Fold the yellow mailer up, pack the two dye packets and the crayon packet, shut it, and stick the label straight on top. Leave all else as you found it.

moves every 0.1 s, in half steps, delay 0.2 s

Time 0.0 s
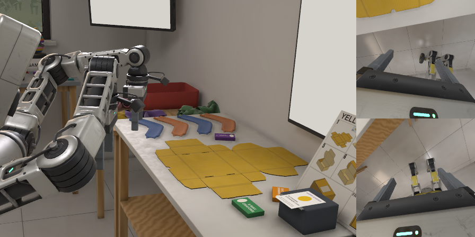C516 R458606517500600500496500400110e451584453 L470612611500600500496500400110e402573626

hold
R500496500 L500496500
R500486500e500486500 L500486500e500486500
R500474500e500472500 L500474500e500472500
R500462500e500462500 L500462500e500462500
R500452500e499456503 L500452500e501458497
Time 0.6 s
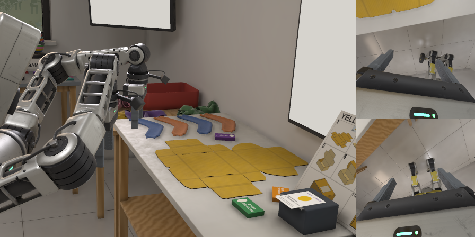C516 R458604517500600500496500400110e451582453 L471610611500600500496500400110e402572626

R500448500e497454504 L500448500e501454497
R500456500e498456501 L500456500e500456500
R500460500e500458500 L500460500e500458500
R500460500e500460500 L500460500e500460500
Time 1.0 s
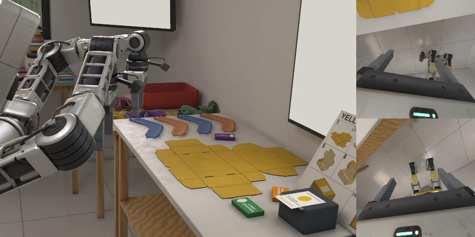C516 R458594517500600500496500400110e451573453 L470599611500600500496500400110e402563626

R500460500e500460500 L500460500e500460500
R500460500e500460500 L500460500e500460500
R500460500e500460500 L500460500e500460500
R500460500e500460500 L500460500e500460500
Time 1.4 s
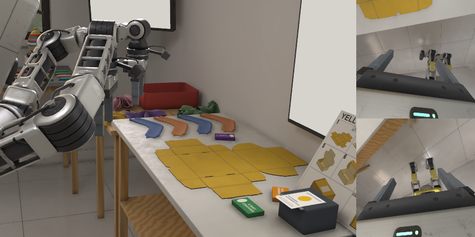C516 R458585517500600500496500400110e451564453 L471591611500600500496500400110e402554626

R500460500e500460500 L500460500e500460500
R500462500e500462500 L500462500e500460500
R500464500e500462500 L500464500e500462500
R500464500e500462500 L500464500e501464502
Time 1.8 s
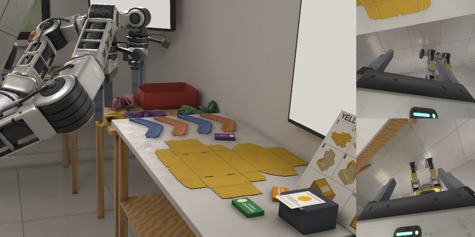C516 R458576517500600500496500400110e451555453 L471582611500600500496500400110e402545626

R500468500e504466498 L500470500e500466504
R500480500e503476496 L500482500e498474505
L500494500
hold
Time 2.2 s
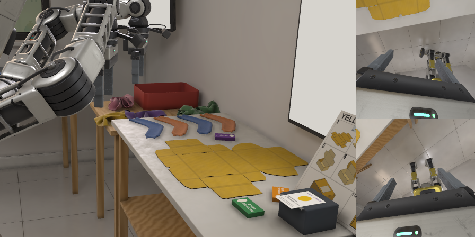C516 R458569517500600500496500400110e451547453 L470575611500600500496500400110e402537626

R500500500
hold
hold
B500500501
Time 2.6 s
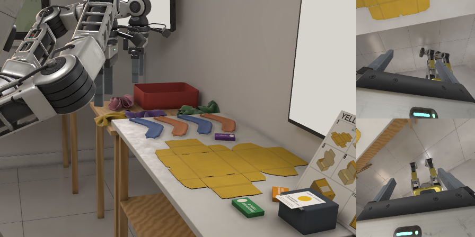C516 R458569517500600500496500400110e451546453 L470575611500600500496500400110e402536626

B500500506
B500500513
B500500521
B500500529
L498500501 B500500537
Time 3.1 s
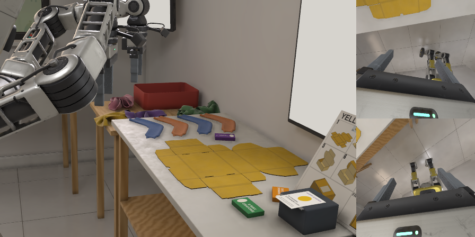C516 R458569518500600500498500400110e452546454 L469575612500600500498500400110e400536627

B500500543
R499500503 L499500503 B500500550
B500500556
L498500501 B500500562
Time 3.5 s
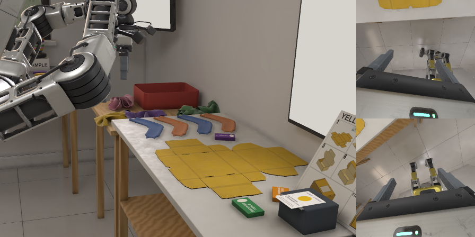C516 R457569527500600500509500400110e458546463 L457575622500600500509500400110e387536629

B500500567
B500500571
B500500575
B500500578
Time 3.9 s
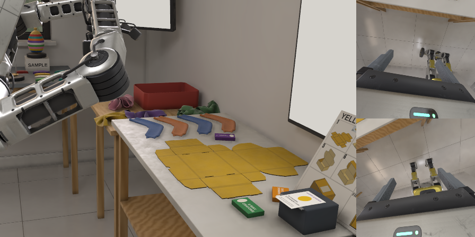C516 R452569543500600500527500404110e465546480 L435575636500600500527500404110e365536630

B500500580
B500500582
B500500583
B500500583
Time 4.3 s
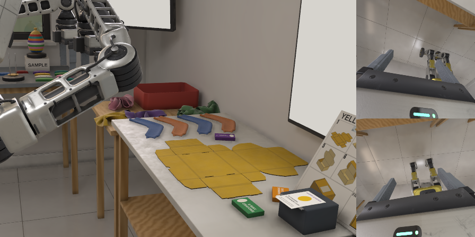C516 R443569560500600500549500413110e470546502 L404575647500600500548500413110e338536625

B500500583
B500500581
B500500579
B500500576
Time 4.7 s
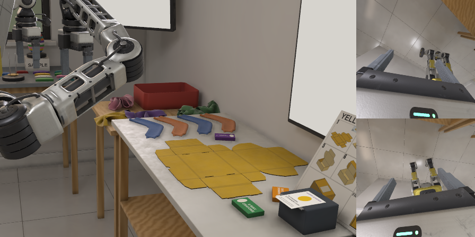C516 R428569576500600500569500428110e469546526 L369575650500600500569500427110e310536612

B500500573
B500500568
B500500563
B500500558
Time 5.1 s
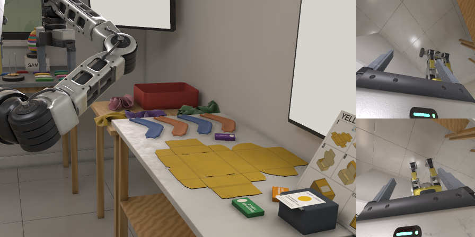C516 R412569587500600500584500445110e463546548 L337575646500600500584500445110e289536595

B500500552
B500500545
B500500538
B500500531
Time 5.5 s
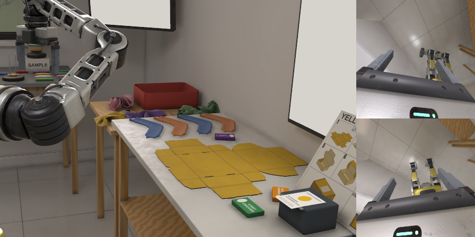C516 R398569593500600500592500461110e455546564 L314575637500600500592500461110e275536579

L501500502 B500500524
B500500516
R503500501 L503500501 B500500508
B503500502
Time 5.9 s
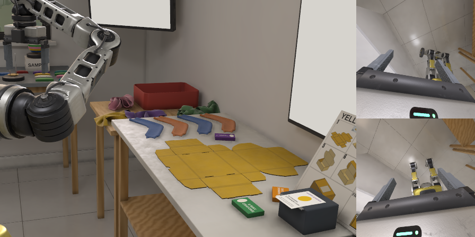C516 R389569595500600500596500470110e449546571 L302575631500600500595500470110e269536569

B512500500
L501500502 B525500500
B537500500
B547500500
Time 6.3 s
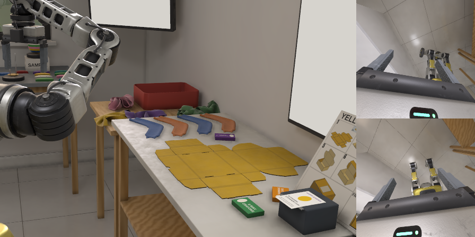C516 R389569597500600500596500472110e449546574 L301574631500600500596500472110e269536569

B555500501
B560500501
B563500501
B565500501
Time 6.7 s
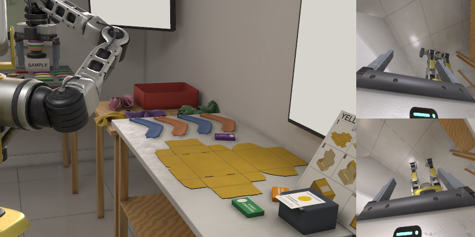C516 R394569615500600500596500472110e455546593 L306574650500600500596500472110e274536588

B564500501
R500500500 B559500500
B552500500
B544500500
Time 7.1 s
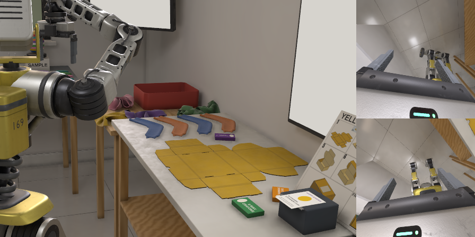C516 R402569643500600500596500472110e462546620 L314575677500600500596500472110e282536614

B535500501
B524500500
B511500500
B503500497
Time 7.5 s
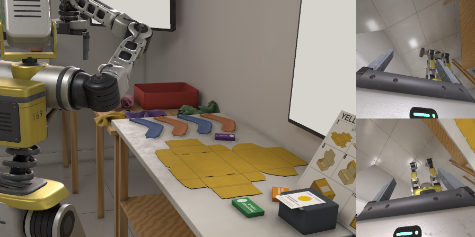C516 R408569662500600500596500472110e468546639 L320575697500600500596500472110e288536633

B502500490
B505500479
L503502505 B509500469
B512500460
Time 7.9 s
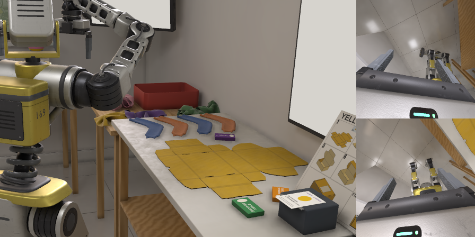C516 R409569664500600500596500471110e470546641 L322574700500600500596500471110e289536638

R502500499 L503500501 B515499452
B517499444
B518499437
R503500501 B520499431
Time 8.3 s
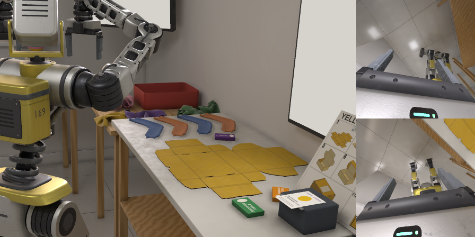C516 R421569666500600500592500460110e478546637 L338575712500600500592500460110e298536654

L502500499 B521499427
B522499423
B522498420
B523498419
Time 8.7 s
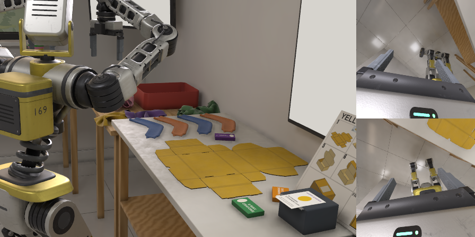C516 R441569667500600500582500442110e491546626 L369575729500600500582500442110e319535680

B523498420
B523498421
B522498424
B520499428
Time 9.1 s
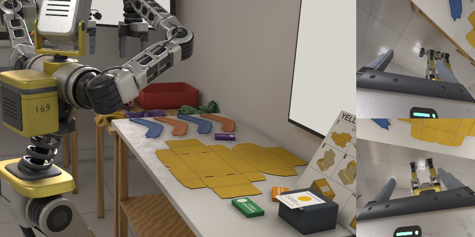C516 R465569662500600500565500424110e503546610 L410575739500600500565500424110e349535704

B519499432
B517499438
B516499446
B513500454
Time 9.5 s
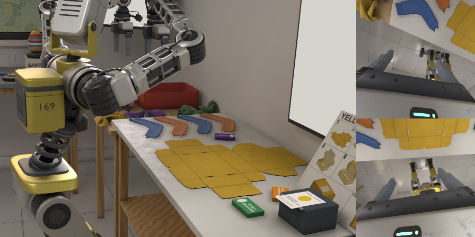C516 R484569653500600500547500412110e510546594 L448575740500600500547500412110e381535719

R498500501 L496500502 B511500462
B508500471
R498500501 B506500481
B503500491
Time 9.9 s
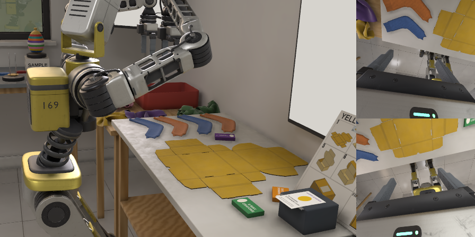C516 R496569644500600500534500406110e513546582 L473575736500600500534500406110e403535725

L496500502
hold
hold
L502500499
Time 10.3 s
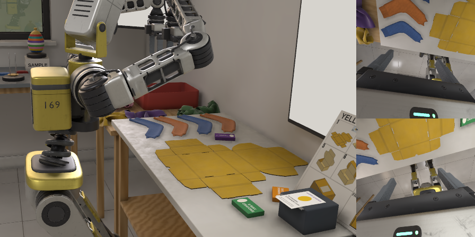C516 R499569642500600500530500405110e514546579 L478575735500600500530500405110e409536726

hold
hold
hold
hold
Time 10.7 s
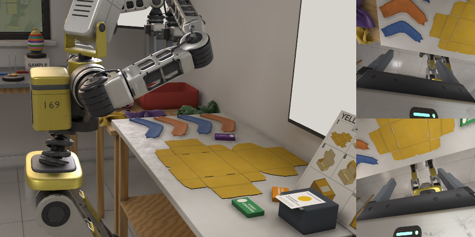C516 R499569642500600500530500405110e513546579 L478575735500600500530500405110e408536726

R496502502502502504500
R494504505504504507500
R489508510507506510500e504504494
R484510513509508513500e505504488
R480510515511510517500e507508487
R477510516512514523500e509512486
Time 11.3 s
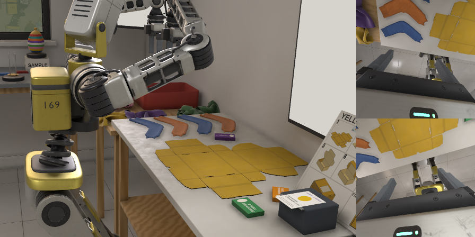C516 R497570643496600503528504404110e514547579 L478575735500600500530500405110e408536726

R472510519514516527500e510514484
R467508524514520531500e511516481
R464504525515524537500e512518480
R462500526515528542500e514520475
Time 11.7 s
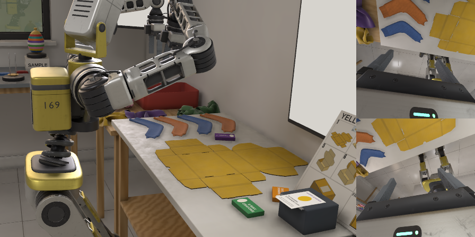C516 R492572647480597513517516403110e516549576 L478575735500600500530500405110e408536726

R460494527514530549500e513522473
R461486529512534554500e512524471
R465478529510538558500e512528471
R471468531506540564500e513528469
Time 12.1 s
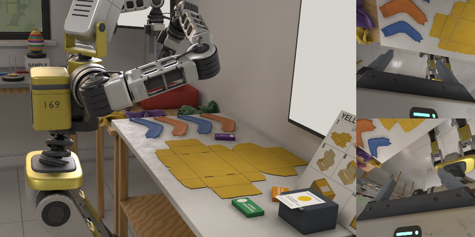C516 R484572653456585529490527404110e518553571 L478575735500600500530500405110e408536726

R480462531503542571500e512530467
R494458532501546576500e510530463
R508452532496548581500e508532462
R523444536495548586500e506532468
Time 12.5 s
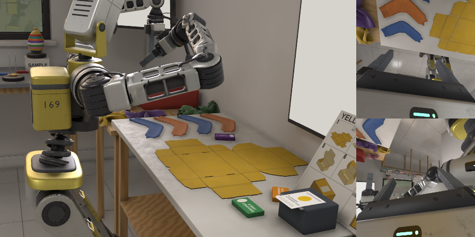C516 R477566659434556549450516415110e521559565 L478574735500600500530500405110e408535726

R535432543494546593500e505530479
R548418554491544601500e505526497
R562414560490540607500e504524512
R580424560490538611500e503522519
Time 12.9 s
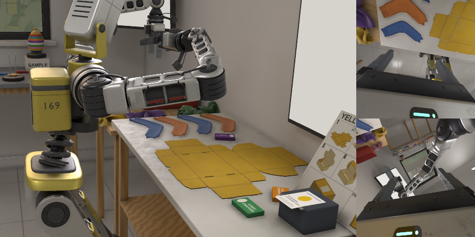C516 R481553667433514573427471438110e522565558 L478575735500600500530500405110e408536726

R601446556486538613500
R613474550483536615500
R618506545481534616500
R617536539476534616500
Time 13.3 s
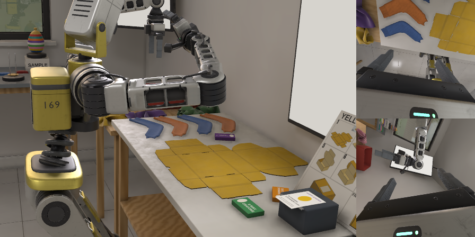C516 R498538680462477590462416462110e523569561 L478574735500600500530500405110e408536726

R608564530473534613500e499518516
R594590521471534609500e499524521
R574612513469532606500
R551624503467532602500
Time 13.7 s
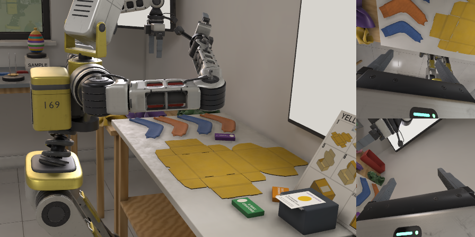C516 R523544689507482598536409480110e523574565 L478575735500600500530500405110e408536726

R534636492464532597500
R521638480462534592500
R523640466458540585500e498500514
R528634450456546577500e498492514
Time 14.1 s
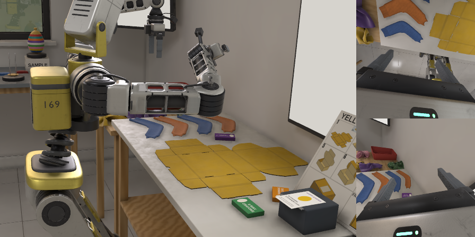C516 R535571690530522593587455483110e523579569 L478575735500600500530500405110e408536726

R529622438454550568500e498490514
R522608430455552561500e497490513
R512592427458552553500e497492513
R502574425461548547500e499490512
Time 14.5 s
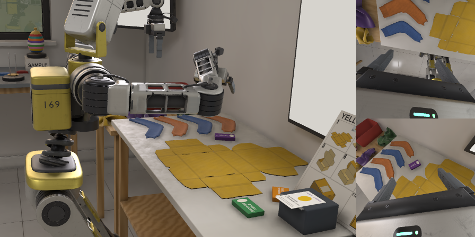C516 R541600680530567567591501458110e522579572 L478575735500600500530500405110e408536726

R494562427463544542500e498494510
R490546433465542533500e499494512
R488534441467536528500e499494512
R489524447473532525500e498494510 Le499500498
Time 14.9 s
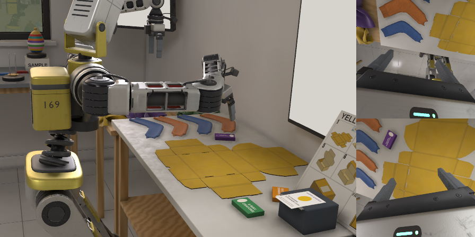C516 R542617663519592534566513426110e522578574 L478575735500600500530500405110e408535726

R488516455477526521500e498494505
R490510463479522515500
R490506471483516511500
R492506480488512508500
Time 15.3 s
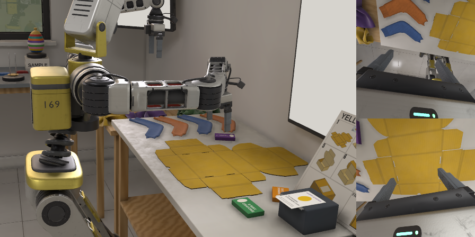C516 R539623652507599510544506410110e522577576 L478575735500600500530500405110e408535726

R495504487494508505500
hold
hold
hold
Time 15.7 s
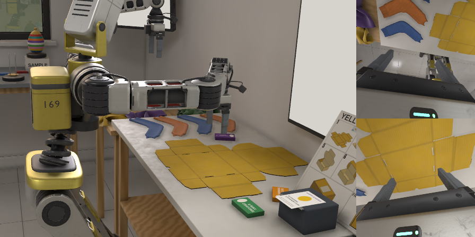C516 R538624647500600500534500406110e521577577 L478575735500600500530500405110e408535726

L498502501
L494506505
L485512514498498501500
L475520522497498499500
L469532527496498500500e471532513
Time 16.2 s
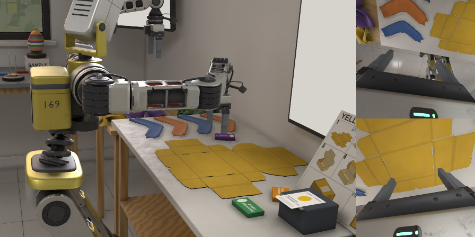C516 R538624647500600500534500406110e521577577 L477576735500600500530500405110e408536726

L464544530494500501500e466536513
L460556527491500500500e464548517
L462568522491504500500e463560519
L466580513489508501500e470570520
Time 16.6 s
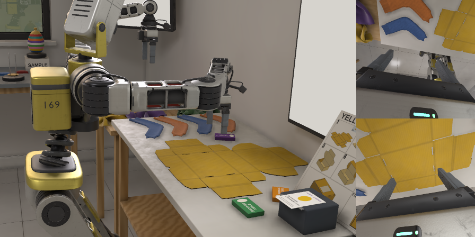C516 R538624647500600500534500406110e521577577 L470583741500600496531496405110e402542729

L475588499487512500500e477578521
L487596484485518501500e486584521
L502600470484526499500e501590520
L518600452486532498500e515594517
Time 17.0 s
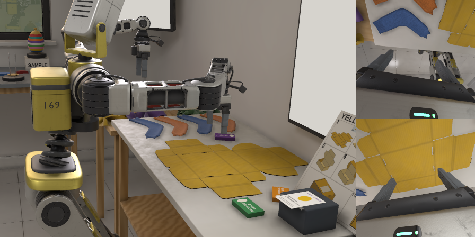C516 R538624647500600500534500406110e521577577 L464601743500599486524487404110e395558734

L533594433487538497500
L544584419488546495500e546590510
L555570406492550493500e556564505
L563556396497556490500e575558502
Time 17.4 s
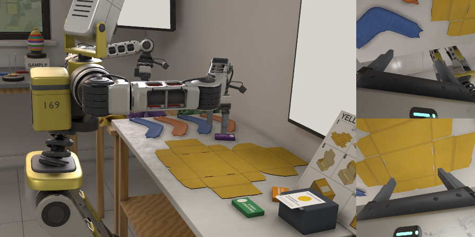C516 R538624647500600500534500406110e521577577 L469623731497597476499476403110e399580737

L565544390501560488500e586554496
L560530393504560487500e588540491
L553516394506560486500e590526487
L547508399511558486500e589514486
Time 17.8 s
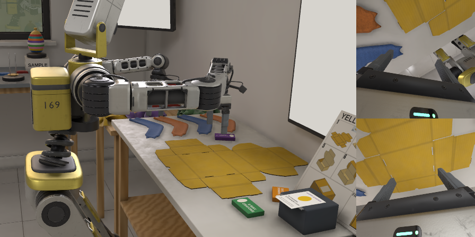C516 R538624647500600500534500406110e521577577 L482634709493597477457477413110e414593738

L541502409513554486500e585502481
L533496420513548486500e578494480
L524494434514544488500e567488481
L519496445512538489500e557488480
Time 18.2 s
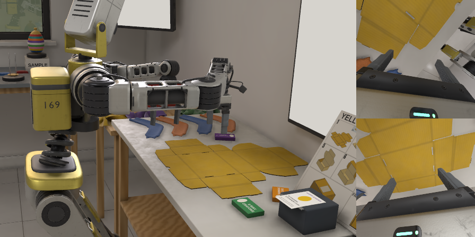C516 R538624647500600500534500406110e521577577 L492635688496599488423489438110e434597734

L515494454511532490500e545484483
L509496466510524493500e536486486
L505496479507516496500e524490490
L503498489504508498500
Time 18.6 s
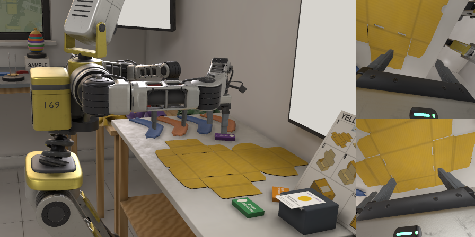C516 R538624647500600500534500406110e521577577 L496634676502600499408501460110e447594730

L500500496
hold
L500500500499500498500
hold
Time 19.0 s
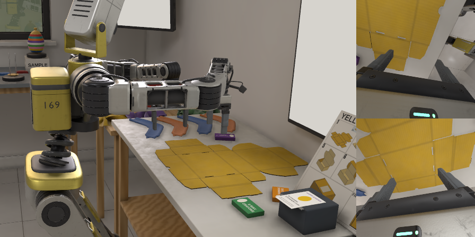C516 R538624647500600500534500406110e521577577 L496634674503600501406503466110e451592729

R500502500 L500502500500500500500
R500514500 L502510495
R500530500 L504520487
R503546501 L506528481
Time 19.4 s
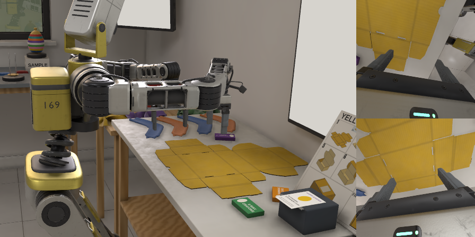C516 R538625647500600500534500406110e521577577 L497634674503600501406504466110e450593729

R503556501e499522503 L509534478
R499560503e499522503 L509538478
R497558504 L509538478
R496558502 L506538481
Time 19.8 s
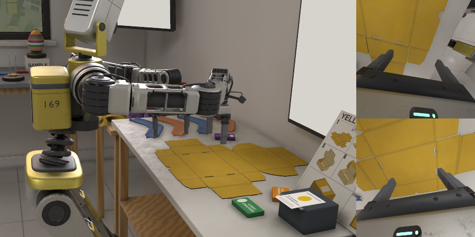C516 R538635647500600500534500406110e521581577 L498640670503600501406503466110e453595727

R498554501 L504536482
R499558503 L503542485
R500556504 L504542491
R501550502 L503540496
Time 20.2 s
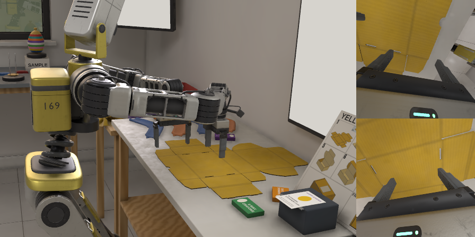C516 R537648647500600500534500406110e521587577 L499649666503600501406503466110e455600724

R501540497 L500534500
R500530496 L500524500
R501524497 L500516500
R502516499 L500508500
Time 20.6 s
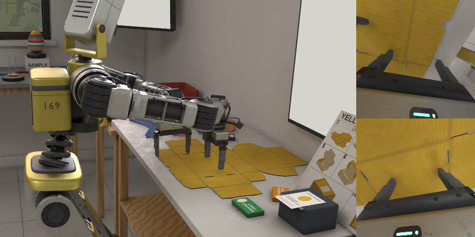C516 R537658647500600500534500406110e519593578 L500657665503600501406503466110e455604722

R500510500
R499510498 L500500500
R499512498
R499514498
R498518496
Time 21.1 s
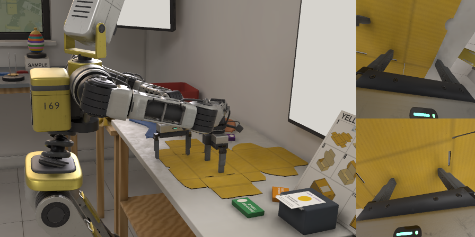C516 R538660647501600500534500406110e519595578 L500658665503600501406503466110e455605722

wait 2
L503504501
R498516496 L503506501
L503506501
R498514496 L501506502
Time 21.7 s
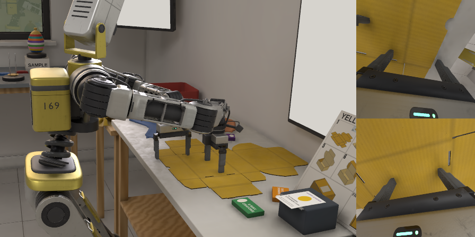C516 R538660647501600500534500406110e519595578 L500659665503600501406503466110e455605722

R498512496 L500506500
R500512496 L500506500
hold
hold
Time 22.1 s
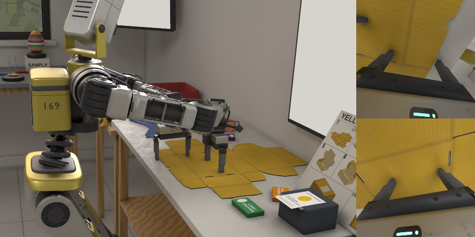C516 R538660647501600500534500406110e519595578 L500660665503600501406503466110e454606722

L503504501
L505504502
L508504503
L513504503
L513504503
L513504503
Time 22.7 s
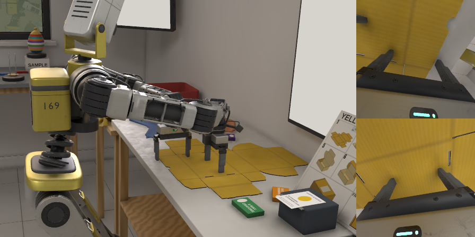C516 R538660647501600500534500406110e519595578 L500660665502600501406502466110e455606722

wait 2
L507500501
L507498501
L507494501
L507492501
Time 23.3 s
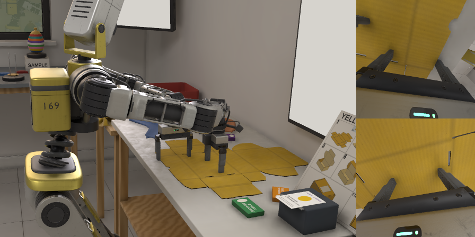C516 R538660647501600500534500406110e519595578 L501660665502600501406502466110e455606721

L505490502
L505488502
L505484502
L506484504e504484503
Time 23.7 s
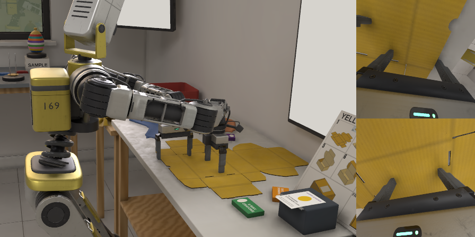C516 R538660647501600500534500406110e519595578 L501659666503600501406503466110e455605722

L508482503
L505484502
L507482501
L507482501
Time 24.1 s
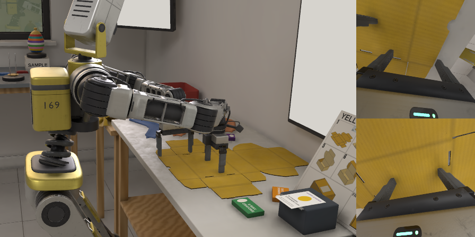C516 R538660647501600500534500406110e519595578 L502656666503600501406504466110e456603722

L510482502
L511484503
L507490501
hold
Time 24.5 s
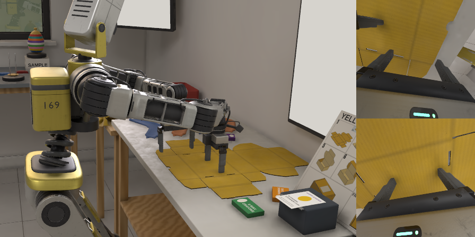C516 R538660647501600500534500406110e519595578 L504652666503600501406504466110e457601722

hold
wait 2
L499506498
L495512496
R498514496 L491514491
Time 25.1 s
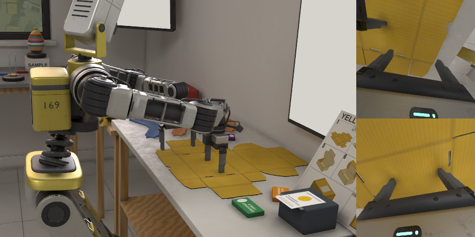C516 R538660647501600500534500406110e519595578 L504650666503600501406503466110e457601722

L488516490
R498516496 L489518492
L489518492
L491518491
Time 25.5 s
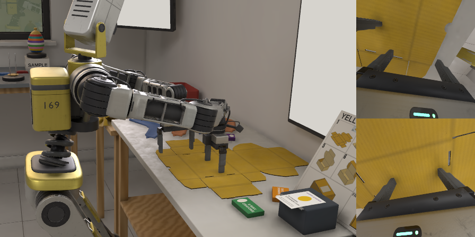C516 R538660647501600500534500406110e519595578 L503653665503600501406503466110e457602722

L495520494
L498520496
L501520497
L502516499
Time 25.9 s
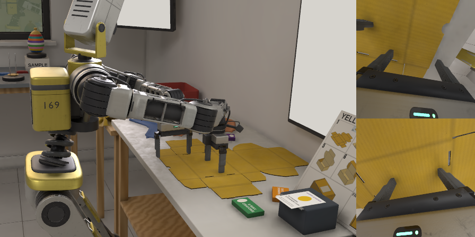C516 R538660647501600500534500406110e519595578 L501657663503600501406504466110e456604721

L503510501
L501506502
hold
hold
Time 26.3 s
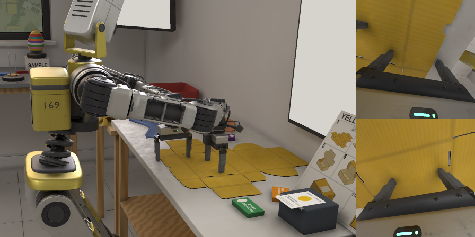C516 R538660647501600500534500406110e519595578 L501660663503600501406503466110e456606721

L504502503
L508502503
L511502503
L512500505
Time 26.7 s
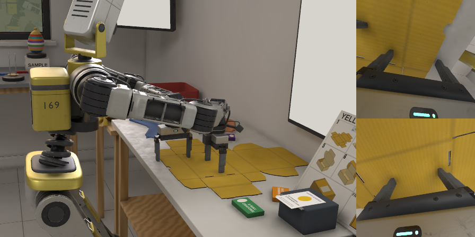C516 R538660647501600500534500406110e519595578 L501660663502600501406503466110e456606721

L512502505
L512502505
hold
hold
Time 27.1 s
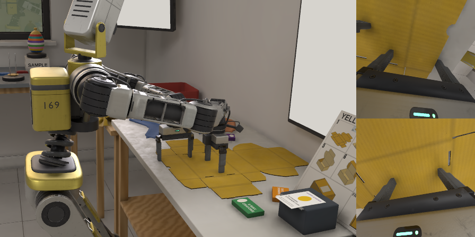C516 R538660647501600500534500406110e519595578 L502660664502600501406502466110e457605720

L508502503
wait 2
L510500502
L510498502
L509494500
R496518497 L508492498
L508492498
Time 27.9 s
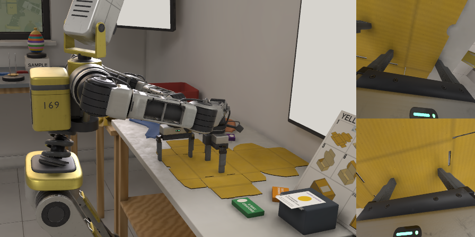C516 R538660647501600500534500406110e519595578 L502660664502600501406502466110e457605720

L509492500
hold
hold
hold
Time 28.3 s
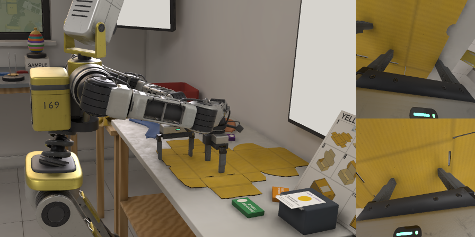C516 R538660647501600500534500406110e519595578 L502659664502600501406502466110e457605720

L509494500
L508490503
L510488502
L512486501
L513484503
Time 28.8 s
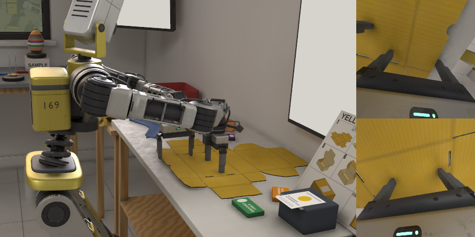C516 R538660647501600500534500406110e519595578 L503658664502600501406502466110e457605720

L514484502
L514482502
L507484501
L508484503
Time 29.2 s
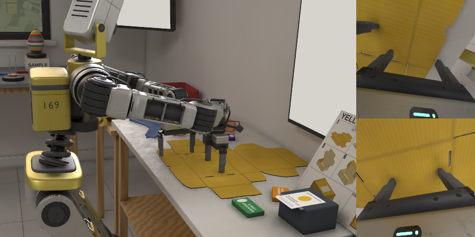C516 R538660647501600500534500406110e519595578 L504655664503600501406503466110e458603720

L510484502
L511484503
L510484506
L510486506
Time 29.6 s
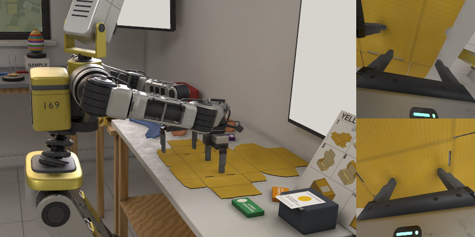C516 R538660647501600500534500406110e519595578 L506652664503600501406504466110e459602720

L512488505
L511490503
L506492504
L504498503
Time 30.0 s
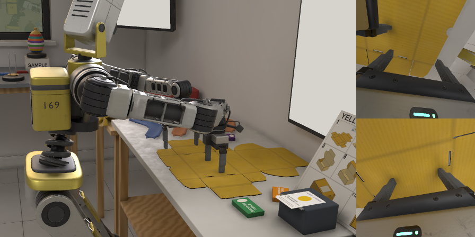C516 R538660647501600500534500406110e519595578 L508648666503600501406503466110e460600720

hold
hold
hold
hold
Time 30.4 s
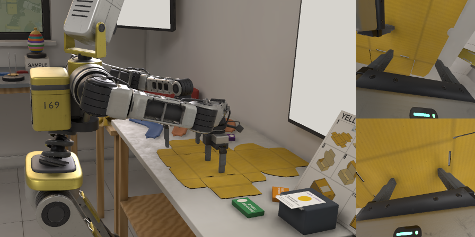C516 R538660647501600500534500406110e519595578 L509647666503600501406504466110e460600720

R496516497 L493500499502500499500
R496514497 L483498498501500497500
R496512497 L475496495502500495500
L470496490503500492500
R490510494 L468496490503500492500
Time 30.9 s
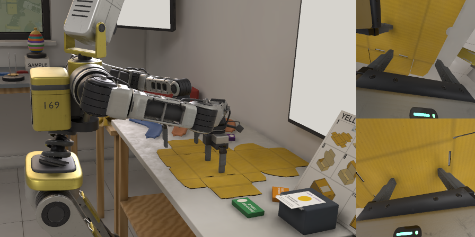C516 R538660647501600500534500406110e519595578 L507647666504600502406505466110e459600721

R482510491499498503500 L466496491504500494500
R475510490 L466496491504500494500
R469510489e503500485 L466498491502500495500
R468510490 L466500491501500493500
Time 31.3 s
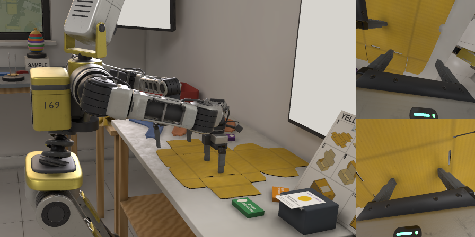C516 R537660646501600500534500406110e519595577 L500646664510599504407511466110e457600723

R469508489 L465502489503500492500
R467508488499498503500 L468502490504500494500
R467508488 L469504491504500494500
R467510488 L471508492503500492500
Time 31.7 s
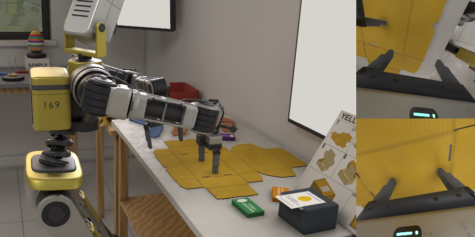C516 R531660645501600500535500406110e520594574 L492646661516599505407517466110e455601724

R469510487 L474514493503500492500
R469510487500498500500 L477518494503500492500
R467512488 L478520493503500492500
R468512490 L480522492503500492500
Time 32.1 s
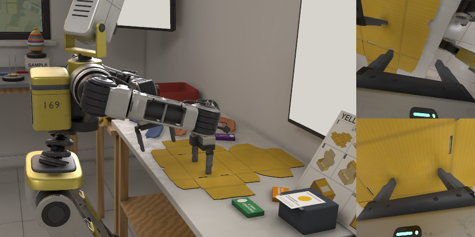C516 R525660642501600500536500407110e521595571 L486647660522597508409523466110e453603724

R470512490 L483522493504500494500
R476512492 L487518496503500496500
R481512494 L491510496501500497500
L496506497
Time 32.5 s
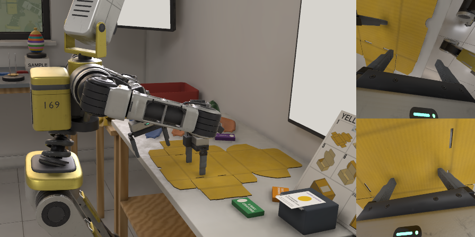C516 R520660641502600501536500407110e521595569 L482652658528596510410529467110e452607723

hold
L500500500
hold
R495508498 L500500500
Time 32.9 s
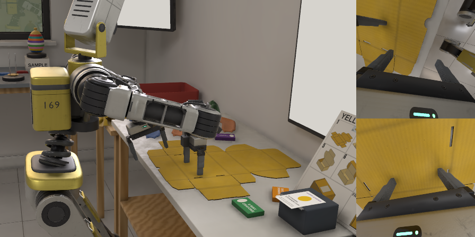C516 R518660640502600501536500407110e521596568 L480653658529595511411531467110e452608722

R497500499499502503500 L502502504
R504490503 L501502506499500503500
R520486508499502503500 L500504504
R533488512500502500500 L500504504499500503500
R541494515500502500500e500488518 L498504505498500505500
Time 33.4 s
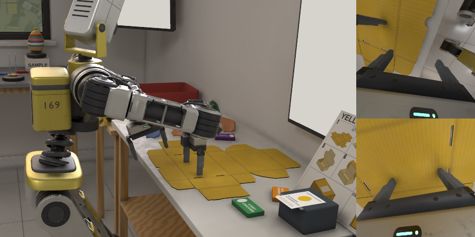C516 R518659640500600500536500407110e521595569 L480654658528595510410530467110e451608723

R545498517e499488521 L499502507
R549500517 L501502506499500503500e496488506
R549502517 L500500504497500504500e496488506
R548500518 L500500504498500505500
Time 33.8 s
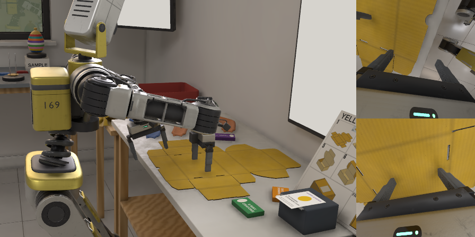C516 R527658643500600500534500406110e521593572 L480654659525596509410527467110e450607724

R544502516 L501502506
R533508512 L501502506499500503500
R520514508 L500502504499500503500
R509516504
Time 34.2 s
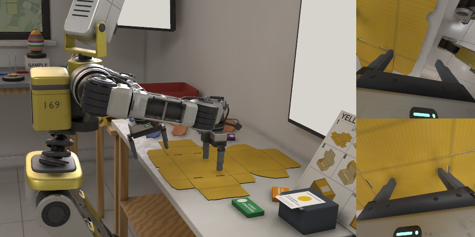C516 R537658647500600500534500406110e519593578 L480654660523597508409524467110e449605725

R502516499
R495512498
R488512495 L501502502
R478512491
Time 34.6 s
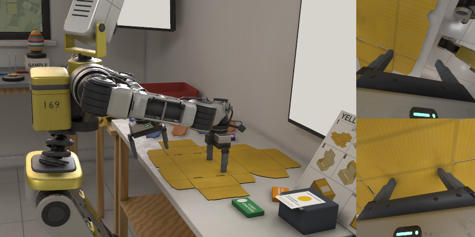C516 R540660648500600500534500406110e518594580 L480654661522597508409523466110e448605726

R471510488
R469512487
R469512487
R469514487
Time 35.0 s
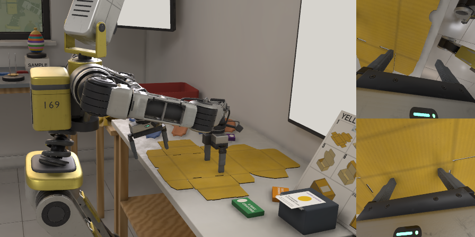C516 R537660647501600500535500406110e519594578 L480655661521597508409523466110e448605726

R471514488
R472514490
R470514490
R468514490
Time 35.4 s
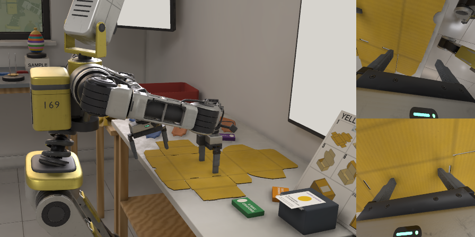C516 R532660645501600500534500406110e520595575 L480655661521597508409523466110e448605726

R467514488
R467512488e503502487
R469512489e502500490
R472512490
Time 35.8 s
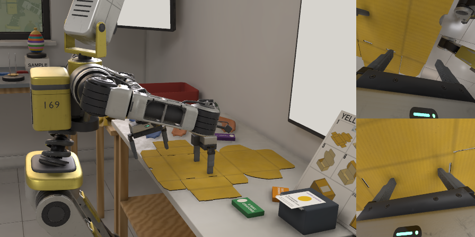C516 R527660644501600500534500406110e520595572 L480655661521597508409523466110e448605726

R474512489
R477512490
R484512490
hold
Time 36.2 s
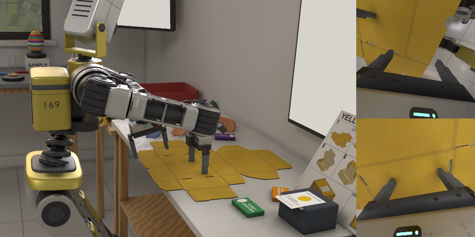C516 R522660642501600500534500406110e521595571 L480655661521597508409523466110e448605726

hold
hold
L500504500500502500500
L502508499500504500500
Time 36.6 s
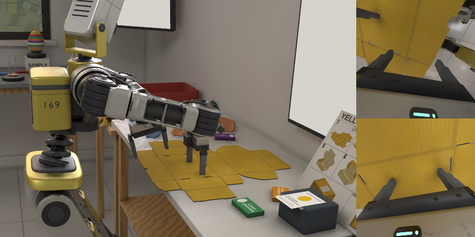C516 R521660641501600500535500406110e521595570 L480655661521597508409523466110e448605726

L502514499499506498500
L504518498501506497500
L504520498
L503522501500502500500
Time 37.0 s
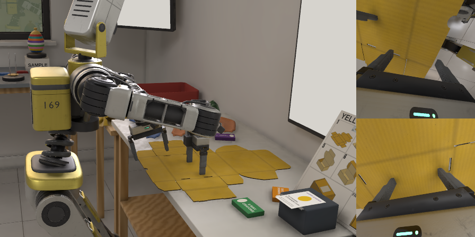C516 R521660641501600500535500406110e521595570 L481657661523597507408524469110e447606726

L506518504
L509514504
L510508502
L507502501
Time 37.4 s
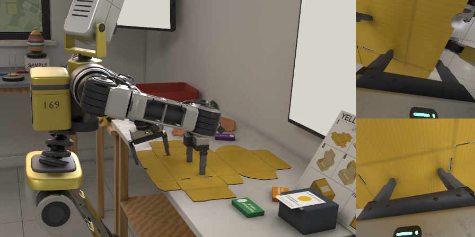C516 R521660641501600500535500406110e521595570 L482661661523597507407524471110e447607726

L505492502
L504484503
L505478502
L505476502
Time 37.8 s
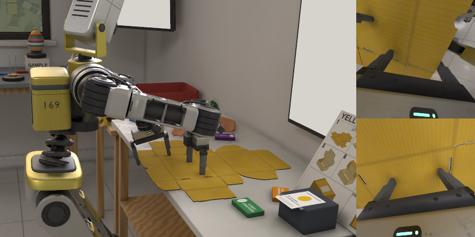C516 R521660641501600500534500406110e521595570 L483661662523597507407524471110e447607726

L506474504
L508472503
L511468503
L515468503
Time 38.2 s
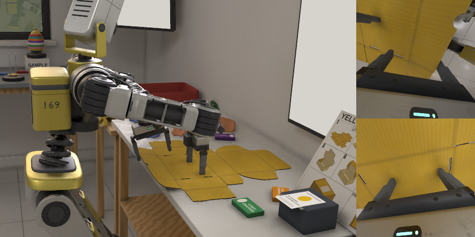C516 R521660642501600500534500406110e521595570 L483656662523597507407524471110e448605726

L516470505
L518472504
L519476506
L523478506
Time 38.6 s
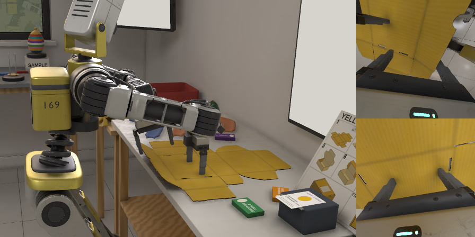C516 R521660642501600500534500406110e521595570 L485650663523597507407524471110e449602727

L526482507
L526486507
L531490509
L536494509
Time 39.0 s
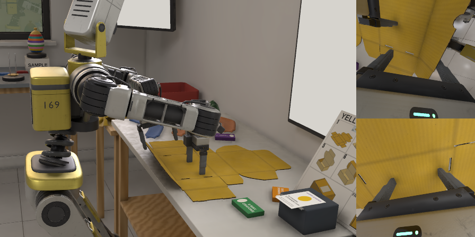C516 R521660642501600500534500406110e521595570 L489646664522597507407523471110e451600727

L537498510
L535498511
L532498510
L527498509
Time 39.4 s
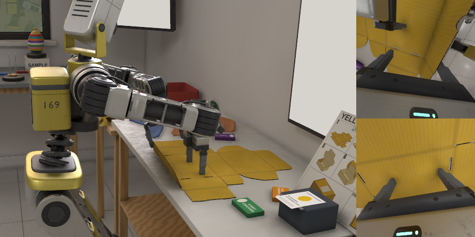C516 R521660641501600500534500406110e521595570 L495645665522597507407523471110e452599726

L527500509
L529498508
L527500509
L524502508
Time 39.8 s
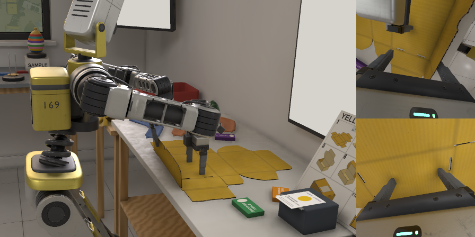C516 R521660641501600500534500406110e521595570 L500644667522597507407523471110e453598726

L522504509
L522506507
L519506506
L513506504
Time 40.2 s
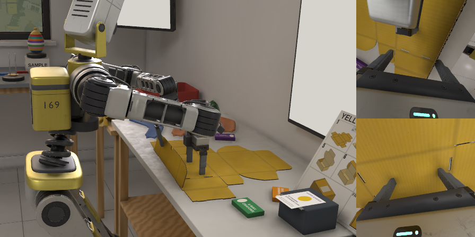C516 R521660641501600500534500406110e521595570 L504645668522597507407523471110e454598725

L509504504
hold
hold
L497498499501502497500
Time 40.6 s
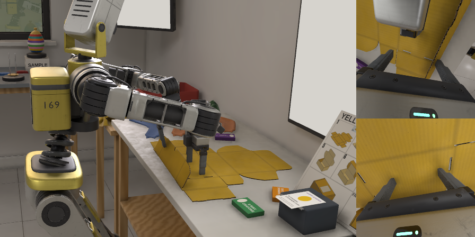C516 R521660641501600500534500406110e521595570 L506645669522597507407523471110e454598725

L492494497501504497500
L487492496
L482494496
L478496496
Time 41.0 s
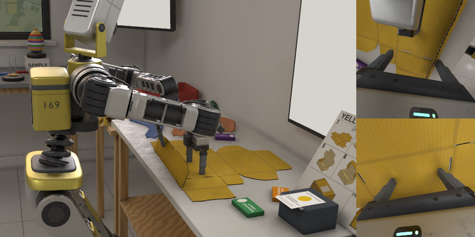C516 R521660641501600500534500406110e521595570 L505645668523597506407524473110e454598725

L475500495e494494505
L475504495
L477508494
L477508494
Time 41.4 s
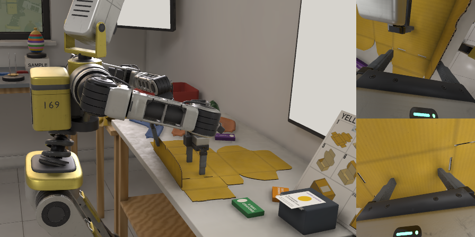C516 R521660641501600500534500406110e521595570 L500644667524597507407524473110e453597726

L479508495
L489504497
L496502497
hold
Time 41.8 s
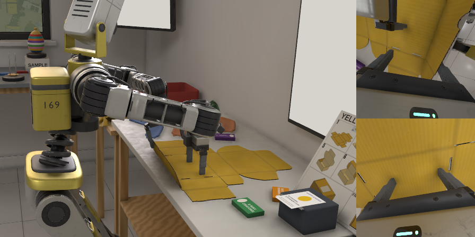C516 R521660641501600500534500406110e521595570 L495646666524597507407525473110e451598727

hold
L492504497
L481508494
L476514492
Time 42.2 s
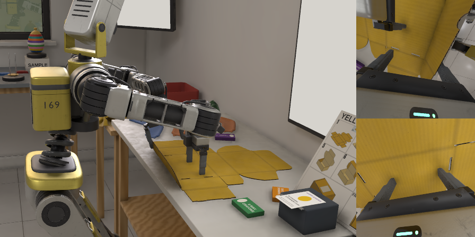C516 R521660641501600500534500406110e521595570 L495646665524597507407525473110e451598727

L477516494
L479514495
L484512495
hold
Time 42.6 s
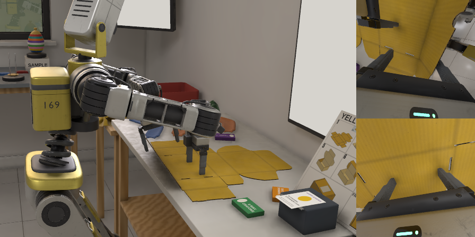C516 R521660641501600500534500406110e521595570 L490648664524597507407525473110e450600727

L497504499
hold
hold
L513490504
L527480509
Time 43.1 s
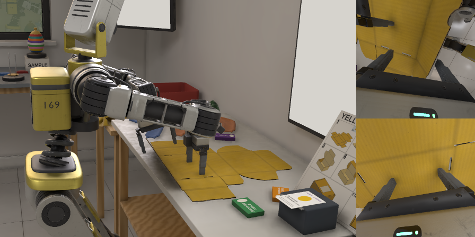C516 R521660641501600500534500406110e521595570 L488650663524597507407524473110e449601727

L534478509
L537482510
L539486511
L540490513
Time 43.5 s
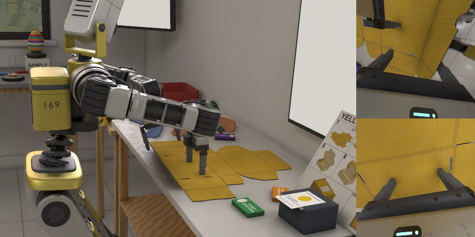C516 R521660641501600500534500406110e521595570 L492647665523597507407524473110e451599727

L540494513
L537500510
L534504509
L532506510
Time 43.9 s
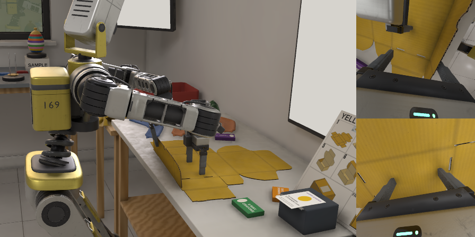C516 R521660641501600500534500406110e521595570 L500644667523597506407524473110e453597726

L532510510
L531512509
L529516508
L525520505
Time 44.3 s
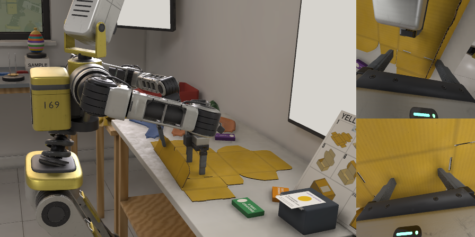C516 R521660641501600500534500406110e521595570 L507645669523597506407524473110e454597725

L521520505
L519522506
L520524508501498497500
L517526507
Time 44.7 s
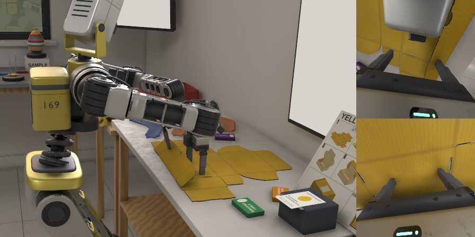C516 R521660641501600500534500406110e521595570 L511648670522597506407523473110e456598724

L517526507
L517526507
hold
hold
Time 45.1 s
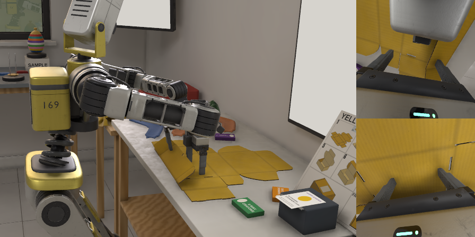C516 R521660641501600500534500406110e521595570 L512650671519598505406520473110e456599723

L514520506
hold
hold
hold
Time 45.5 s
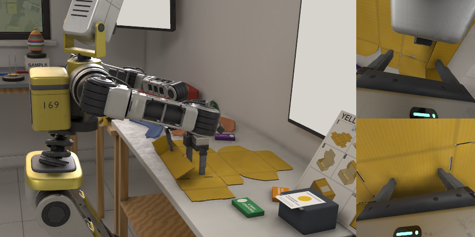C516 R521660641501600500534500406110e521595570 L513650671519598505406520473110e457599723

hold
hold
hold
hold
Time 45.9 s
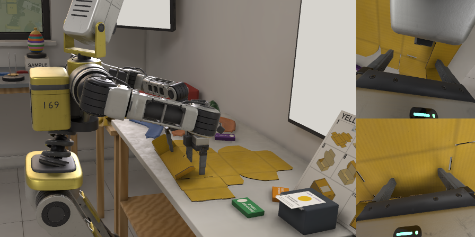C516 R521660641501600500534500406110e521595570 L513651671519598506406520473110e457599723

hold
hold
hold
hold
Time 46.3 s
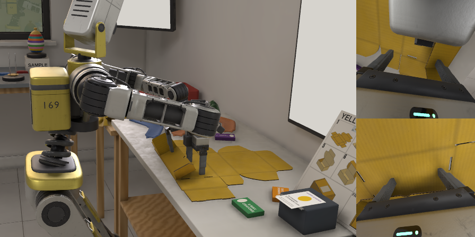C516 R521660641501600500534500406110e521595570 L514651671520598506406521473110e456600723

hold
L501502502
L494496501
L487488497
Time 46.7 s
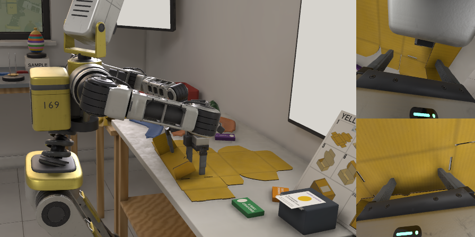C516 R521660641501600500534500406110e521595570 L514652671521598506406522473110e456600723

L481482494
L476482492
L471482492
L469484491
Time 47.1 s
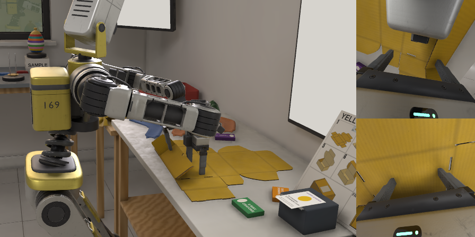C516 R521660641500600500534500406110e521595570 L511648670523597507407524472110e455599724

L468488490
L467494488e496494505
L468500490
L474504493
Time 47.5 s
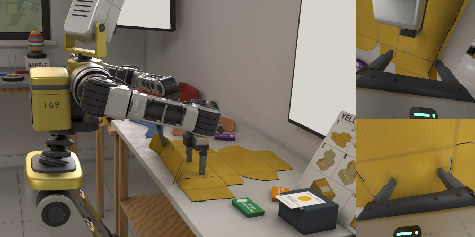C516 R521660641500600500534500406110e521595570 L505644668523597507407524472110e454598725

L478504496
L483504498
L487504497
hold
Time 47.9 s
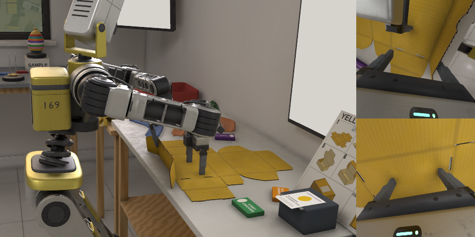C516 R521660641500600500534500406110e521595570 L499645667523597507407524472110e452598726

hold
hold
L494508505498500505500
L488514511498502510500
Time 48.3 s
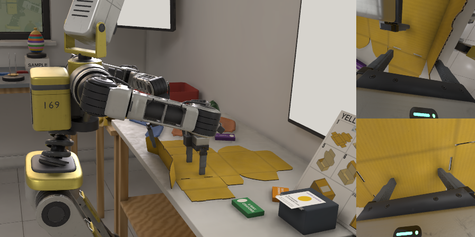C516 R521660641500600500534500406110e521595570 L497645666523597507407524472110e452598727

L483518515496502513500
L481522519495500516500
L480524522496500518500
L480526522496502518500
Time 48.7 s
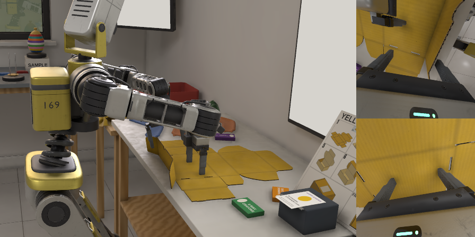C516 R521660641500600500534500406110e521595570 L495647668517598505405518473110e449598728

L481526521495502516500
L485524523496500513500
L490522528497500508500
L493522530498500505500
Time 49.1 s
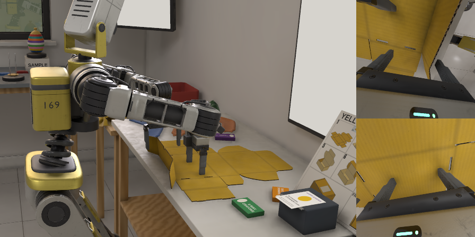C516 R521660641500600500534500406110e521595570 L490653673504600501404505473110e445599730

L495516525
L498510519
L512504514
L526500516
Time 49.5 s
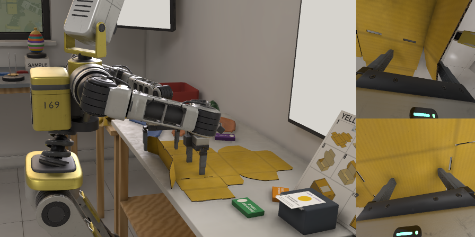C516 R521660641500600500534500406110e521595570 L488657678500600500404500473110e440599732

L536496522
L541494528
L541496524
L540498516
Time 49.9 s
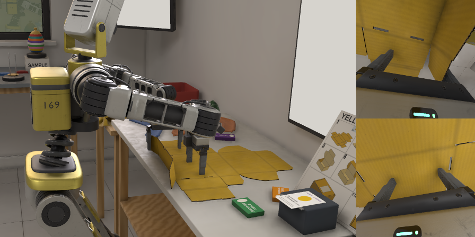C516 R521660641500600500534500406110e521595570 L493657682500600500404499473110e440598732

L539498509
L539498505
L539498498
L538498492
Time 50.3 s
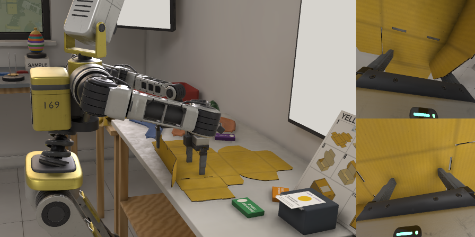C516 R521660641500600500534500406110e521595570 L501656686499600500404499473110e444598730

L536498483496500497500
L530500476494500496475e522498486
L516500465489500497500
L499498458487500496460
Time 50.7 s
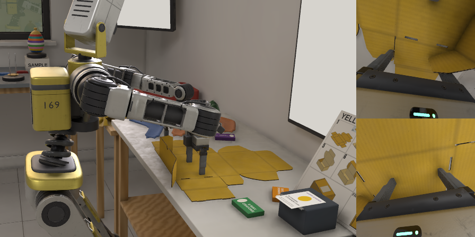C516 R521660641500600500534500406110e521595570 L509656684500600499404500473110e450599727

L482496453485500497470
L475494452484500495465
L468494451484500495500
L466496452485500497482
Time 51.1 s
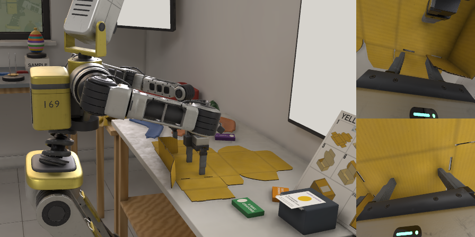C516 R521660641500600500534500406110e521595570 L510655676503599490404500473055e451599726

L463498458487500497500
L464498465490500498500
L473500473
L482502482
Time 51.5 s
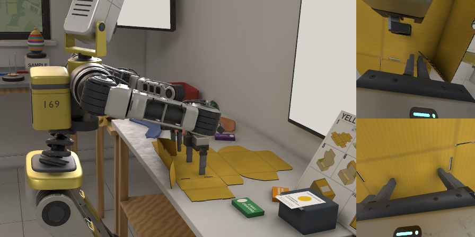C516 R521660641500600500534500406110e521595570 L502654666506598479404501473009e447602728

L490502489498500501500
L495502496498500501503
L499502498500500500503
L499502498500500500497
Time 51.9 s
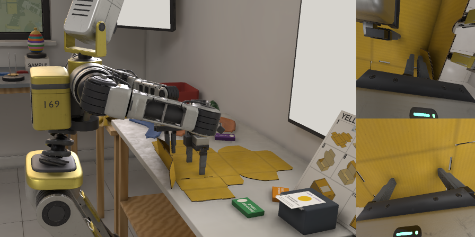C516 R521660641500600500534500406110e521595570 L498654661507597477404500473010e446603728

hold
L500500500
hold
hold
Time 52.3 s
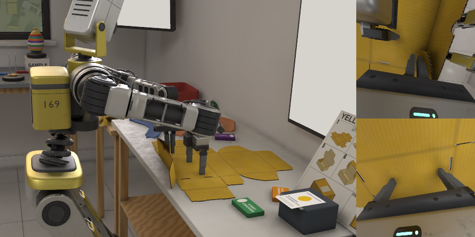C516 R521660641500600500534500406110e521595570 L498654661507597477404500473007e446603728

L507500510
L515498521
L519498533505500502500
L516498539511500503500
L509500543513500504500
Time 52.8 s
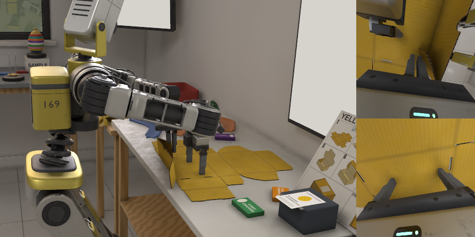C516 R521660641500600500534500406110e521595570 L500654664507597477404500473007e445602728

L501502545513500504500
L493502544516500505500
L492502540518498504500
L499500534513490504500
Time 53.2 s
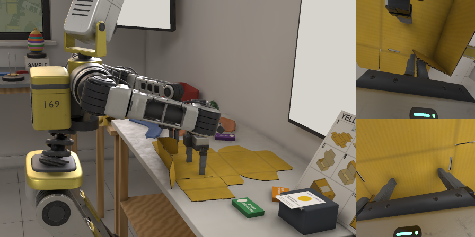C516 R521660641500600500534500406110e521595570 L501654673504599487404500473007e445600729

L508498529508482503500
L513496529505478502500
L516496530505476502503
L516496532506476504500
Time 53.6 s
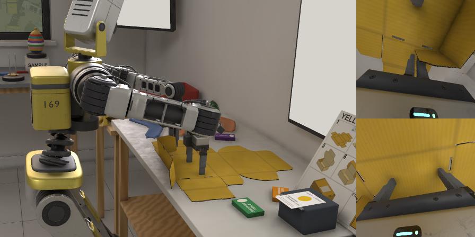C516 R521660641500600500534500406110e521595570 L501654681502600496407500464007e445599730

L516498530506478504500
L512498519503484501500
L506498508500490500500
L502500504500494500500
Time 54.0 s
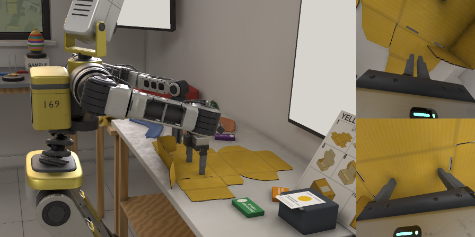C516 R521660641500600500534500406110e521595570 L504653687500600500414500449010e446598730

hold
hold
L500500500
L502500499500500500506
L506500499500492500500e506494499
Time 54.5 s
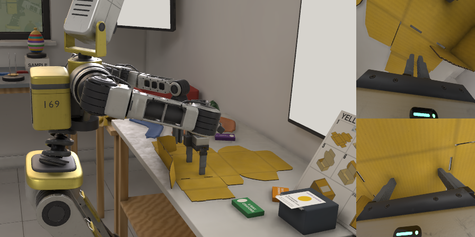C516 R521660641500600500534500406110e521595570 L504653688500600500416500446010e446598730

L513502500500482500515
L519500502498472501500
L521500502498464501510
L521500502498462501500
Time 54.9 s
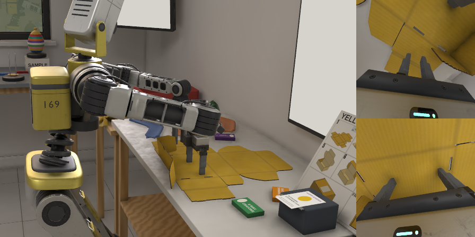C516 R521660641500600500534500406110e521595570 L506653688500600500421500438026e447597729

L521502502500464500510
L521502502500464500500
L523500502498462501510
L523498502498462501500
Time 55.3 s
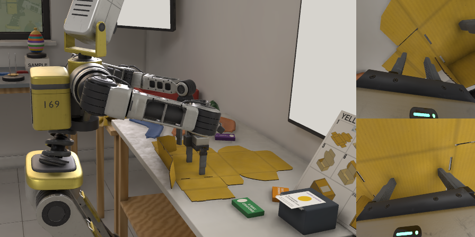C516 R521660641500600500534500406110e521595570 L511653688500600499441499419046e450598728

L523500502500464500510
L525500501500464500500
L525498501498462501510
L523498502497464499500
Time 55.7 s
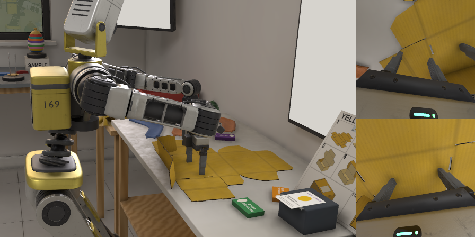C516 R521660641500600500534500406110e521595570 L516653688500600498466498406066e453599725

L521500502499464498510
L521500502500464500500e514496493
L523500502498464501510
L524500503498464501500
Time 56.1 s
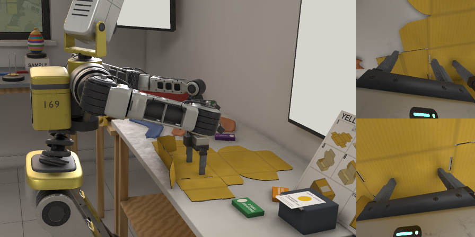C516 R521660641500600500534500406110e521595570 L521652689501600497494497400086e456600723

L525504501498464501508
L524512499500472500500
L522518495500480500504
L520524492500490500500
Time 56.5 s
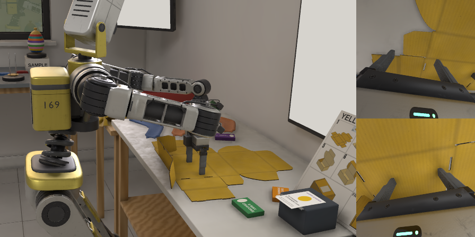C516 R521660641500600500534500406110e521595570 L526653689501600496521496402104e459600721

L518528491
L509524495
L502518499
L501514502
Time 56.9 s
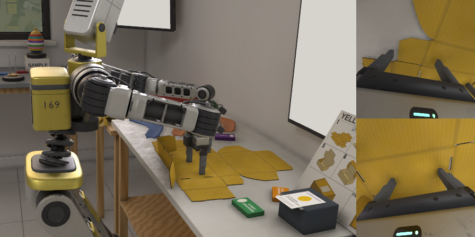C516 R521660641500600500534500406110e521595570 L530658687501600496527496404108e462602717

L501510502
hold
hold
L501502497
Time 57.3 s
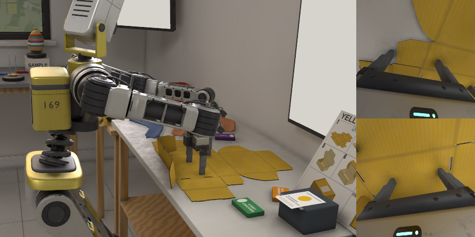C516 R521660641500600500534500406110e521595570 L530660688501600496527496404108e462603717

L501502493500500500497
hold
L503502496497500499497
L502502499
L502502499500500500497
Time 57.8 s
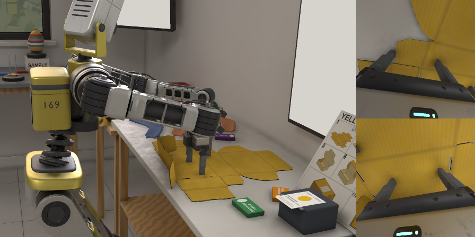C516 R521660641500600500534500406110e521595570 L530660687501600497527497404105e463603716

L502502499500500500500
L502502499500500500497
L502502499497500499500
L501502497497500499497
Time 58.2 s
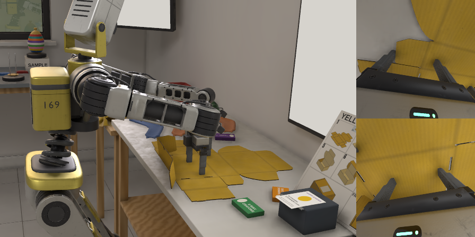C516 R521660641500600500534500406110e521595570 L530660687501600497527497404100e463603716

hold
L502502495498500501497
hold
hold
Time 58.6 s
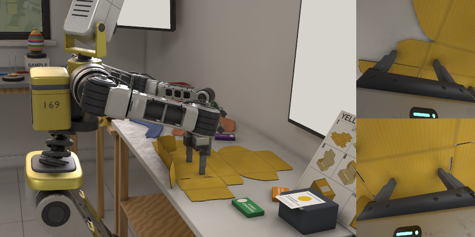C516 R521660641500600500534500406110e521595570 L530660687501600497527497404095e463603716

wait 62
L501496493
L501492493
L503488492
L502484490
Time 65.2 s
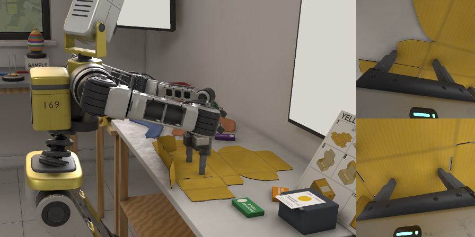C516 R521660641500600500534500406110e521595570 L530660687501600497527497404094e463603716

L502480490
L503478487
L504476487497500499500
L505476484
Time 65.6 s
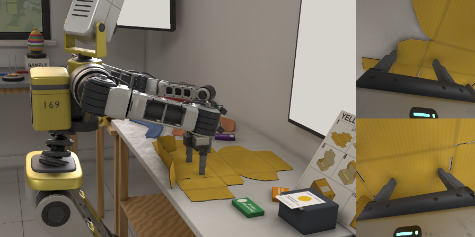C516 R520660641500600500534500406110e521595570 L530657687501600497527497404094e463602716

L506478481
L507480478
L509482478
L508484476
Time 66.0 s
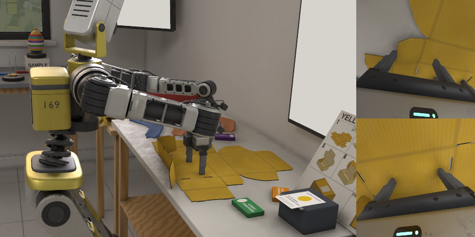C516 R520660641500600500534500406110e521595570 L530652685501600497528497404094e464600716

L508486476
L506488477
L506494477
L507498478
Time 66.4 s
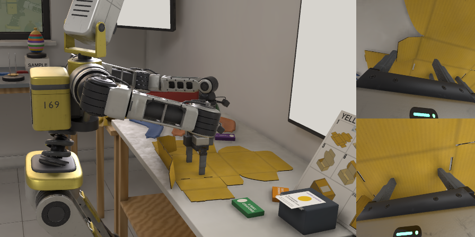C516 R520660641500600500534500406110e521595570 L532648682501600498528498404094e467599715

L504502482
L504504487
hold
hold
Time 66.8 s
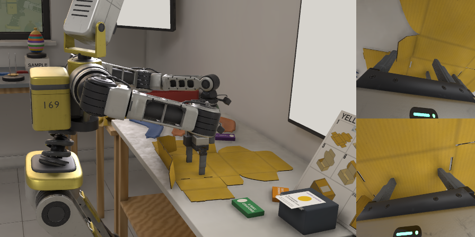C516 R520660641500600500534500406110e521595570 L532645679501600498528498404094e468598713

hold
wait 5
L499500503495502498506
L497492515e487490518
L494492528495500498495
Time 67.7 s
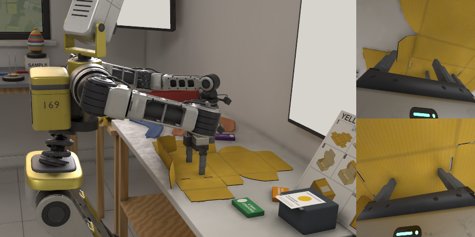C516 R520660641500600500534500406110e521595570 L532645679501600498527498404093e469598713

L491498536492500497477
L488508542485500497500
L487510549482500496485
L487514549481500494500
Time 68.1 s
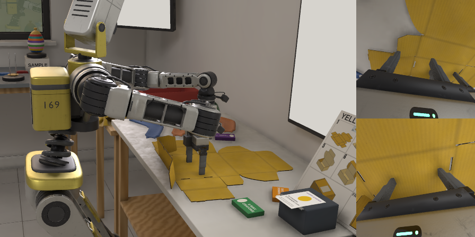C516 R520660641500600500534500406110e521595570 L531644685502600493527492404077e465597717

L492520545481500494484
L494530537479500495500
L496534527478500496494
L496526518482498496500
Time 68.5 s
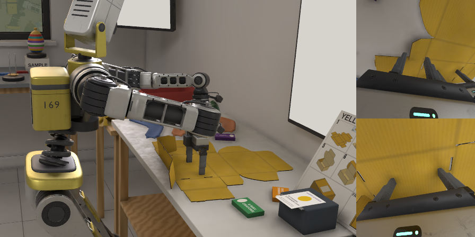C516 R520660641500600500534500406110e521595570 L528647695507597478526477406046e456599724

L497514511489498497500
L500506504
hold
hold
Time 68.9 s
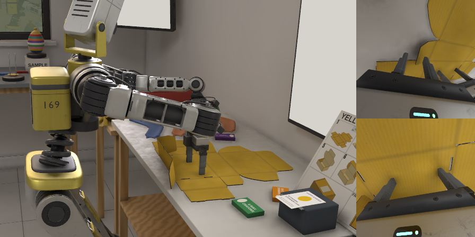C516 R520660641500600500534500406110e521595570 L527652698510594467526466410040e451603726

L500502500500500500500
L501502497
L505506488500502500500
L510510475
L511510469
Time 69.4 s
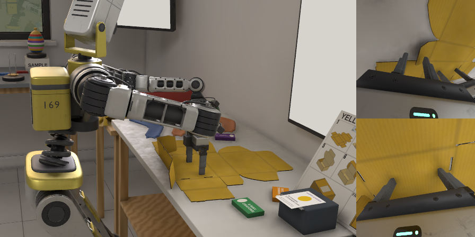C516 R520660641500600500534500406110e521595570 L527652698510594467526466410040e450603725

L510504470
L509492478
L507482483
L506478481
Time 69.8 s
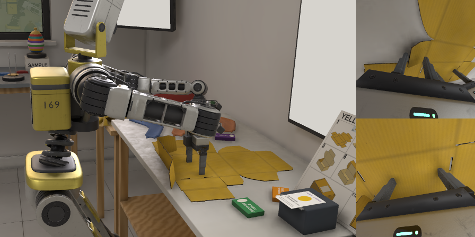C516 R520660641500600500534500406110e521595570 L529654692509594467525466409040e453604723

L506478477
L508480471
L506484468
L507490465
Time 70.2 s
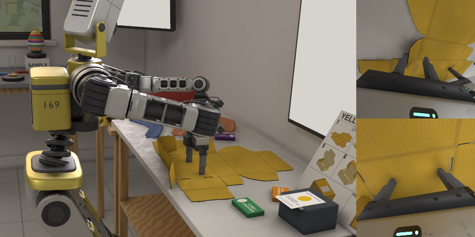C516 R520660641500600500534500406110e521595570 L531649687509594468525466409040e455603722

L509494466
L510496468
L510498468e517494489
L509502466
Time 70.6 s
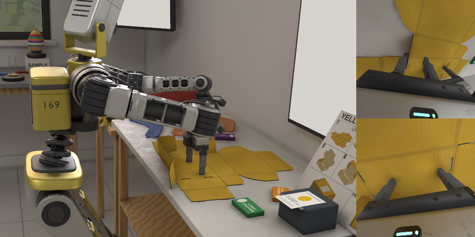C516 R520660641500600500534500406110e521595570 L532646680509594468525466409040e458603720

L509506466
L508512467
L509516469
L508518476
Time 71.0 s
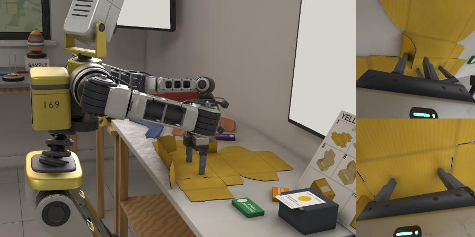C516 R520660641500600500534500406110e521595570 L534647673509594467525466409040e462602717

L508520480
L505520484
L503520485
L503518489
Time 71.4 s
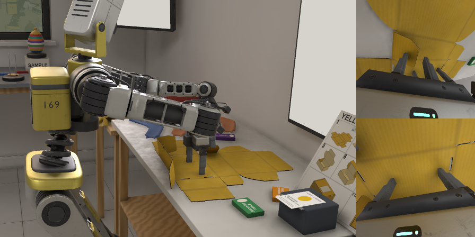C516 R520660641500600500534500406110e521595570 L536650668509594467525466409040e464604714

L504514494
L503510496
hold
L502504499
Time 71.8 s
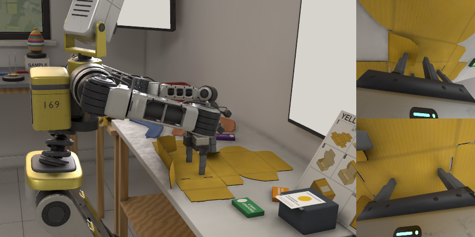C516 R520660641500600500534500406110e521595570 L536654665509594467525466409040e465606712

L502502499
hold
hold
L500492504
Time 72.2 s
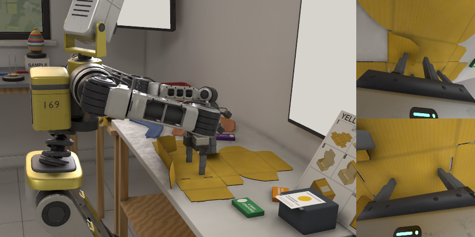C516 R520660641500600500534500406110e521595570 L536654665509594467525466409040e465606712

L498482510
L496476518505500502500
L495474525511500503500
L492478533516500505500
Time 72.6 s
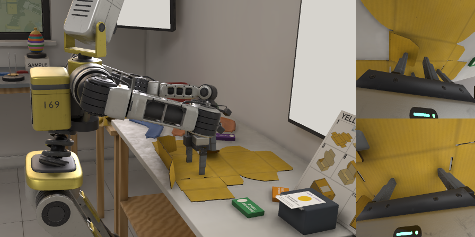C516 R520660641500600500534500406110e521595570 L536651667509594468525466409040e465606713

L491486539521500505500
L492496538523500506500
L493502535522500507503
L494502523514500509500
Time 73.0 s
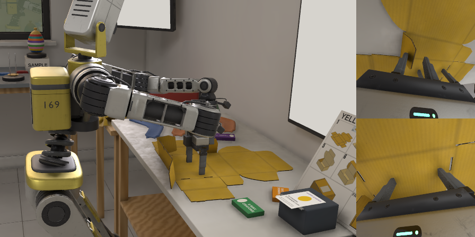C516 R520660641500600500534500406110e521595570 L534647674506598481526480406040e465601715

L496504513506500512490
L498504510503502519500
L497504513503502523496
L497506515504502525500
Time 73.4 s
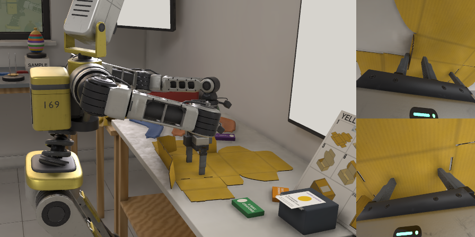C516 R520660641500600500534500406110e521595570 L533648678498599489527490404033e467599714

L498506514506502524500
L499502512504500521500
L499502507503500514500
hold
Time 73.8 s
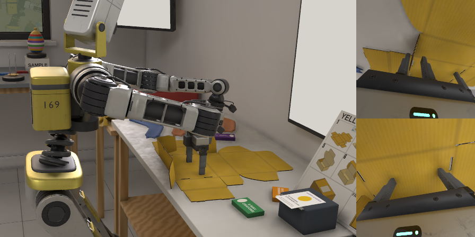C516 R520660641500600500534500406110e521595570 L532649681480598492526498404029e473597707

L500500500501500502503
hold
hold
L501502502500500500494
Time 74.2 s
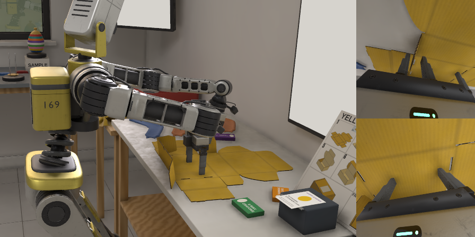C516 R520660641500600500534500406110e521595570 L532649682475597493527500404032e476596704

hold
hold
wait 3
L503502501
hold
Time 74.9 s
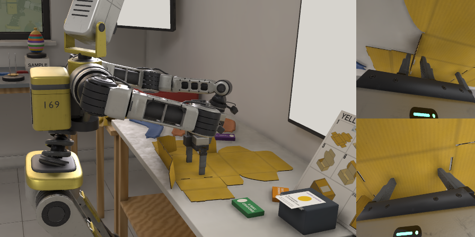C516 R520660641500600500534500406110e521595570 L532649682475597493527500404026e476596704

hold
hold
L502502499500500500497
L503500496
L503500496500500500497
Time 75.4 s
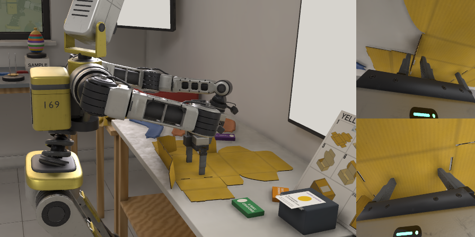C516 R520660641500600500534500406110e521595570 L532649682475597493527500404025e476596704

L502500499
L501502502500500500497
hold
L500502500500500500497
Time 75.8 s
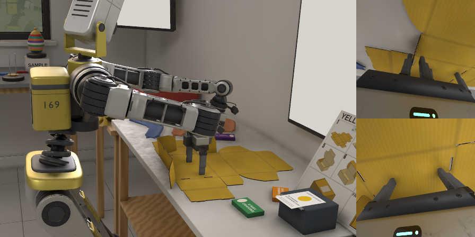C516 R520660641500600500534500406110e521595570 L532649681476597493527500404016e476596704

hold
L500500500500500500497
hold
hold
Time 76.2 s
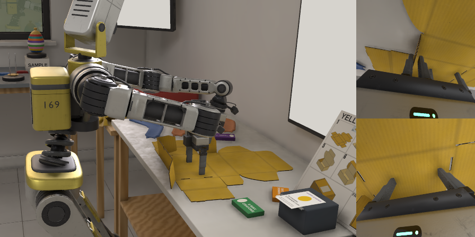C516 R520660641500600500534500406110e521595570 L532649681476597493527500404010e476596704

L503502501500500500497
hold
L500500500500500500497
L500500500
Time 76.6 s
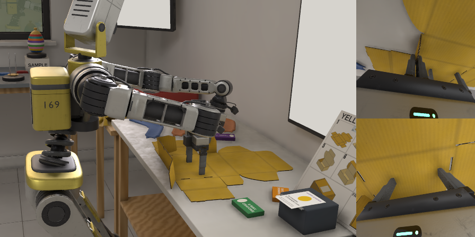C516 R520660641500600500534500406110e521595570 L532649682476597493527500404005e476596704

hold
L501500502501500502500
hold
L501500502501500502507
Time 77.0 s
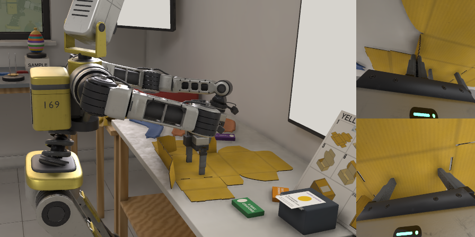C516 R520660641500600500534500406110e521595570 L532649681476597493527500404003e476596704

hold
hold
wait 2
L498498501501500497500
L495496498502500495500
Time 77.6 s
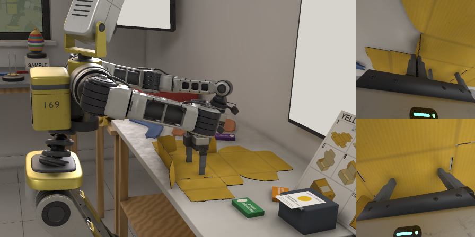C516 R520660641500600500534500406110e521595570 L532649681475597493527500404003e476596704

L490494498502500495500
L487492496503500492500
L484492495503500489500e481496528
L481494494503502489500
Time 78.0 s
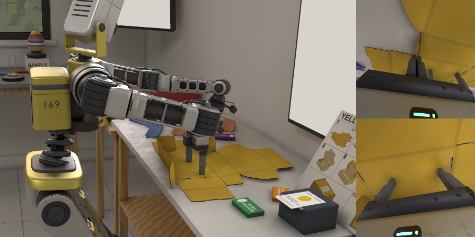C516 R520660641500600500535500406110e521595570 L531648681479598494527500404003e474597706

L480494492503502487500
L478496491503502487500
L477498490503502487500
L474500489503502487500
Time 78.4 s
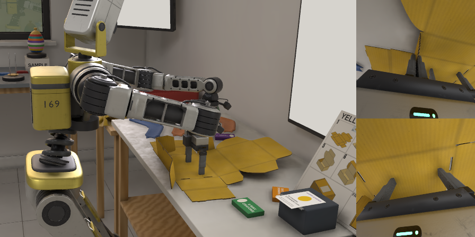C516 R520660641500600500535500406110e521595570 L528647680489599498527501404003e469597713

L474502489501502488500
L478504489500502491507
L482506491501502493500
L485508492500502496500
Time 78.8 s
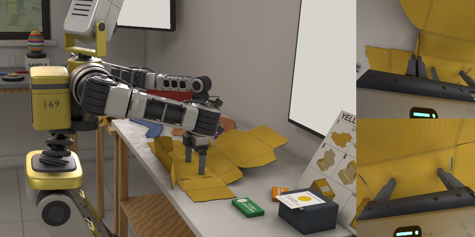C516 R520660641500600500535500406110e521595570 L523647679501600501527501404004e463598718

hold
hold
hold
hold
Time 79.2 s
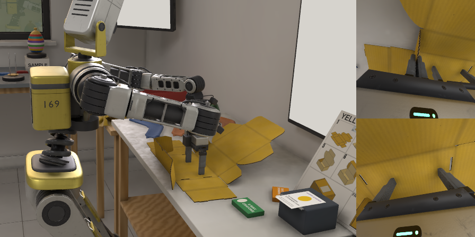C516 R520660641500600500535500406110e521595570 L521647679506600502527501404004e460599720

hold
L495506496498496501500
R502514499 L494504496499490498500
R502516499 L489502497500492496500
R502518499 L485504497501498493500
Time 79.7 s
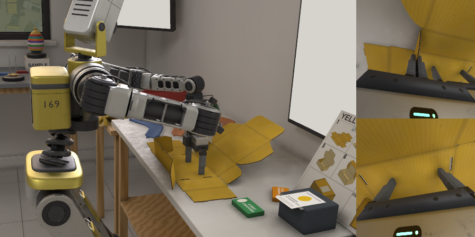C516 R520660641500600500535500406110e521595570 L521647678507600502530500405003e460599720

L484504495502500490500
L481506494503500489507
L481510494504500491500
L478512493503500489500
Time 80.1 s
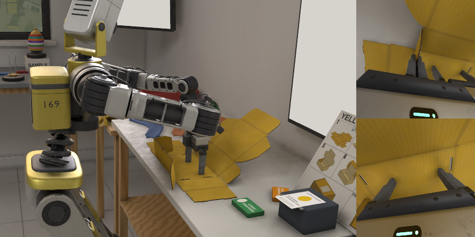C516 R520660641500600500535500406110e521595570 L518647678514599505532500405003e457599722

L478516493503500489500
L478518493503500492500
L478520493503500492500
L479522495503500492500
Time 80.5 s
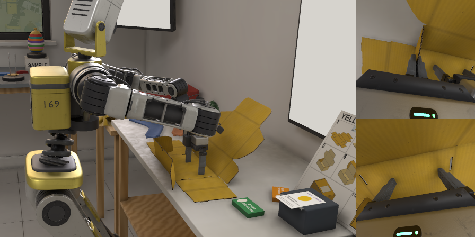C516 R520660641500600500535500406110e521595570 L515648677525597508532500405003e453601725

L481524494503500492500
L484524495502500495500
L487524496503500496500
L489522497502500495500e493504504
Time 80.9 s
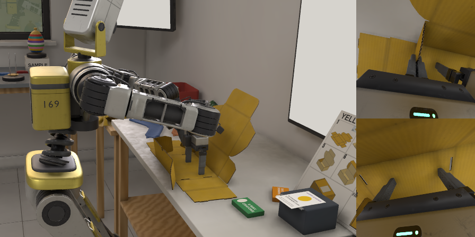C516 R520660641500600500535500406110e521595570 L511651676533594511532500405003e449603726

L492520497
L493516499499502498500
L496514500500500500500
hold
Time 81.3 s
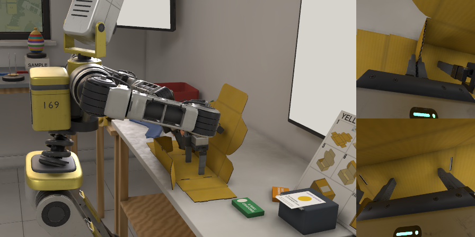C516 R520660641500600500535500406110e521595570 L509653675537592513532500405003e447604727

hold
L500508500499500503505
L500510500
L500512500
L502514499500500500500
L503518501500500500500
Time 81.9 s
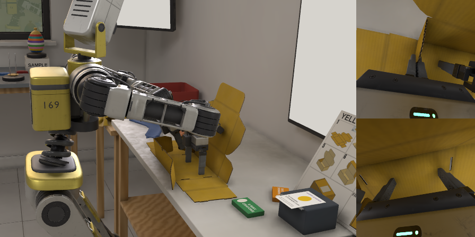C516 R520660641500600500535500406110e521595570 L509654675538591513532500405003e447604727

L505520502502500499500
L508522503501500497500
L511524503500500496500
L512524505500500496500
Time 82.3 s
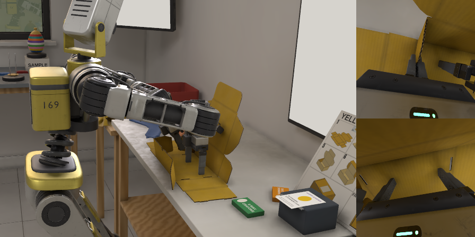C516 R520660641500600500535500406110e521595570 L509654675540590514532500405003e446605727

L512524505501500497500
L511520503501500497500
L509518504
hold
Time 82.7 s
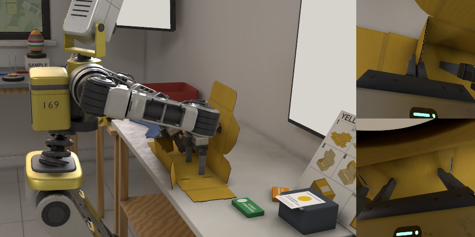C516 R520660641500600500534500406110e521595570 L510657675544589515532500405003e446606727

hold
L506516504500500500490
hold
L508520503
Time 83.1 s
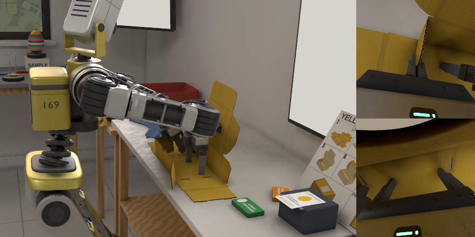C516 R520660641500600500534500406110e521595570 L510657675544588515532500405003e446606727

L509522504
L509524504498502501500
L510526506499502503500
L510530506
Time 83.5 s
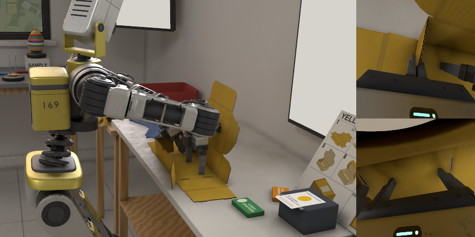C516 R520660641501600500534500406110e521595570 L510657675545588515532500405002e446606726

L512530505
L510530506499500503500
hold
hold
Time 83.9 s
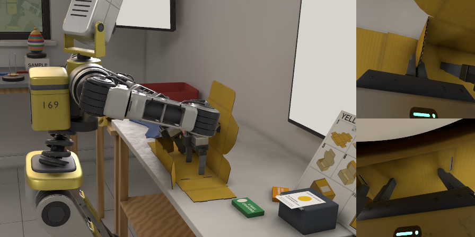C516 R520660641501600500534500406110e521595570 L510658675544589515531500405003e445606727

L507526505498500505500
L507524505497500508500
L505524504495500512500
L505524504495500516500
L503526505496500518500
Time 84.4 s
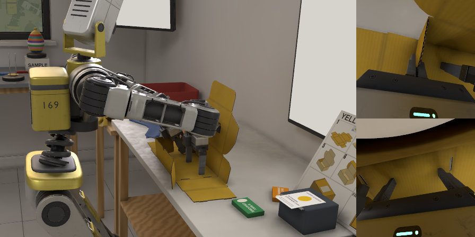C516 R520660641501600500534500406110e521595570 L510657675542589514531500405003e446606727

L505524504495500516500
L505524504496500513500
L506522504497500511500
L507522505
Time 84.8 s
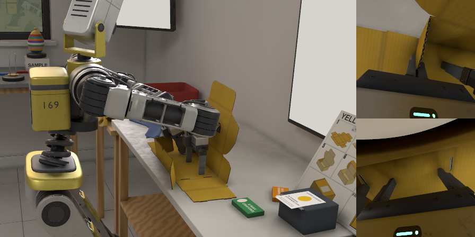C516 R520660641501600500534500406110e521595570 L510658675535593511531500405003e447606726

hold
hold
L505520504497498508506
hold
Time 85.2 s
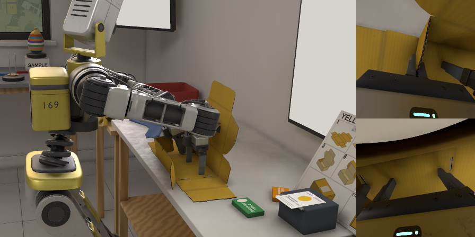C516 R520660641501600500534500406110e521595570 L510658675534594511530500405003e447606726

L504518503497500508500
L504514503499500507500
L503516501499500507500
L501516502498500505500
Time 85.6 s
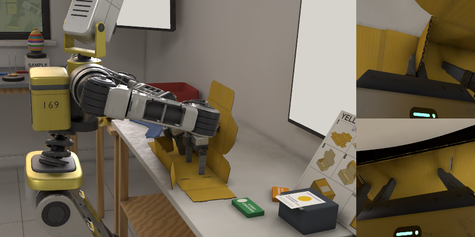C516 R520660641500600500534500406110e521595570 L509659675530595510531500405003e447606726

L501516502498500505500
hold
hold
L501516502499500503490
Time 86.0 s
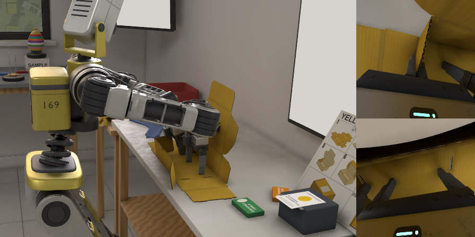C516 R520660641500600500534500406110e521595570 L509659675529595509531500405003e448605726

L501516502500500500500
hold
hold
hold
hold
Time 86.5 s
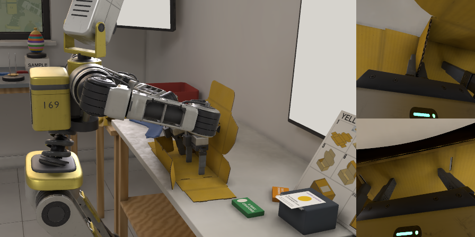C516 R520660641500600500534500406110e521595570 L509659675529595509531500405003e448605726

R501500488500502500487
R501482472500506500460
R505474444499506503470
R503478418498502505475
R496490405497500508500
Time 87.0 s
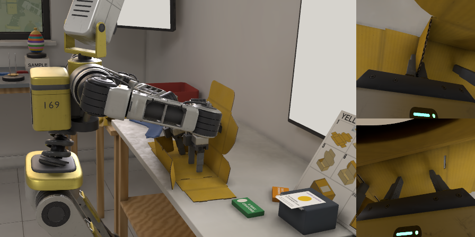C516 R520657637500600500532500405066e521594567 L509659675529595509531500405003e448606726

R489500404497500508479e495490411
R486504404497500511500
R489504404495500512483
R487504405495500512500
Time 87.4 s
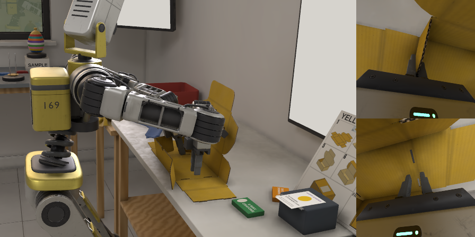C516 R519656617495600499531500405024e521592548 L509659675529595509531500405003e448606726

R482504408497500511495
R463504415497500511500
R442502426497500511500
R424502444496500509500
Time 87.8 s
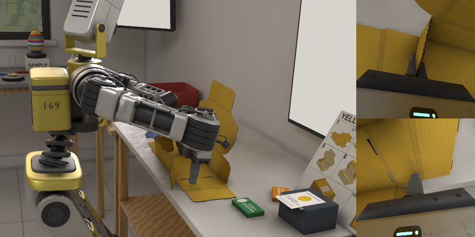C516 R515656596487599496531501405000e516591530 L509659675529595509531500405003e448606726

R416502464496500506500e480498470
R415504488496500506500e493502490
R420506507e505512513
R445506533e521518541
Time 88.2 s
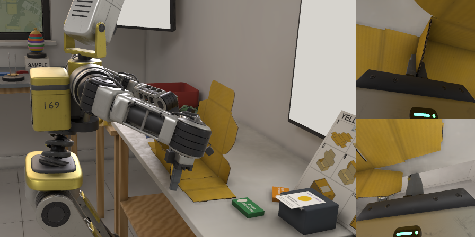C516 R499656586482598494531500405000e510591518 L509659675529595509531500405003e448606726

R474502554
R491500552
R498500539
R509500527
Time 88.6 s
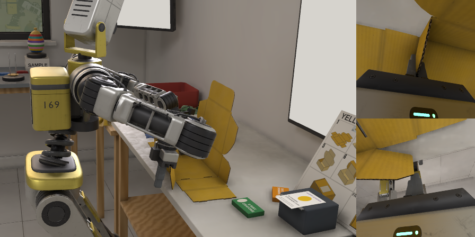C516 R488657593481598493531500405000e514594525 L509659675529595509531500405003e448605726

R520500517
R530502510
R537504506501500497500
R541502501502500495500
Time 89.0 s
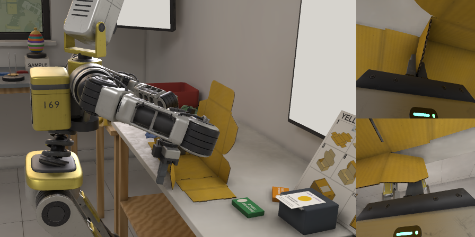C516 R491657598480598493531500405000e516595532 L509659675529595509531500405003e448605726

R544500498503500492500
R544500498503500492500
R541500501503500492500
R541500506503500489500
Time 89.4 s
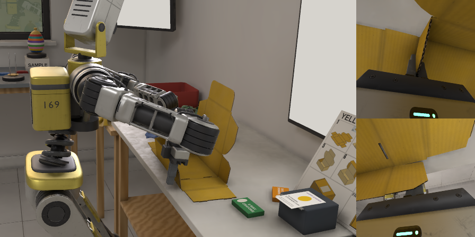C516 R499657598485599495531500405000e516594531 L509659675529595509531500405003e448605726

R544500511503500489500
R540498517503500489500
R536498526503500489500
R528496533503500492500
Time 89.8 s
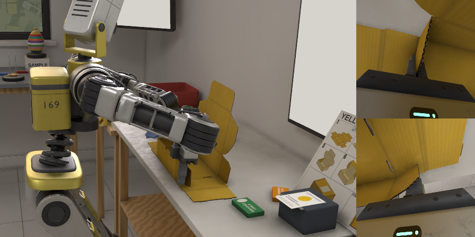C516 R508657600492600497531500405000e516593530 L509659675529595509531500405003e448605726

R524496537504500494500
R518496540502500495500e514494536
R514496540502500495500
R506498542
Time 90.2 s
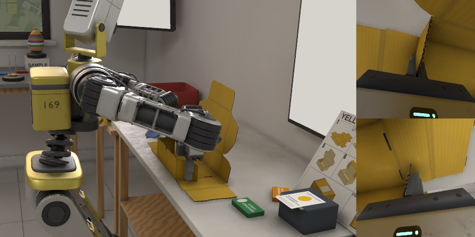C516 R514656607498600500531500405000e518593535 L509659675529595509531500405003e448605726

R496500540
R487500540
R482500539
R474502533
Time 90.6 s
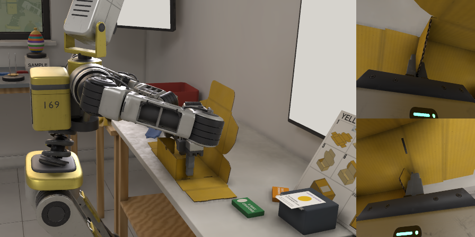C516 R514655616500600500531500405000e520593543 L509659675529595509531500405003e448605726

R472504528
R473504521
R474502515
R479502511
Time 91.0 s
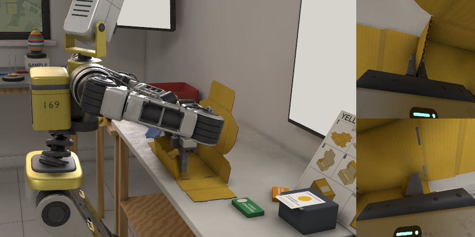C516 R509656622500600500531500405000e521594551 L509659675529595509531500405003e448605726

R484500508
hold
hold
hold
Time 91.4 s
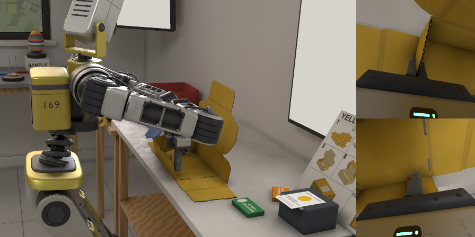C516 R504656624500600500531500405000e521595554 L509659675529595509531500405003e448605726

R519500493
R537500481
R546500463503500501500
R546500449505500502500e492486432
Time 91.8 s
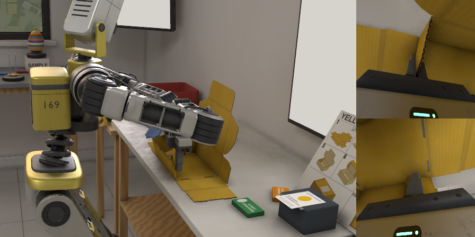C516 R507655623500600500531500405000e521595554 L509659675529595509531500405003e448605726

R546502445513500504500e484488412
R547504447524500508500
R550504452530500510500
R553504459530500510500
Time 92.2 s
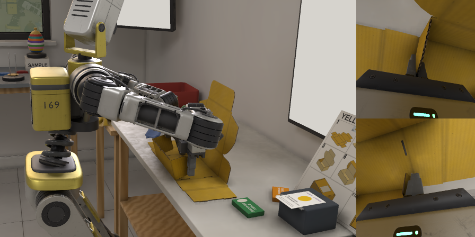C516 R517656613497600508531508405000e519593540 L509659675529595509531500405003e448606726

R558504464530500510500
R559504465530500510500
R559502474530500510500
R559500488530500510500
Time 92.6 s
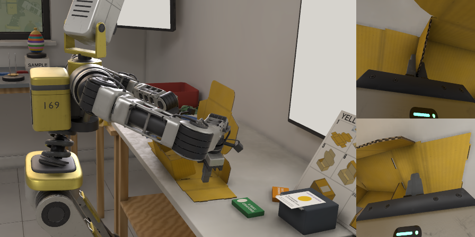C516 R528656604490595530529532410000e511593521 L509659675529595509531500405003e448606726

R559500497530500510500
R556500500530500510500
R555500501529500508500
R556498507526500507500
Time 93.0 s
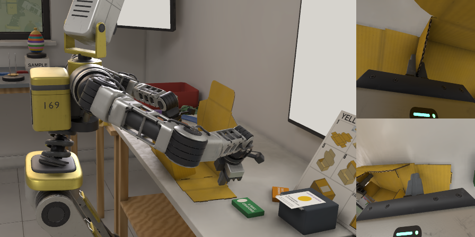C516 R541656601483585551526553420000e508596517 L509659675529595509531500405003e448606726

R557500523516500505500e522514543
R553502538508500503500e531508556
R526502550
R497502551
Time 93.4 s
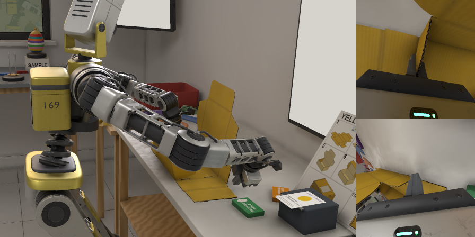C516 R553656604479574563523567429000e510600522 L509659675529595509531500405003e448606726

R488500542
R488502529
R483502515
R474502502
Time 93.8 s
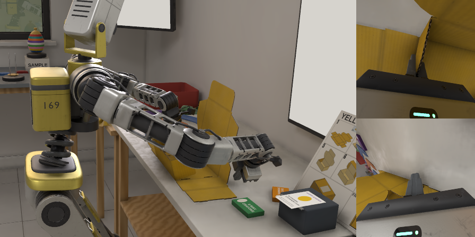C516 R553656614479574564523567430000e513601530 L509659675529595509531500405003e448606726

R466500491
R461500486
R460500487496502497500
R460502492492504493500
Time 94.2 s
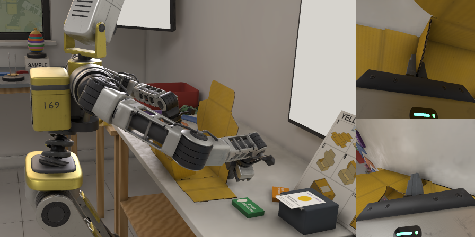C516 R547656614480574564523567430000e512602527 L509659675529595509531500405003e448606726

R462500497490506489500
R465500502486506487500
R472502507483506484500e504476495
R480502513481506485500
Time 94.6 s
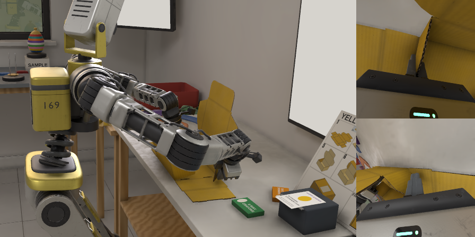C516 R539656612487579560524561425000e509599520 L510659675529595509530500405003e448606726

R484500513481506485500
R484498513481504485500
R484498513481504485500
R485498514481504485500
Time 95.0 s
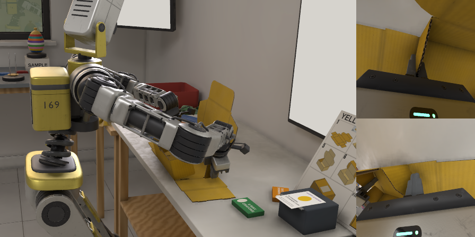C516 R534656614500587549527547416000e510595520 L510659675529595509530500405003e448605726

R486500516479504486500
R487498518479502486500
R488500520479502486500
R490500523480502483500
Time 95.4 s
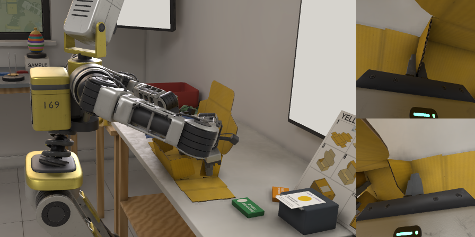C516 R531655617512593535529531409000e514594526 L510659675529595509530500405003e448605726

R491500527480502483500
R493500530481502485500
R500500538482500487500
R503504541485500488500e514494571
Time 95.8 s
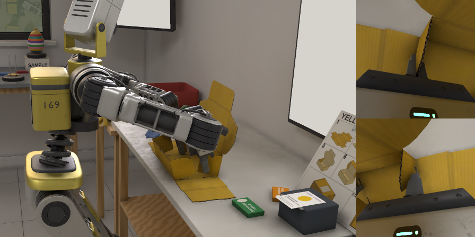C516 R528655622524595521531513406000e519594538 L510659675529595509530500405003e448605726

R510504537490500489500e510494558
R514504531495500494500
R514504522
R513502516
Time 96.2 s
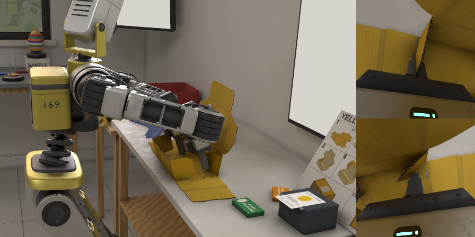C516 R529655630532594511531501405000e522593552 L510659675529595509530500405003e448605726

R509502509500500500500
hold
hold
hold
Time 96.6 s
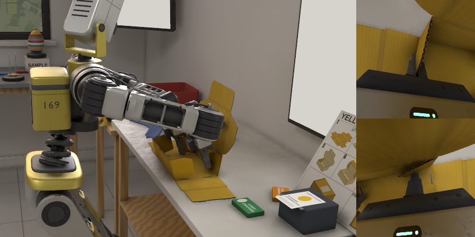C516 R531656633532594510531500405000e522593556 L510659675529595509530500405003e448606726

hold
hold
R503502501
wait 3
R493492490
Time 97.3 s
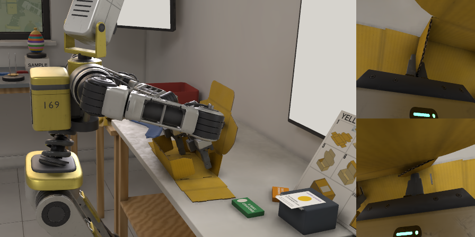C516 R532656633533594511531500405000e522593556 L510659675529595509530500405003e448606726

R484480481
R481464476500502500500
R482456473499502498514
R485450474499500498507
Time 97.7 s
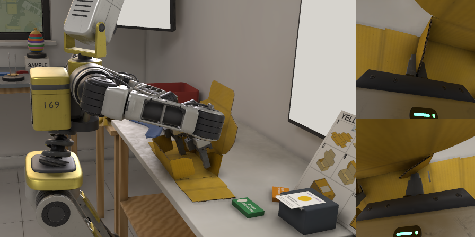C516 R530654631533594511531500405000e522592554 L510659675529595509530500405003e448606726

R485450476500500500500
R486452473501500497504e500470473
R484462472502500495528e499472471
R485482467502500495500
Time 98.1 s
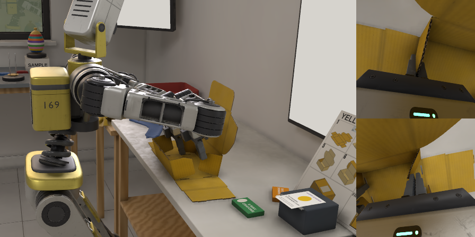C516 R526643625534594511530500405004e522588549 L510659675529595509530500405003e448606726

R486506469502500495500
R492532480501500493500
R496552493502500495500
R500556500501500497500
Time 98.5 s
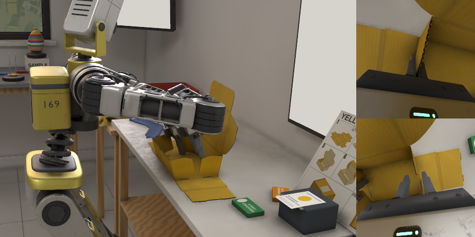C516 R523639618538592512530500405032e521584542 L510659675529595509530500405003e448605726

R503548501499500498503
R502536504
R501526502500500500495
R500514500
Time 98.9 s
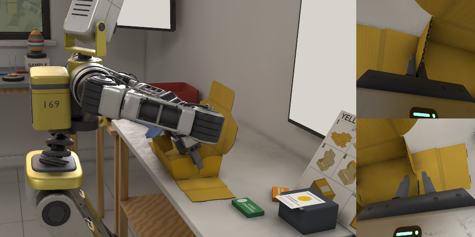C516 R522649617540591513530500405035e520591542 L510659675529595509530500405003e448605726

hold
hold
hold
hold
R501504502500500500494
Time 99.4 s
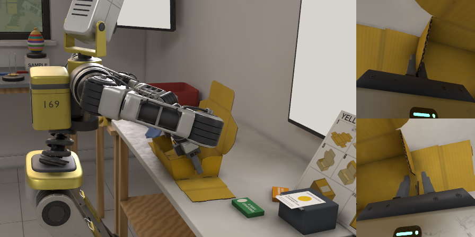C516 R522653617541591513530500405030e520593542 L510659675529595509530500405003e448605726

R502510504
R502512504499500503494
R502512504
R502508504500500500494
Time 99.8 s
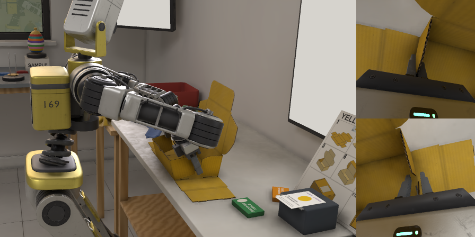C516 R522654618540591513530500405018e520593542 L510659675529595509530500405003e448605726

R501504502500500500500
hold
R502500499500500500496
hold
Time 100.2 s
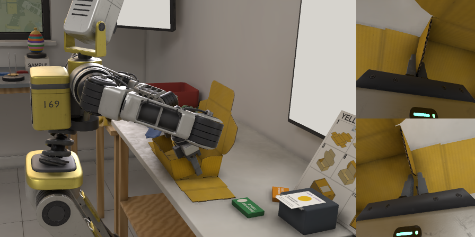C516 R522655618540591513530500405012e520594543 L510659675529595509530500405003e448605726

R501500502500500500497
hold
hold
R503504501498500505500
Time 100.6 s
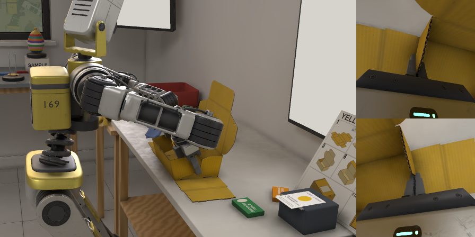C516 R522655618540591513530500405003e520594543 L510659675529595509530500405003e448605726

R503508501497500511500
R502512499496500513500e503494501
R504516498495500516500
R504516498495500516500
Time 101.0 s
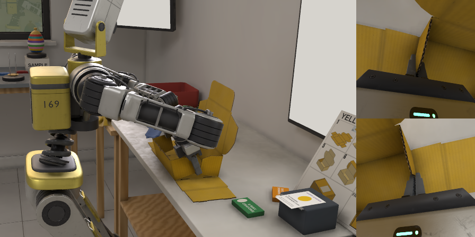C516 R522655618537592511530500405003e520594543 L510659675529595509531500405003e448605726

R504516500497500515500
hold
R503512501
hold
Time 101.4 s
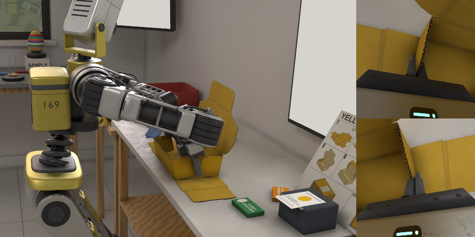C516 R522657618528596509530500405003e520593543 L510659675529595509531500405003e448606726

hold
R504510500497500504506
R504512500498500505500
R504514498497500508500
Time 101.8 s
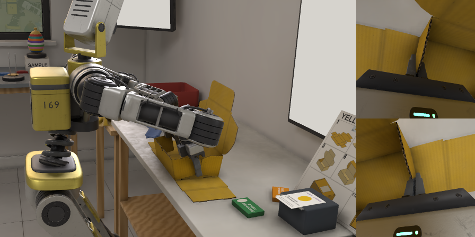C516 R522657618527596509530500405003e520593544 L510659675529595509531500405003e448606726

R505514497497500508500
R504514500496500506500
R504514500498502505500
hold
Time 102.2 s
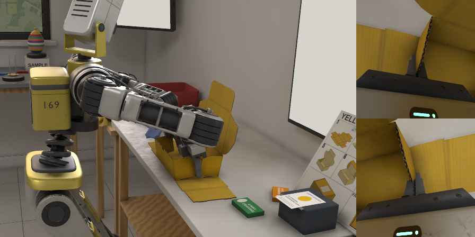C516 R523658618522597507531500405003e520593544 L510659675529595509531500405003e448606726

R504510500499500503500
hold
R504508500
R504508500500500500490
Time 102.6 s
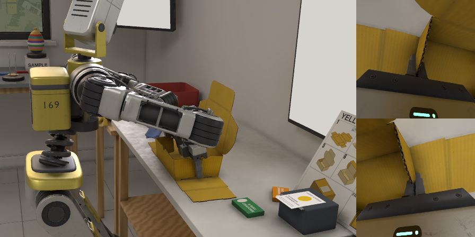C516 R523658618520598507530500405003e520593544 L510659675529595509531500405003e448606726

L499510503
L498506501
L499502503
L499498503501500502523
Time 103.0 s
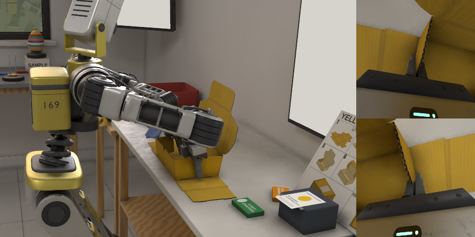C516 R523659618520598506530500405003e520593544 L510659675529595509531500405003e448606726

hold
hold
hold
hold
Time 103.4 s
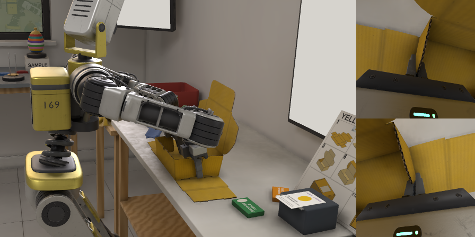C516 R523659619520598507531501405003e520593544 L509659675529595510531500405003e448605726

hold
L502498499
R502512499499500503500 L498482501498500501500
R502516499497500504500 L496460500497500504503
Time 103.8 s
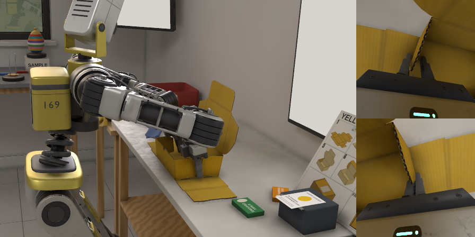C516 R523659619520598507530500405003e520593544 L509659675529595510531500405026e448605726

R503520496498500505500 L495440503498500505500e507468510
R503524496498500505500 L494428505499502507505
L490428512497502508500
L487438523495500512515
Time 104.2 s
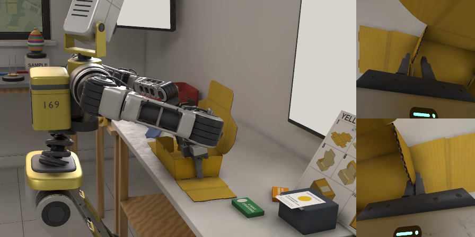C516 R523659619518598506531500405003e520594544 L508649676526596509531500405034e449601727

L480462544491500518500
L473484561487500523507
L470506569488500520500
L470520569491500514505
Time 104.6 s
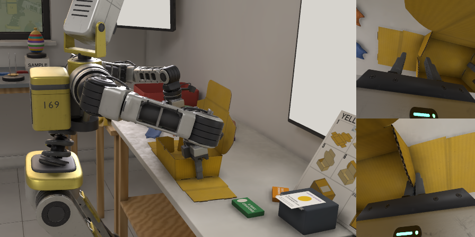C516 R523659619517598506531500405003e520594545 L504637683516599503530498405056e446595730

L471526571494500510500
L473530570494500510503
L477538561496500509500
L480548549496500506500
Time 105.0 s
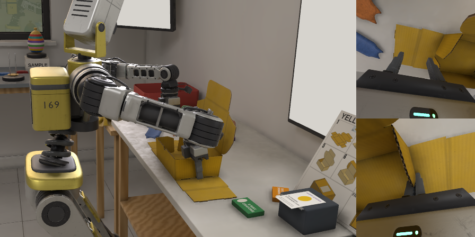C516 R523660619517598506531500405003e520594545 L497641698506600496530495405064e433593736

L488556529497500504500
L497558513
L504548503
L504534498
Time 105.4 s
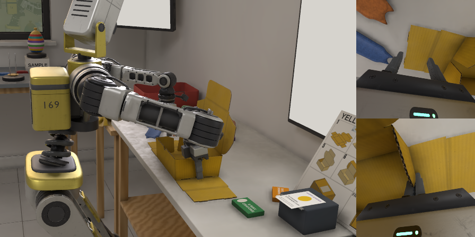C516 R523660619517598506531500405003e520594545 L493652707502600493531493405064e425593737

L504518498
hold
hold
hold
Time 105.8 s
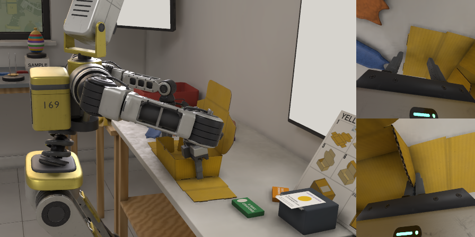C516 R523660619517598506531500405003e520594545 L494658706502600494531493405064e426596736

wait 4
L502504499
L499508498
L499512498
L500512500
L502510499
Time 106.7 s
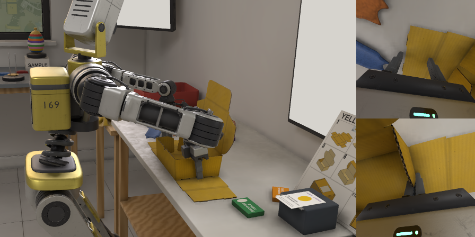C516 R523660619517598506531500405003e520594545 L493659706503600494531493405064e426596736

hold
hold
L502500499500500500497
L502500499500500500496
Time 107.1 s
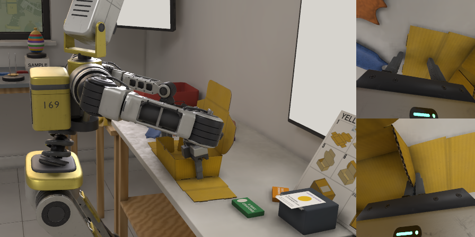C516 R523660619517598506531500405003e520594545 L493660706502600494531493405064e426596736

L500502500500500500497
hold
L501502502500500500497
L503500501
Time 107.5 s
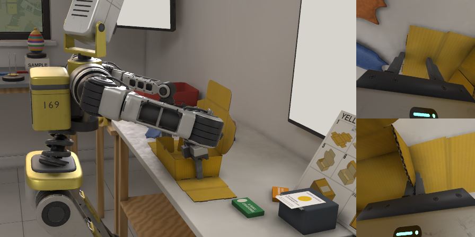C516 R523660619517598506531500405003e520594545 L493660706503600494531493405057e426596736

L503500501500500500497
hold
L502502499500500500497
Le503494501
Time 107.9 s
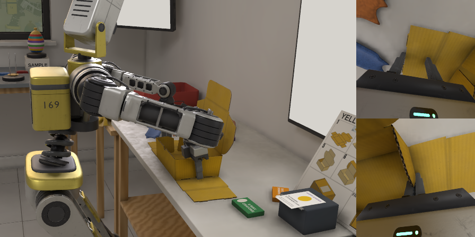C516 R523660619517598506531500405003e520594545 L493660706503600494531493405052e425596736

L503502496498500501497
L503500496
hold
hold
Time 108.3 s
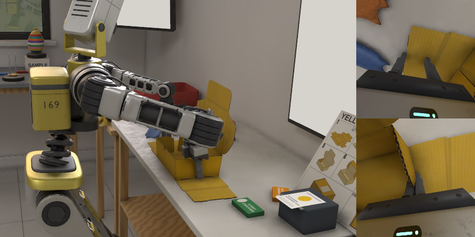C516 R523660619517598506531500405003e520594545 L493660707502600494531494405047e426596736

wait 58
L503498496
L503496496
L503494496500500500497
L502492495500500500496
L503488492
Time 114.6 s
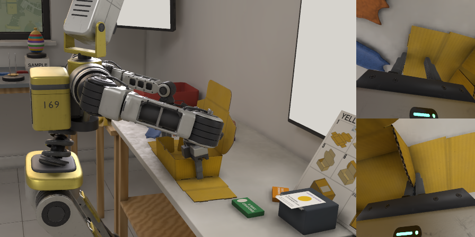C516 R523660619517598506531500405003e520594544 L493659707502600494531494405047e426595736

L502484490
L503480489
L505480488
L506478486
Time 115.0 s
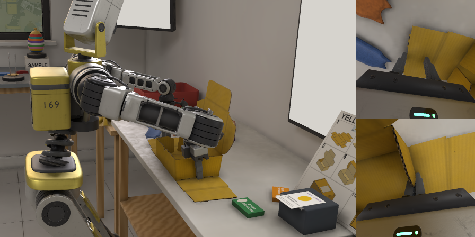C516 R523660618517598506531500405003e520594545 L493656707502600495531495405045e426595737

L507476483
L508476480
L510478479
L511478481497500499497
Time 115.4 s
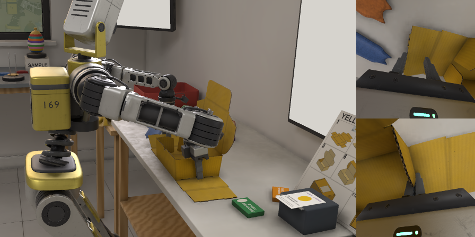C516 R523660618517598506531500405003e520594544 L493651705502600495531495405045e426594737

L509476482
L510476479500500500497
L509478478
L509482478500500500497
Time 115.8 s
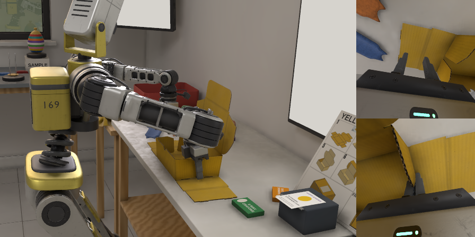C516 R523660618517598506531500405003e520594545 L495646700503600494531493405037e429593736

L510484475
L510488475499500503497
L510492475
L510494477500500500497
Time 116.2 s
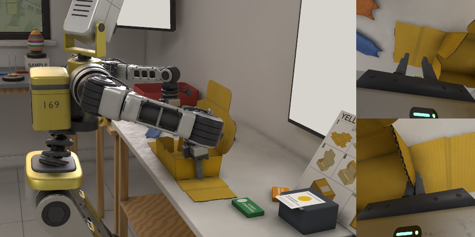C516 R523660618517598506531500405003e520594545 L497642695503600494531493405031e433593736

L510494479
L506496490500500500497
hold
L502502499500500500497
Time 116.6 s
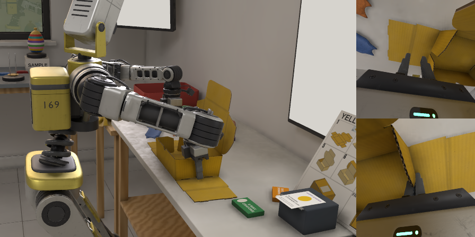C516 R523660618517598506531500405003e520594545 L498640690503600494531493405025e438594734

hold
L502502499500502500497
hold
L501502502498500501497
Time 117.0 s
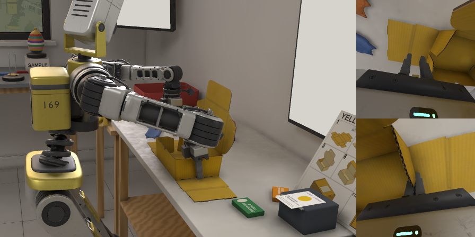C516 R523660618517598506531500405003e520594545 L498640690503600494531494405019e438594734

hold
L503500501500500500497
hold
L502502499500500500497
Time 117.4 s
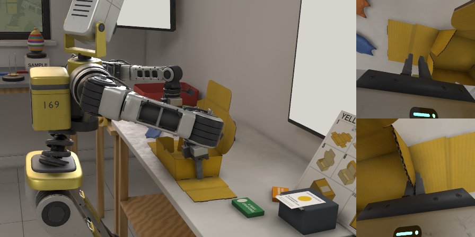C516 R523660618517598506531500405003e520594545 L498640690502600493531493405013e438594734

hold
L501502502501500502497
hold
L503500501500500500495
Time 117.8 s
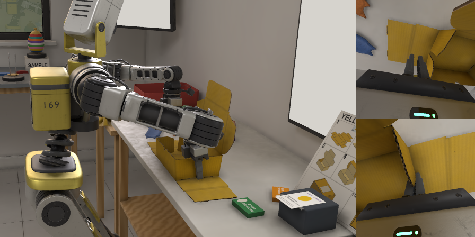C516 R523660618517598506531500405003e520594545 L498640690503600494531493405004e438594734

L500500509497500499500
L494498523492500497500
L488500538487498496500
L483502549481498494500
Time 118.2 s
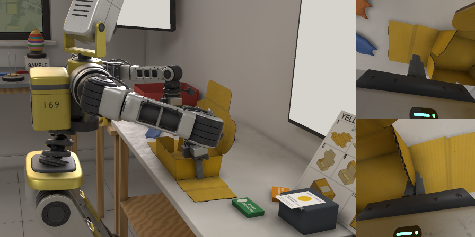C516 R523660618517598506531500405003e520594545 L498640692503600492530492405000e437594734

R502516499501500502500 L483502554479500495500
R501514497504500503500 L484504556479500495500
R502512499 L484510553478500493500
R502510499506500504500 L483518549478500491500
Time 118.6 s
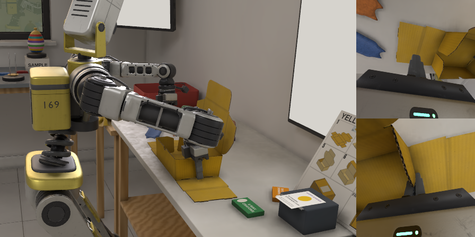C516 R523660618517598506531501405003e520594544 L494640702507597479530478407000e424591738

R502510499506500504500 L485526546476500492500
R502510499506500504500 L490532541477500494500
R502510499506502504500 L494540532481500494500
R502510499506502504500 L497548520487500496500
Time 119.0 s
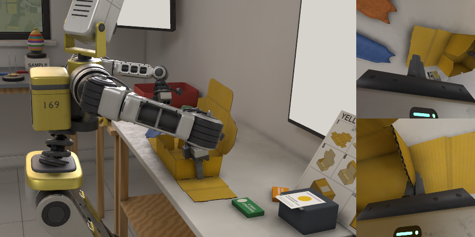C516 R523660618516598510531505405003e520594542 L491644713513592462529460413000e413588739

R502510499506500504500 L500552504492500497500
R501510497506500504500 L504550494495500498500
L504538487
L507522483e509504500
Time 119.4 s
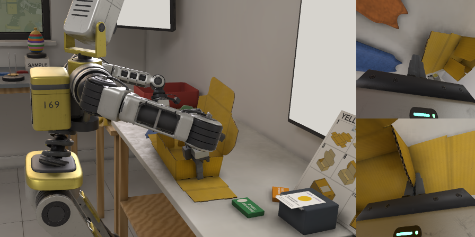C516 R523659618514598514531510405003e519595540 L490654716515587454527451417000e411590738

L507510487500498500500
hold
hold
hold
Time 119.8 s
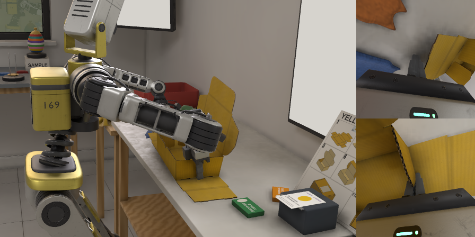C516 R523659618514598515530511405003e519595539 L491659713516587453527450418000e413592738

L504500494
L505500488500502500500
R502510499498500501500 L504500487
R502510499494500501500 L502500490
R502510499490500498500 L502500495
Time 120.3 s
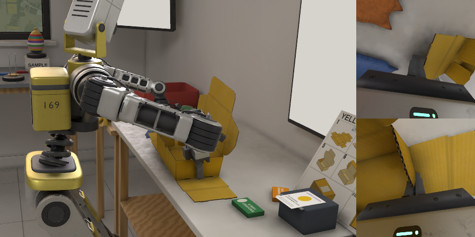C516 R523659618514598515531511405003e519595539 L492659712516587453527450418000e413592738

R502510499490500498500 L503498492
R502512499490500498500 L504496491
R502512499493500499500 L505494488
R502514499496500500500 L504488487
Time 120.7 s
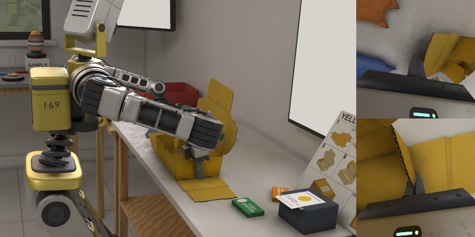C516 R523659618516598509531504405003e520594542 L492658711516587453527450418000e413592738

R500516500 L504480482
R500516500498502501500 L506472477
L510468472
L511468469
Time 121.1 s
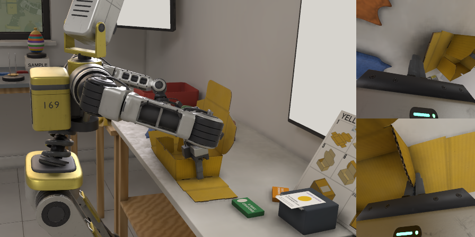C516 R523659618517598506531500405003e520594544 L492655708516587453527450417000e413592738

L514470466498500501514
L515472463500500500507
L517474462500500500506
L518476457500500500500
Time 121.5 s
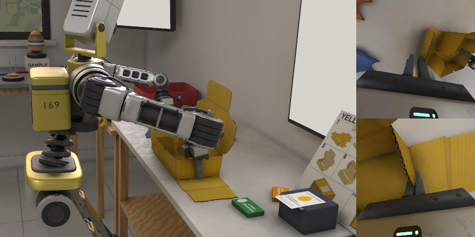C516 R523659618517598505530500405003e520594544 L494648702516587453527450418013e415591738

L517482458503500501528
L514486461
L510490468503500501511
L509492478
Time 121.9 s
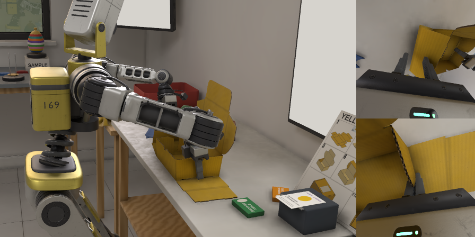C516 R523659618517598505530500405003e520594544 L497643694516588454527452417038e419592738

L506494486
L503498492
hold
hold
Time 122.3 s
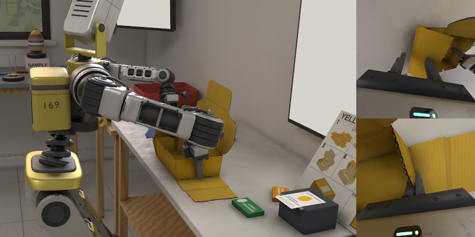C516 R523659618517598505530500405003e520594544 L499641689516588455528453416049e422593737

hold
L502498495501500502505
L505496488503500501513
L506494481503500501500
L509492478503500501503
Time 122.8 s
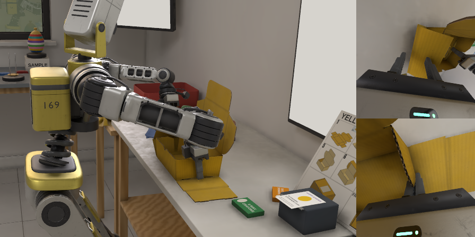C516 R523659618517598505530500405003e520594544 L499640689515588455528453416054e423593737

L508494480
L504496487501500502500
hold
L501502497
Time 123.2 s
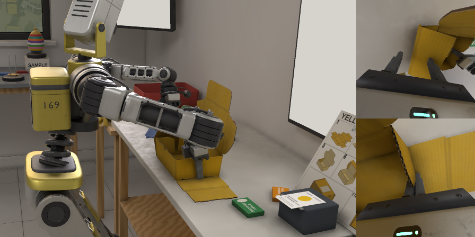C516 R523659618517598505530500405003e520594545 L500639685515589457528455415065e426594737

hold
hold
L504500494501502502503
L506498486503502501500
L510500475e521498496
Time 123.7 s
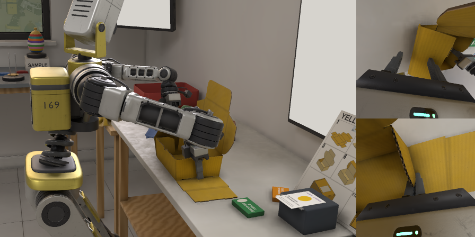C516 R523659618517598505530500405003e520594544 L500638684515589457529455415065e427594737

L512502467500500500496
L513502464501500502500
L513504464503500501488
L514508466
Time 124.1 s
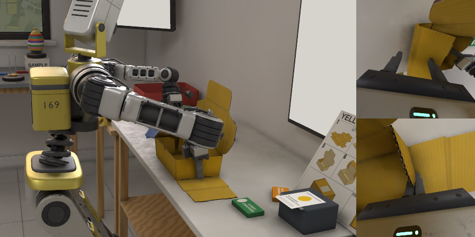C516 R523659618517598505530500405003e520594545 L502638679514590458528456415068e431594736

L515510468501500502497
L511508474501500502500
L508506485
L504504494
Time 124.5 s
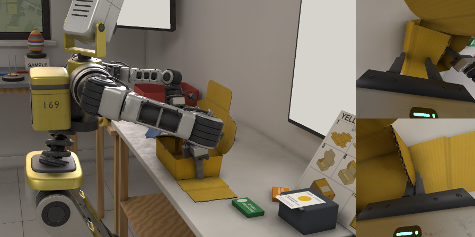C516 R523659618517598505530500405003e520594545 L505639671514590459529457414053e437596733

hold
hold
L504516498504500500500
L503530496508500503505
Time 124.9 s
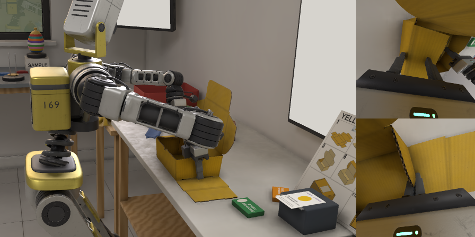C516 R523659618517598505530500405003e520594545 L505640669514591460529457414053e439597733

L502538495512500505500
L500538496514500506500
L500534496514500506497
L501532497516500505494
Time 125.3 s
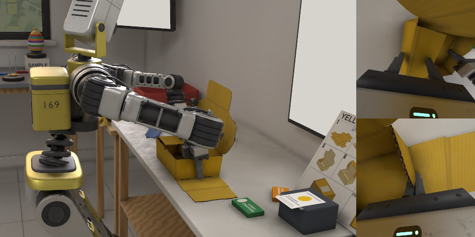C516 R523660618517598505530500405003e520594545 L506644669512593464529462412058e441599731

L500528500516500505500
L500530500514500506492
L500528504513500504493
L501528502513500504490
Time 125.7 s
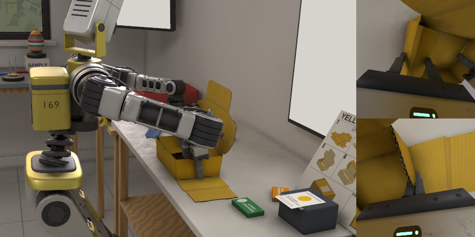C516 R523660618517598505530500405003e520594545 L505650668509597475530474408053e446600729

L500524504513500504492
L497520508513500504486
L498512510513500504500
L500506509511500503489
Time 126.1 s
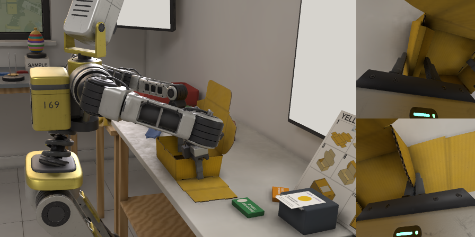C516 R523660618517598505530500405003e520594545 L505655669505599486531485406045e450601727

L502506504508500503500
L501506502505500502500
hold
hold
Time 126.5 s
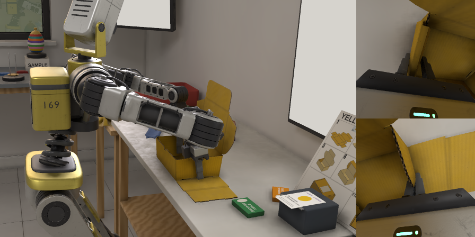C516 R523660618517598505530500405003e520594545 L505656671503600494531493405029e452601725

hold
L500502504502500504490
L499502507505500504490
L498502510505500502487
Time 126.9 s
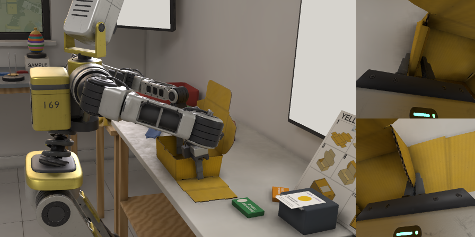C516 R523660618517598505530500405003e520594545 L505656671503600495531495405029e453601725

L500500509504500500490
L501500506504500500500
L501500506503500501495
hold
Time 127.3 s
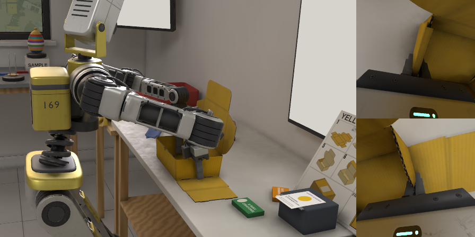C516 R523660618517598505530500405003e520594545 L504656672501600499531498405015e453601725

hold
L502500504500500500494
L501502502500500500494
L501502502500500500495
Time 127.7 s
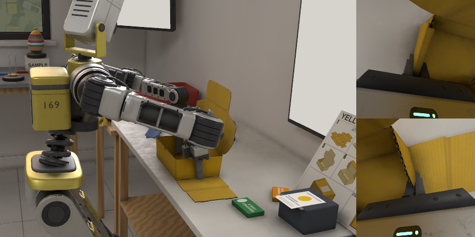C516 R523660618517598505530500405003e520594545 L504656673500600499531499405011e453601725

L500502500500500500495
L500502500500500500495
hold
hold
L505502502503500492514
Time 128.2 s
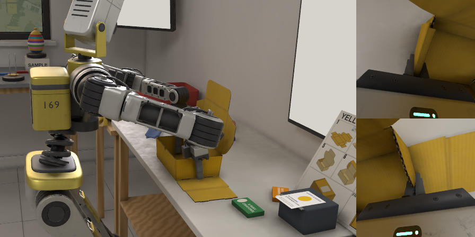C516 R523660618517598505530500405003e520594545 L504657673500600500531500405009e453601725

L509502504506500481509
L512500505509498473500e486494512
L515500508512498467500
L520498508513500464500
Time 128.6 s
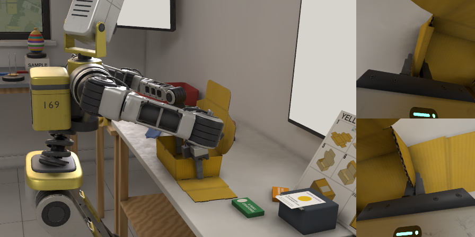C516 R523660618517598505530500405003e520594545 L505657673509600503531500405018e452601725

L517498507511500465500
L512500505509500473500
L508502503505500484500
L505502502503500492500
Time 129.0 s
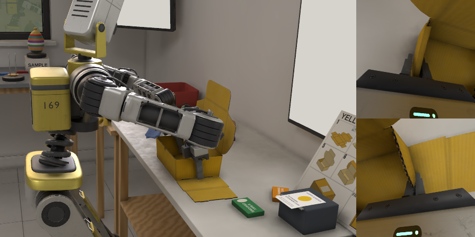C516 R523660618517598505530500405003e520594545 L508656675534593511532500405018e449601727

hold
hold
L501502502500500500482
hold
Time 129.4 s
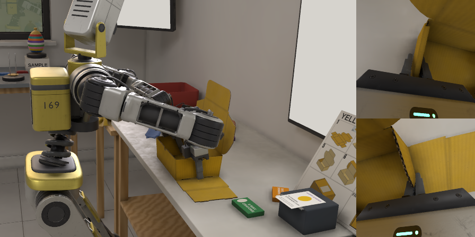C516 R523660618517598505530500405003e520594545 L509656675539591513532500405018e447602728

hold
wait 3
L500506500500500500505
L500510500
L500514500
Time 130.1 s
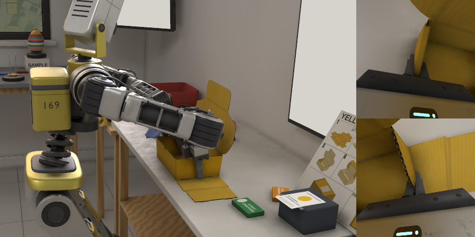C516 R523660618517598505530500405003e520594545 L509656675539591513532500405009e447602728

L501516502
L501520502
L501524502
L501526502
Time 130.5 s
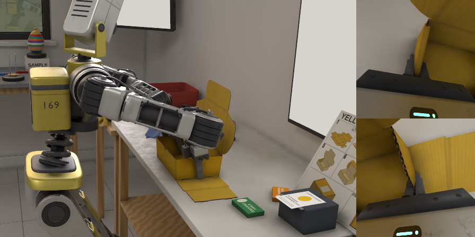C516 R523660618517598505530500405003e520594545 L509656675540591513531500405009e447602728

L500528500
hold
hold
R499510498e500496500
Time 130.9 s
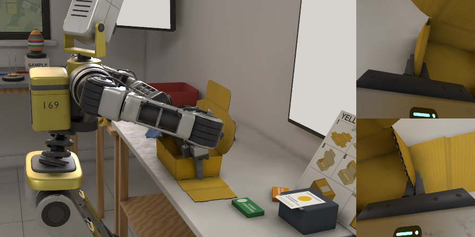C516 R523660618517598505530500405003e520594545 L509657675540590513531500405009e447602728

R499504498500500500514
R499502498500500500507
hold
hold
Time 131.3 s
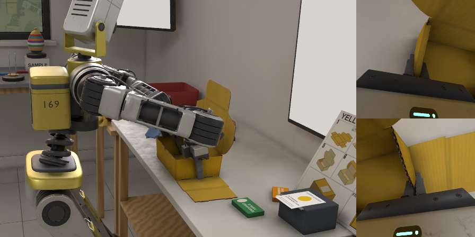C516 R523659618517598505530500405017e520593545 L509657675540591513531500405009e447602727

hold
R503500501
R501496502498500501491
hold
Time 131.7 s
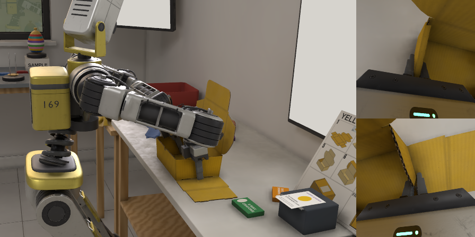C516 R523659618517598505530500405009e520593544 L509657675540591513531500405009e447602727

hold
R503500501
hold
hold
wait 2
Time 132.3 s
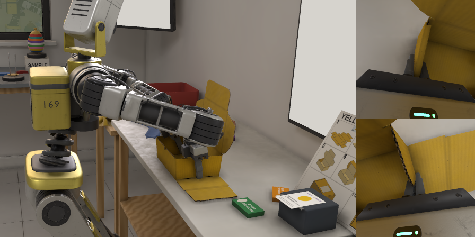C516 R523659618517598505530499405003e520593545 L509657675540591513531499405009e447602728

hold
R504498500
hold
R503500501
hold
L500522500502500504490
L499516503
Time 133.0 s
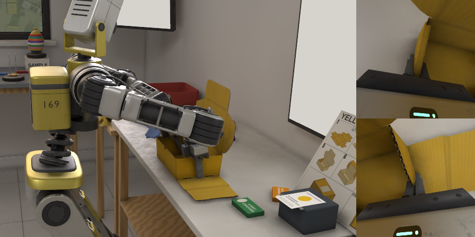C516 R523659618517598504530499405003e521593545 L509657675540591513532499405009e447602728

L499508503
L500502500
L500496500499500503515
L500496500501500502504
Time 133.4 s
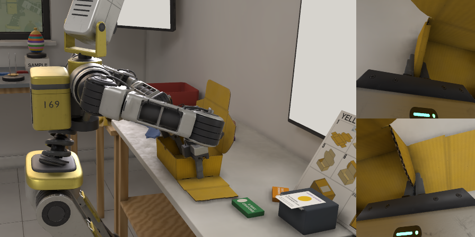C516 R523659618517598505530499405003e520593545 L509657675540591513532500405009e447602728

hold
L500500500
R500502500
R500506500
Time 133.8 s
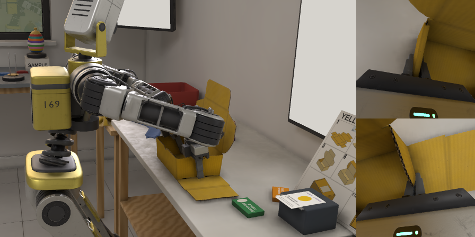C516 R524659618517598505530499405003e521593545 L509656675539591513532500405013e447602727

R502510499
R499512498
R498514496
R496518497
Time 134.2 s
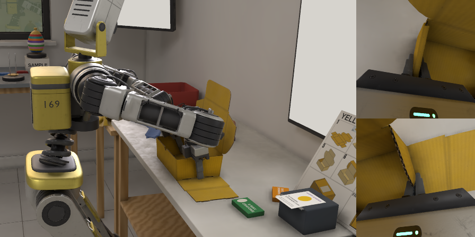C516 R524659619517598505530500405003e520593545 L509656675539591513532500405013e448602727

R496522497
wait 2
L500500504504500503500
L501500506509500504487
L500500504508500503500
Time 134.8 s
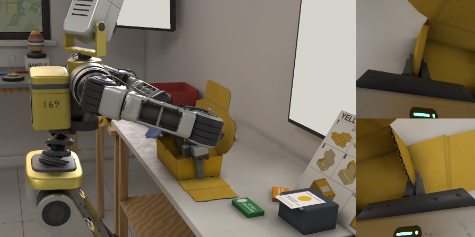C516 R524659619517598505530500405003e520594545 L509656675539591514532501405013e448602727

hold
hold
hold
hold
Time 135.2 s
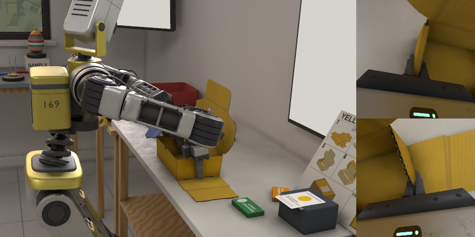C516 R524660619517598506530501405003e520594545 L509656675538591515531503405009e448601727

L502506504505498502506
L501512502
L502514504
L502518504505500502506
L502522504
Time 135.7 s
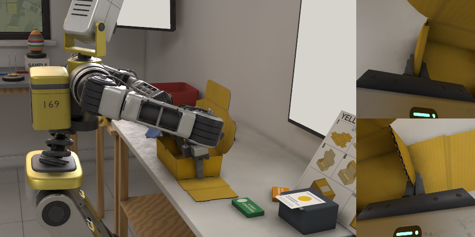C516 R524660619517598505530500405003e520594545 L509656675538591515532503405010e448602727

L499524503504500503506
L499528503
L499530503504500503500
hold
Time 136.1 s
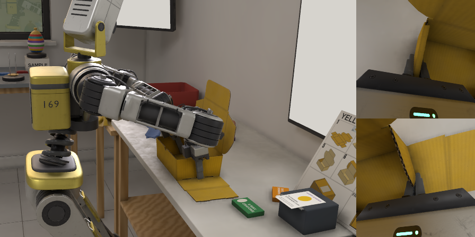C516 R524660619517598505530500405003e520594545 L509657675538591516532503405011e448602727

hold
hold
L502528504505500502490
L500530504
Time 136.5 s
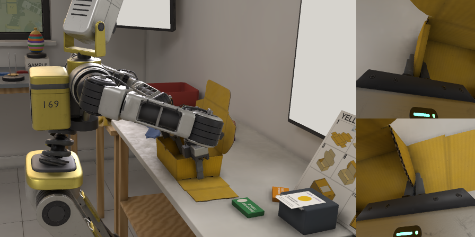C516 R524660619517598505530500405003e520594545 L509658675538591515531503405010e448602727

L500530504507500501500
L500530504
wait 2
L502522504
L502514504508500503515
L501506502505500502504
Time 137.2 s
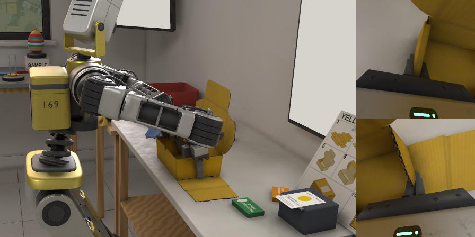C516 R524660619517598505530500405003e520594545 L509658675538591515531503405010e448603727

L501500502504500500503
L503496501501500497500
L502494499498500496500
L504496498
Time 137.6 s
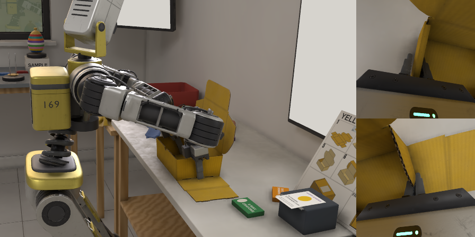C516 R524660619517598505530500405003e520594545 L508657676537592516531504405020e448602727

L504498498499500498500
hold
hold
L500508500
L500514500498500501500
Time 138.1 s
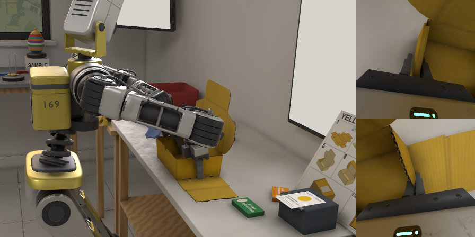C516 R524660619517598505530500405003e520594545 L509656675538591515532502405020e448602727

L502516499497500499500
L502518499e498502501
L501524502e500502500
L501526502
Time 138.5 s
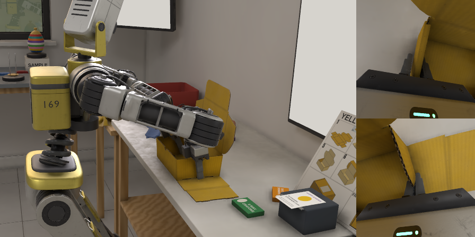C516 R524660619517598505530500405003e520594545 L509657675539591514532501405020e447603727

L501526502500500500500
hold
hold
hold
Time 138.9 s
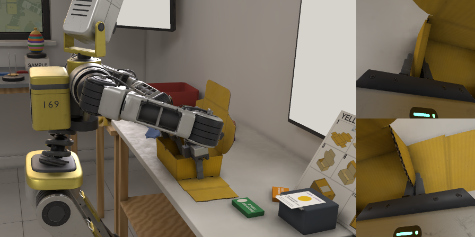C516 R524660619517598505530500405003e520594545 L509658675538592512531500405020e447602727

hold
L501522506504498498504
L501516506512498501500
L500510509519498502500
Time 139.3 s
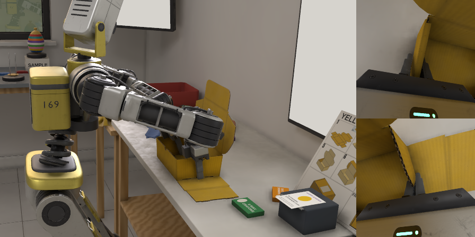C516 R524660619517598505530500405003e520594545 L509658675538592512531499405020e447602727

L500506509521500502500
L498504505522500504496
L499510503
L501518502506498499496
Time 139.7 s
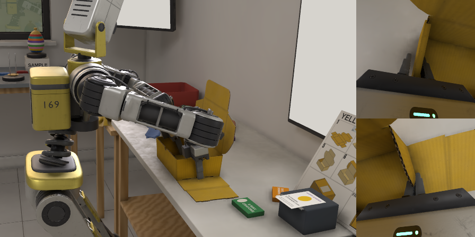C516 R524660619517598505530500405003e520594545 L508658676535591520531509405024e451602726

L499524503
L499528503504498500496
L497528504
hold
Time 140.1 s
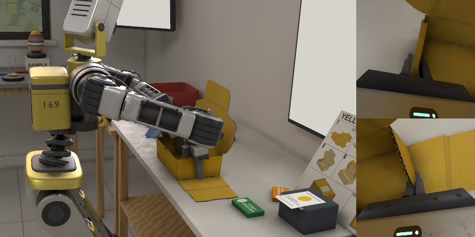C516 R524660619517598505530500405003e520594545 L508658676535591525531514406019e452602724

L498528505505498502506
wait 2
R499518498500498500500 L497518504505498502514
R503512501 L497510504504498500506
R505506502 L498502501496500497500
R508502503500496500515 L501496497488500495492
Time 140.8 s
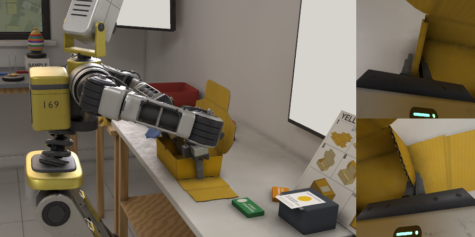C516 R524660619517598506530500405003e520594545 L508658676534591524531513406019e452603724

R506500504500498500507 L504496495485498492500
L507498496484500490500
R501494502 L505500497490500494500
R503488501 L502500499496500497500
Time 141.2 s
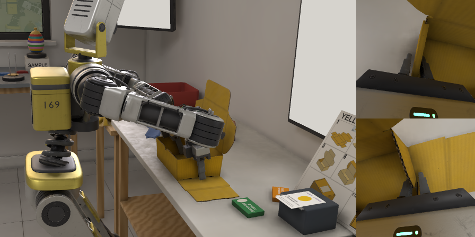C516 R525659619517598506532500405009e520594545 L508657675536592518532506405022e449602726

R503490501
hold
hold
hold
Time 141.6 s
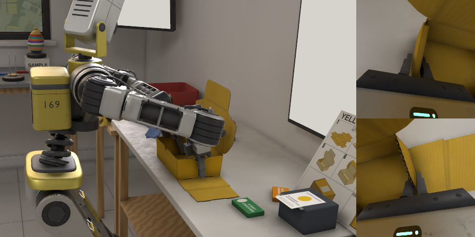C516 R525658619517598506532500405010e521593545 L509657675539591513532500405022e447602727

hold
hold
R497502499 L498504501
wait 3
R500502500498500501491
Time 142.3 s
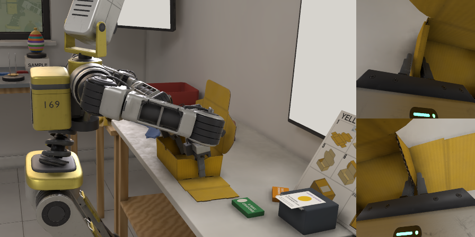C516 R525658619517598506532500405010e521593545 L509657675539591513532500405022e447602727

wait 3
R500502500
R500506500
R500510500
R500512500
R501514497
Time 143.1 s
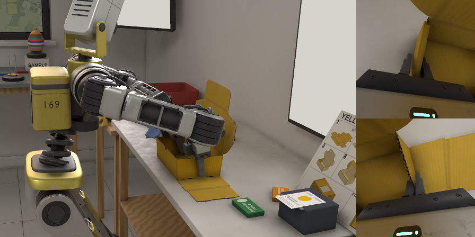C516 R525658620516599505532500405003e521593545 L509657675539591513532500405022e447602727

R501514497
hold
hold
R502518499
R502520499
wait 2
R501524497
R501526497
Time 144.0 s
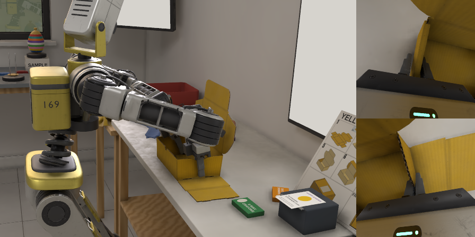C516 R525658620516599506532500405003e521593546 L508657675539591513532500405022e447602727

R501526497500500500500
hold
hold
hold
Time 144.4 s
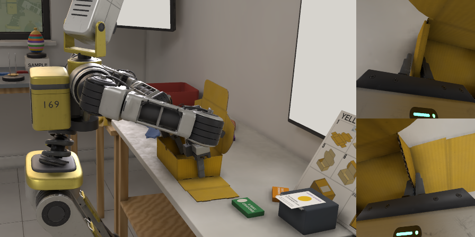C516 R525659620517598506532500405003e521593546 L508657675539591513532500405022e447602727

L503504501500500500503
R500518496 L504508503500498500500
R501516497 L504516503500498500497
R502510499 L504520503
R503506501 L504524503
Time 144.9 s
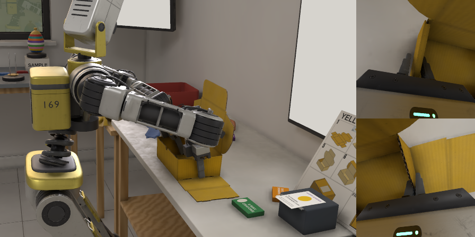C516 R525659620517598506532500405003e520594546 L508657675539591513532500405025e447603727

R503502501498498501519 L503528505
R503500501
hold
hold
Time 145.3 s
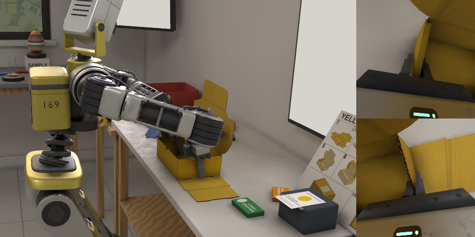C516 R525659620517598506533500406017e520594546 L508658675539591513532499405020e447603727

R501498502 L504526507502500499480
R502484499499500503500
R504468498500500504500e504476495
R502450499498500505500 Le500504500
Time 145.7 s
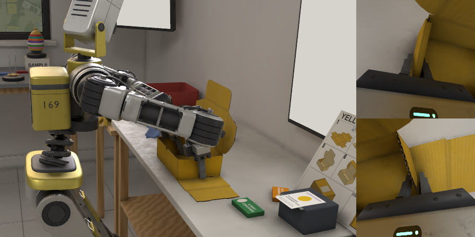C516 R525659620517598506533500406022e521593546 L508658675538592512532499405019e447603727

R499438498496500506500
R498434496497500508500
R499438494500500509492
R507452478505500513500
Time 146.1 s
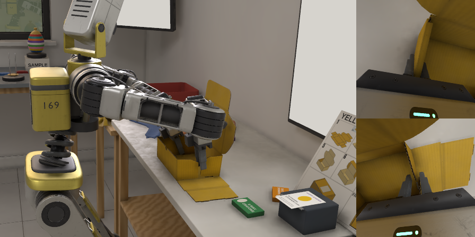C516 R525648619514599505533500406022e522588545 L508658675537592512532500405009e447602728

R513466464508500516495
R512480467509500513500
R508490480507500510500
hold
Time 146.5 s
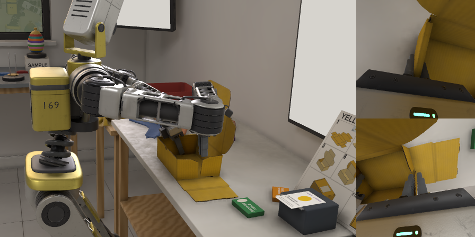C516 R525637614505600508533506406010e520583538 L508658675537592512532500405009e447602728

hold
hold
R503502501
hold
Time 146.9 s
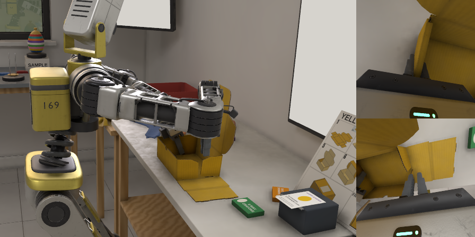C516 R526636611501599511533510406010e519583534 L508658675537592512532500405009e447602728

R505502502
hold
hold
R503502501
hold
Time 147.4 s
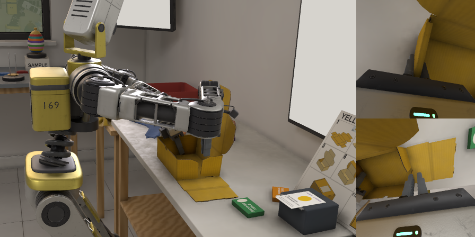C516 R526636611501599511533510406010e519583534 L508658675537592512532500405009e447602728

R504502498501500502503 L505524504
R506504486504500503500 L505522504
R511506469507500505495 L505520504
R515508454510500506500 L503516505
R519510445513500507500 L503514505
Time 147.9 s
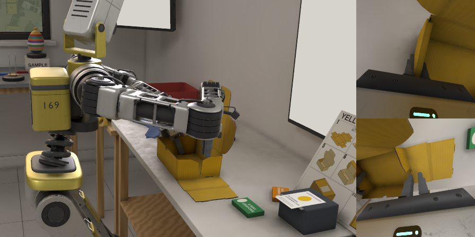C516 R527636609500599513533512406010e518584532 L508658675537592512532500405009e447602728

R519508441513500507500 L505510506500498496500
R519506441513500507494 L505508506497498495500
R519506441514500509500e460492444 L505508506497498495500
R519510441515500508500 L503508505497500495500
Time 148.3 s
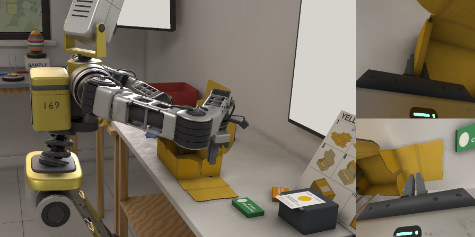C516 R531637597494597522532523408000e511585519 L508658675538592512532499405009e447602728

R517518446517500507500 L503508505497500495500
R516530449517500507500 L503508505497500495500
R518538452517500507500 L503508505495500496500
R518544457519500506500 L502508504495500496500
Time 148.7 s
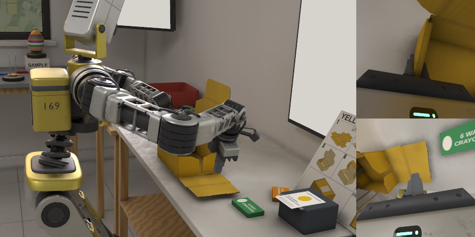C516 R535640585489594534530535411000e502585507 L509658675539592509533495406009e445602729

R515552472516500505500 L502506504497500495500
R511556486511500503500 L502506504497500495500
R504552498505500502500 L501506502495500496500
R497544508503500501500 L501508502497500495500
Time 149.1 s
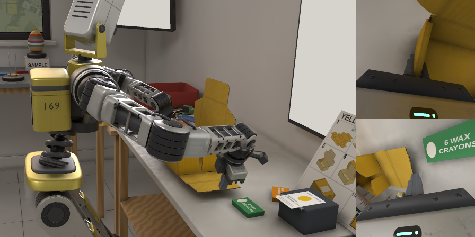C516 R538651577485588545528548417000e496588502 L509658676540592506533492406009e443602730

R492532515
R491518518 L501508502500502496500
R495508512500500500500
R498502505
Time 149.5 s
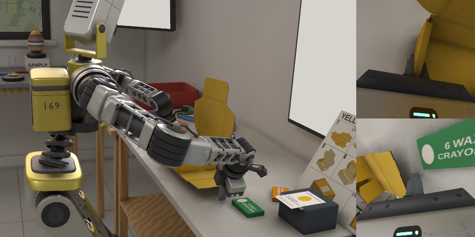C516 R537659579484587547528550418000e497591504 L508658676540591504533489406009e442602730

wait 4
R500500500
hold
hold
R497498508
R497498515
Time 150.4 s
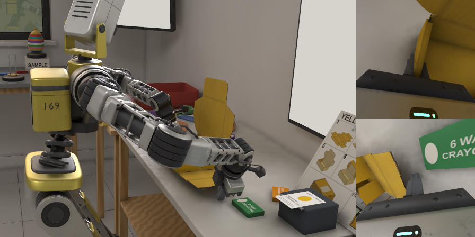C516 R537659580484587547528550418000e498592504 L508658676541591503533489406009e442602730

R496500513 L501508502504500498500
R497500508 L501506502508500498500
L501506502511500499500
R499498507 L503506501511500499500
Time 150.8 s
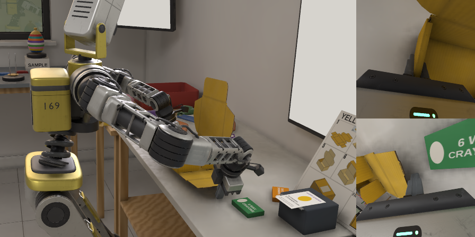C516 R536659582484587547528550418000e498592505 L508658676540591504533489406009e442602730

R497496508 L503508501511500499500
R497494508 L504508498511500499500
R497488511 L502512499508500498500
R495480516 L503514501
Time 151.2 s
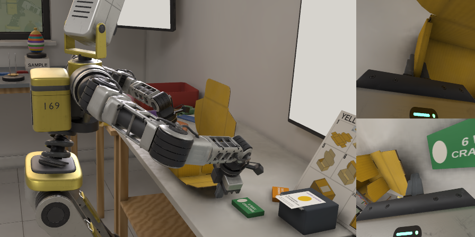C516 R536658583484587547528550418000e499592505 L509658676538592510533497406009e445603729

R491470522
R487464527
R487464531
R488466533500500500514e512488510
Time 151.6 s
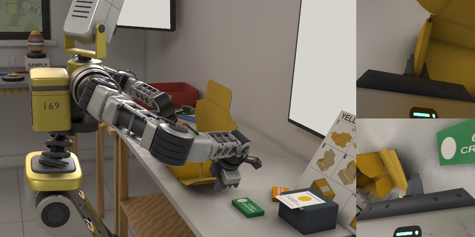C516 R535654586484587547528550418000e499591505 L509658675537592513533500406009e447603728

R491468534500500500508
R491470536500500500512
R492476538497500499500
R489480539496500500530
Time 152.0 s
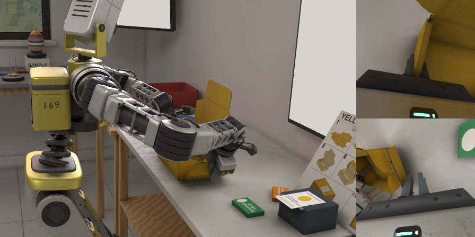C516 R532646593484587547528550418006e501589507 L509658675537592513533500406009e447602728

R487484540496500500500
R489486539497500499513
R491488539497500499500
R493488535497500499504
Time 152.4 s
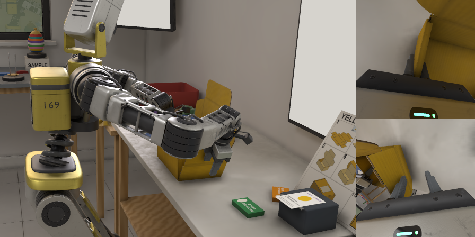C516 R529641601485588545528548417049e506589512 L509658675537592513533500406009e447602728

R496490527497500499500
R498492517497500499500
R498496510
hold
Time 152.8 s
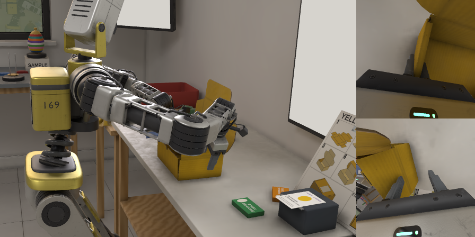C516 R527639608485589543529545416064e510588517 L509658676537592512533499406009e447602728

hold
hold
R497498513500500500503 L501516502503500496500
R496494527499500498500
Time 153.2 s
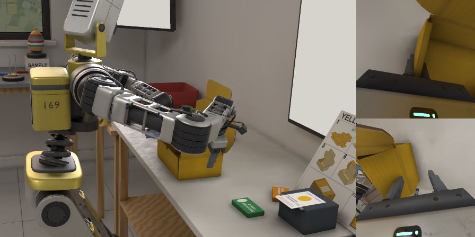C516 R527638609486589542529545415064e510588518 L509658676537592512533499406009e447602728

R490494541500500496500e519494528
R487500549501502493489
R483504554503504492500
R483510549502504490492
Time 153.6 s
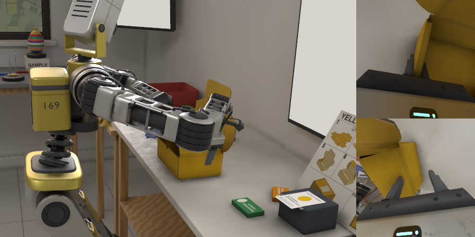C516 R525637615488590542530543415066e513588521 L509658676538592511533498406009e446603728

R485518537499504489500
R490526523498506487500
R497530511496506488500
R500530504496504488500
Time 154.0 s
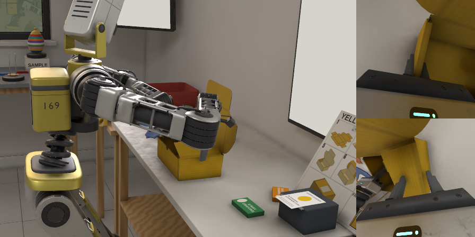C516 R522640623497591542530541414053e516589528 L509658676537592513533500406009e447603728

R504528503495504489500
R505524504495504489505
R502522504494502488500
R502524504494502488500
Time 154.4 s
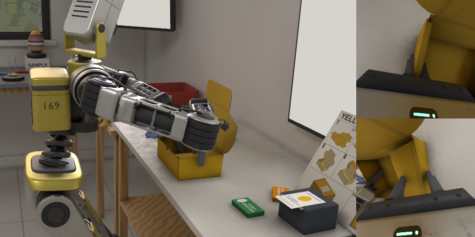C516 R522645624506592540530536412054e517591530 L509658676537592513533500406009e447603728

R504522503492504488496
R505518502492504488494
R504516500492502488500
R504518500494502488494
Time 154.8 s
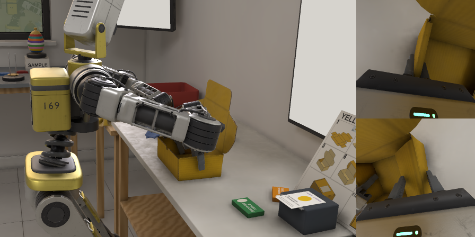C516 R522649625515592535531529410054e518592533 L509658676537592513533500406009e447603728

R504518500492502488496
R504518503492502488494e507500521
R505520502493502490500
R506518499493502490488
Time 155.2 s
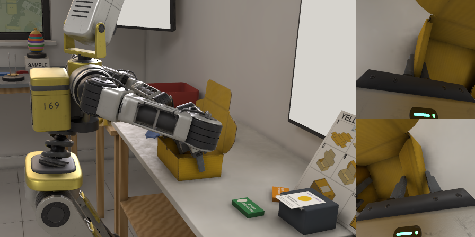C516 R523651625524592530532521408050e519593537 L509658676537592513533500406009e447603728

R506516499491500491500
R505514502491500491492
R506512499492500493500
R505510502495500494496 L502516499
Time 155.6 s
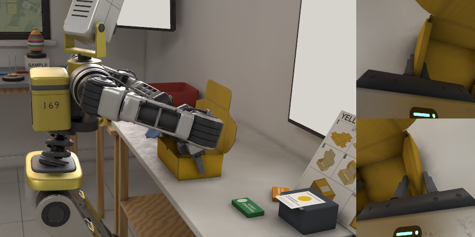C516 R524654623532592522533511406034e520593540 L509658676537592513533500406009e447603728

R505508502495500496500
R504506503496500497500
hold
hold
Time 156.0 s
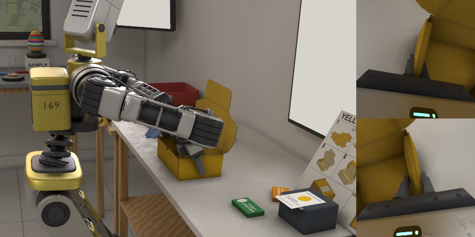C516 R524655623537591518533506406030e520593543 L509658676537592513533500406009e447603728

hold
R505504497495500498495
R505504493489500497490
R506502490487500496500
R507502487487500496490
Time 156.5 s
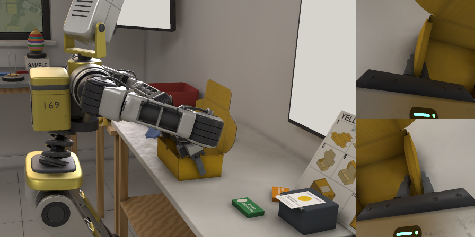C516 R525656623537591516533503406027e520593545 L509658676537592513533500406009e447603727

R508504485484500495500
R508506485482500496500
R507508487485502497500
hold
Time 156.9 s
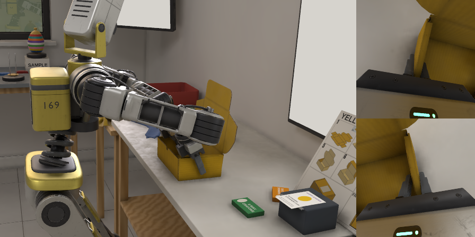C516 R525655621540591510534496406021e521593547 L509658676537592513533500406009e447603728

R506508490493502499490
R506508490493502499490
R506508495493502499492
R504508495493502499492
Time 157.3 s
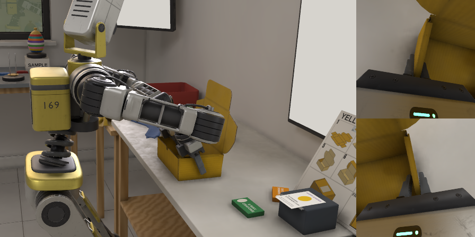C516 R525655621541591508534493406016e521592548 L509658676537592513533500406009e447603727

R504508498495502498494
R504508498493502499494
R504508498493502499494
hold
R504510498492502497506
R504514500
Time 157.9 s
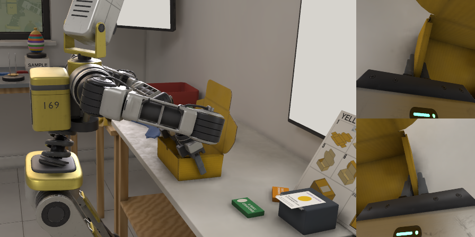C516 R526655620541591508533493406012e521592547 L509658676537592513533500406009e447603728

R504520500
R504524500496502500506
R503526501
R502526499496500500506
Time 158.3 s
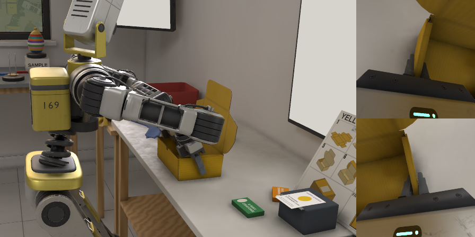C516 R526656620542591507533491406014e521593548 L509658676537592513533500406009e447603727

R502526499
R504528500
R504528500e501506515
hold
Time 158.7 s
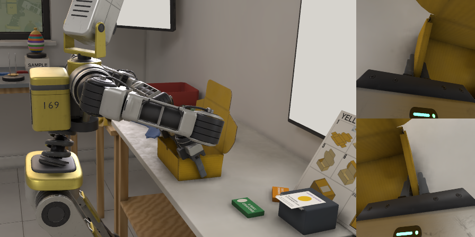C516 R526658620541591507533492406014e521594548 L509658676537592513533500406009e447603727

R504526500
hold
hold
R505528497495502498514
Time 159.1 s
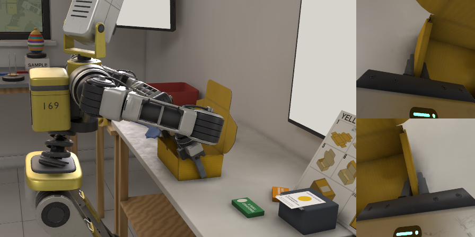C516 R526658620540591507533492406014e521593548 L509658676537592513533500406009e447603728

R505528497495502498510
hold
hold
R506526499
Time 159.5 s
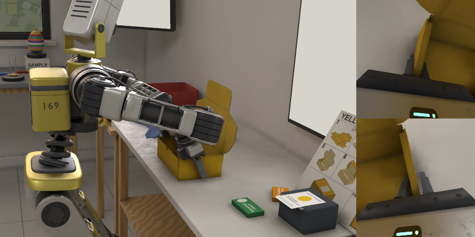C516 R526658620540592506533491406027e521593548 L509658676537592513533500406009e447603728

hold
hold
hold
hold
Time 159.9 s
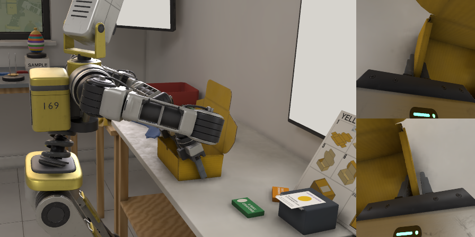C516 R526658620539592505534491406024e521593549 L509658676537592513533500406009e447603728

R507518501502502495500
R505512502502502495504
R505506502503502496500
R504498500505502497500
R503492501
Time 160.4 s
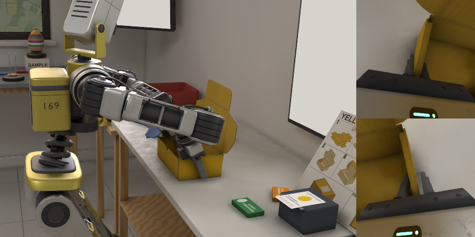C516 R526658620539592506533492406028e521593548 L509658676537592513533500406009e447603728

R503490501504500498500
R501492502
R502498499502500499503
R501500502
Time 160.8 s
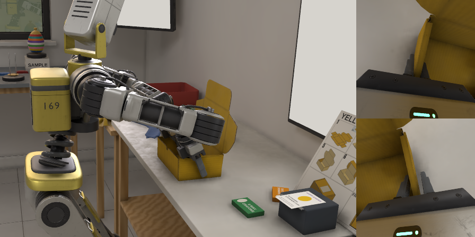C516 R526656620540591509533494406028e521593547 L509658676537592513533500406009e447603728

R501502502500500500496
hold
hold
hold
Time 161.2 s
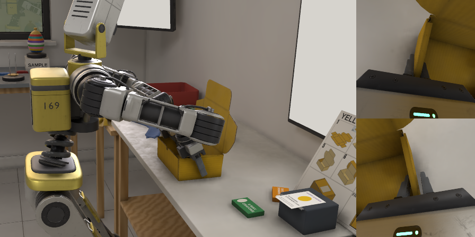C516 R526656620540591509533495406026e521593546 L509658676537592513533500406009e447603728

hold
R500478500 L503512501
R498450501 L503506501
R498424501e505458497 L502502499
R496414502498500501505e506450499 L502500499
R500418496498496501500e503454492 L502500499
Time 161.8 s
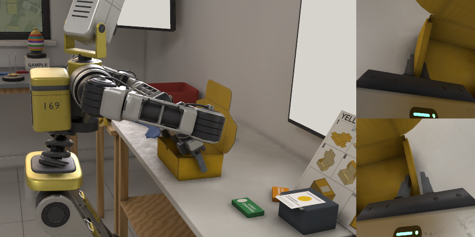C516 R525651620540591509533495406026e521590546 L509658676537592513533500406009e447603728

R503434485497490504503e498460479
R513460469494482505500
R520482456490474507506 L503500501
R523496448488468508500 L510502502
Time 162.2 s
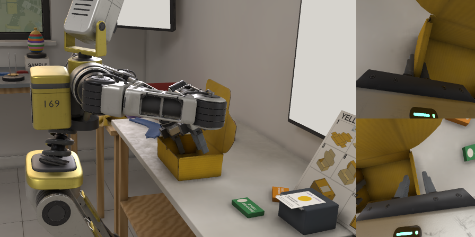C516 R525634619539592509536494407034e522580544 L509658675538592513533500406009e447602727

R522498446489466510507 L519502506
R522498446489468510500 L526504511
R522498446488468508506 L530504514
R524498447488466508500 L532504515
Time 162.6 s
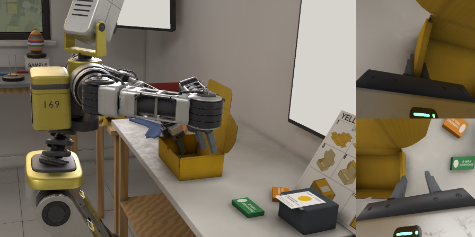C516 R530631608531595510557490418047e518578531 L510658676538592513532500405009e448602727

R527498448487466509506 L534504514
R528498450487468509500 L534504514
R526500451488468508503 L535504516
R524506454490466507500 L531504513
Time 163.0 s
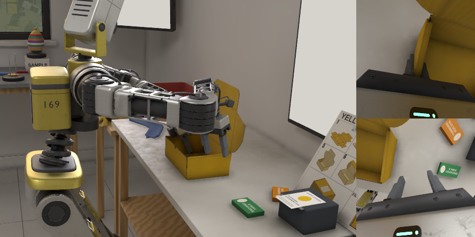C516 R535630597522597509576488436059e513577521 L517658679537592513533500405009e449602726

R522512460492466506500 L527504509
R524516463494466505500 L522504509
R525520465494464505505 L517504507
R526524467496464505500
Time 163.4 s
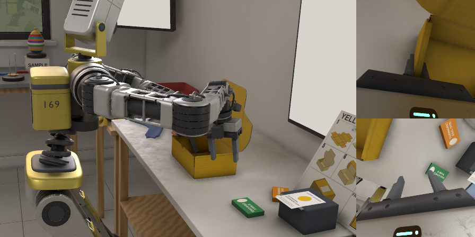C516 R540631587515599506590489457062e509577515 L523658681537592513533500405009e452602725

R524524468496464505500 L505504502
R523524466496464505500
R523522466494466505504e497498495
R526522467493466504500 Le501496502
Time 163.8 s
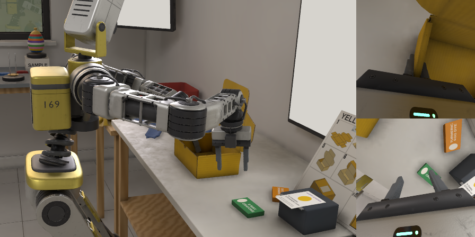C516 R546636579509599506598492483067e507578512 L524658681537592513533500405009e452602725

R526520467495464503503
R525522465496464505500
R525522465496466505500
R522520468496468505500
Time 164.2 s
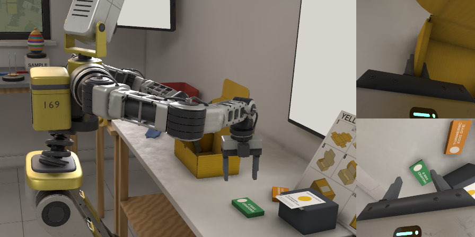C516 R551640572505600504599495510074e507579512 L525658682537592513533500405009e453601725

R520518474495472503500
R515514481496480502500
R511510486498486501505
R507506492
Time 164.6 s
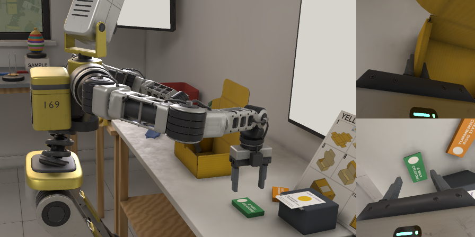C516 R556645565501600501594499533074e507580512 L525658682537592513533500405009e453601725

hold
R501502502500500500497
hold
R500500500
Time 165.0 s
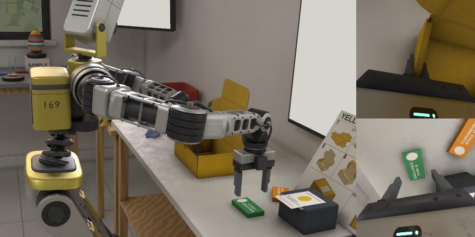C516 R557646563500600500592500539079e507580512 L525658682537592513533500405009e453601725

hold
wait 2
R500508500 L503504501503500496515
R502516499
R502522499
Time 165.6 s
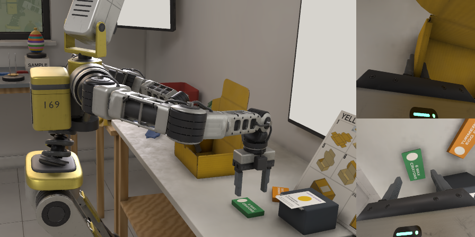C516 R557646563500600500592500539076e507580512 L525658682537592513533500405009e453601725

R500526500 L501506502
R500528500
R500530500 L500502500
R500528500 L497482499
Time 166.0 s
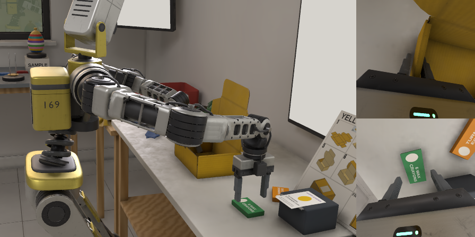C516 R557651563500600500592500539076e507582512 L525658682538591513533500405024e453601725

R499526503 L495458498
R499522503 L496430497
R499520503 L495420498500500500505
R500516500 L492422506
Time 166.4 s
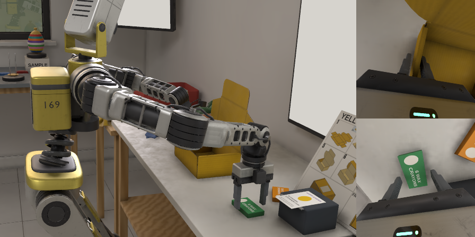C516 R557657563500600500592500539076e508584513 L524651681539591514533500405024e453599726

R502510499500500500473 L489434519501502502503
L488456547501504502500
R500502500 L489480571502506504508e453474531
L489492584502508504500
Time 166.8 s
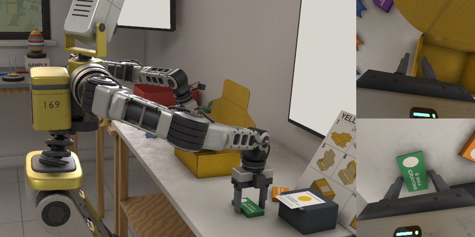C516 R557660563500600500592500539057e508586514 L522636684539591513531501405032e452593728

L490496586503510505508
R500500500500500500493 L488498587503510505500
R500502500500500500504 L493500587504508503506
L514506576502510504500
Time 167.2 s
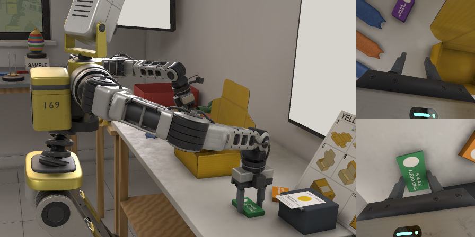C516 R557660563500600500592500539054e508586514 L520634702536592512525503403048e441588734

L538516561500512504506
L560528548497514504500
L570534540496516502505
L578534534496516502500
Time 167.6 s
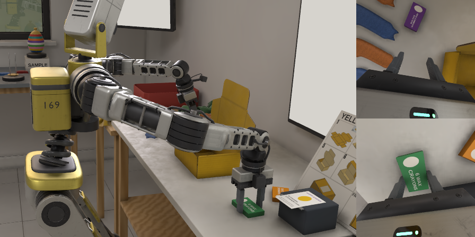C516 R557660563500600500592500539054e508586514 L525636718535593510517504402060e436588736

L581532530496516502505e569508467
L573528528498514501500
L560524525498512501500
L546518519498510501500
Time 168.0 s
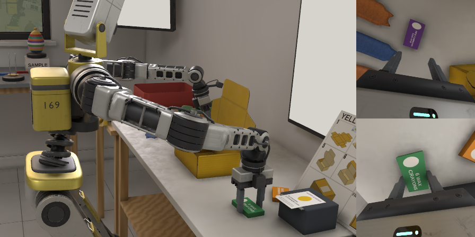C516 R557660563500600500592500539054e508586514 L541643726534594503505501400070e449590730

L533512512500508500500
L518506504
L505502502500500500505
hold
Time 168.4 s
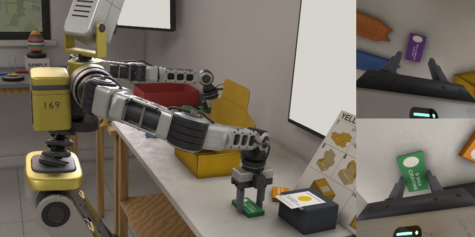C516 R557660563500600500592500539054e508586514 L550647729533594499498500400070e459592723

L500500500500500500497
hold
hold
R496478506e503484501 L504508498
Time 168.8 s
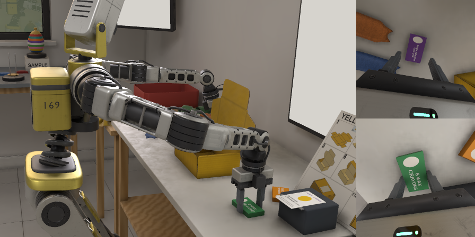C516 R557660563500600500592500539054e508586514 L550647729533594499498500400073e460592723

R493452513 L506516499
R491434518500502500500 L507522501
R490432523500506500500 L509526504
R490444532500516500500 L512528501
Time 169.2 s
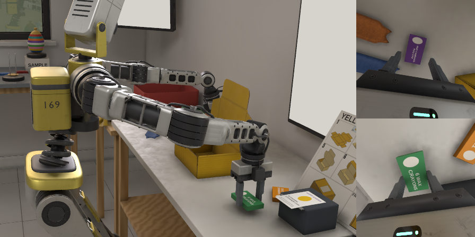C516 R556653565500600500592500539054e508583514 L551649729533594499498500400073e461592722

R491462539500524500500 L512530501
R490476541500530500500 L512530501
R489482544500534500500 L510528502
R488484547500536500500 L507520501
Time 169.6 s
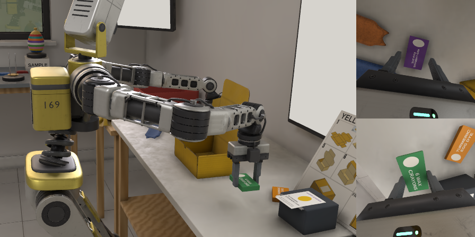C516 R554643572501600500596499526054e509580515 L553655730533594499498500400073e464595718

R488484547501534502500 L505512502502500499472
R488482547501534502500 L503506501
R486482548500536500500e517488529
R486484548500536500500
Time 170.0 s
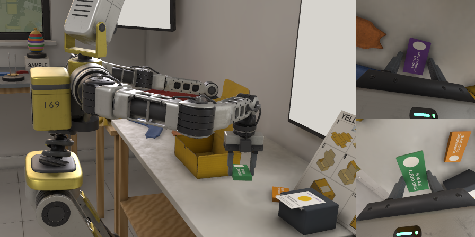C516 R551639582500600500600500500054e513579520 L555659730533594499498500400052e467597715

R487484545500534500500
R489484544500534500500 L500502500500500500493
R489484548500534500500 L500502500500500500504
R490488550500534500500
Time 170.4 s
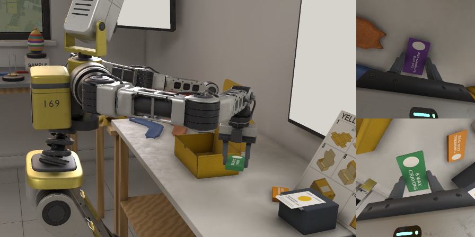C516 R548636592500600500597500474054e516577526 L555659730533594500498500400051e467596715

R491492552500536500500 L498498501
R489496557500536500500 L493484499
R485498562502534499500 L487464497
R483498563502534499500 L480444497
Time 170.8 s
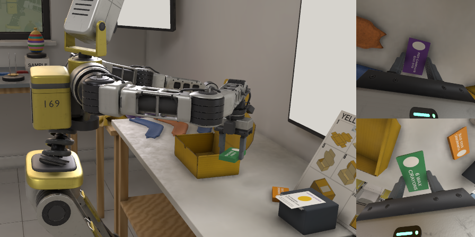C516 R546633603500600500586500449054e520577535 L554659730533594500498500400051e467596715

R485500562500534500500 L472436494498498501500
R485502562500536500500 L461444491498496501500
R485502562500536500500 L453456484500492500500
R485502562502534499500 L445468476500488500500
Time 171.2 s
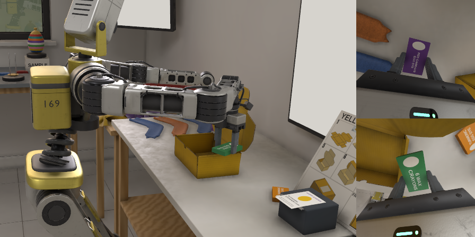C516 R543633617500600500570500429054e522577546 L549647729533594500499500400051e460593722

R485500562502534499500e503486555 L439476473498486501500e444486536
R485500562500534500500e501484558 L434480473498486501500e447484532
R486500561500532500500e498494557 L433478471498486501500
R492518549500526500500 L433480471499486503500
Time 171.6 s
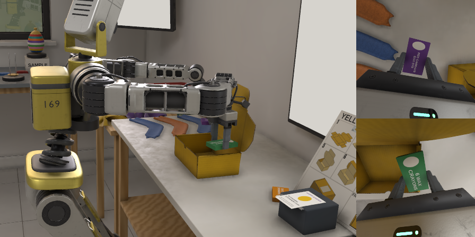C516 R539634630500600500549500413054e524577558 L537640724533594503508500400051e449590730

R498540535502518499500 L435484470499486503500
R503568519 L442486474500488500500
R505582509 L451486478500488500500
R502580504500500500500 L463488485498490501500
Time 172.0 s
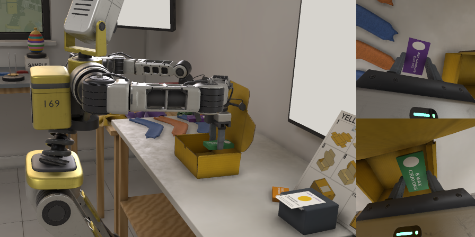C516 R538640640500600500533500406054e523578569 L523636718533594506518500402051e438587735

R499566503 L475490490498494501500
R498548501 L485494497
R500530500e499510503
R502516499e501502502
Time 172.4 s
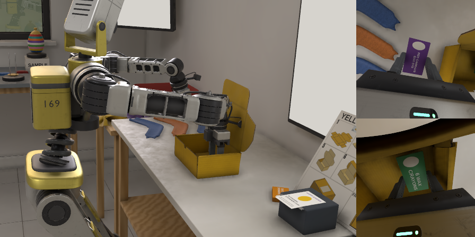C516 R538656641500600500533500406054e522587571 L516634715532594508524500403051e431586737

R500508500
R500504500
hold
hold
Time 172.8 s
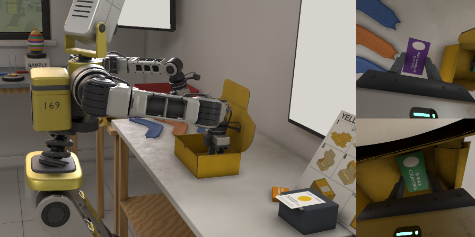C516 R538659641500600500533500406054e522589572 L515633715532594508524500403051e431587737

R500500500500500500514
R500500500500500500509
hold
hold
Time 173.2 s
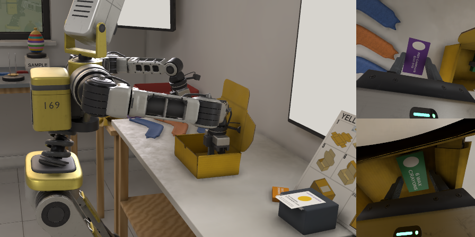C516 R538659641500600500533500406065e522589572 L515634715532594508524500403051e431586737

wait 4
R500496500
R500474500
R502450499
R502424499
R501412497 L501500497
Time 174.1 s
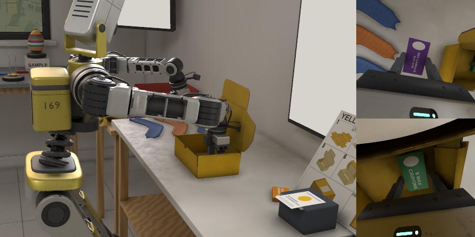C516 R538657641500600500533500406063e522588572 L515634715532594508524500403051e431587737

R503414487500496500500e505452484 L503500480
R503430471500492500505e505458470 L507502461
R514458443498482501500e504474446 L508502442
R524482420499474503500 L511502429
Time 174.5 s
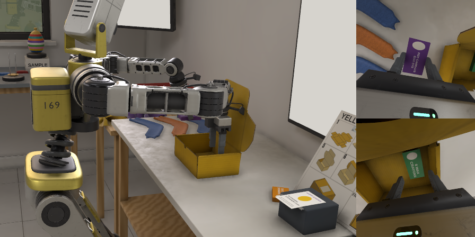C516 R538640640500600500534500406063e523579569 L516634713532594508524500403051e432587737

R530496406501468502500 L514500427
R531498399500468500500 L515498429500498500500
R528500400499468498500 L520498429500496500500
R527500403500468500503 L523498427500496500500e561502471
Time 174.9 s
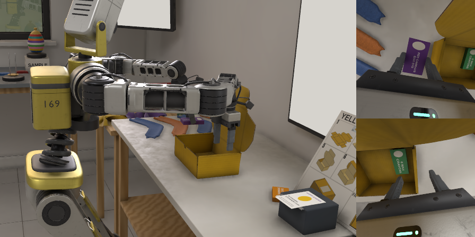C516 R543634624500600500551500414068e523576554 L518634699532594508524500403051e441588734

R533504411498466501500e482496435 L524498429500494500500e563498465
R546508423498466501500 L525498431500492500500
R560516442500466500500 L527502434500494500500
R569526460500466500500 L528508441500494500500
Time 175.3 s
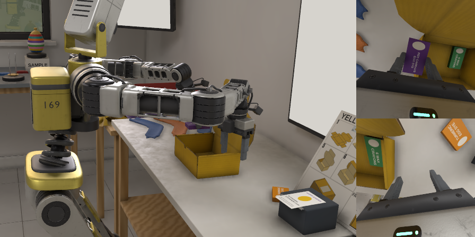C516 R550634603500600500570500429071e520577537 L523634683531594509528500404051e454589728

R574528469500464500500 L525526458
R574526473499464498500 L519548475499498498500
R572528474499464498500 L513566491
R572530474499464498500 L508572498
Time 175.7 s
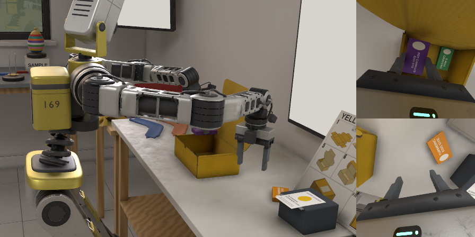C516 R564639593499600501586501449071e520579536 L529636671531595511532501405051e464591719

R570536478499466498500 L504568503e495524496
R562544481499470498500 L497558504
R541554488499480498500 L498540501
R520562494 L500524500
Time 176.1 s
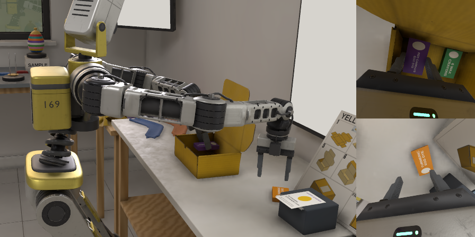C516 R580645587500600500596500473071e522583544 L531651670531594511533500405051e465598717

R509552500500498500500 L501514497
R505534502 L499510498
R502520504
R499512503
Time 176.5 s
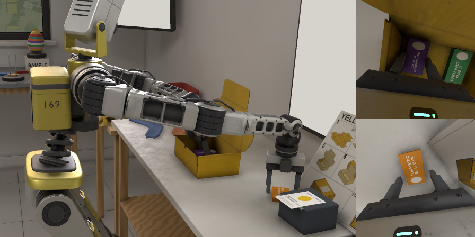C516 R585657585499600500598501482071e522589553 L531657670532594511532500405051e464600716

hold
R498502501
L500500500
R500500500500500500473
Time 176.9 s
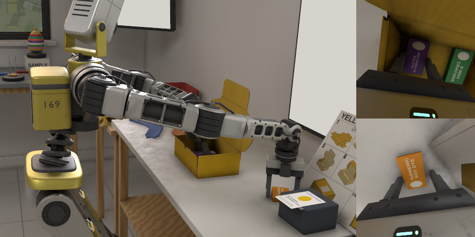C516 R585660586500600500598500482071e522591554 L531658670532594511532500405051e464601716

hold
hold
hold
hold
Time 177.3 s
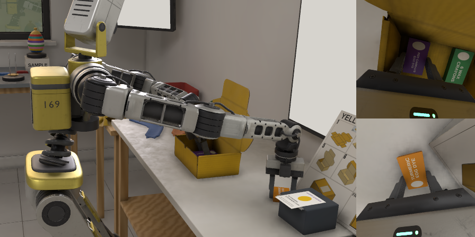C516 R585660586500600500598500482051e522591554 L531658670532594511532500405051e464601716

R500500500500500500492
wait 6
L500498500
hold
hold
hold
L500500500500500500514
L500500500500500500508
hold
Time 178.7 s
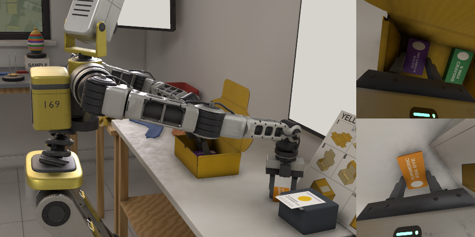C516 R585660586500600500598500482051e522591554 L531658670532594511532500405051e464601716

L500500500
hold
hold
R500496500 L500496500
R500484500e501478497 L500484500e502482499
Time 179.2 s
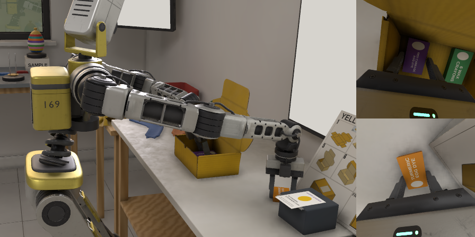C516 R585660586500600500598500482051e522591554 L531658670532594511532500405059e464601716

R500466500e501460497 L500468500e502466499
R500452500e501454497 L500454500e502456499
R500448500e500454496 L500448500e502456499
R500452500e500456496 L500452500e502458499
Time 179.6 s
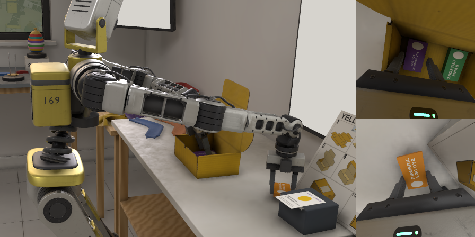C516 R585655586500600500598500482051e522586554 L531653670531594511532500405059e464597716

R500460500e499462498 L500460500e502462499
R500468500e500466500 L500468500e502466499
R500472500e500470500 L500472500e499470498
R500468500e500468500 L500468500e499468498
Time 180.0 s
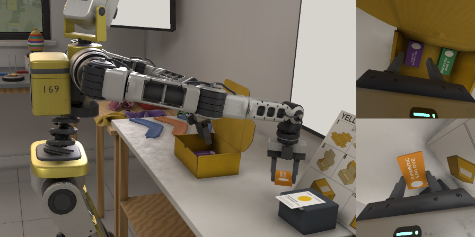C516 R585645586500600500598500482051e523577553 L531643670532594511532500405059e464588717

R500470500e498468501 L500470500e499466498
R500482500e499476503 L500482500e501474497
Re499490503 Le501488497
hold
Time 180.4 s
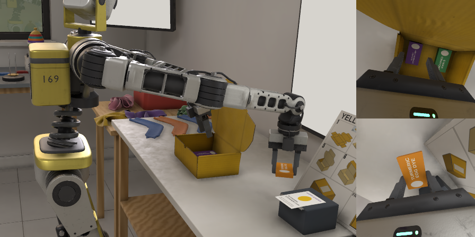C516 R585639586500600500598500482051e522570554 L531636670532594511532500405059e464581717

L500500500
hold
L500498500500500500503
R485498506500506500500 L496492506502506504500
R463496510500514500500 L489484514503514505493
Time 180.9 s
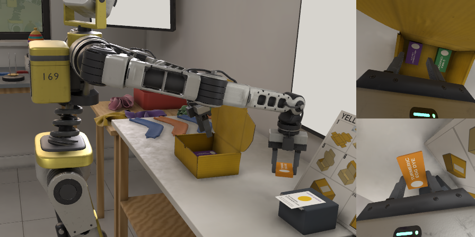C516 R585639586500600500598500482051e522569554 L531637670531594511532500405059e464579716

R438492516500520500500 L483474524504522507500
R420488523500526500500 L480468531505528509491
R412488530500530500500 L479464533505530511500
R411488532501532502500 L479464533505530511493
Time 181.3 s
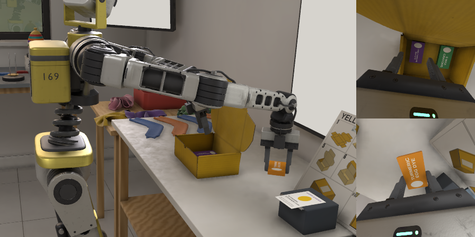C516 R578638588500600500596500473051e521568545 L529633673529595510523503403062e462577719

R412488534501532502500e493486474 L481464532505532511500
R415488537501532502500 L482464530505532511500
R427494546501534502500 L486464530505532511500
R441500560501534502500 L490468528505532509495
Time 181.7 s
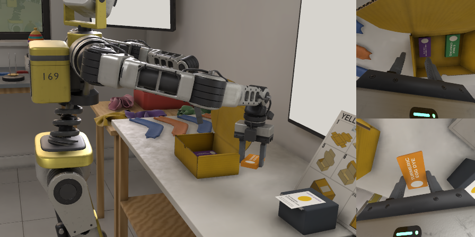C516 R559636594501600500588499452051e519565536 L524626680524597507499508400051e458571724

R452500572500534500500 L498468526504532507500
R455498575498534501500 L503468523501532506497
R454496573501534502500e513502556 L507466521499534507500
R453498571501534502500 L505468522498534505500
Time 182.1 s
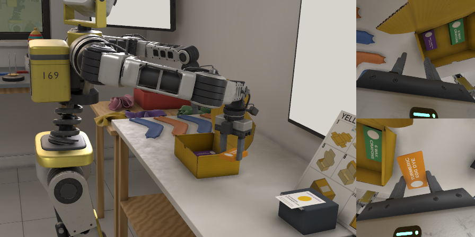C516 R545635607501600500573500432051e520566540 L522618686519598505475510404046e455566727

R453498574500534500500 L504470521500534504500
R454498577500534500500 L502470521501532506495
R460502579500528500500 L504470521499532507500
R464504579502522499500 L504470521498534505500
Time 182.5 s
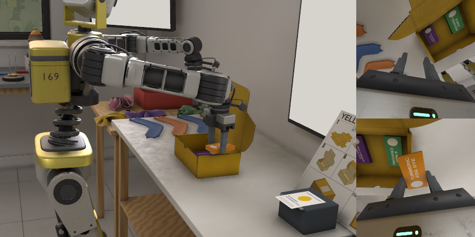C516 R535634622500600500553500415051e523567553 L523611690515599500451508413043e453563729

R465508581502516499500e492506576 L509474518498534505500e505482497
R468510582502512499500e487506581 L516476519498532505496
R475526569500508500500e484514569 L526486516495532507500
R484546547500506500500 L535494511493532508500
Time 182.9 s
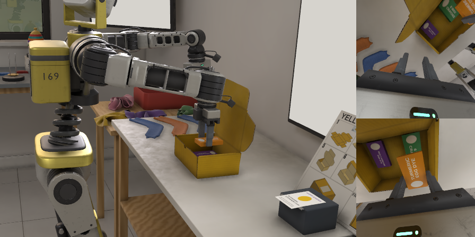C516 R527635640500600500537500407051e522569569 L524605695510599496431504428038e454560729

R490560525 L544498507493532508500
R494564510 L547502508492532506496
R496558502 L544508507492530506500
R498544501 L539514507492526506500
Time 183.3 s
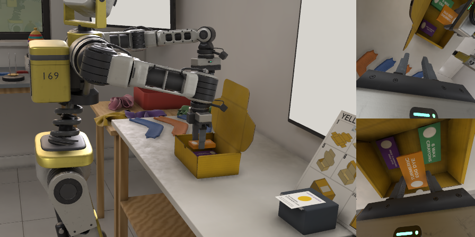C516 R522644651500600499533500406051e518574581 L531603698503599489415497447034e461559724

R497526499 L528526501496520505500
L513542498498510501500
L503546496500504500500
L498538496
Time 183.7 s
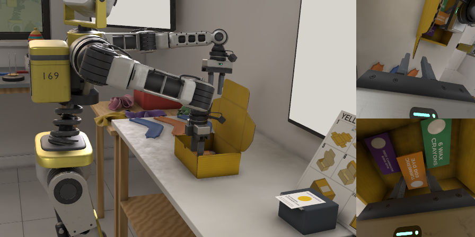C516 R522654651500600500533500406051e516580582 L539606699495599483407490465030e470559715

L498524496
hold
hold
R499508503
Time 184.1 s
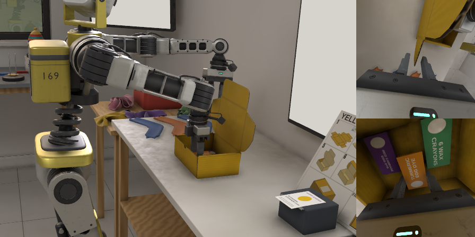C516 R522654651500600500533500406051e516580582 L540614698495598483406489467030e471563714

R497516504
R494520501
R496518500
R500516500
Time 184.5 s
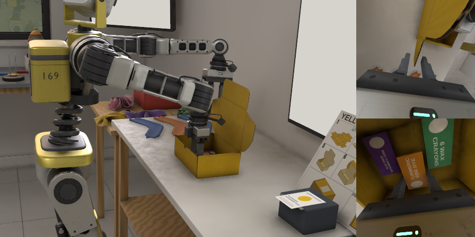C516 R521656651500600500533500406051e515581583 L539614698495599484406490466030e471563714

R500510500500500500514
R500504500500500500506
hold
R500500500
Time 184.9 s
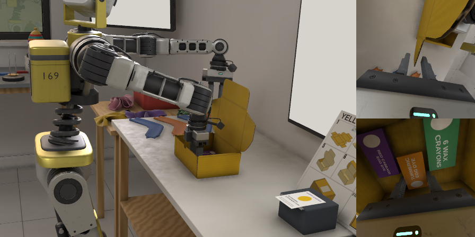C516 R521659651500600500533500406052e514582583 L539614698495599484406490466030e471563714

hold
hold
R498476501
R499448503e513468495
R501426502e519456493
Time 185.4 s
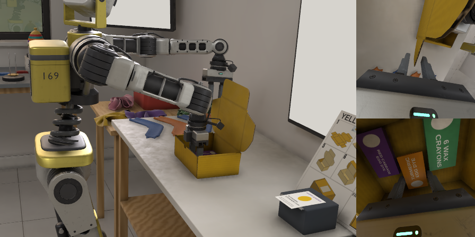C516 R521659651500600500533500406057e514582583 L539614698495599484406490466030e471563714

R504416498e519454488 Le499494503
R510416488500494500500e517456480
R516424478499486498503e515458472
R524442463501476497500e517464460
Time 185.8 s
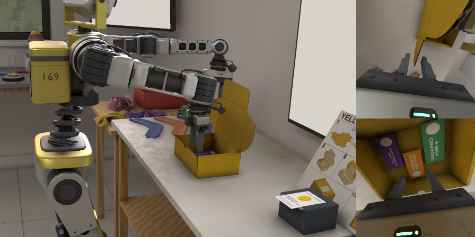C516 R521642651500600500533500406057e518574581 L539614698495599484406489466030e470563715

R532456452501468497495
R533460447500464496500
R533458450500464496492
R533458451498464496500
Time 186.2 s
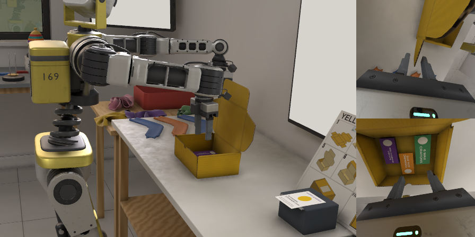C516 R527630643503600501551499414053e522566572 L539614698495598484406489466030e470562715

R536458452498464496500
R533462454500464496500
R530464458501466497495
R530466467502466499500
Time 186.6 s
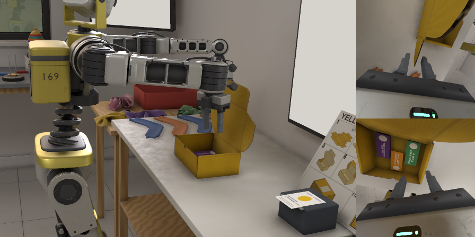C516 R535621632506600502573497431051e523561561 L539614698495598483406490466030e470562715

R530468476501464502497
R531472477501464502500
R532470475501464502497e499482480
R532470475500464500500e497482481
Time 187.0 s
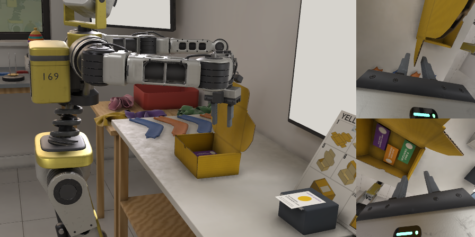C516 R541614625505600505588498453043e523558553 L539614698495598484406490466030e470562715

R529470478500464500497e498484487
R530472480501464502500
R535470480503464501500
R537478485504464503500
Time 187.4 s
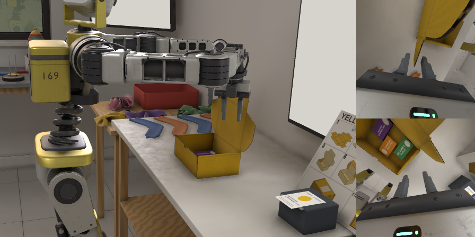C516 R548607620503600506598499479037e523554549 L539614698495599484406490466030e470562715

R539486498504466507496
R544496511503466510500
R548502518503466510500
R549508520503468510500
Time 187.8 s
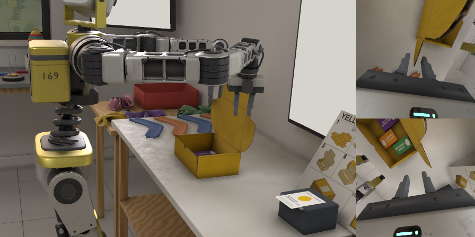C516 R556603618497600509600503505033e523553549 L539614698495599484406490466030e470562715

R542514521505470509500
R526530516503478505500
R511544508501490502503
R500544504500496500500
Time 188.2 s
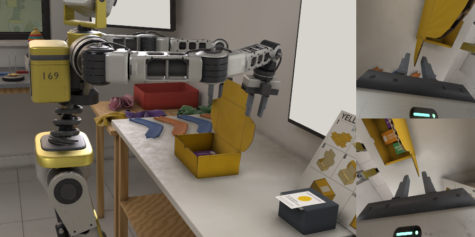C516 R565605623487599510596510528033e523555563 L539614698495599484406490466030e470562715

R495534503502498499497
R496520502
R500506500
hold
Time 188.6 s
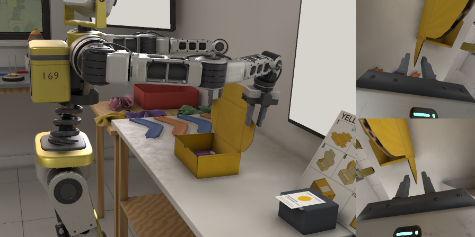C516 R565614624486598510594511531031e523559566 L539614698495599484406490466030e470562715

hold
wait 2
R499500498500500500469 L500500500500500500470
hold
hold
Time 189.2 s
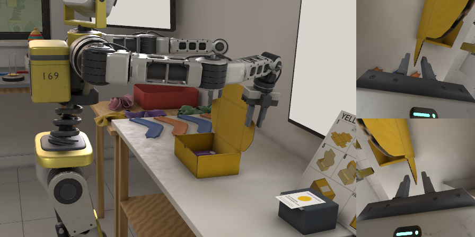C516 R565614624486598510595510531031e523560566 L539614698495599484406490466030e470562715

hold
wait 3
R500500500500502500500
R497500499497506499500 L498500501500494500500
R495500498497512499500 L496500500500486500500
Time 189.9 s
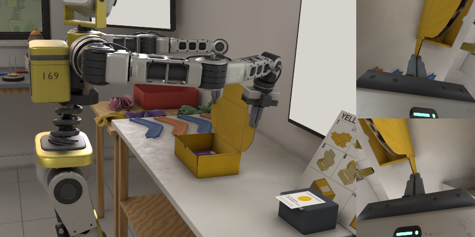C516 R565614624486598510594510531002e523560566 L539614698495598483406489467002e471562715

R492500497497518499500e501494484 L495500498502480499500
R491500496497522499500e502494481 L493500499503476501500
R487500497497526499500e503494480 L490498498503472501500
R486500498496530500500 L487498497503470501500
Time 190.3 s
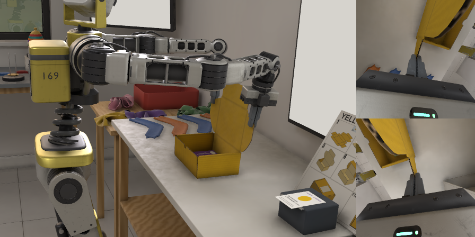C516 R564614623487599511597510523002e523560563 L538614698496599484410490459002e469562716

R486498498496534500500 L489498497503466501500
R486498498495534498500 L490498494503464501500
R487498497495534498500 L489498492503464501500e488494511
R486500498495536498500 L489498492504464503500e488492508
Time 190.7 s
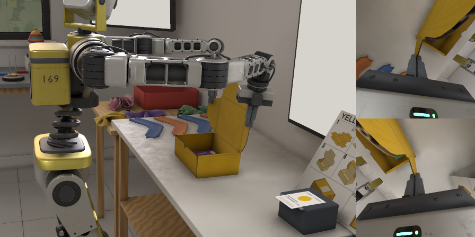C516 R561613623490599511599510501002e524559559 L536614697499599486421490440002e466564719

R487500500496536500500e500500491 L491500491504464503500
R485500501494536501500 L490500489504464503500
R486498503494536501500 L492498488504464503500
R486498503495536498500 L494500488504466503500e496492502
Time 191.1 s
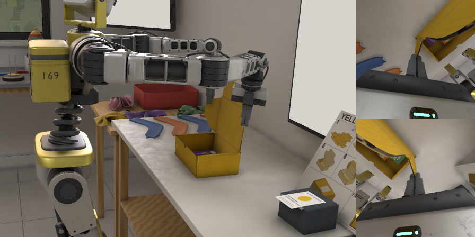C516 R558613623494599511597508476002e523557556 L534613694501599488439492421002e464563721

R486500503495534498500 L494500488504466500500
R488500506496534500500 L494500488504464500500
R488500506496536500500 L496502488504464503500
R488500506494536501500 L497500490504464503500
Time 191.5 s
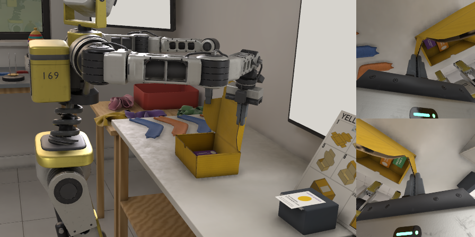C516 R555613624498600509587507452002e523556555 L533613691503600492461493408002e464562721

R489500510495536498500 L497502490504464503500
R489500510495536498500 L499502489505464502500
R492500511496536500500 L499502489505464502500
R492500511496536500500 L499502489504464503500
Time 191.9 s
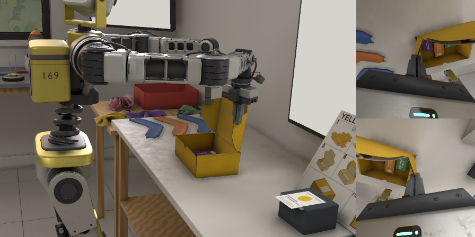C516 R552613626500600506572504431002e524556556 L532613688504600495486495401002e464562721

R492502511496534500500 L499502489504464503500
R492502511495532498500 L499502489504466500500
R494502510496532497500 L500502491504468500500
R491502509498530496500 L498502492505470497500e504494498
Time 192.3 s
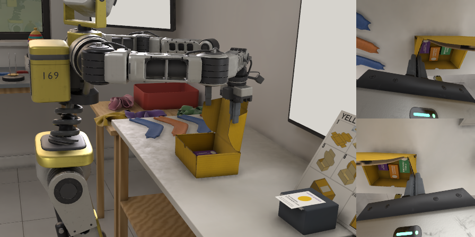C516 R550613629502600504552502415002e524556559 L532613685504600498512498401002e466563719

R488504508499528494500e499494503 L495504489505472493500e497494504
R485506506501524488500 L490506489506474490500
R481508503503520485500 L487506489506478486500
R479512499506516481500 L484508490508482480500
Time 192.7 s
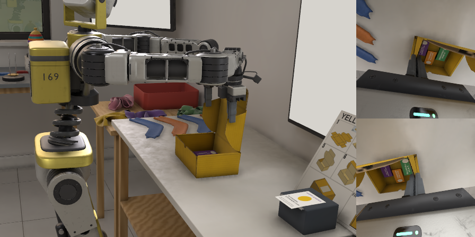C516 R548613631507600502532500405002e524555561 L531613683506600503532500405002e466562719

R477516494508510476500 L478512493510490475500
R475520490509504473500 L475514495510496472500
R476522488509502473500 L474516493510498472500
R478522489510502475500 L477514494510498475500
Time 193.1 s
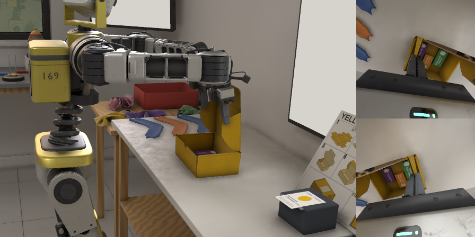C516 R544615631522597505522500402002e524555557 L528615680521597510543499410002e462563722

R482520491507502478500 L481514494509498478500
R486518494506502481500 L485514497506498481500
R488516495504502487500 L490512498504500487500
R493512495503502492500 L493508499504500491500
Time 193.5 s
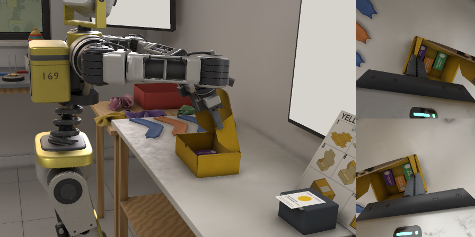C516 R539619630541590512522503403002e523556552 L523618678540590516544497410002e457566726

R496508497500502496500 L496504500
hold
hold
hold
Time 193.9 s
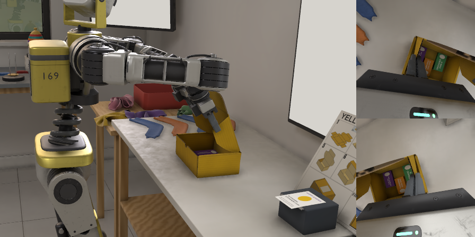C516 R537620629548586514522504403002e523558552 L522620678547586519543496410002e455568727

R496508497501500497500 L496504500501498497500
R494512496503500492500e500502500 L493508499503498492500
R490514494503502489500 L491512500503498489500
R490516494504502487500 L488514499504498487500e491508505
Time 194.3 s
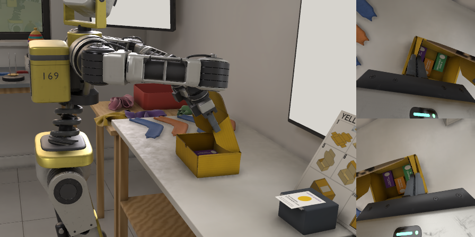C516 R537621629549586515522504403002e523558552 L521620678548586519543496410002e455569727

R488520490504502482500 L487518500507498483500
R487520489505502479500 L484520499508498480500
R488522490507502478500 L484520499507498478500
R489524492508502480500 L487522500507498478500
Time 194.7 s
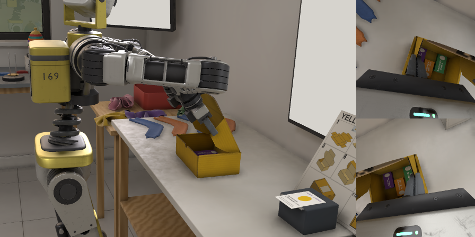C516 R535623628559579518523505403002e523560552 L519623677558579522542495409002e453571728

R489524492507502478500 L489522501507496478500
R490524494507502478500 L489522501505496479500
R493524495506504481500e496528518 L492522502506496481500
R493522495507504483500e496524518 L494520501505498484500
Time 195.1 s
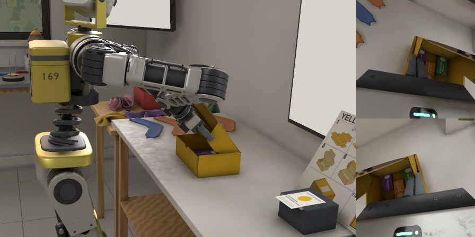C516 R532628627571567522524506403002e523567554 L516628676570567526541493409002e450577727

R494520496506502486500 L495518503503498485500
R495518496504502487500 L495516503504498487500
R498516496502502490500 L496512502503496492500
R498512496502502495500 L498508501502496495500
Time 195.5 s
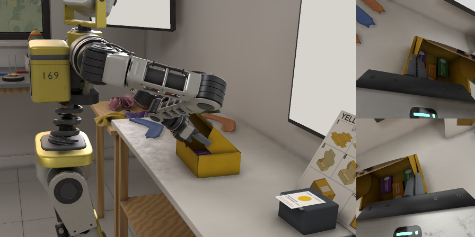C516 R530632627579556525525508403002e522572557 L515632676578555528539491409002e449583726

L499506503501498497500
hold
hold
R504504494500500500520
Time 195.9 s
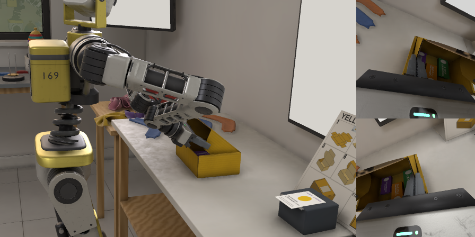C516 R530634627582550526525508404002e521575559 L514634675581550530539490408002e448585725

R504504491
R504502494 L501500502501500502500
L501500502504502503500
L500502504505504502500
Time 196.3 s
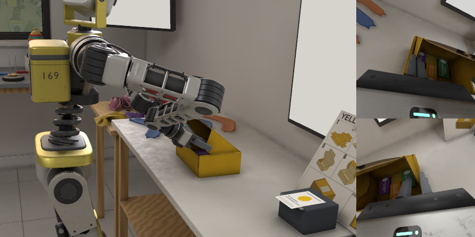C516 R530634626583550526525508404022e521575558 L514634676581550530540490409002e448585725

R496498500 L500502504505506502500
R484490495 L500502504505504502500
R471480488500500500505 L499502503505504502500e505492502
R470476482500494496500
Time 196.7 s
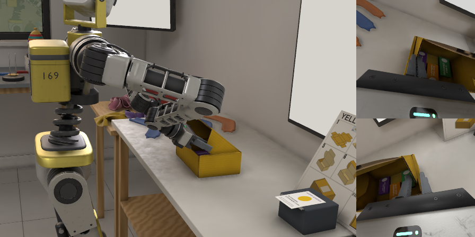C516 R530634625583550526525508404022e521575557 L514634676581550529537494407002e448584726

R478474480500486491500
R490478480499480485500
R498484483499476480500e498494456
R502486483501472479500e492500441
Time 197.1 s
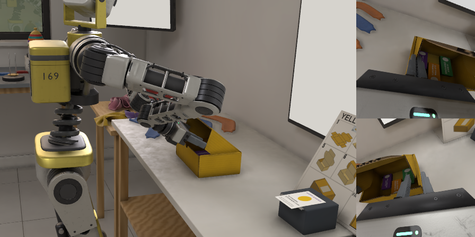C516 R525629622583548530530507405027e521574555 L514634677582550529535497406002e448583726

R502488483501472479500e489500436
R502486486500472478500e485496436
R500486487500472478500e482494435
R499488485501472479500e479494432
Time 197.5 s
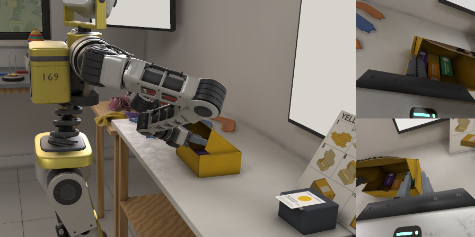C516 R525626618581535546549501413027e520572543 L514634677582550529535497406002e448584726

R500488487499472480504e476494431
R500486487501470479500e470490432
R497486486501470479500e466488434
R497486486500472478500e466488439
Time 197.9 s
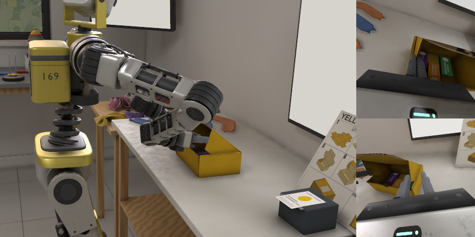C516 R525623615574523563566492425031e516571529 L514634677582550529535497406002e448584726

R497486486500472478500e464490442
R497486486501472479500e461490446
R500486487501472479503e462490452
R499488494501472479500e470494464
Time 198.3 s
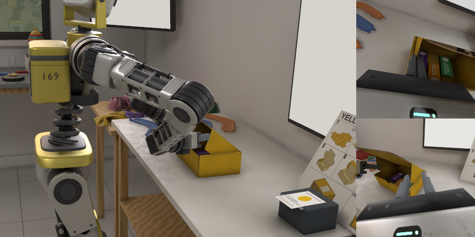C516 R524620612562512578578480441031e508569516 L514634677582550529535497406002e448583726

R499490503499470480496e479498477
R499488512498470479500e487500489
R498488514500472478500e496500497
R498490514501472479500e504500503
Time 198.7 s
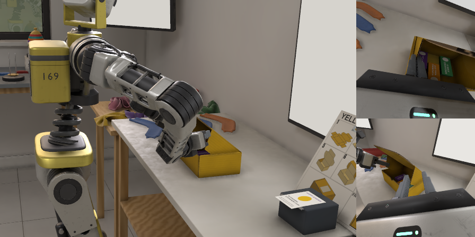C516 R524617611545504589585468458030e502568507 L514634677582550529535497406002e448584726

R499490516501472479500e505502506
R501490515501472479500e509500509
R500492513501472479504e514496513
R498492514499472480500e518492518
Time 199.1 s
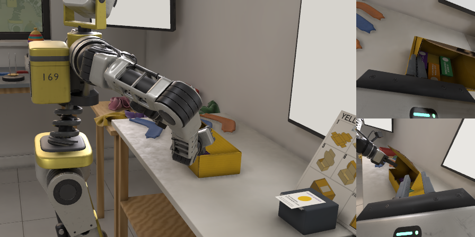C516 R523615614525498597586454477030e502568507 L514634677582550529535497406002e448584726

R498490514499470480500
R497492513500470478497
R500490513500472478500
R500490513501472479500
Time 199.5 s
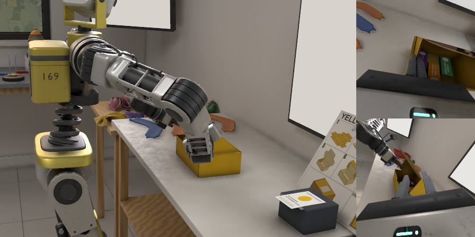C516 R523613617504496600581441495034e506566512 L514634677582550529535497406002e448584726

R502490513499472480500
R500492509500476482500
R499494507501478484500
R499496507501482488500
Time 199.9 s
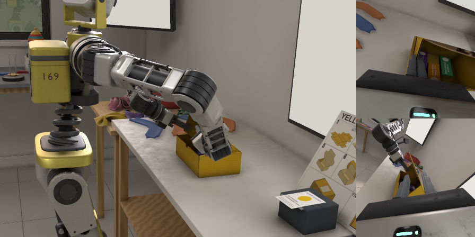C516 R523611619482498598569429511031e511562519 L514634677582550529535497406002e448584726

R498496505500488491500
hold
hold
hold
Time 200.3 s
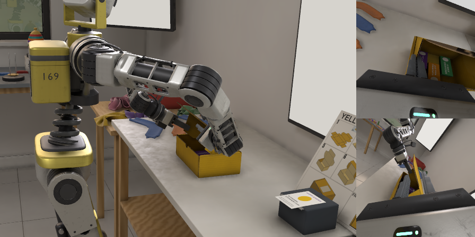C516 R523610621469500595560423520031e514560523 L514634677582550529535497406002e448584726

R499500507
R496500513
R493500517
R492500520
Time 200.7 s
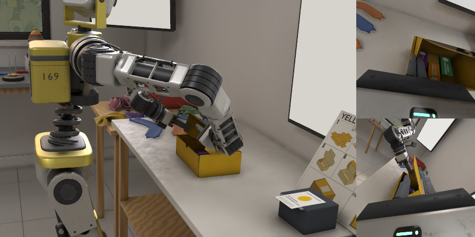C516 R523610622468500595560422520031e515560524 L514634677582550529535497406002e448583726

R492500524
R492500524500500500489
R496500518
R498500510
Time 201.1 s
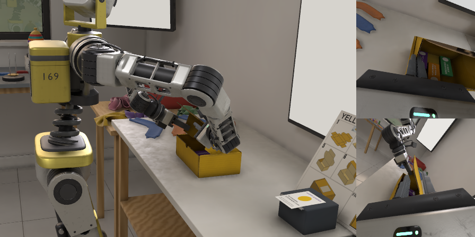C516 R521610626468500595560422520031e516561526 L514634677582550529535497406002e448583726

hold
R498500501
R500500500500500500480
hold
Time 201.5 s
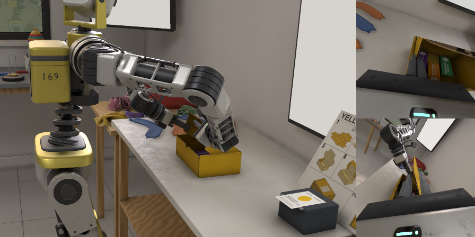C516 R520610628468500595560422520020e516561527 L514634677582550529535497406002e448583726

hold
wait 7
L501500502500500500520
L500500504
hold
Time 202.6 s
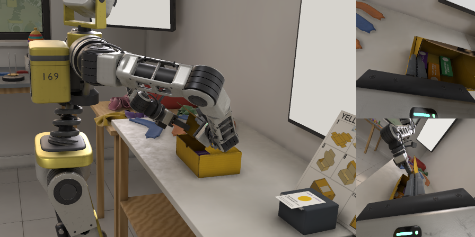C516 R520610628468500595560422520002e516561528 L514634677582550529535497406002e448583726

hold
hold
R500502500 L497498499
L483490498
L466480499499500503503
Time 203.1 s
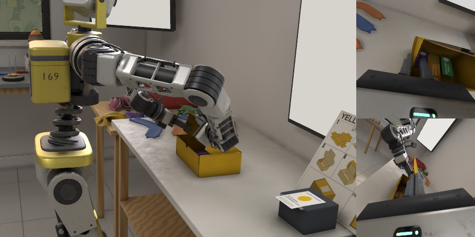C516 R520610628468500595560422520002e516561528 L514634677582550529535497406022e448583726

L458476510498500510500
L458478524495500516505
L469482536494500523500
L482482548493500530503e452438534
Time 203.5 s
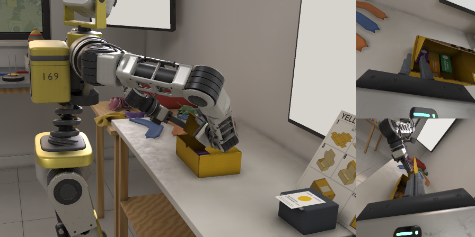C516 R520610628468500595559422520002e516561528 L508630678580553528535497406022e444582729

L487484549492502533500e454434528
L491484543491502531503
L503480528490500532500
L519474515490500532504
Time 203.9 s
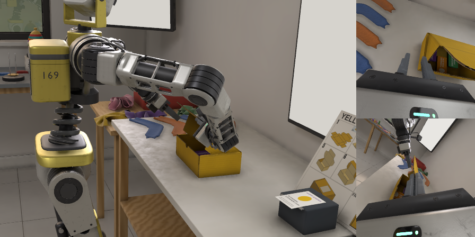C516 R520610628468500595559422520002e517561528 L502626687568569525535500406030e434570736

L531470504490500532500
L534468501488500533504
L534468496488500533500
L535470493487500531504
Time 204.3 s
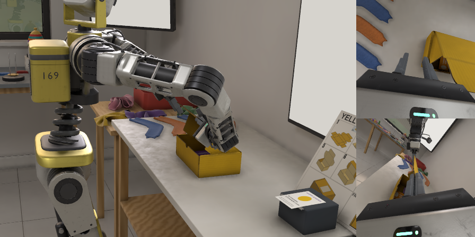C516 R520610628468500595559422520002e517561528 L506621691549585519534501406037e434562737

L538476487490500528500
L541484479490500525504
Re500502500 L543494462493500522500e571488463
L547502447495500516503e574492455
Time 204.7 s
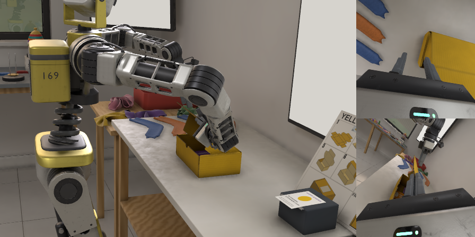C516 R520610628468500595559422520002e517561528 L514614690529595510534500406045e445557733

L551508438497502511500e575500448
L552512439497502511503
L547516442497500511500
L537520445496500509500
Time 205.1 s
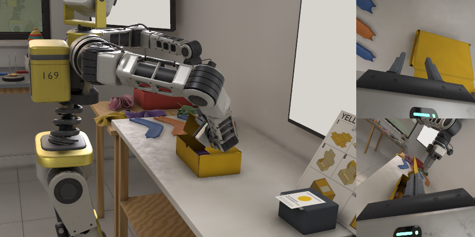C516 R520610628468500595559422520002e517561528 L524614679516599506533500406052e461555724

L525528453
L514536461499502503500
L505536470
L501528479
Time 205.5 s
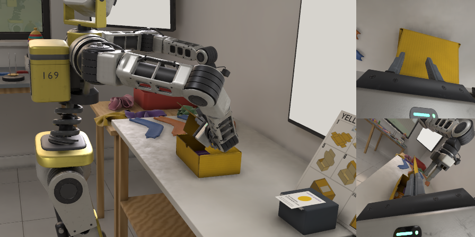C516 R520610628468500595559422520002e517561528 L532619668509600503533500406055e472558713

L500516491
hold
hold
L500500500
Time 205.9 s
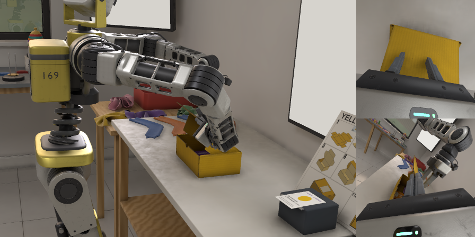C516 R520610628468500595559422520002e517561528 L533625663508600503532500405055e475562709

hold
R499502498500500496500
R497504499503500489500 L500498500
R497506499506500486500
R497508499506500481500
R495510498510500475500
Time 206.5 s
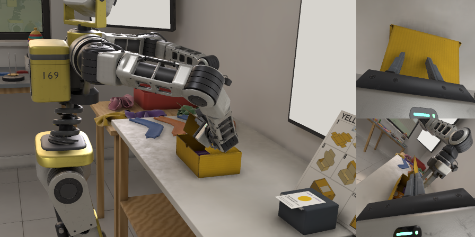C516 R520610628468500595556420519002e516561527 L533625663508600503532500405055e475562709

R493510499510500470500
R495510498510500468500
R496510497512500467500
R497512499511500465500
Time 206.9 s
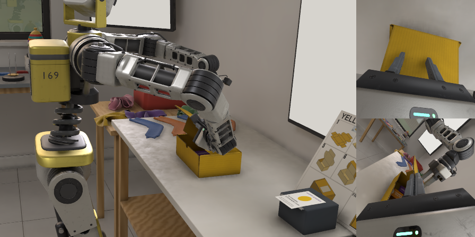C516 R519612628468500595542410514002e516564527 L533624663508600503532500405055e475562709

R498514501511500465500
R501514502511502465500
R500514500512502467500
R502514499512500467500
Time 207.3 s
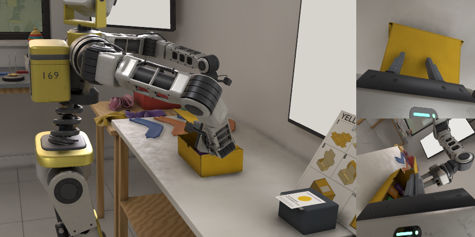C516 R518615628468500595518402506002e515567526 L533624663508600503532500405055e475562709

R502516499511500465500
R502514499511500465500
R502514499512500467500
R502516499513500464500 L500502500
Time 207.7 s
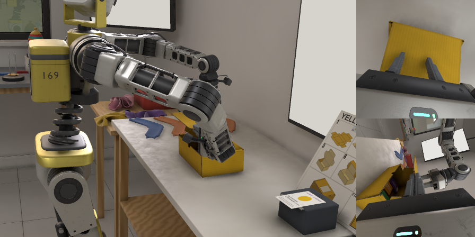C516 R518618628468500595494400497002e514570526 L533624663508600503532500405055e475562709

R501518497513502464500 L497504499
R501518497513502464500e500512504 L497504499
R504516498513500464500e501510506 L497504499e500496500
R504514500511500465500e501510506 L497504499
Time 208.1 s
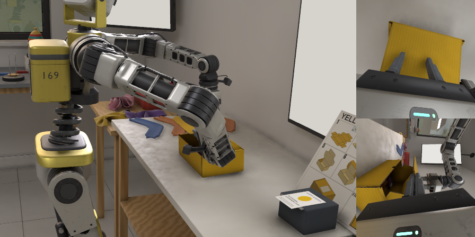C516 R518622627468499595469406488002e513574526 L533625663508600503532500405055e475562709

R503514501511500465500e502506508 L497504499
R503514501512502467500e502508508 L497506499
R505514502512500467500 L499506498
R505512502510500468500 L499508498
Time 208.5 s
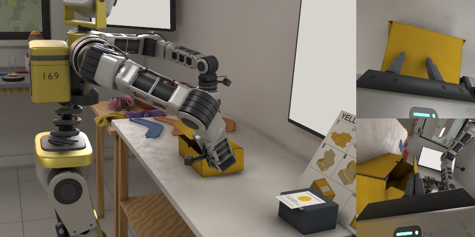C516 R519625627467499595446418481002e514576528 L532625663508600503532500405055e475561709

R505512504511500469500e505504513 L498508496
R504510503510500472500 L496508497
R506510504509498473500 L495506498
R504510503508498476500
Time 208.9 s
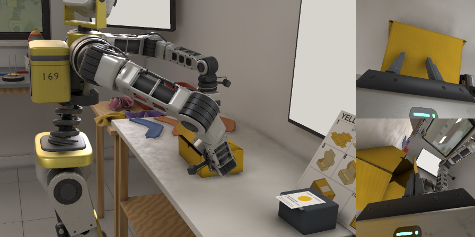C516 R520629628468499595429434475002e514578530 L532626662508600503532500405055e475562709

R502510504507500478500 L496504497
R501508502505500484500e503502510 L496504497
R501506502505500488500e506496512
R501504502503500492500 L497502499
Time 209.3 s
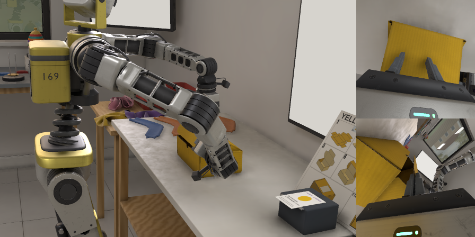C516 R521631628467499594419449471002e514580532 L531627662508600503532500405055e475562710

hold
hold
R501502502503500496500
R503504501504500494500 L500502500
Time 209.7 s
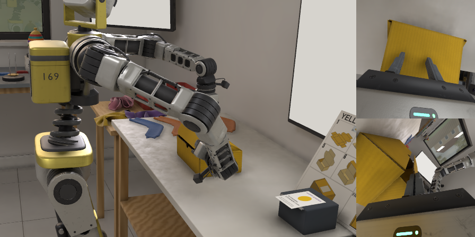C516 R521632628467499594416454470002e515579533 L531627662509600503532500405055e475562710

R505506502503500489500 L500504500
R505508502505500488500 L501506502
R505508502505500488500 L503508501
R505508502505500488500 L503508501
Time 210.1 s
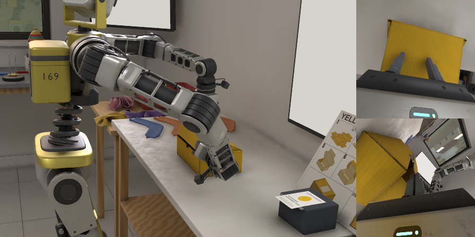C516 R522632628467499594415458470002e515580534 L531627662509600503532500405055e475563710

R505506502504500487500 L502506499
R504506503505500488500 L499506498
R503504501503500489500
R503502501503500492500 L500504500
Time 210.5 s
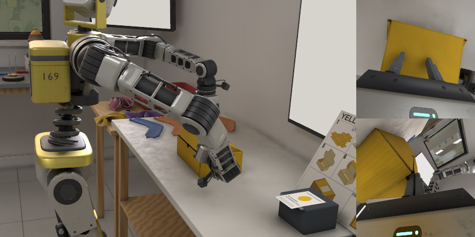C516 R523634629467499594411466468002e515582535 L531629662508600503532500405055e475563709

L500504500
hold
hold
R502500499501500497500 L500504500
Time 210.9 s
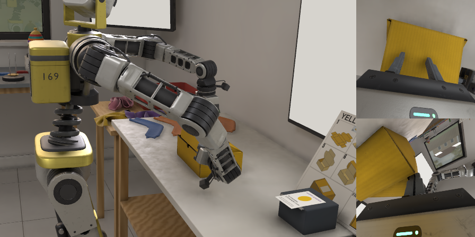C516 R523635629467499594410471468002e515583536 L531629662508600503532500405055e475564709

R502502499502500495500 L500506500
R500506500504500494500 L499508498
R499508503503500492500 L497508499
R499508503503500492500e503498510 L497508499
R499508503504500494500e505496513 L497508499
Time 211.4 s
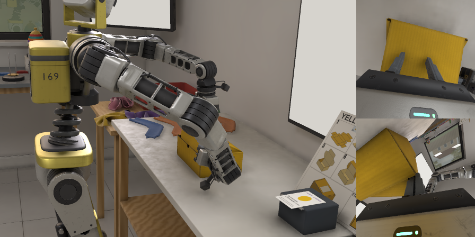C516 R523636629467499594409475468002e515583536 L531630662508600503532500405055e475564709

R499506503502500495500 L497508499
R498506501 L497508499
R498508501501500497500 L500510500
R498508501501500497500
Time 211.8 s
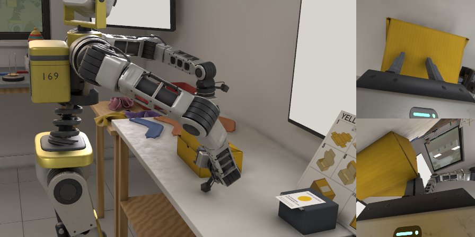C516 R523637629467499594408479467002e515583538 L531630662509600503532500405055e475564709

hold
hold
R496506502500500500515
R496504502500500500507
R496504502 L500508500
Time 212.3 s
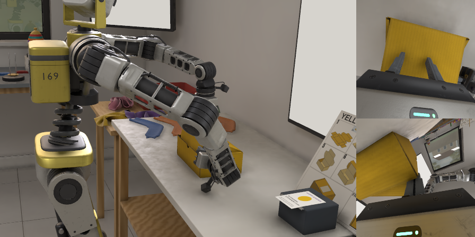C516 R523637629467499594408480467002e515583538 L530630661509600503532500405055e475564709

hold
hold
R499506498
R500504491
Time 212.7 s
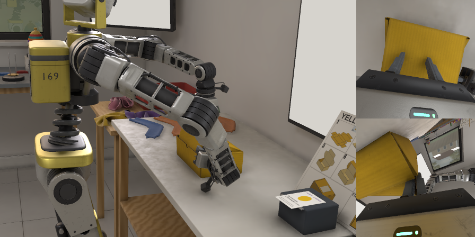C516 R523637629467499594408480467008e515583538 L530631662509600503532500405055e475565709

R502502483
R506502472
R509500466500500500504
R510498463 L500506500
R511496465 L498508501
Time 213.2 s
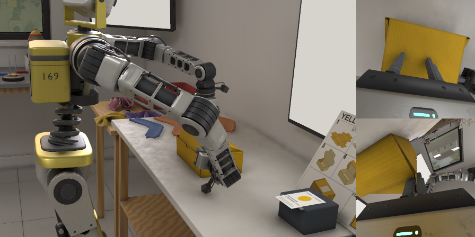C516 R523637626467499594408480467008e515583536 L530631662509600503532500405055e475565709

R508496480 L498510501
L496512502
R500500500 L498510501
L498512501
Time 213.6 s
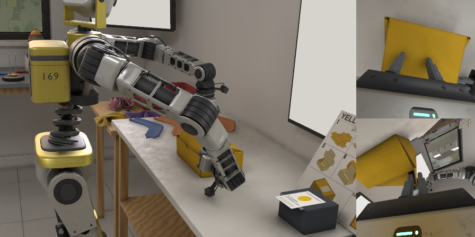C516 R525636619467499594408480467012e514581532 L530632661509600503532500405055e474565710

hold
L499506503
hold
hold
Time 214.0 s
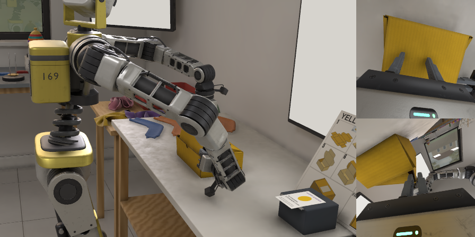C516 R525636619467499594408480467012e514581532 L530633661508600502532500405055e474566710

L499506503
L498510501
L496516502
L496518502
L496518502
L496520502
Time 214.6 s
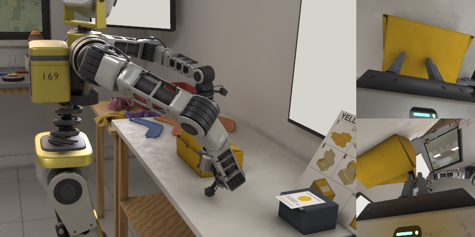C516 R525636619467499594408480467012e514581532 L529634661508600502532500405055e474566710

L496520502
L499518503
L499516503
L499514503
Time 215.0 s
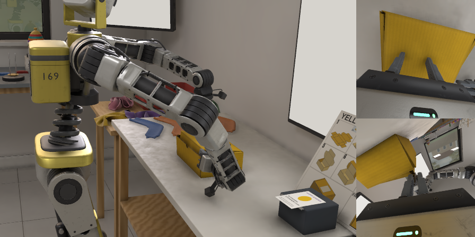C516 R525636619467499594408480467012e514581532 L529637661509600503532500405055e474568709

L501512502
L501510502
L501508502
L501508502
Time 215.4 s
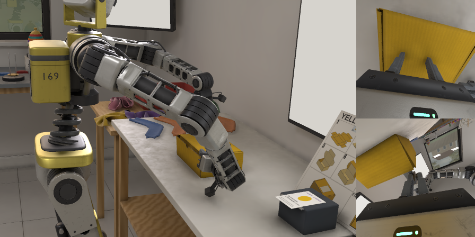C516 R525636619467499594408480467012e514581532 L529640661508600503532500405055e474569709

hold
hold
hold
R491504496496508500503 L502506504
R482508491493516499497 L502508504
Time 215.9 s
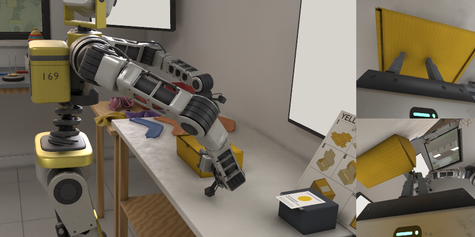C516 R525636619467499594408480467012e514581532 L529641661508600503532500405055e474570709

R477510490490522498500 L499510503
R473510491487526497500
R473512500487528500500
R473514514488530499500
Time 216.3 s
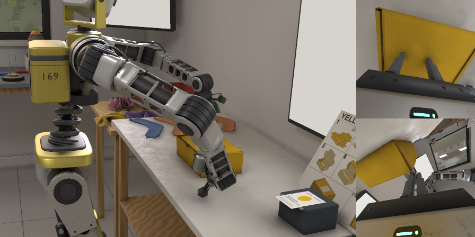C516 R522638618477504597405480478009e511580525 L529641661508600503532500405055e474570709

R475514531488530499500
R477514543489530501500
R482516552492530502500
R484516556492530502500
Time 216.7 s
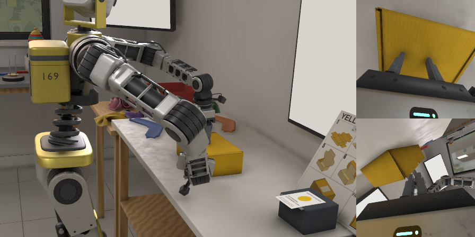C516 R516640621499513599402480502009e505582517 L529641661509600503532500405055e474570709

R488514551491526500500
R491512543493520499500
R500508531497512499500
R507504521500506500500
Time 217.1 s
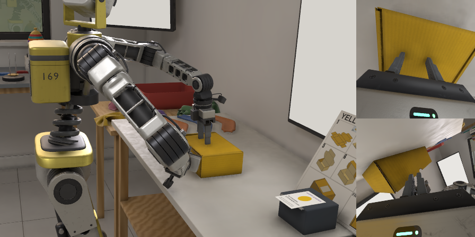C516 R512643632520519596405479523009e494598517 L529641661509600503532500405055e474570709

R511502512
R510502506
R511500503
R511500503
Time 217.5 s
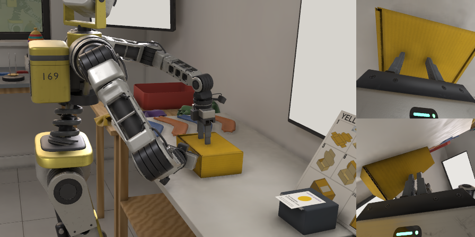C516 R513644637525520595406480529008e488606519 L529641661509600503532500405055e474570709

R511500503
R511500503
hold
R508500503
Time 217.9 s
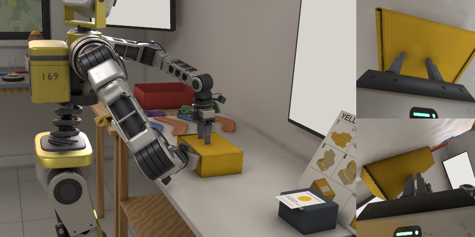C516 R514644638525520595406480529008e489606520 L529641661509600503532500405055e474570709

hold
hold
R502500499
R496500497
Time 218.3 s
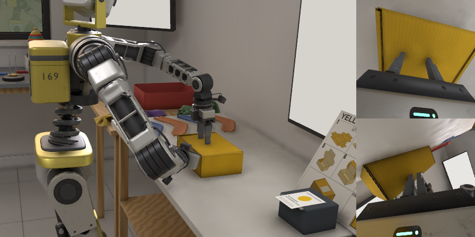C516 R514644638525521595406480529008e489605520 L529641661509600503532500405055e474570709

R488500495
R482500491
R483500493
R488502495
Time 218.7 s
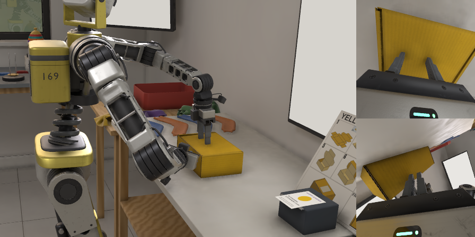C516 R512644637525520595406480529009e488606519 L529641661509600503532500405055e474570709

R493502499
R497502499
hold
hold
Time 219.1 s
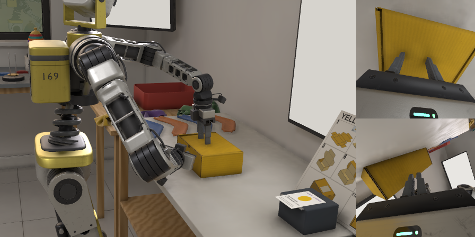C516 R510644636525520595407480529009e486606518 L529641661509600503532500405055e474570709

R502494483503506505500 L501500502e502492499
R508488462506512512500 L503488501
R512484444512516519500 L508472498
R513482433514520522505 L512462496499500498496
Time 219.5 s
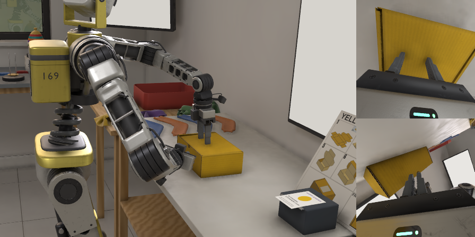C516 R511643633527520594408477532009e486605517 L529641661508600503532500405055e474569709

R514482427515522524500 L517462494
R516480426516524523500 L520468492500498500492
R516480426515522521500 L528472488
R518482426515522521500 L530472484500498500496
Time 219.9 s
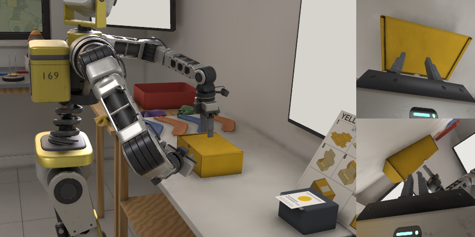C516 R514639619539516591419458542014e483597507 L531633660509600503533500405046e475566708

R523488427518522522500 L532474484
R529490429520522521500 L535476484500498500496
R536494430521520519500 L531478486
R540498430523520518505 L526480489
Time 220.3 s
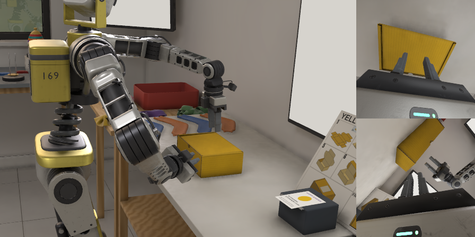C516 R518636603551512585435440547014e479588499 L538627657508600503534500406038e479564703

R541502432524520517500 L519486493
R543504431524522517500 L512490494
R541504432523522518500
R539502431523520518500 L502498499502498499503
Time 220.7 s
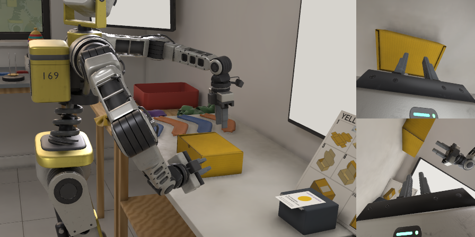C516 R527636587562506578451425544019e478582495 L543624655508600503534500406038e482562698

R539502431523520518500
R539504428523522518500 L500500500500500500495
R540504430523522519500
R542506433523520519504
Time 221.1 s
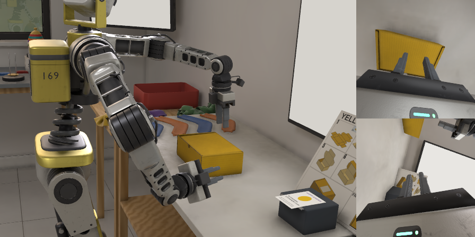C516 R536636572573503569469412537019e477579494 L544623654509600504535500406039e482562697

R544504432523520518500
R546504432522520516500
R556506433523520513500
R565510435522520511500
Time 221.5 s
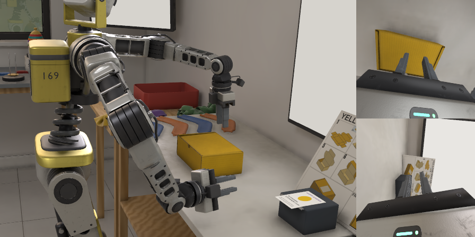C516 R545637557582503557486404524023e476576493 L544623654509600503535500406036e482562697

R572514438523518510500
R576516443522516509500
R571516459517514507500
R561514475512512505500
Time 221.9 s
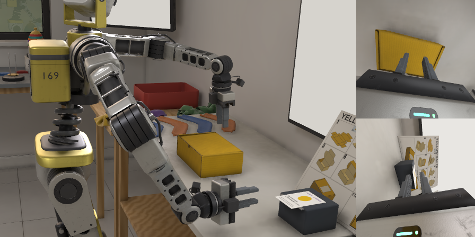C516 R560639543589501546497400508023e477578494 L544623654509600503535500406036e482562697

R546510494
R532508506503502501500
R515504508
R505502504
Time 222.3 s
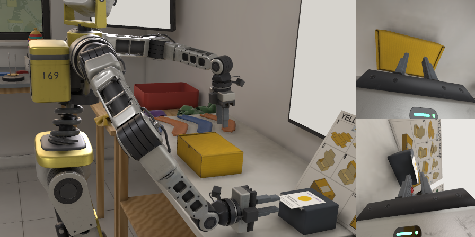C516 R572642539592500540500400500023e481585498 L544623654509600503535500406036e482562697

hold
hold
R506500504
R514500506
R519500511
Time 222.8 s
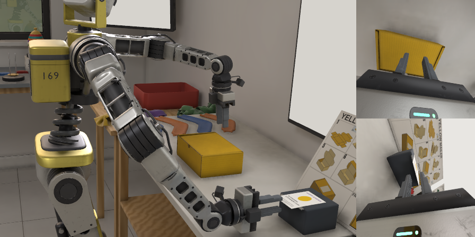C516 R573642540592500540500400500023e481586499 L544623654509600503535500406036e482562697

R519500511e514504509
R515500508
R513498504
R508498503
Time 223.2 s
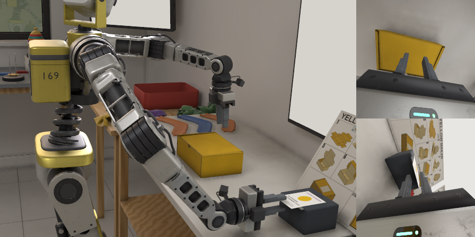C516 R577642542592500540500400500023e483587501 L544623654509600503535500406036e482562697

R505498502
hold
hold
R500500500500500500478
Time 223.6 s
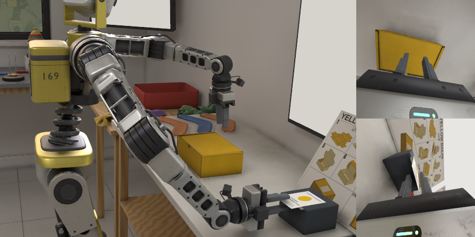C516 R579642543592500540500400500023e484588502 L544623654509600503535500406036e482562697

hold
hold
hold
hold
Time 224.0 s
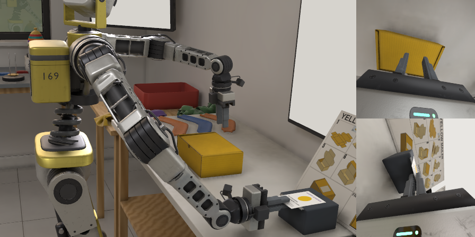C516 R579642543592500540500400500000e485588502 L544623654509600503535500406036e482562697

hold
hold
hold
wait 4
R497498499
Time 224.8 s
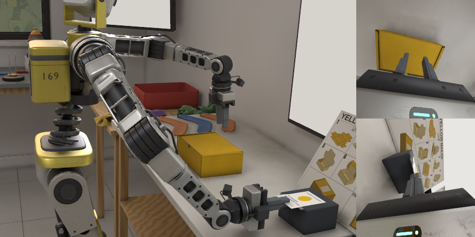C516 R579642543592500540500400500000e485588502 L544623654509600503535500406036e482562697

R497494499
R495488498 L500500500
R494484496
R490482494
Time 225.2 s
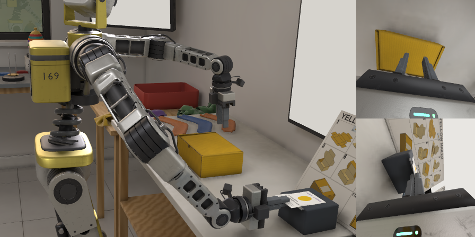C516 R579641543592500540500400500000e484587501 L544623654508600503535500406036e482562697

R490480494
R488476495
R487472496
R486472494
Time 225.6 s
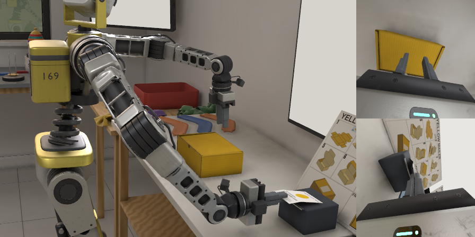C516 R576637542592500540500400500000e483584499 L544623654509600503535500406036e482562697

R485472492
R486474494
R487478496
hold
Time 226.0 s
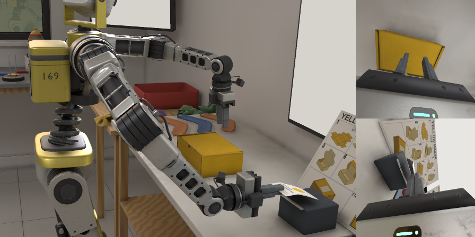C516 R573631540592500540500400500000e481578495 L544623654509600503535500406036e482562697

hold
hold
R490498521
R481498541
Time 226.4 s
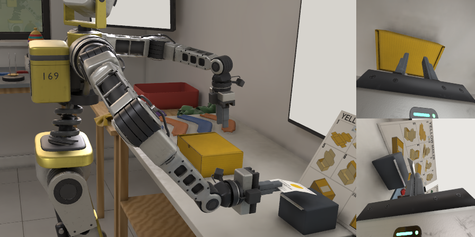C516 R572629540592500540500400500000e480575494 L544623654509600503535500406036e482562697

R470498560500502500500
R464496570
R461496574500502500500
R461498574
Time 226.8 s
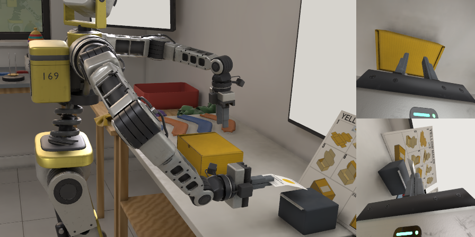C516 R567629550592500539500400500000e479576494 L544623654509600503535500406036e482562697

R461498574499502498500
R462494571
R463496573
R465496576500500500500e513538525
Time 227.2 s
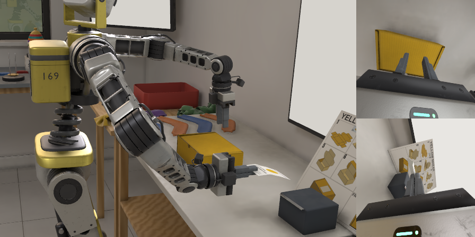C516 R558628566593500538500400500000e480581496 L544623654509600503535500406036e482562697

R470498581500502500500
R475498583
R473498583
R470498581
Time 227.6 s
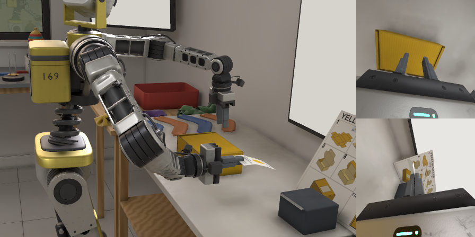C516 R551627582593500537500400500000e482590501 L544623654508600503535500406036e482562697

R469500579
R470500576501502502500e510548554
R469500579
R467500584
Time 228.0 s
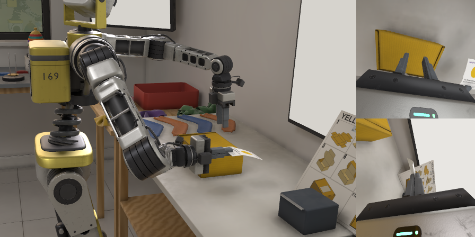C516 R545627600593500536500400500000e483602511 L544623654509600503535500406036e482562697

R465502585
R467504584
R470502581500500500500e498538575
R472500577e499532577
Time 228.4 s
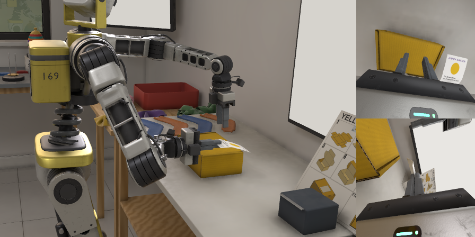C516 R537627618593500536500400500000e484613525 L544623654509600503535500406036e482562697

R472504577e494528575
R471508575500500500500e489524575
R474512567e488520569
R478518558e488514560
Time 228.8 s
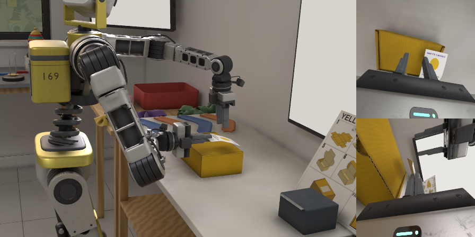C516 R531628635594500535500400500000e482621542 L544623654508600503535500406036e482562697

R486516539500500500500
R491508522
R493506513
R494506510
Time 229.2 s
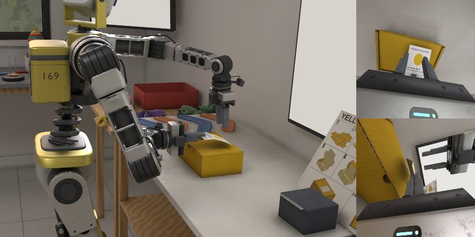C516 R527631646594500535500400500000e480624554 L544623654509600503535500406036e482562697

R496504506
hold
hold
hold
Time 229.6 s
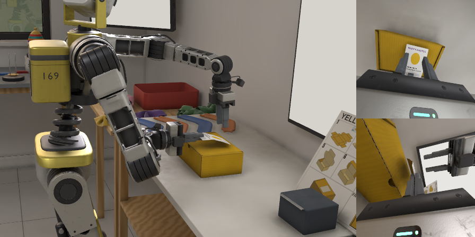C516 R526632648594500535500400500000e479624557 L544623654509600503535500406036e482562697

R499504503500498500500 L500506500
R498508505 L501512502499500503500
R500510504500498500500 L503520501
R499508503 L503524501499500503500
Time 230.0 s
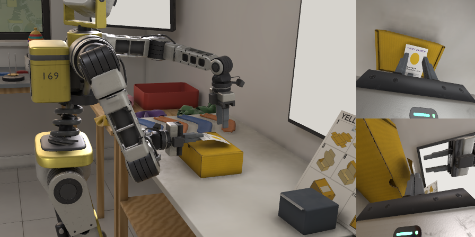C516 R526632648593500536500400500000e479624557 L544624654508600503535500406036e482562697

R498508501499500503500 L503524501497500504500e504506491
R498508501498500505500 L503522501498500505500
R499508498496500506500 L502522499
R499508498497500508500 L502522499499500503500
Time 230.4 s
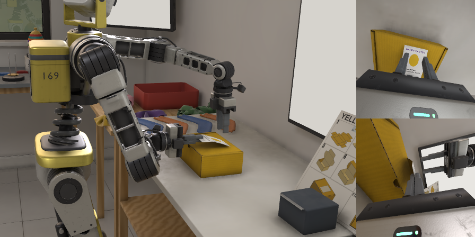C516 R526634649593501536501400501000e479624557 L544629655505600502535500406036e483564695

R498508501497500508500 L503522501497500504500
R498508501497500508500 L503520501497500504500
R499508498497500508500 L501518502499500503500
R501506497496500509500 L501516502499500503500
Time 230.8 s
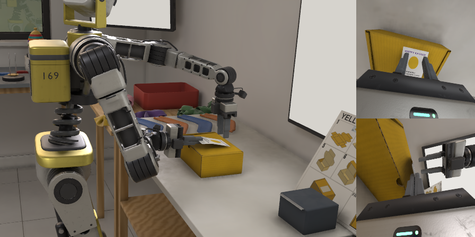C516 R525636649593507536507400503000e478625557 L545634655502600501535500406036e483567693

R501506497496500506500 L501514502
R500504500498500505500 L500510500
L500512500501500502500
L500516500
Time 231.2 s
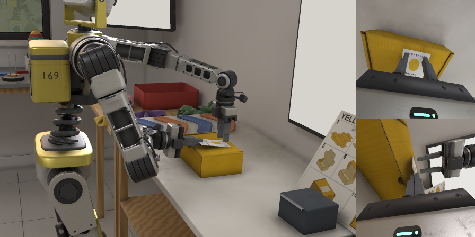C516 R525637648592513536512401505000e478625557 L545637655501600500535500406036e484569692

R500502500 L500516500500500500500
L503512501
L503508501
L500506500
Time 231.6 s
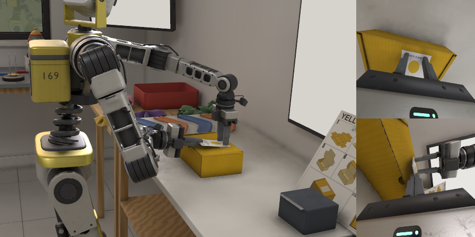C516 R525637648592514536513401505000e478625557 L545640655500600500535500406036e484570691

L500506500
hold
hold
hold
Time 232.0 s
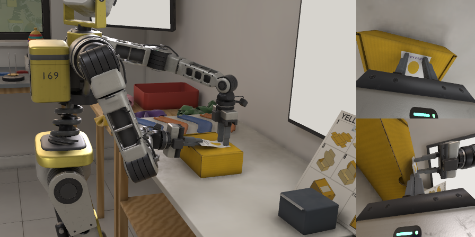C516 R525637648592514536513401505000e478625557 L545640655501600500535500406036e484571690

hold
R500498500500500500514
R500498500500500500508
R500500500
R502500499
R502498499
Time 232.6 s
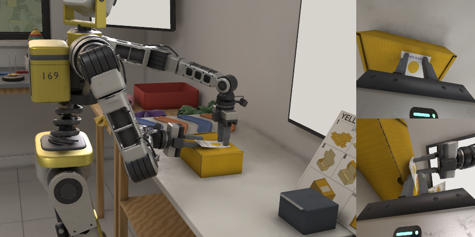C516 R525637648592514536513401505006e478625557 L545640655501600500535500406036e484571690

R500498500
R492498497
R486498494
R479498490
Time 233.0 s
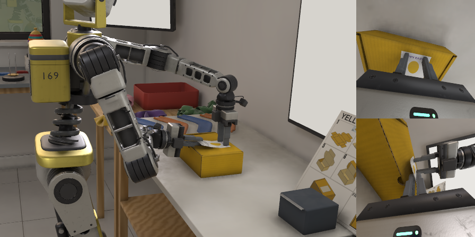C516 R525637648592514536513401505007e478625557 L545640655501600500535500406036e484571690

R474496489500500500503
R469494487
R468494481500500500507
R475488468e496500471
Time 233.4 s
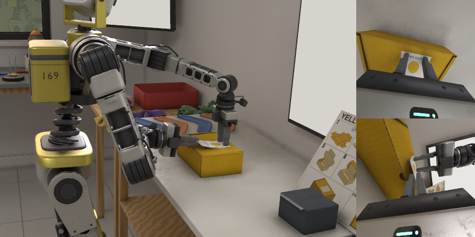C516 R521636646592514536513401505007e476625555 L545640655501600500535500406036e484571690

R482480453500500500508e502496456
R491476444e505490444
R500478439500496500507
R507482436498492501500
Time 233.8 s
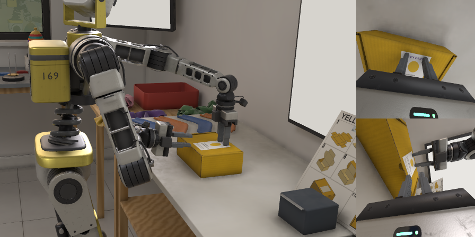C516 R515633639592514536513401505022e474626548 L545640655501600500535500406036e484571690

R511486434498492501508
R510484436499490503500
R510484436499488503507
R510488436497488504500
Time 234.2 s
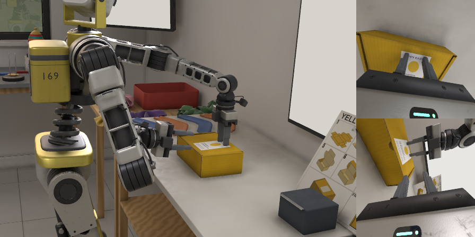C516 R516629625590515540514401507037e476620532 L545640655501600500535500406036e484571690

R509490439499490503508
R508490437499490503500e509428426
R510490436499488503505
R510492441499488503500
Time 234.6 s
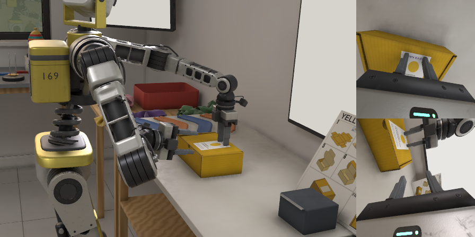C516 R517626612586518548516402509052e478608514 L545640655501600500535500406036e484571690

R510496450499490503503 L498508501
R509496461498494501500
R508494476498496501500
R503496489
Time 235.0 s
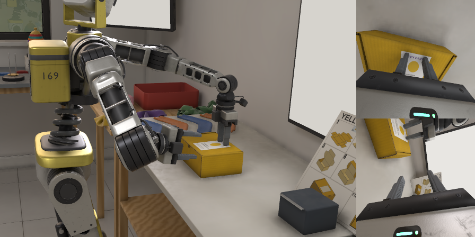C516 R519624599581520555517402511060e479591500 L545640655501600500535500406036e484571690

R503500496
hold
hold
L498500501
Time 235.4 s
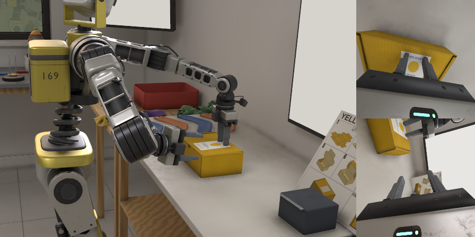C516 R520623596580521556517402512060e478586497 L545640655501600500535500406036e484571690

L497494499
L495488498
L488484495
L469490489
L454498485
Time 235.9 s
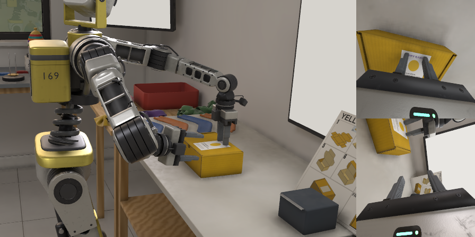C516 R520624596580521556517402512060e478586497 L545639655500600500535500406036e484570691

L457506486e489496526
L469510489
L483512493
L493512499
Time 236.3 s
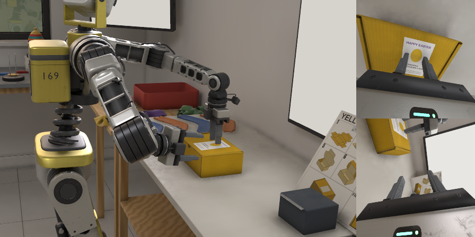C516 R520624596580521556517402512060e478586497 L537638652501600500535500406036e481570697

L498512501
L500510500
hold
L499508498
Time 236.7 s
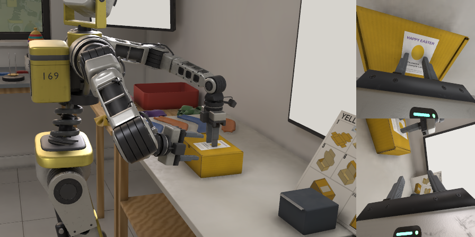C516 R520623596580521556517402512060e478586497 L535641651501600500535500406036e481570697

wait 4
L500500500
L500492500
L496488500
L489486497
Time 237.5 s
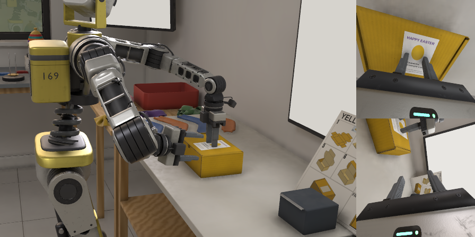C516 R520624596580521556517402512060e478586497 L535641651501600500535500406036e481571697

L474492489
L461496486
L462502488
L472506490
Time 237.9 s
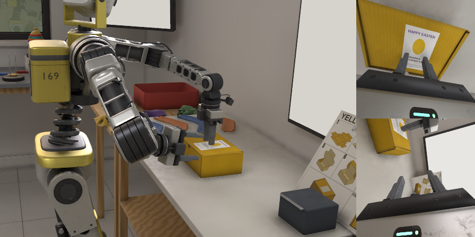C516 R520624596580521556517402512060e478586497 L531638650501600500535500406036e480570699

L486512494
L496514497
L499512498
L499508498
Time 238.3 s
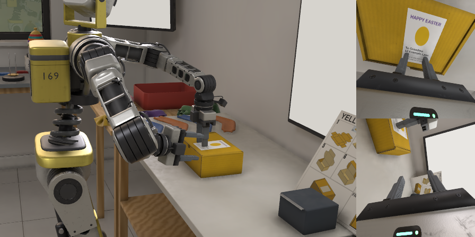C516 R520624596580521556517402512060e478586497 L526640648501600500535500406036e479570701

L500506500
hold
hold
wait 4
L500490500
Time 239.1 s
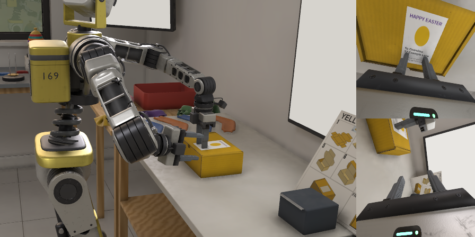C516 R520624596580521556517402512060e478586497 L526641648501600500535500406036e479571701

L501474502500500500504e502480504
L505458509e499470512
L505452518501500497507
L506452529
L508456538501500497507
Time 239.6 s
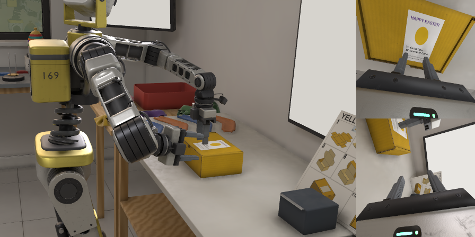C516 R520624596580521556517402512060e478586497 L526636649501600500535500406040e479568702

L508458541503500496500
R500500500 L506458542502500495508
L507456539502500495500
L508456538503500496505
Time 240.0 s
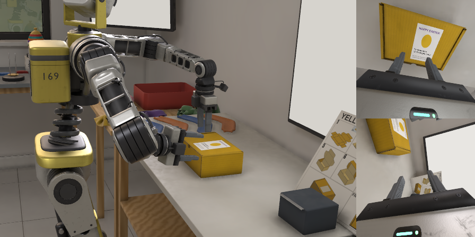C516 R520623596580521556517402512060e478586497 L527626656503600502535500406054e476563707

L508462534503500496500
L508468532501500497503
L504476525501500497500
L500484518
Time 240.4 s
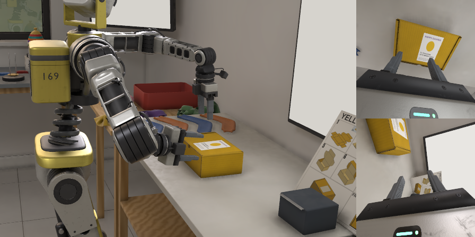C516 R520623596580521556517402512060e478586497 L529617664507600503535500406067e473558712

L500492509
hold
hold
hold
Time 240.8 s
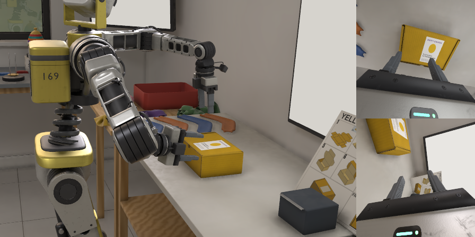C516 R520623596580521556517402512060e478586497 L529613668508600503535500406070e471556715

hold
hold
hold
hold
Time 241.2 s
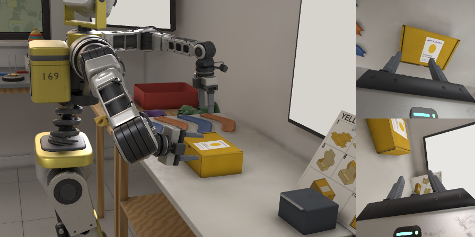C516 R520623596580521556517402512060e478586497 L529613668508600503535500406070e471556715

hold
hold
hold
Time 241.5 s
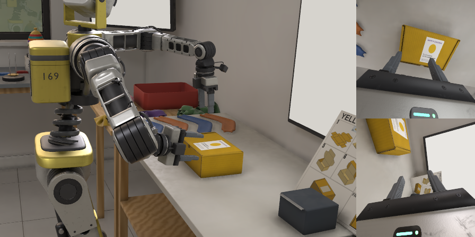C516 R520623596580521556517402512060e478586497 L529613668508600503535500406070e471556715

hold
hold
hold
hold
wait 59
done
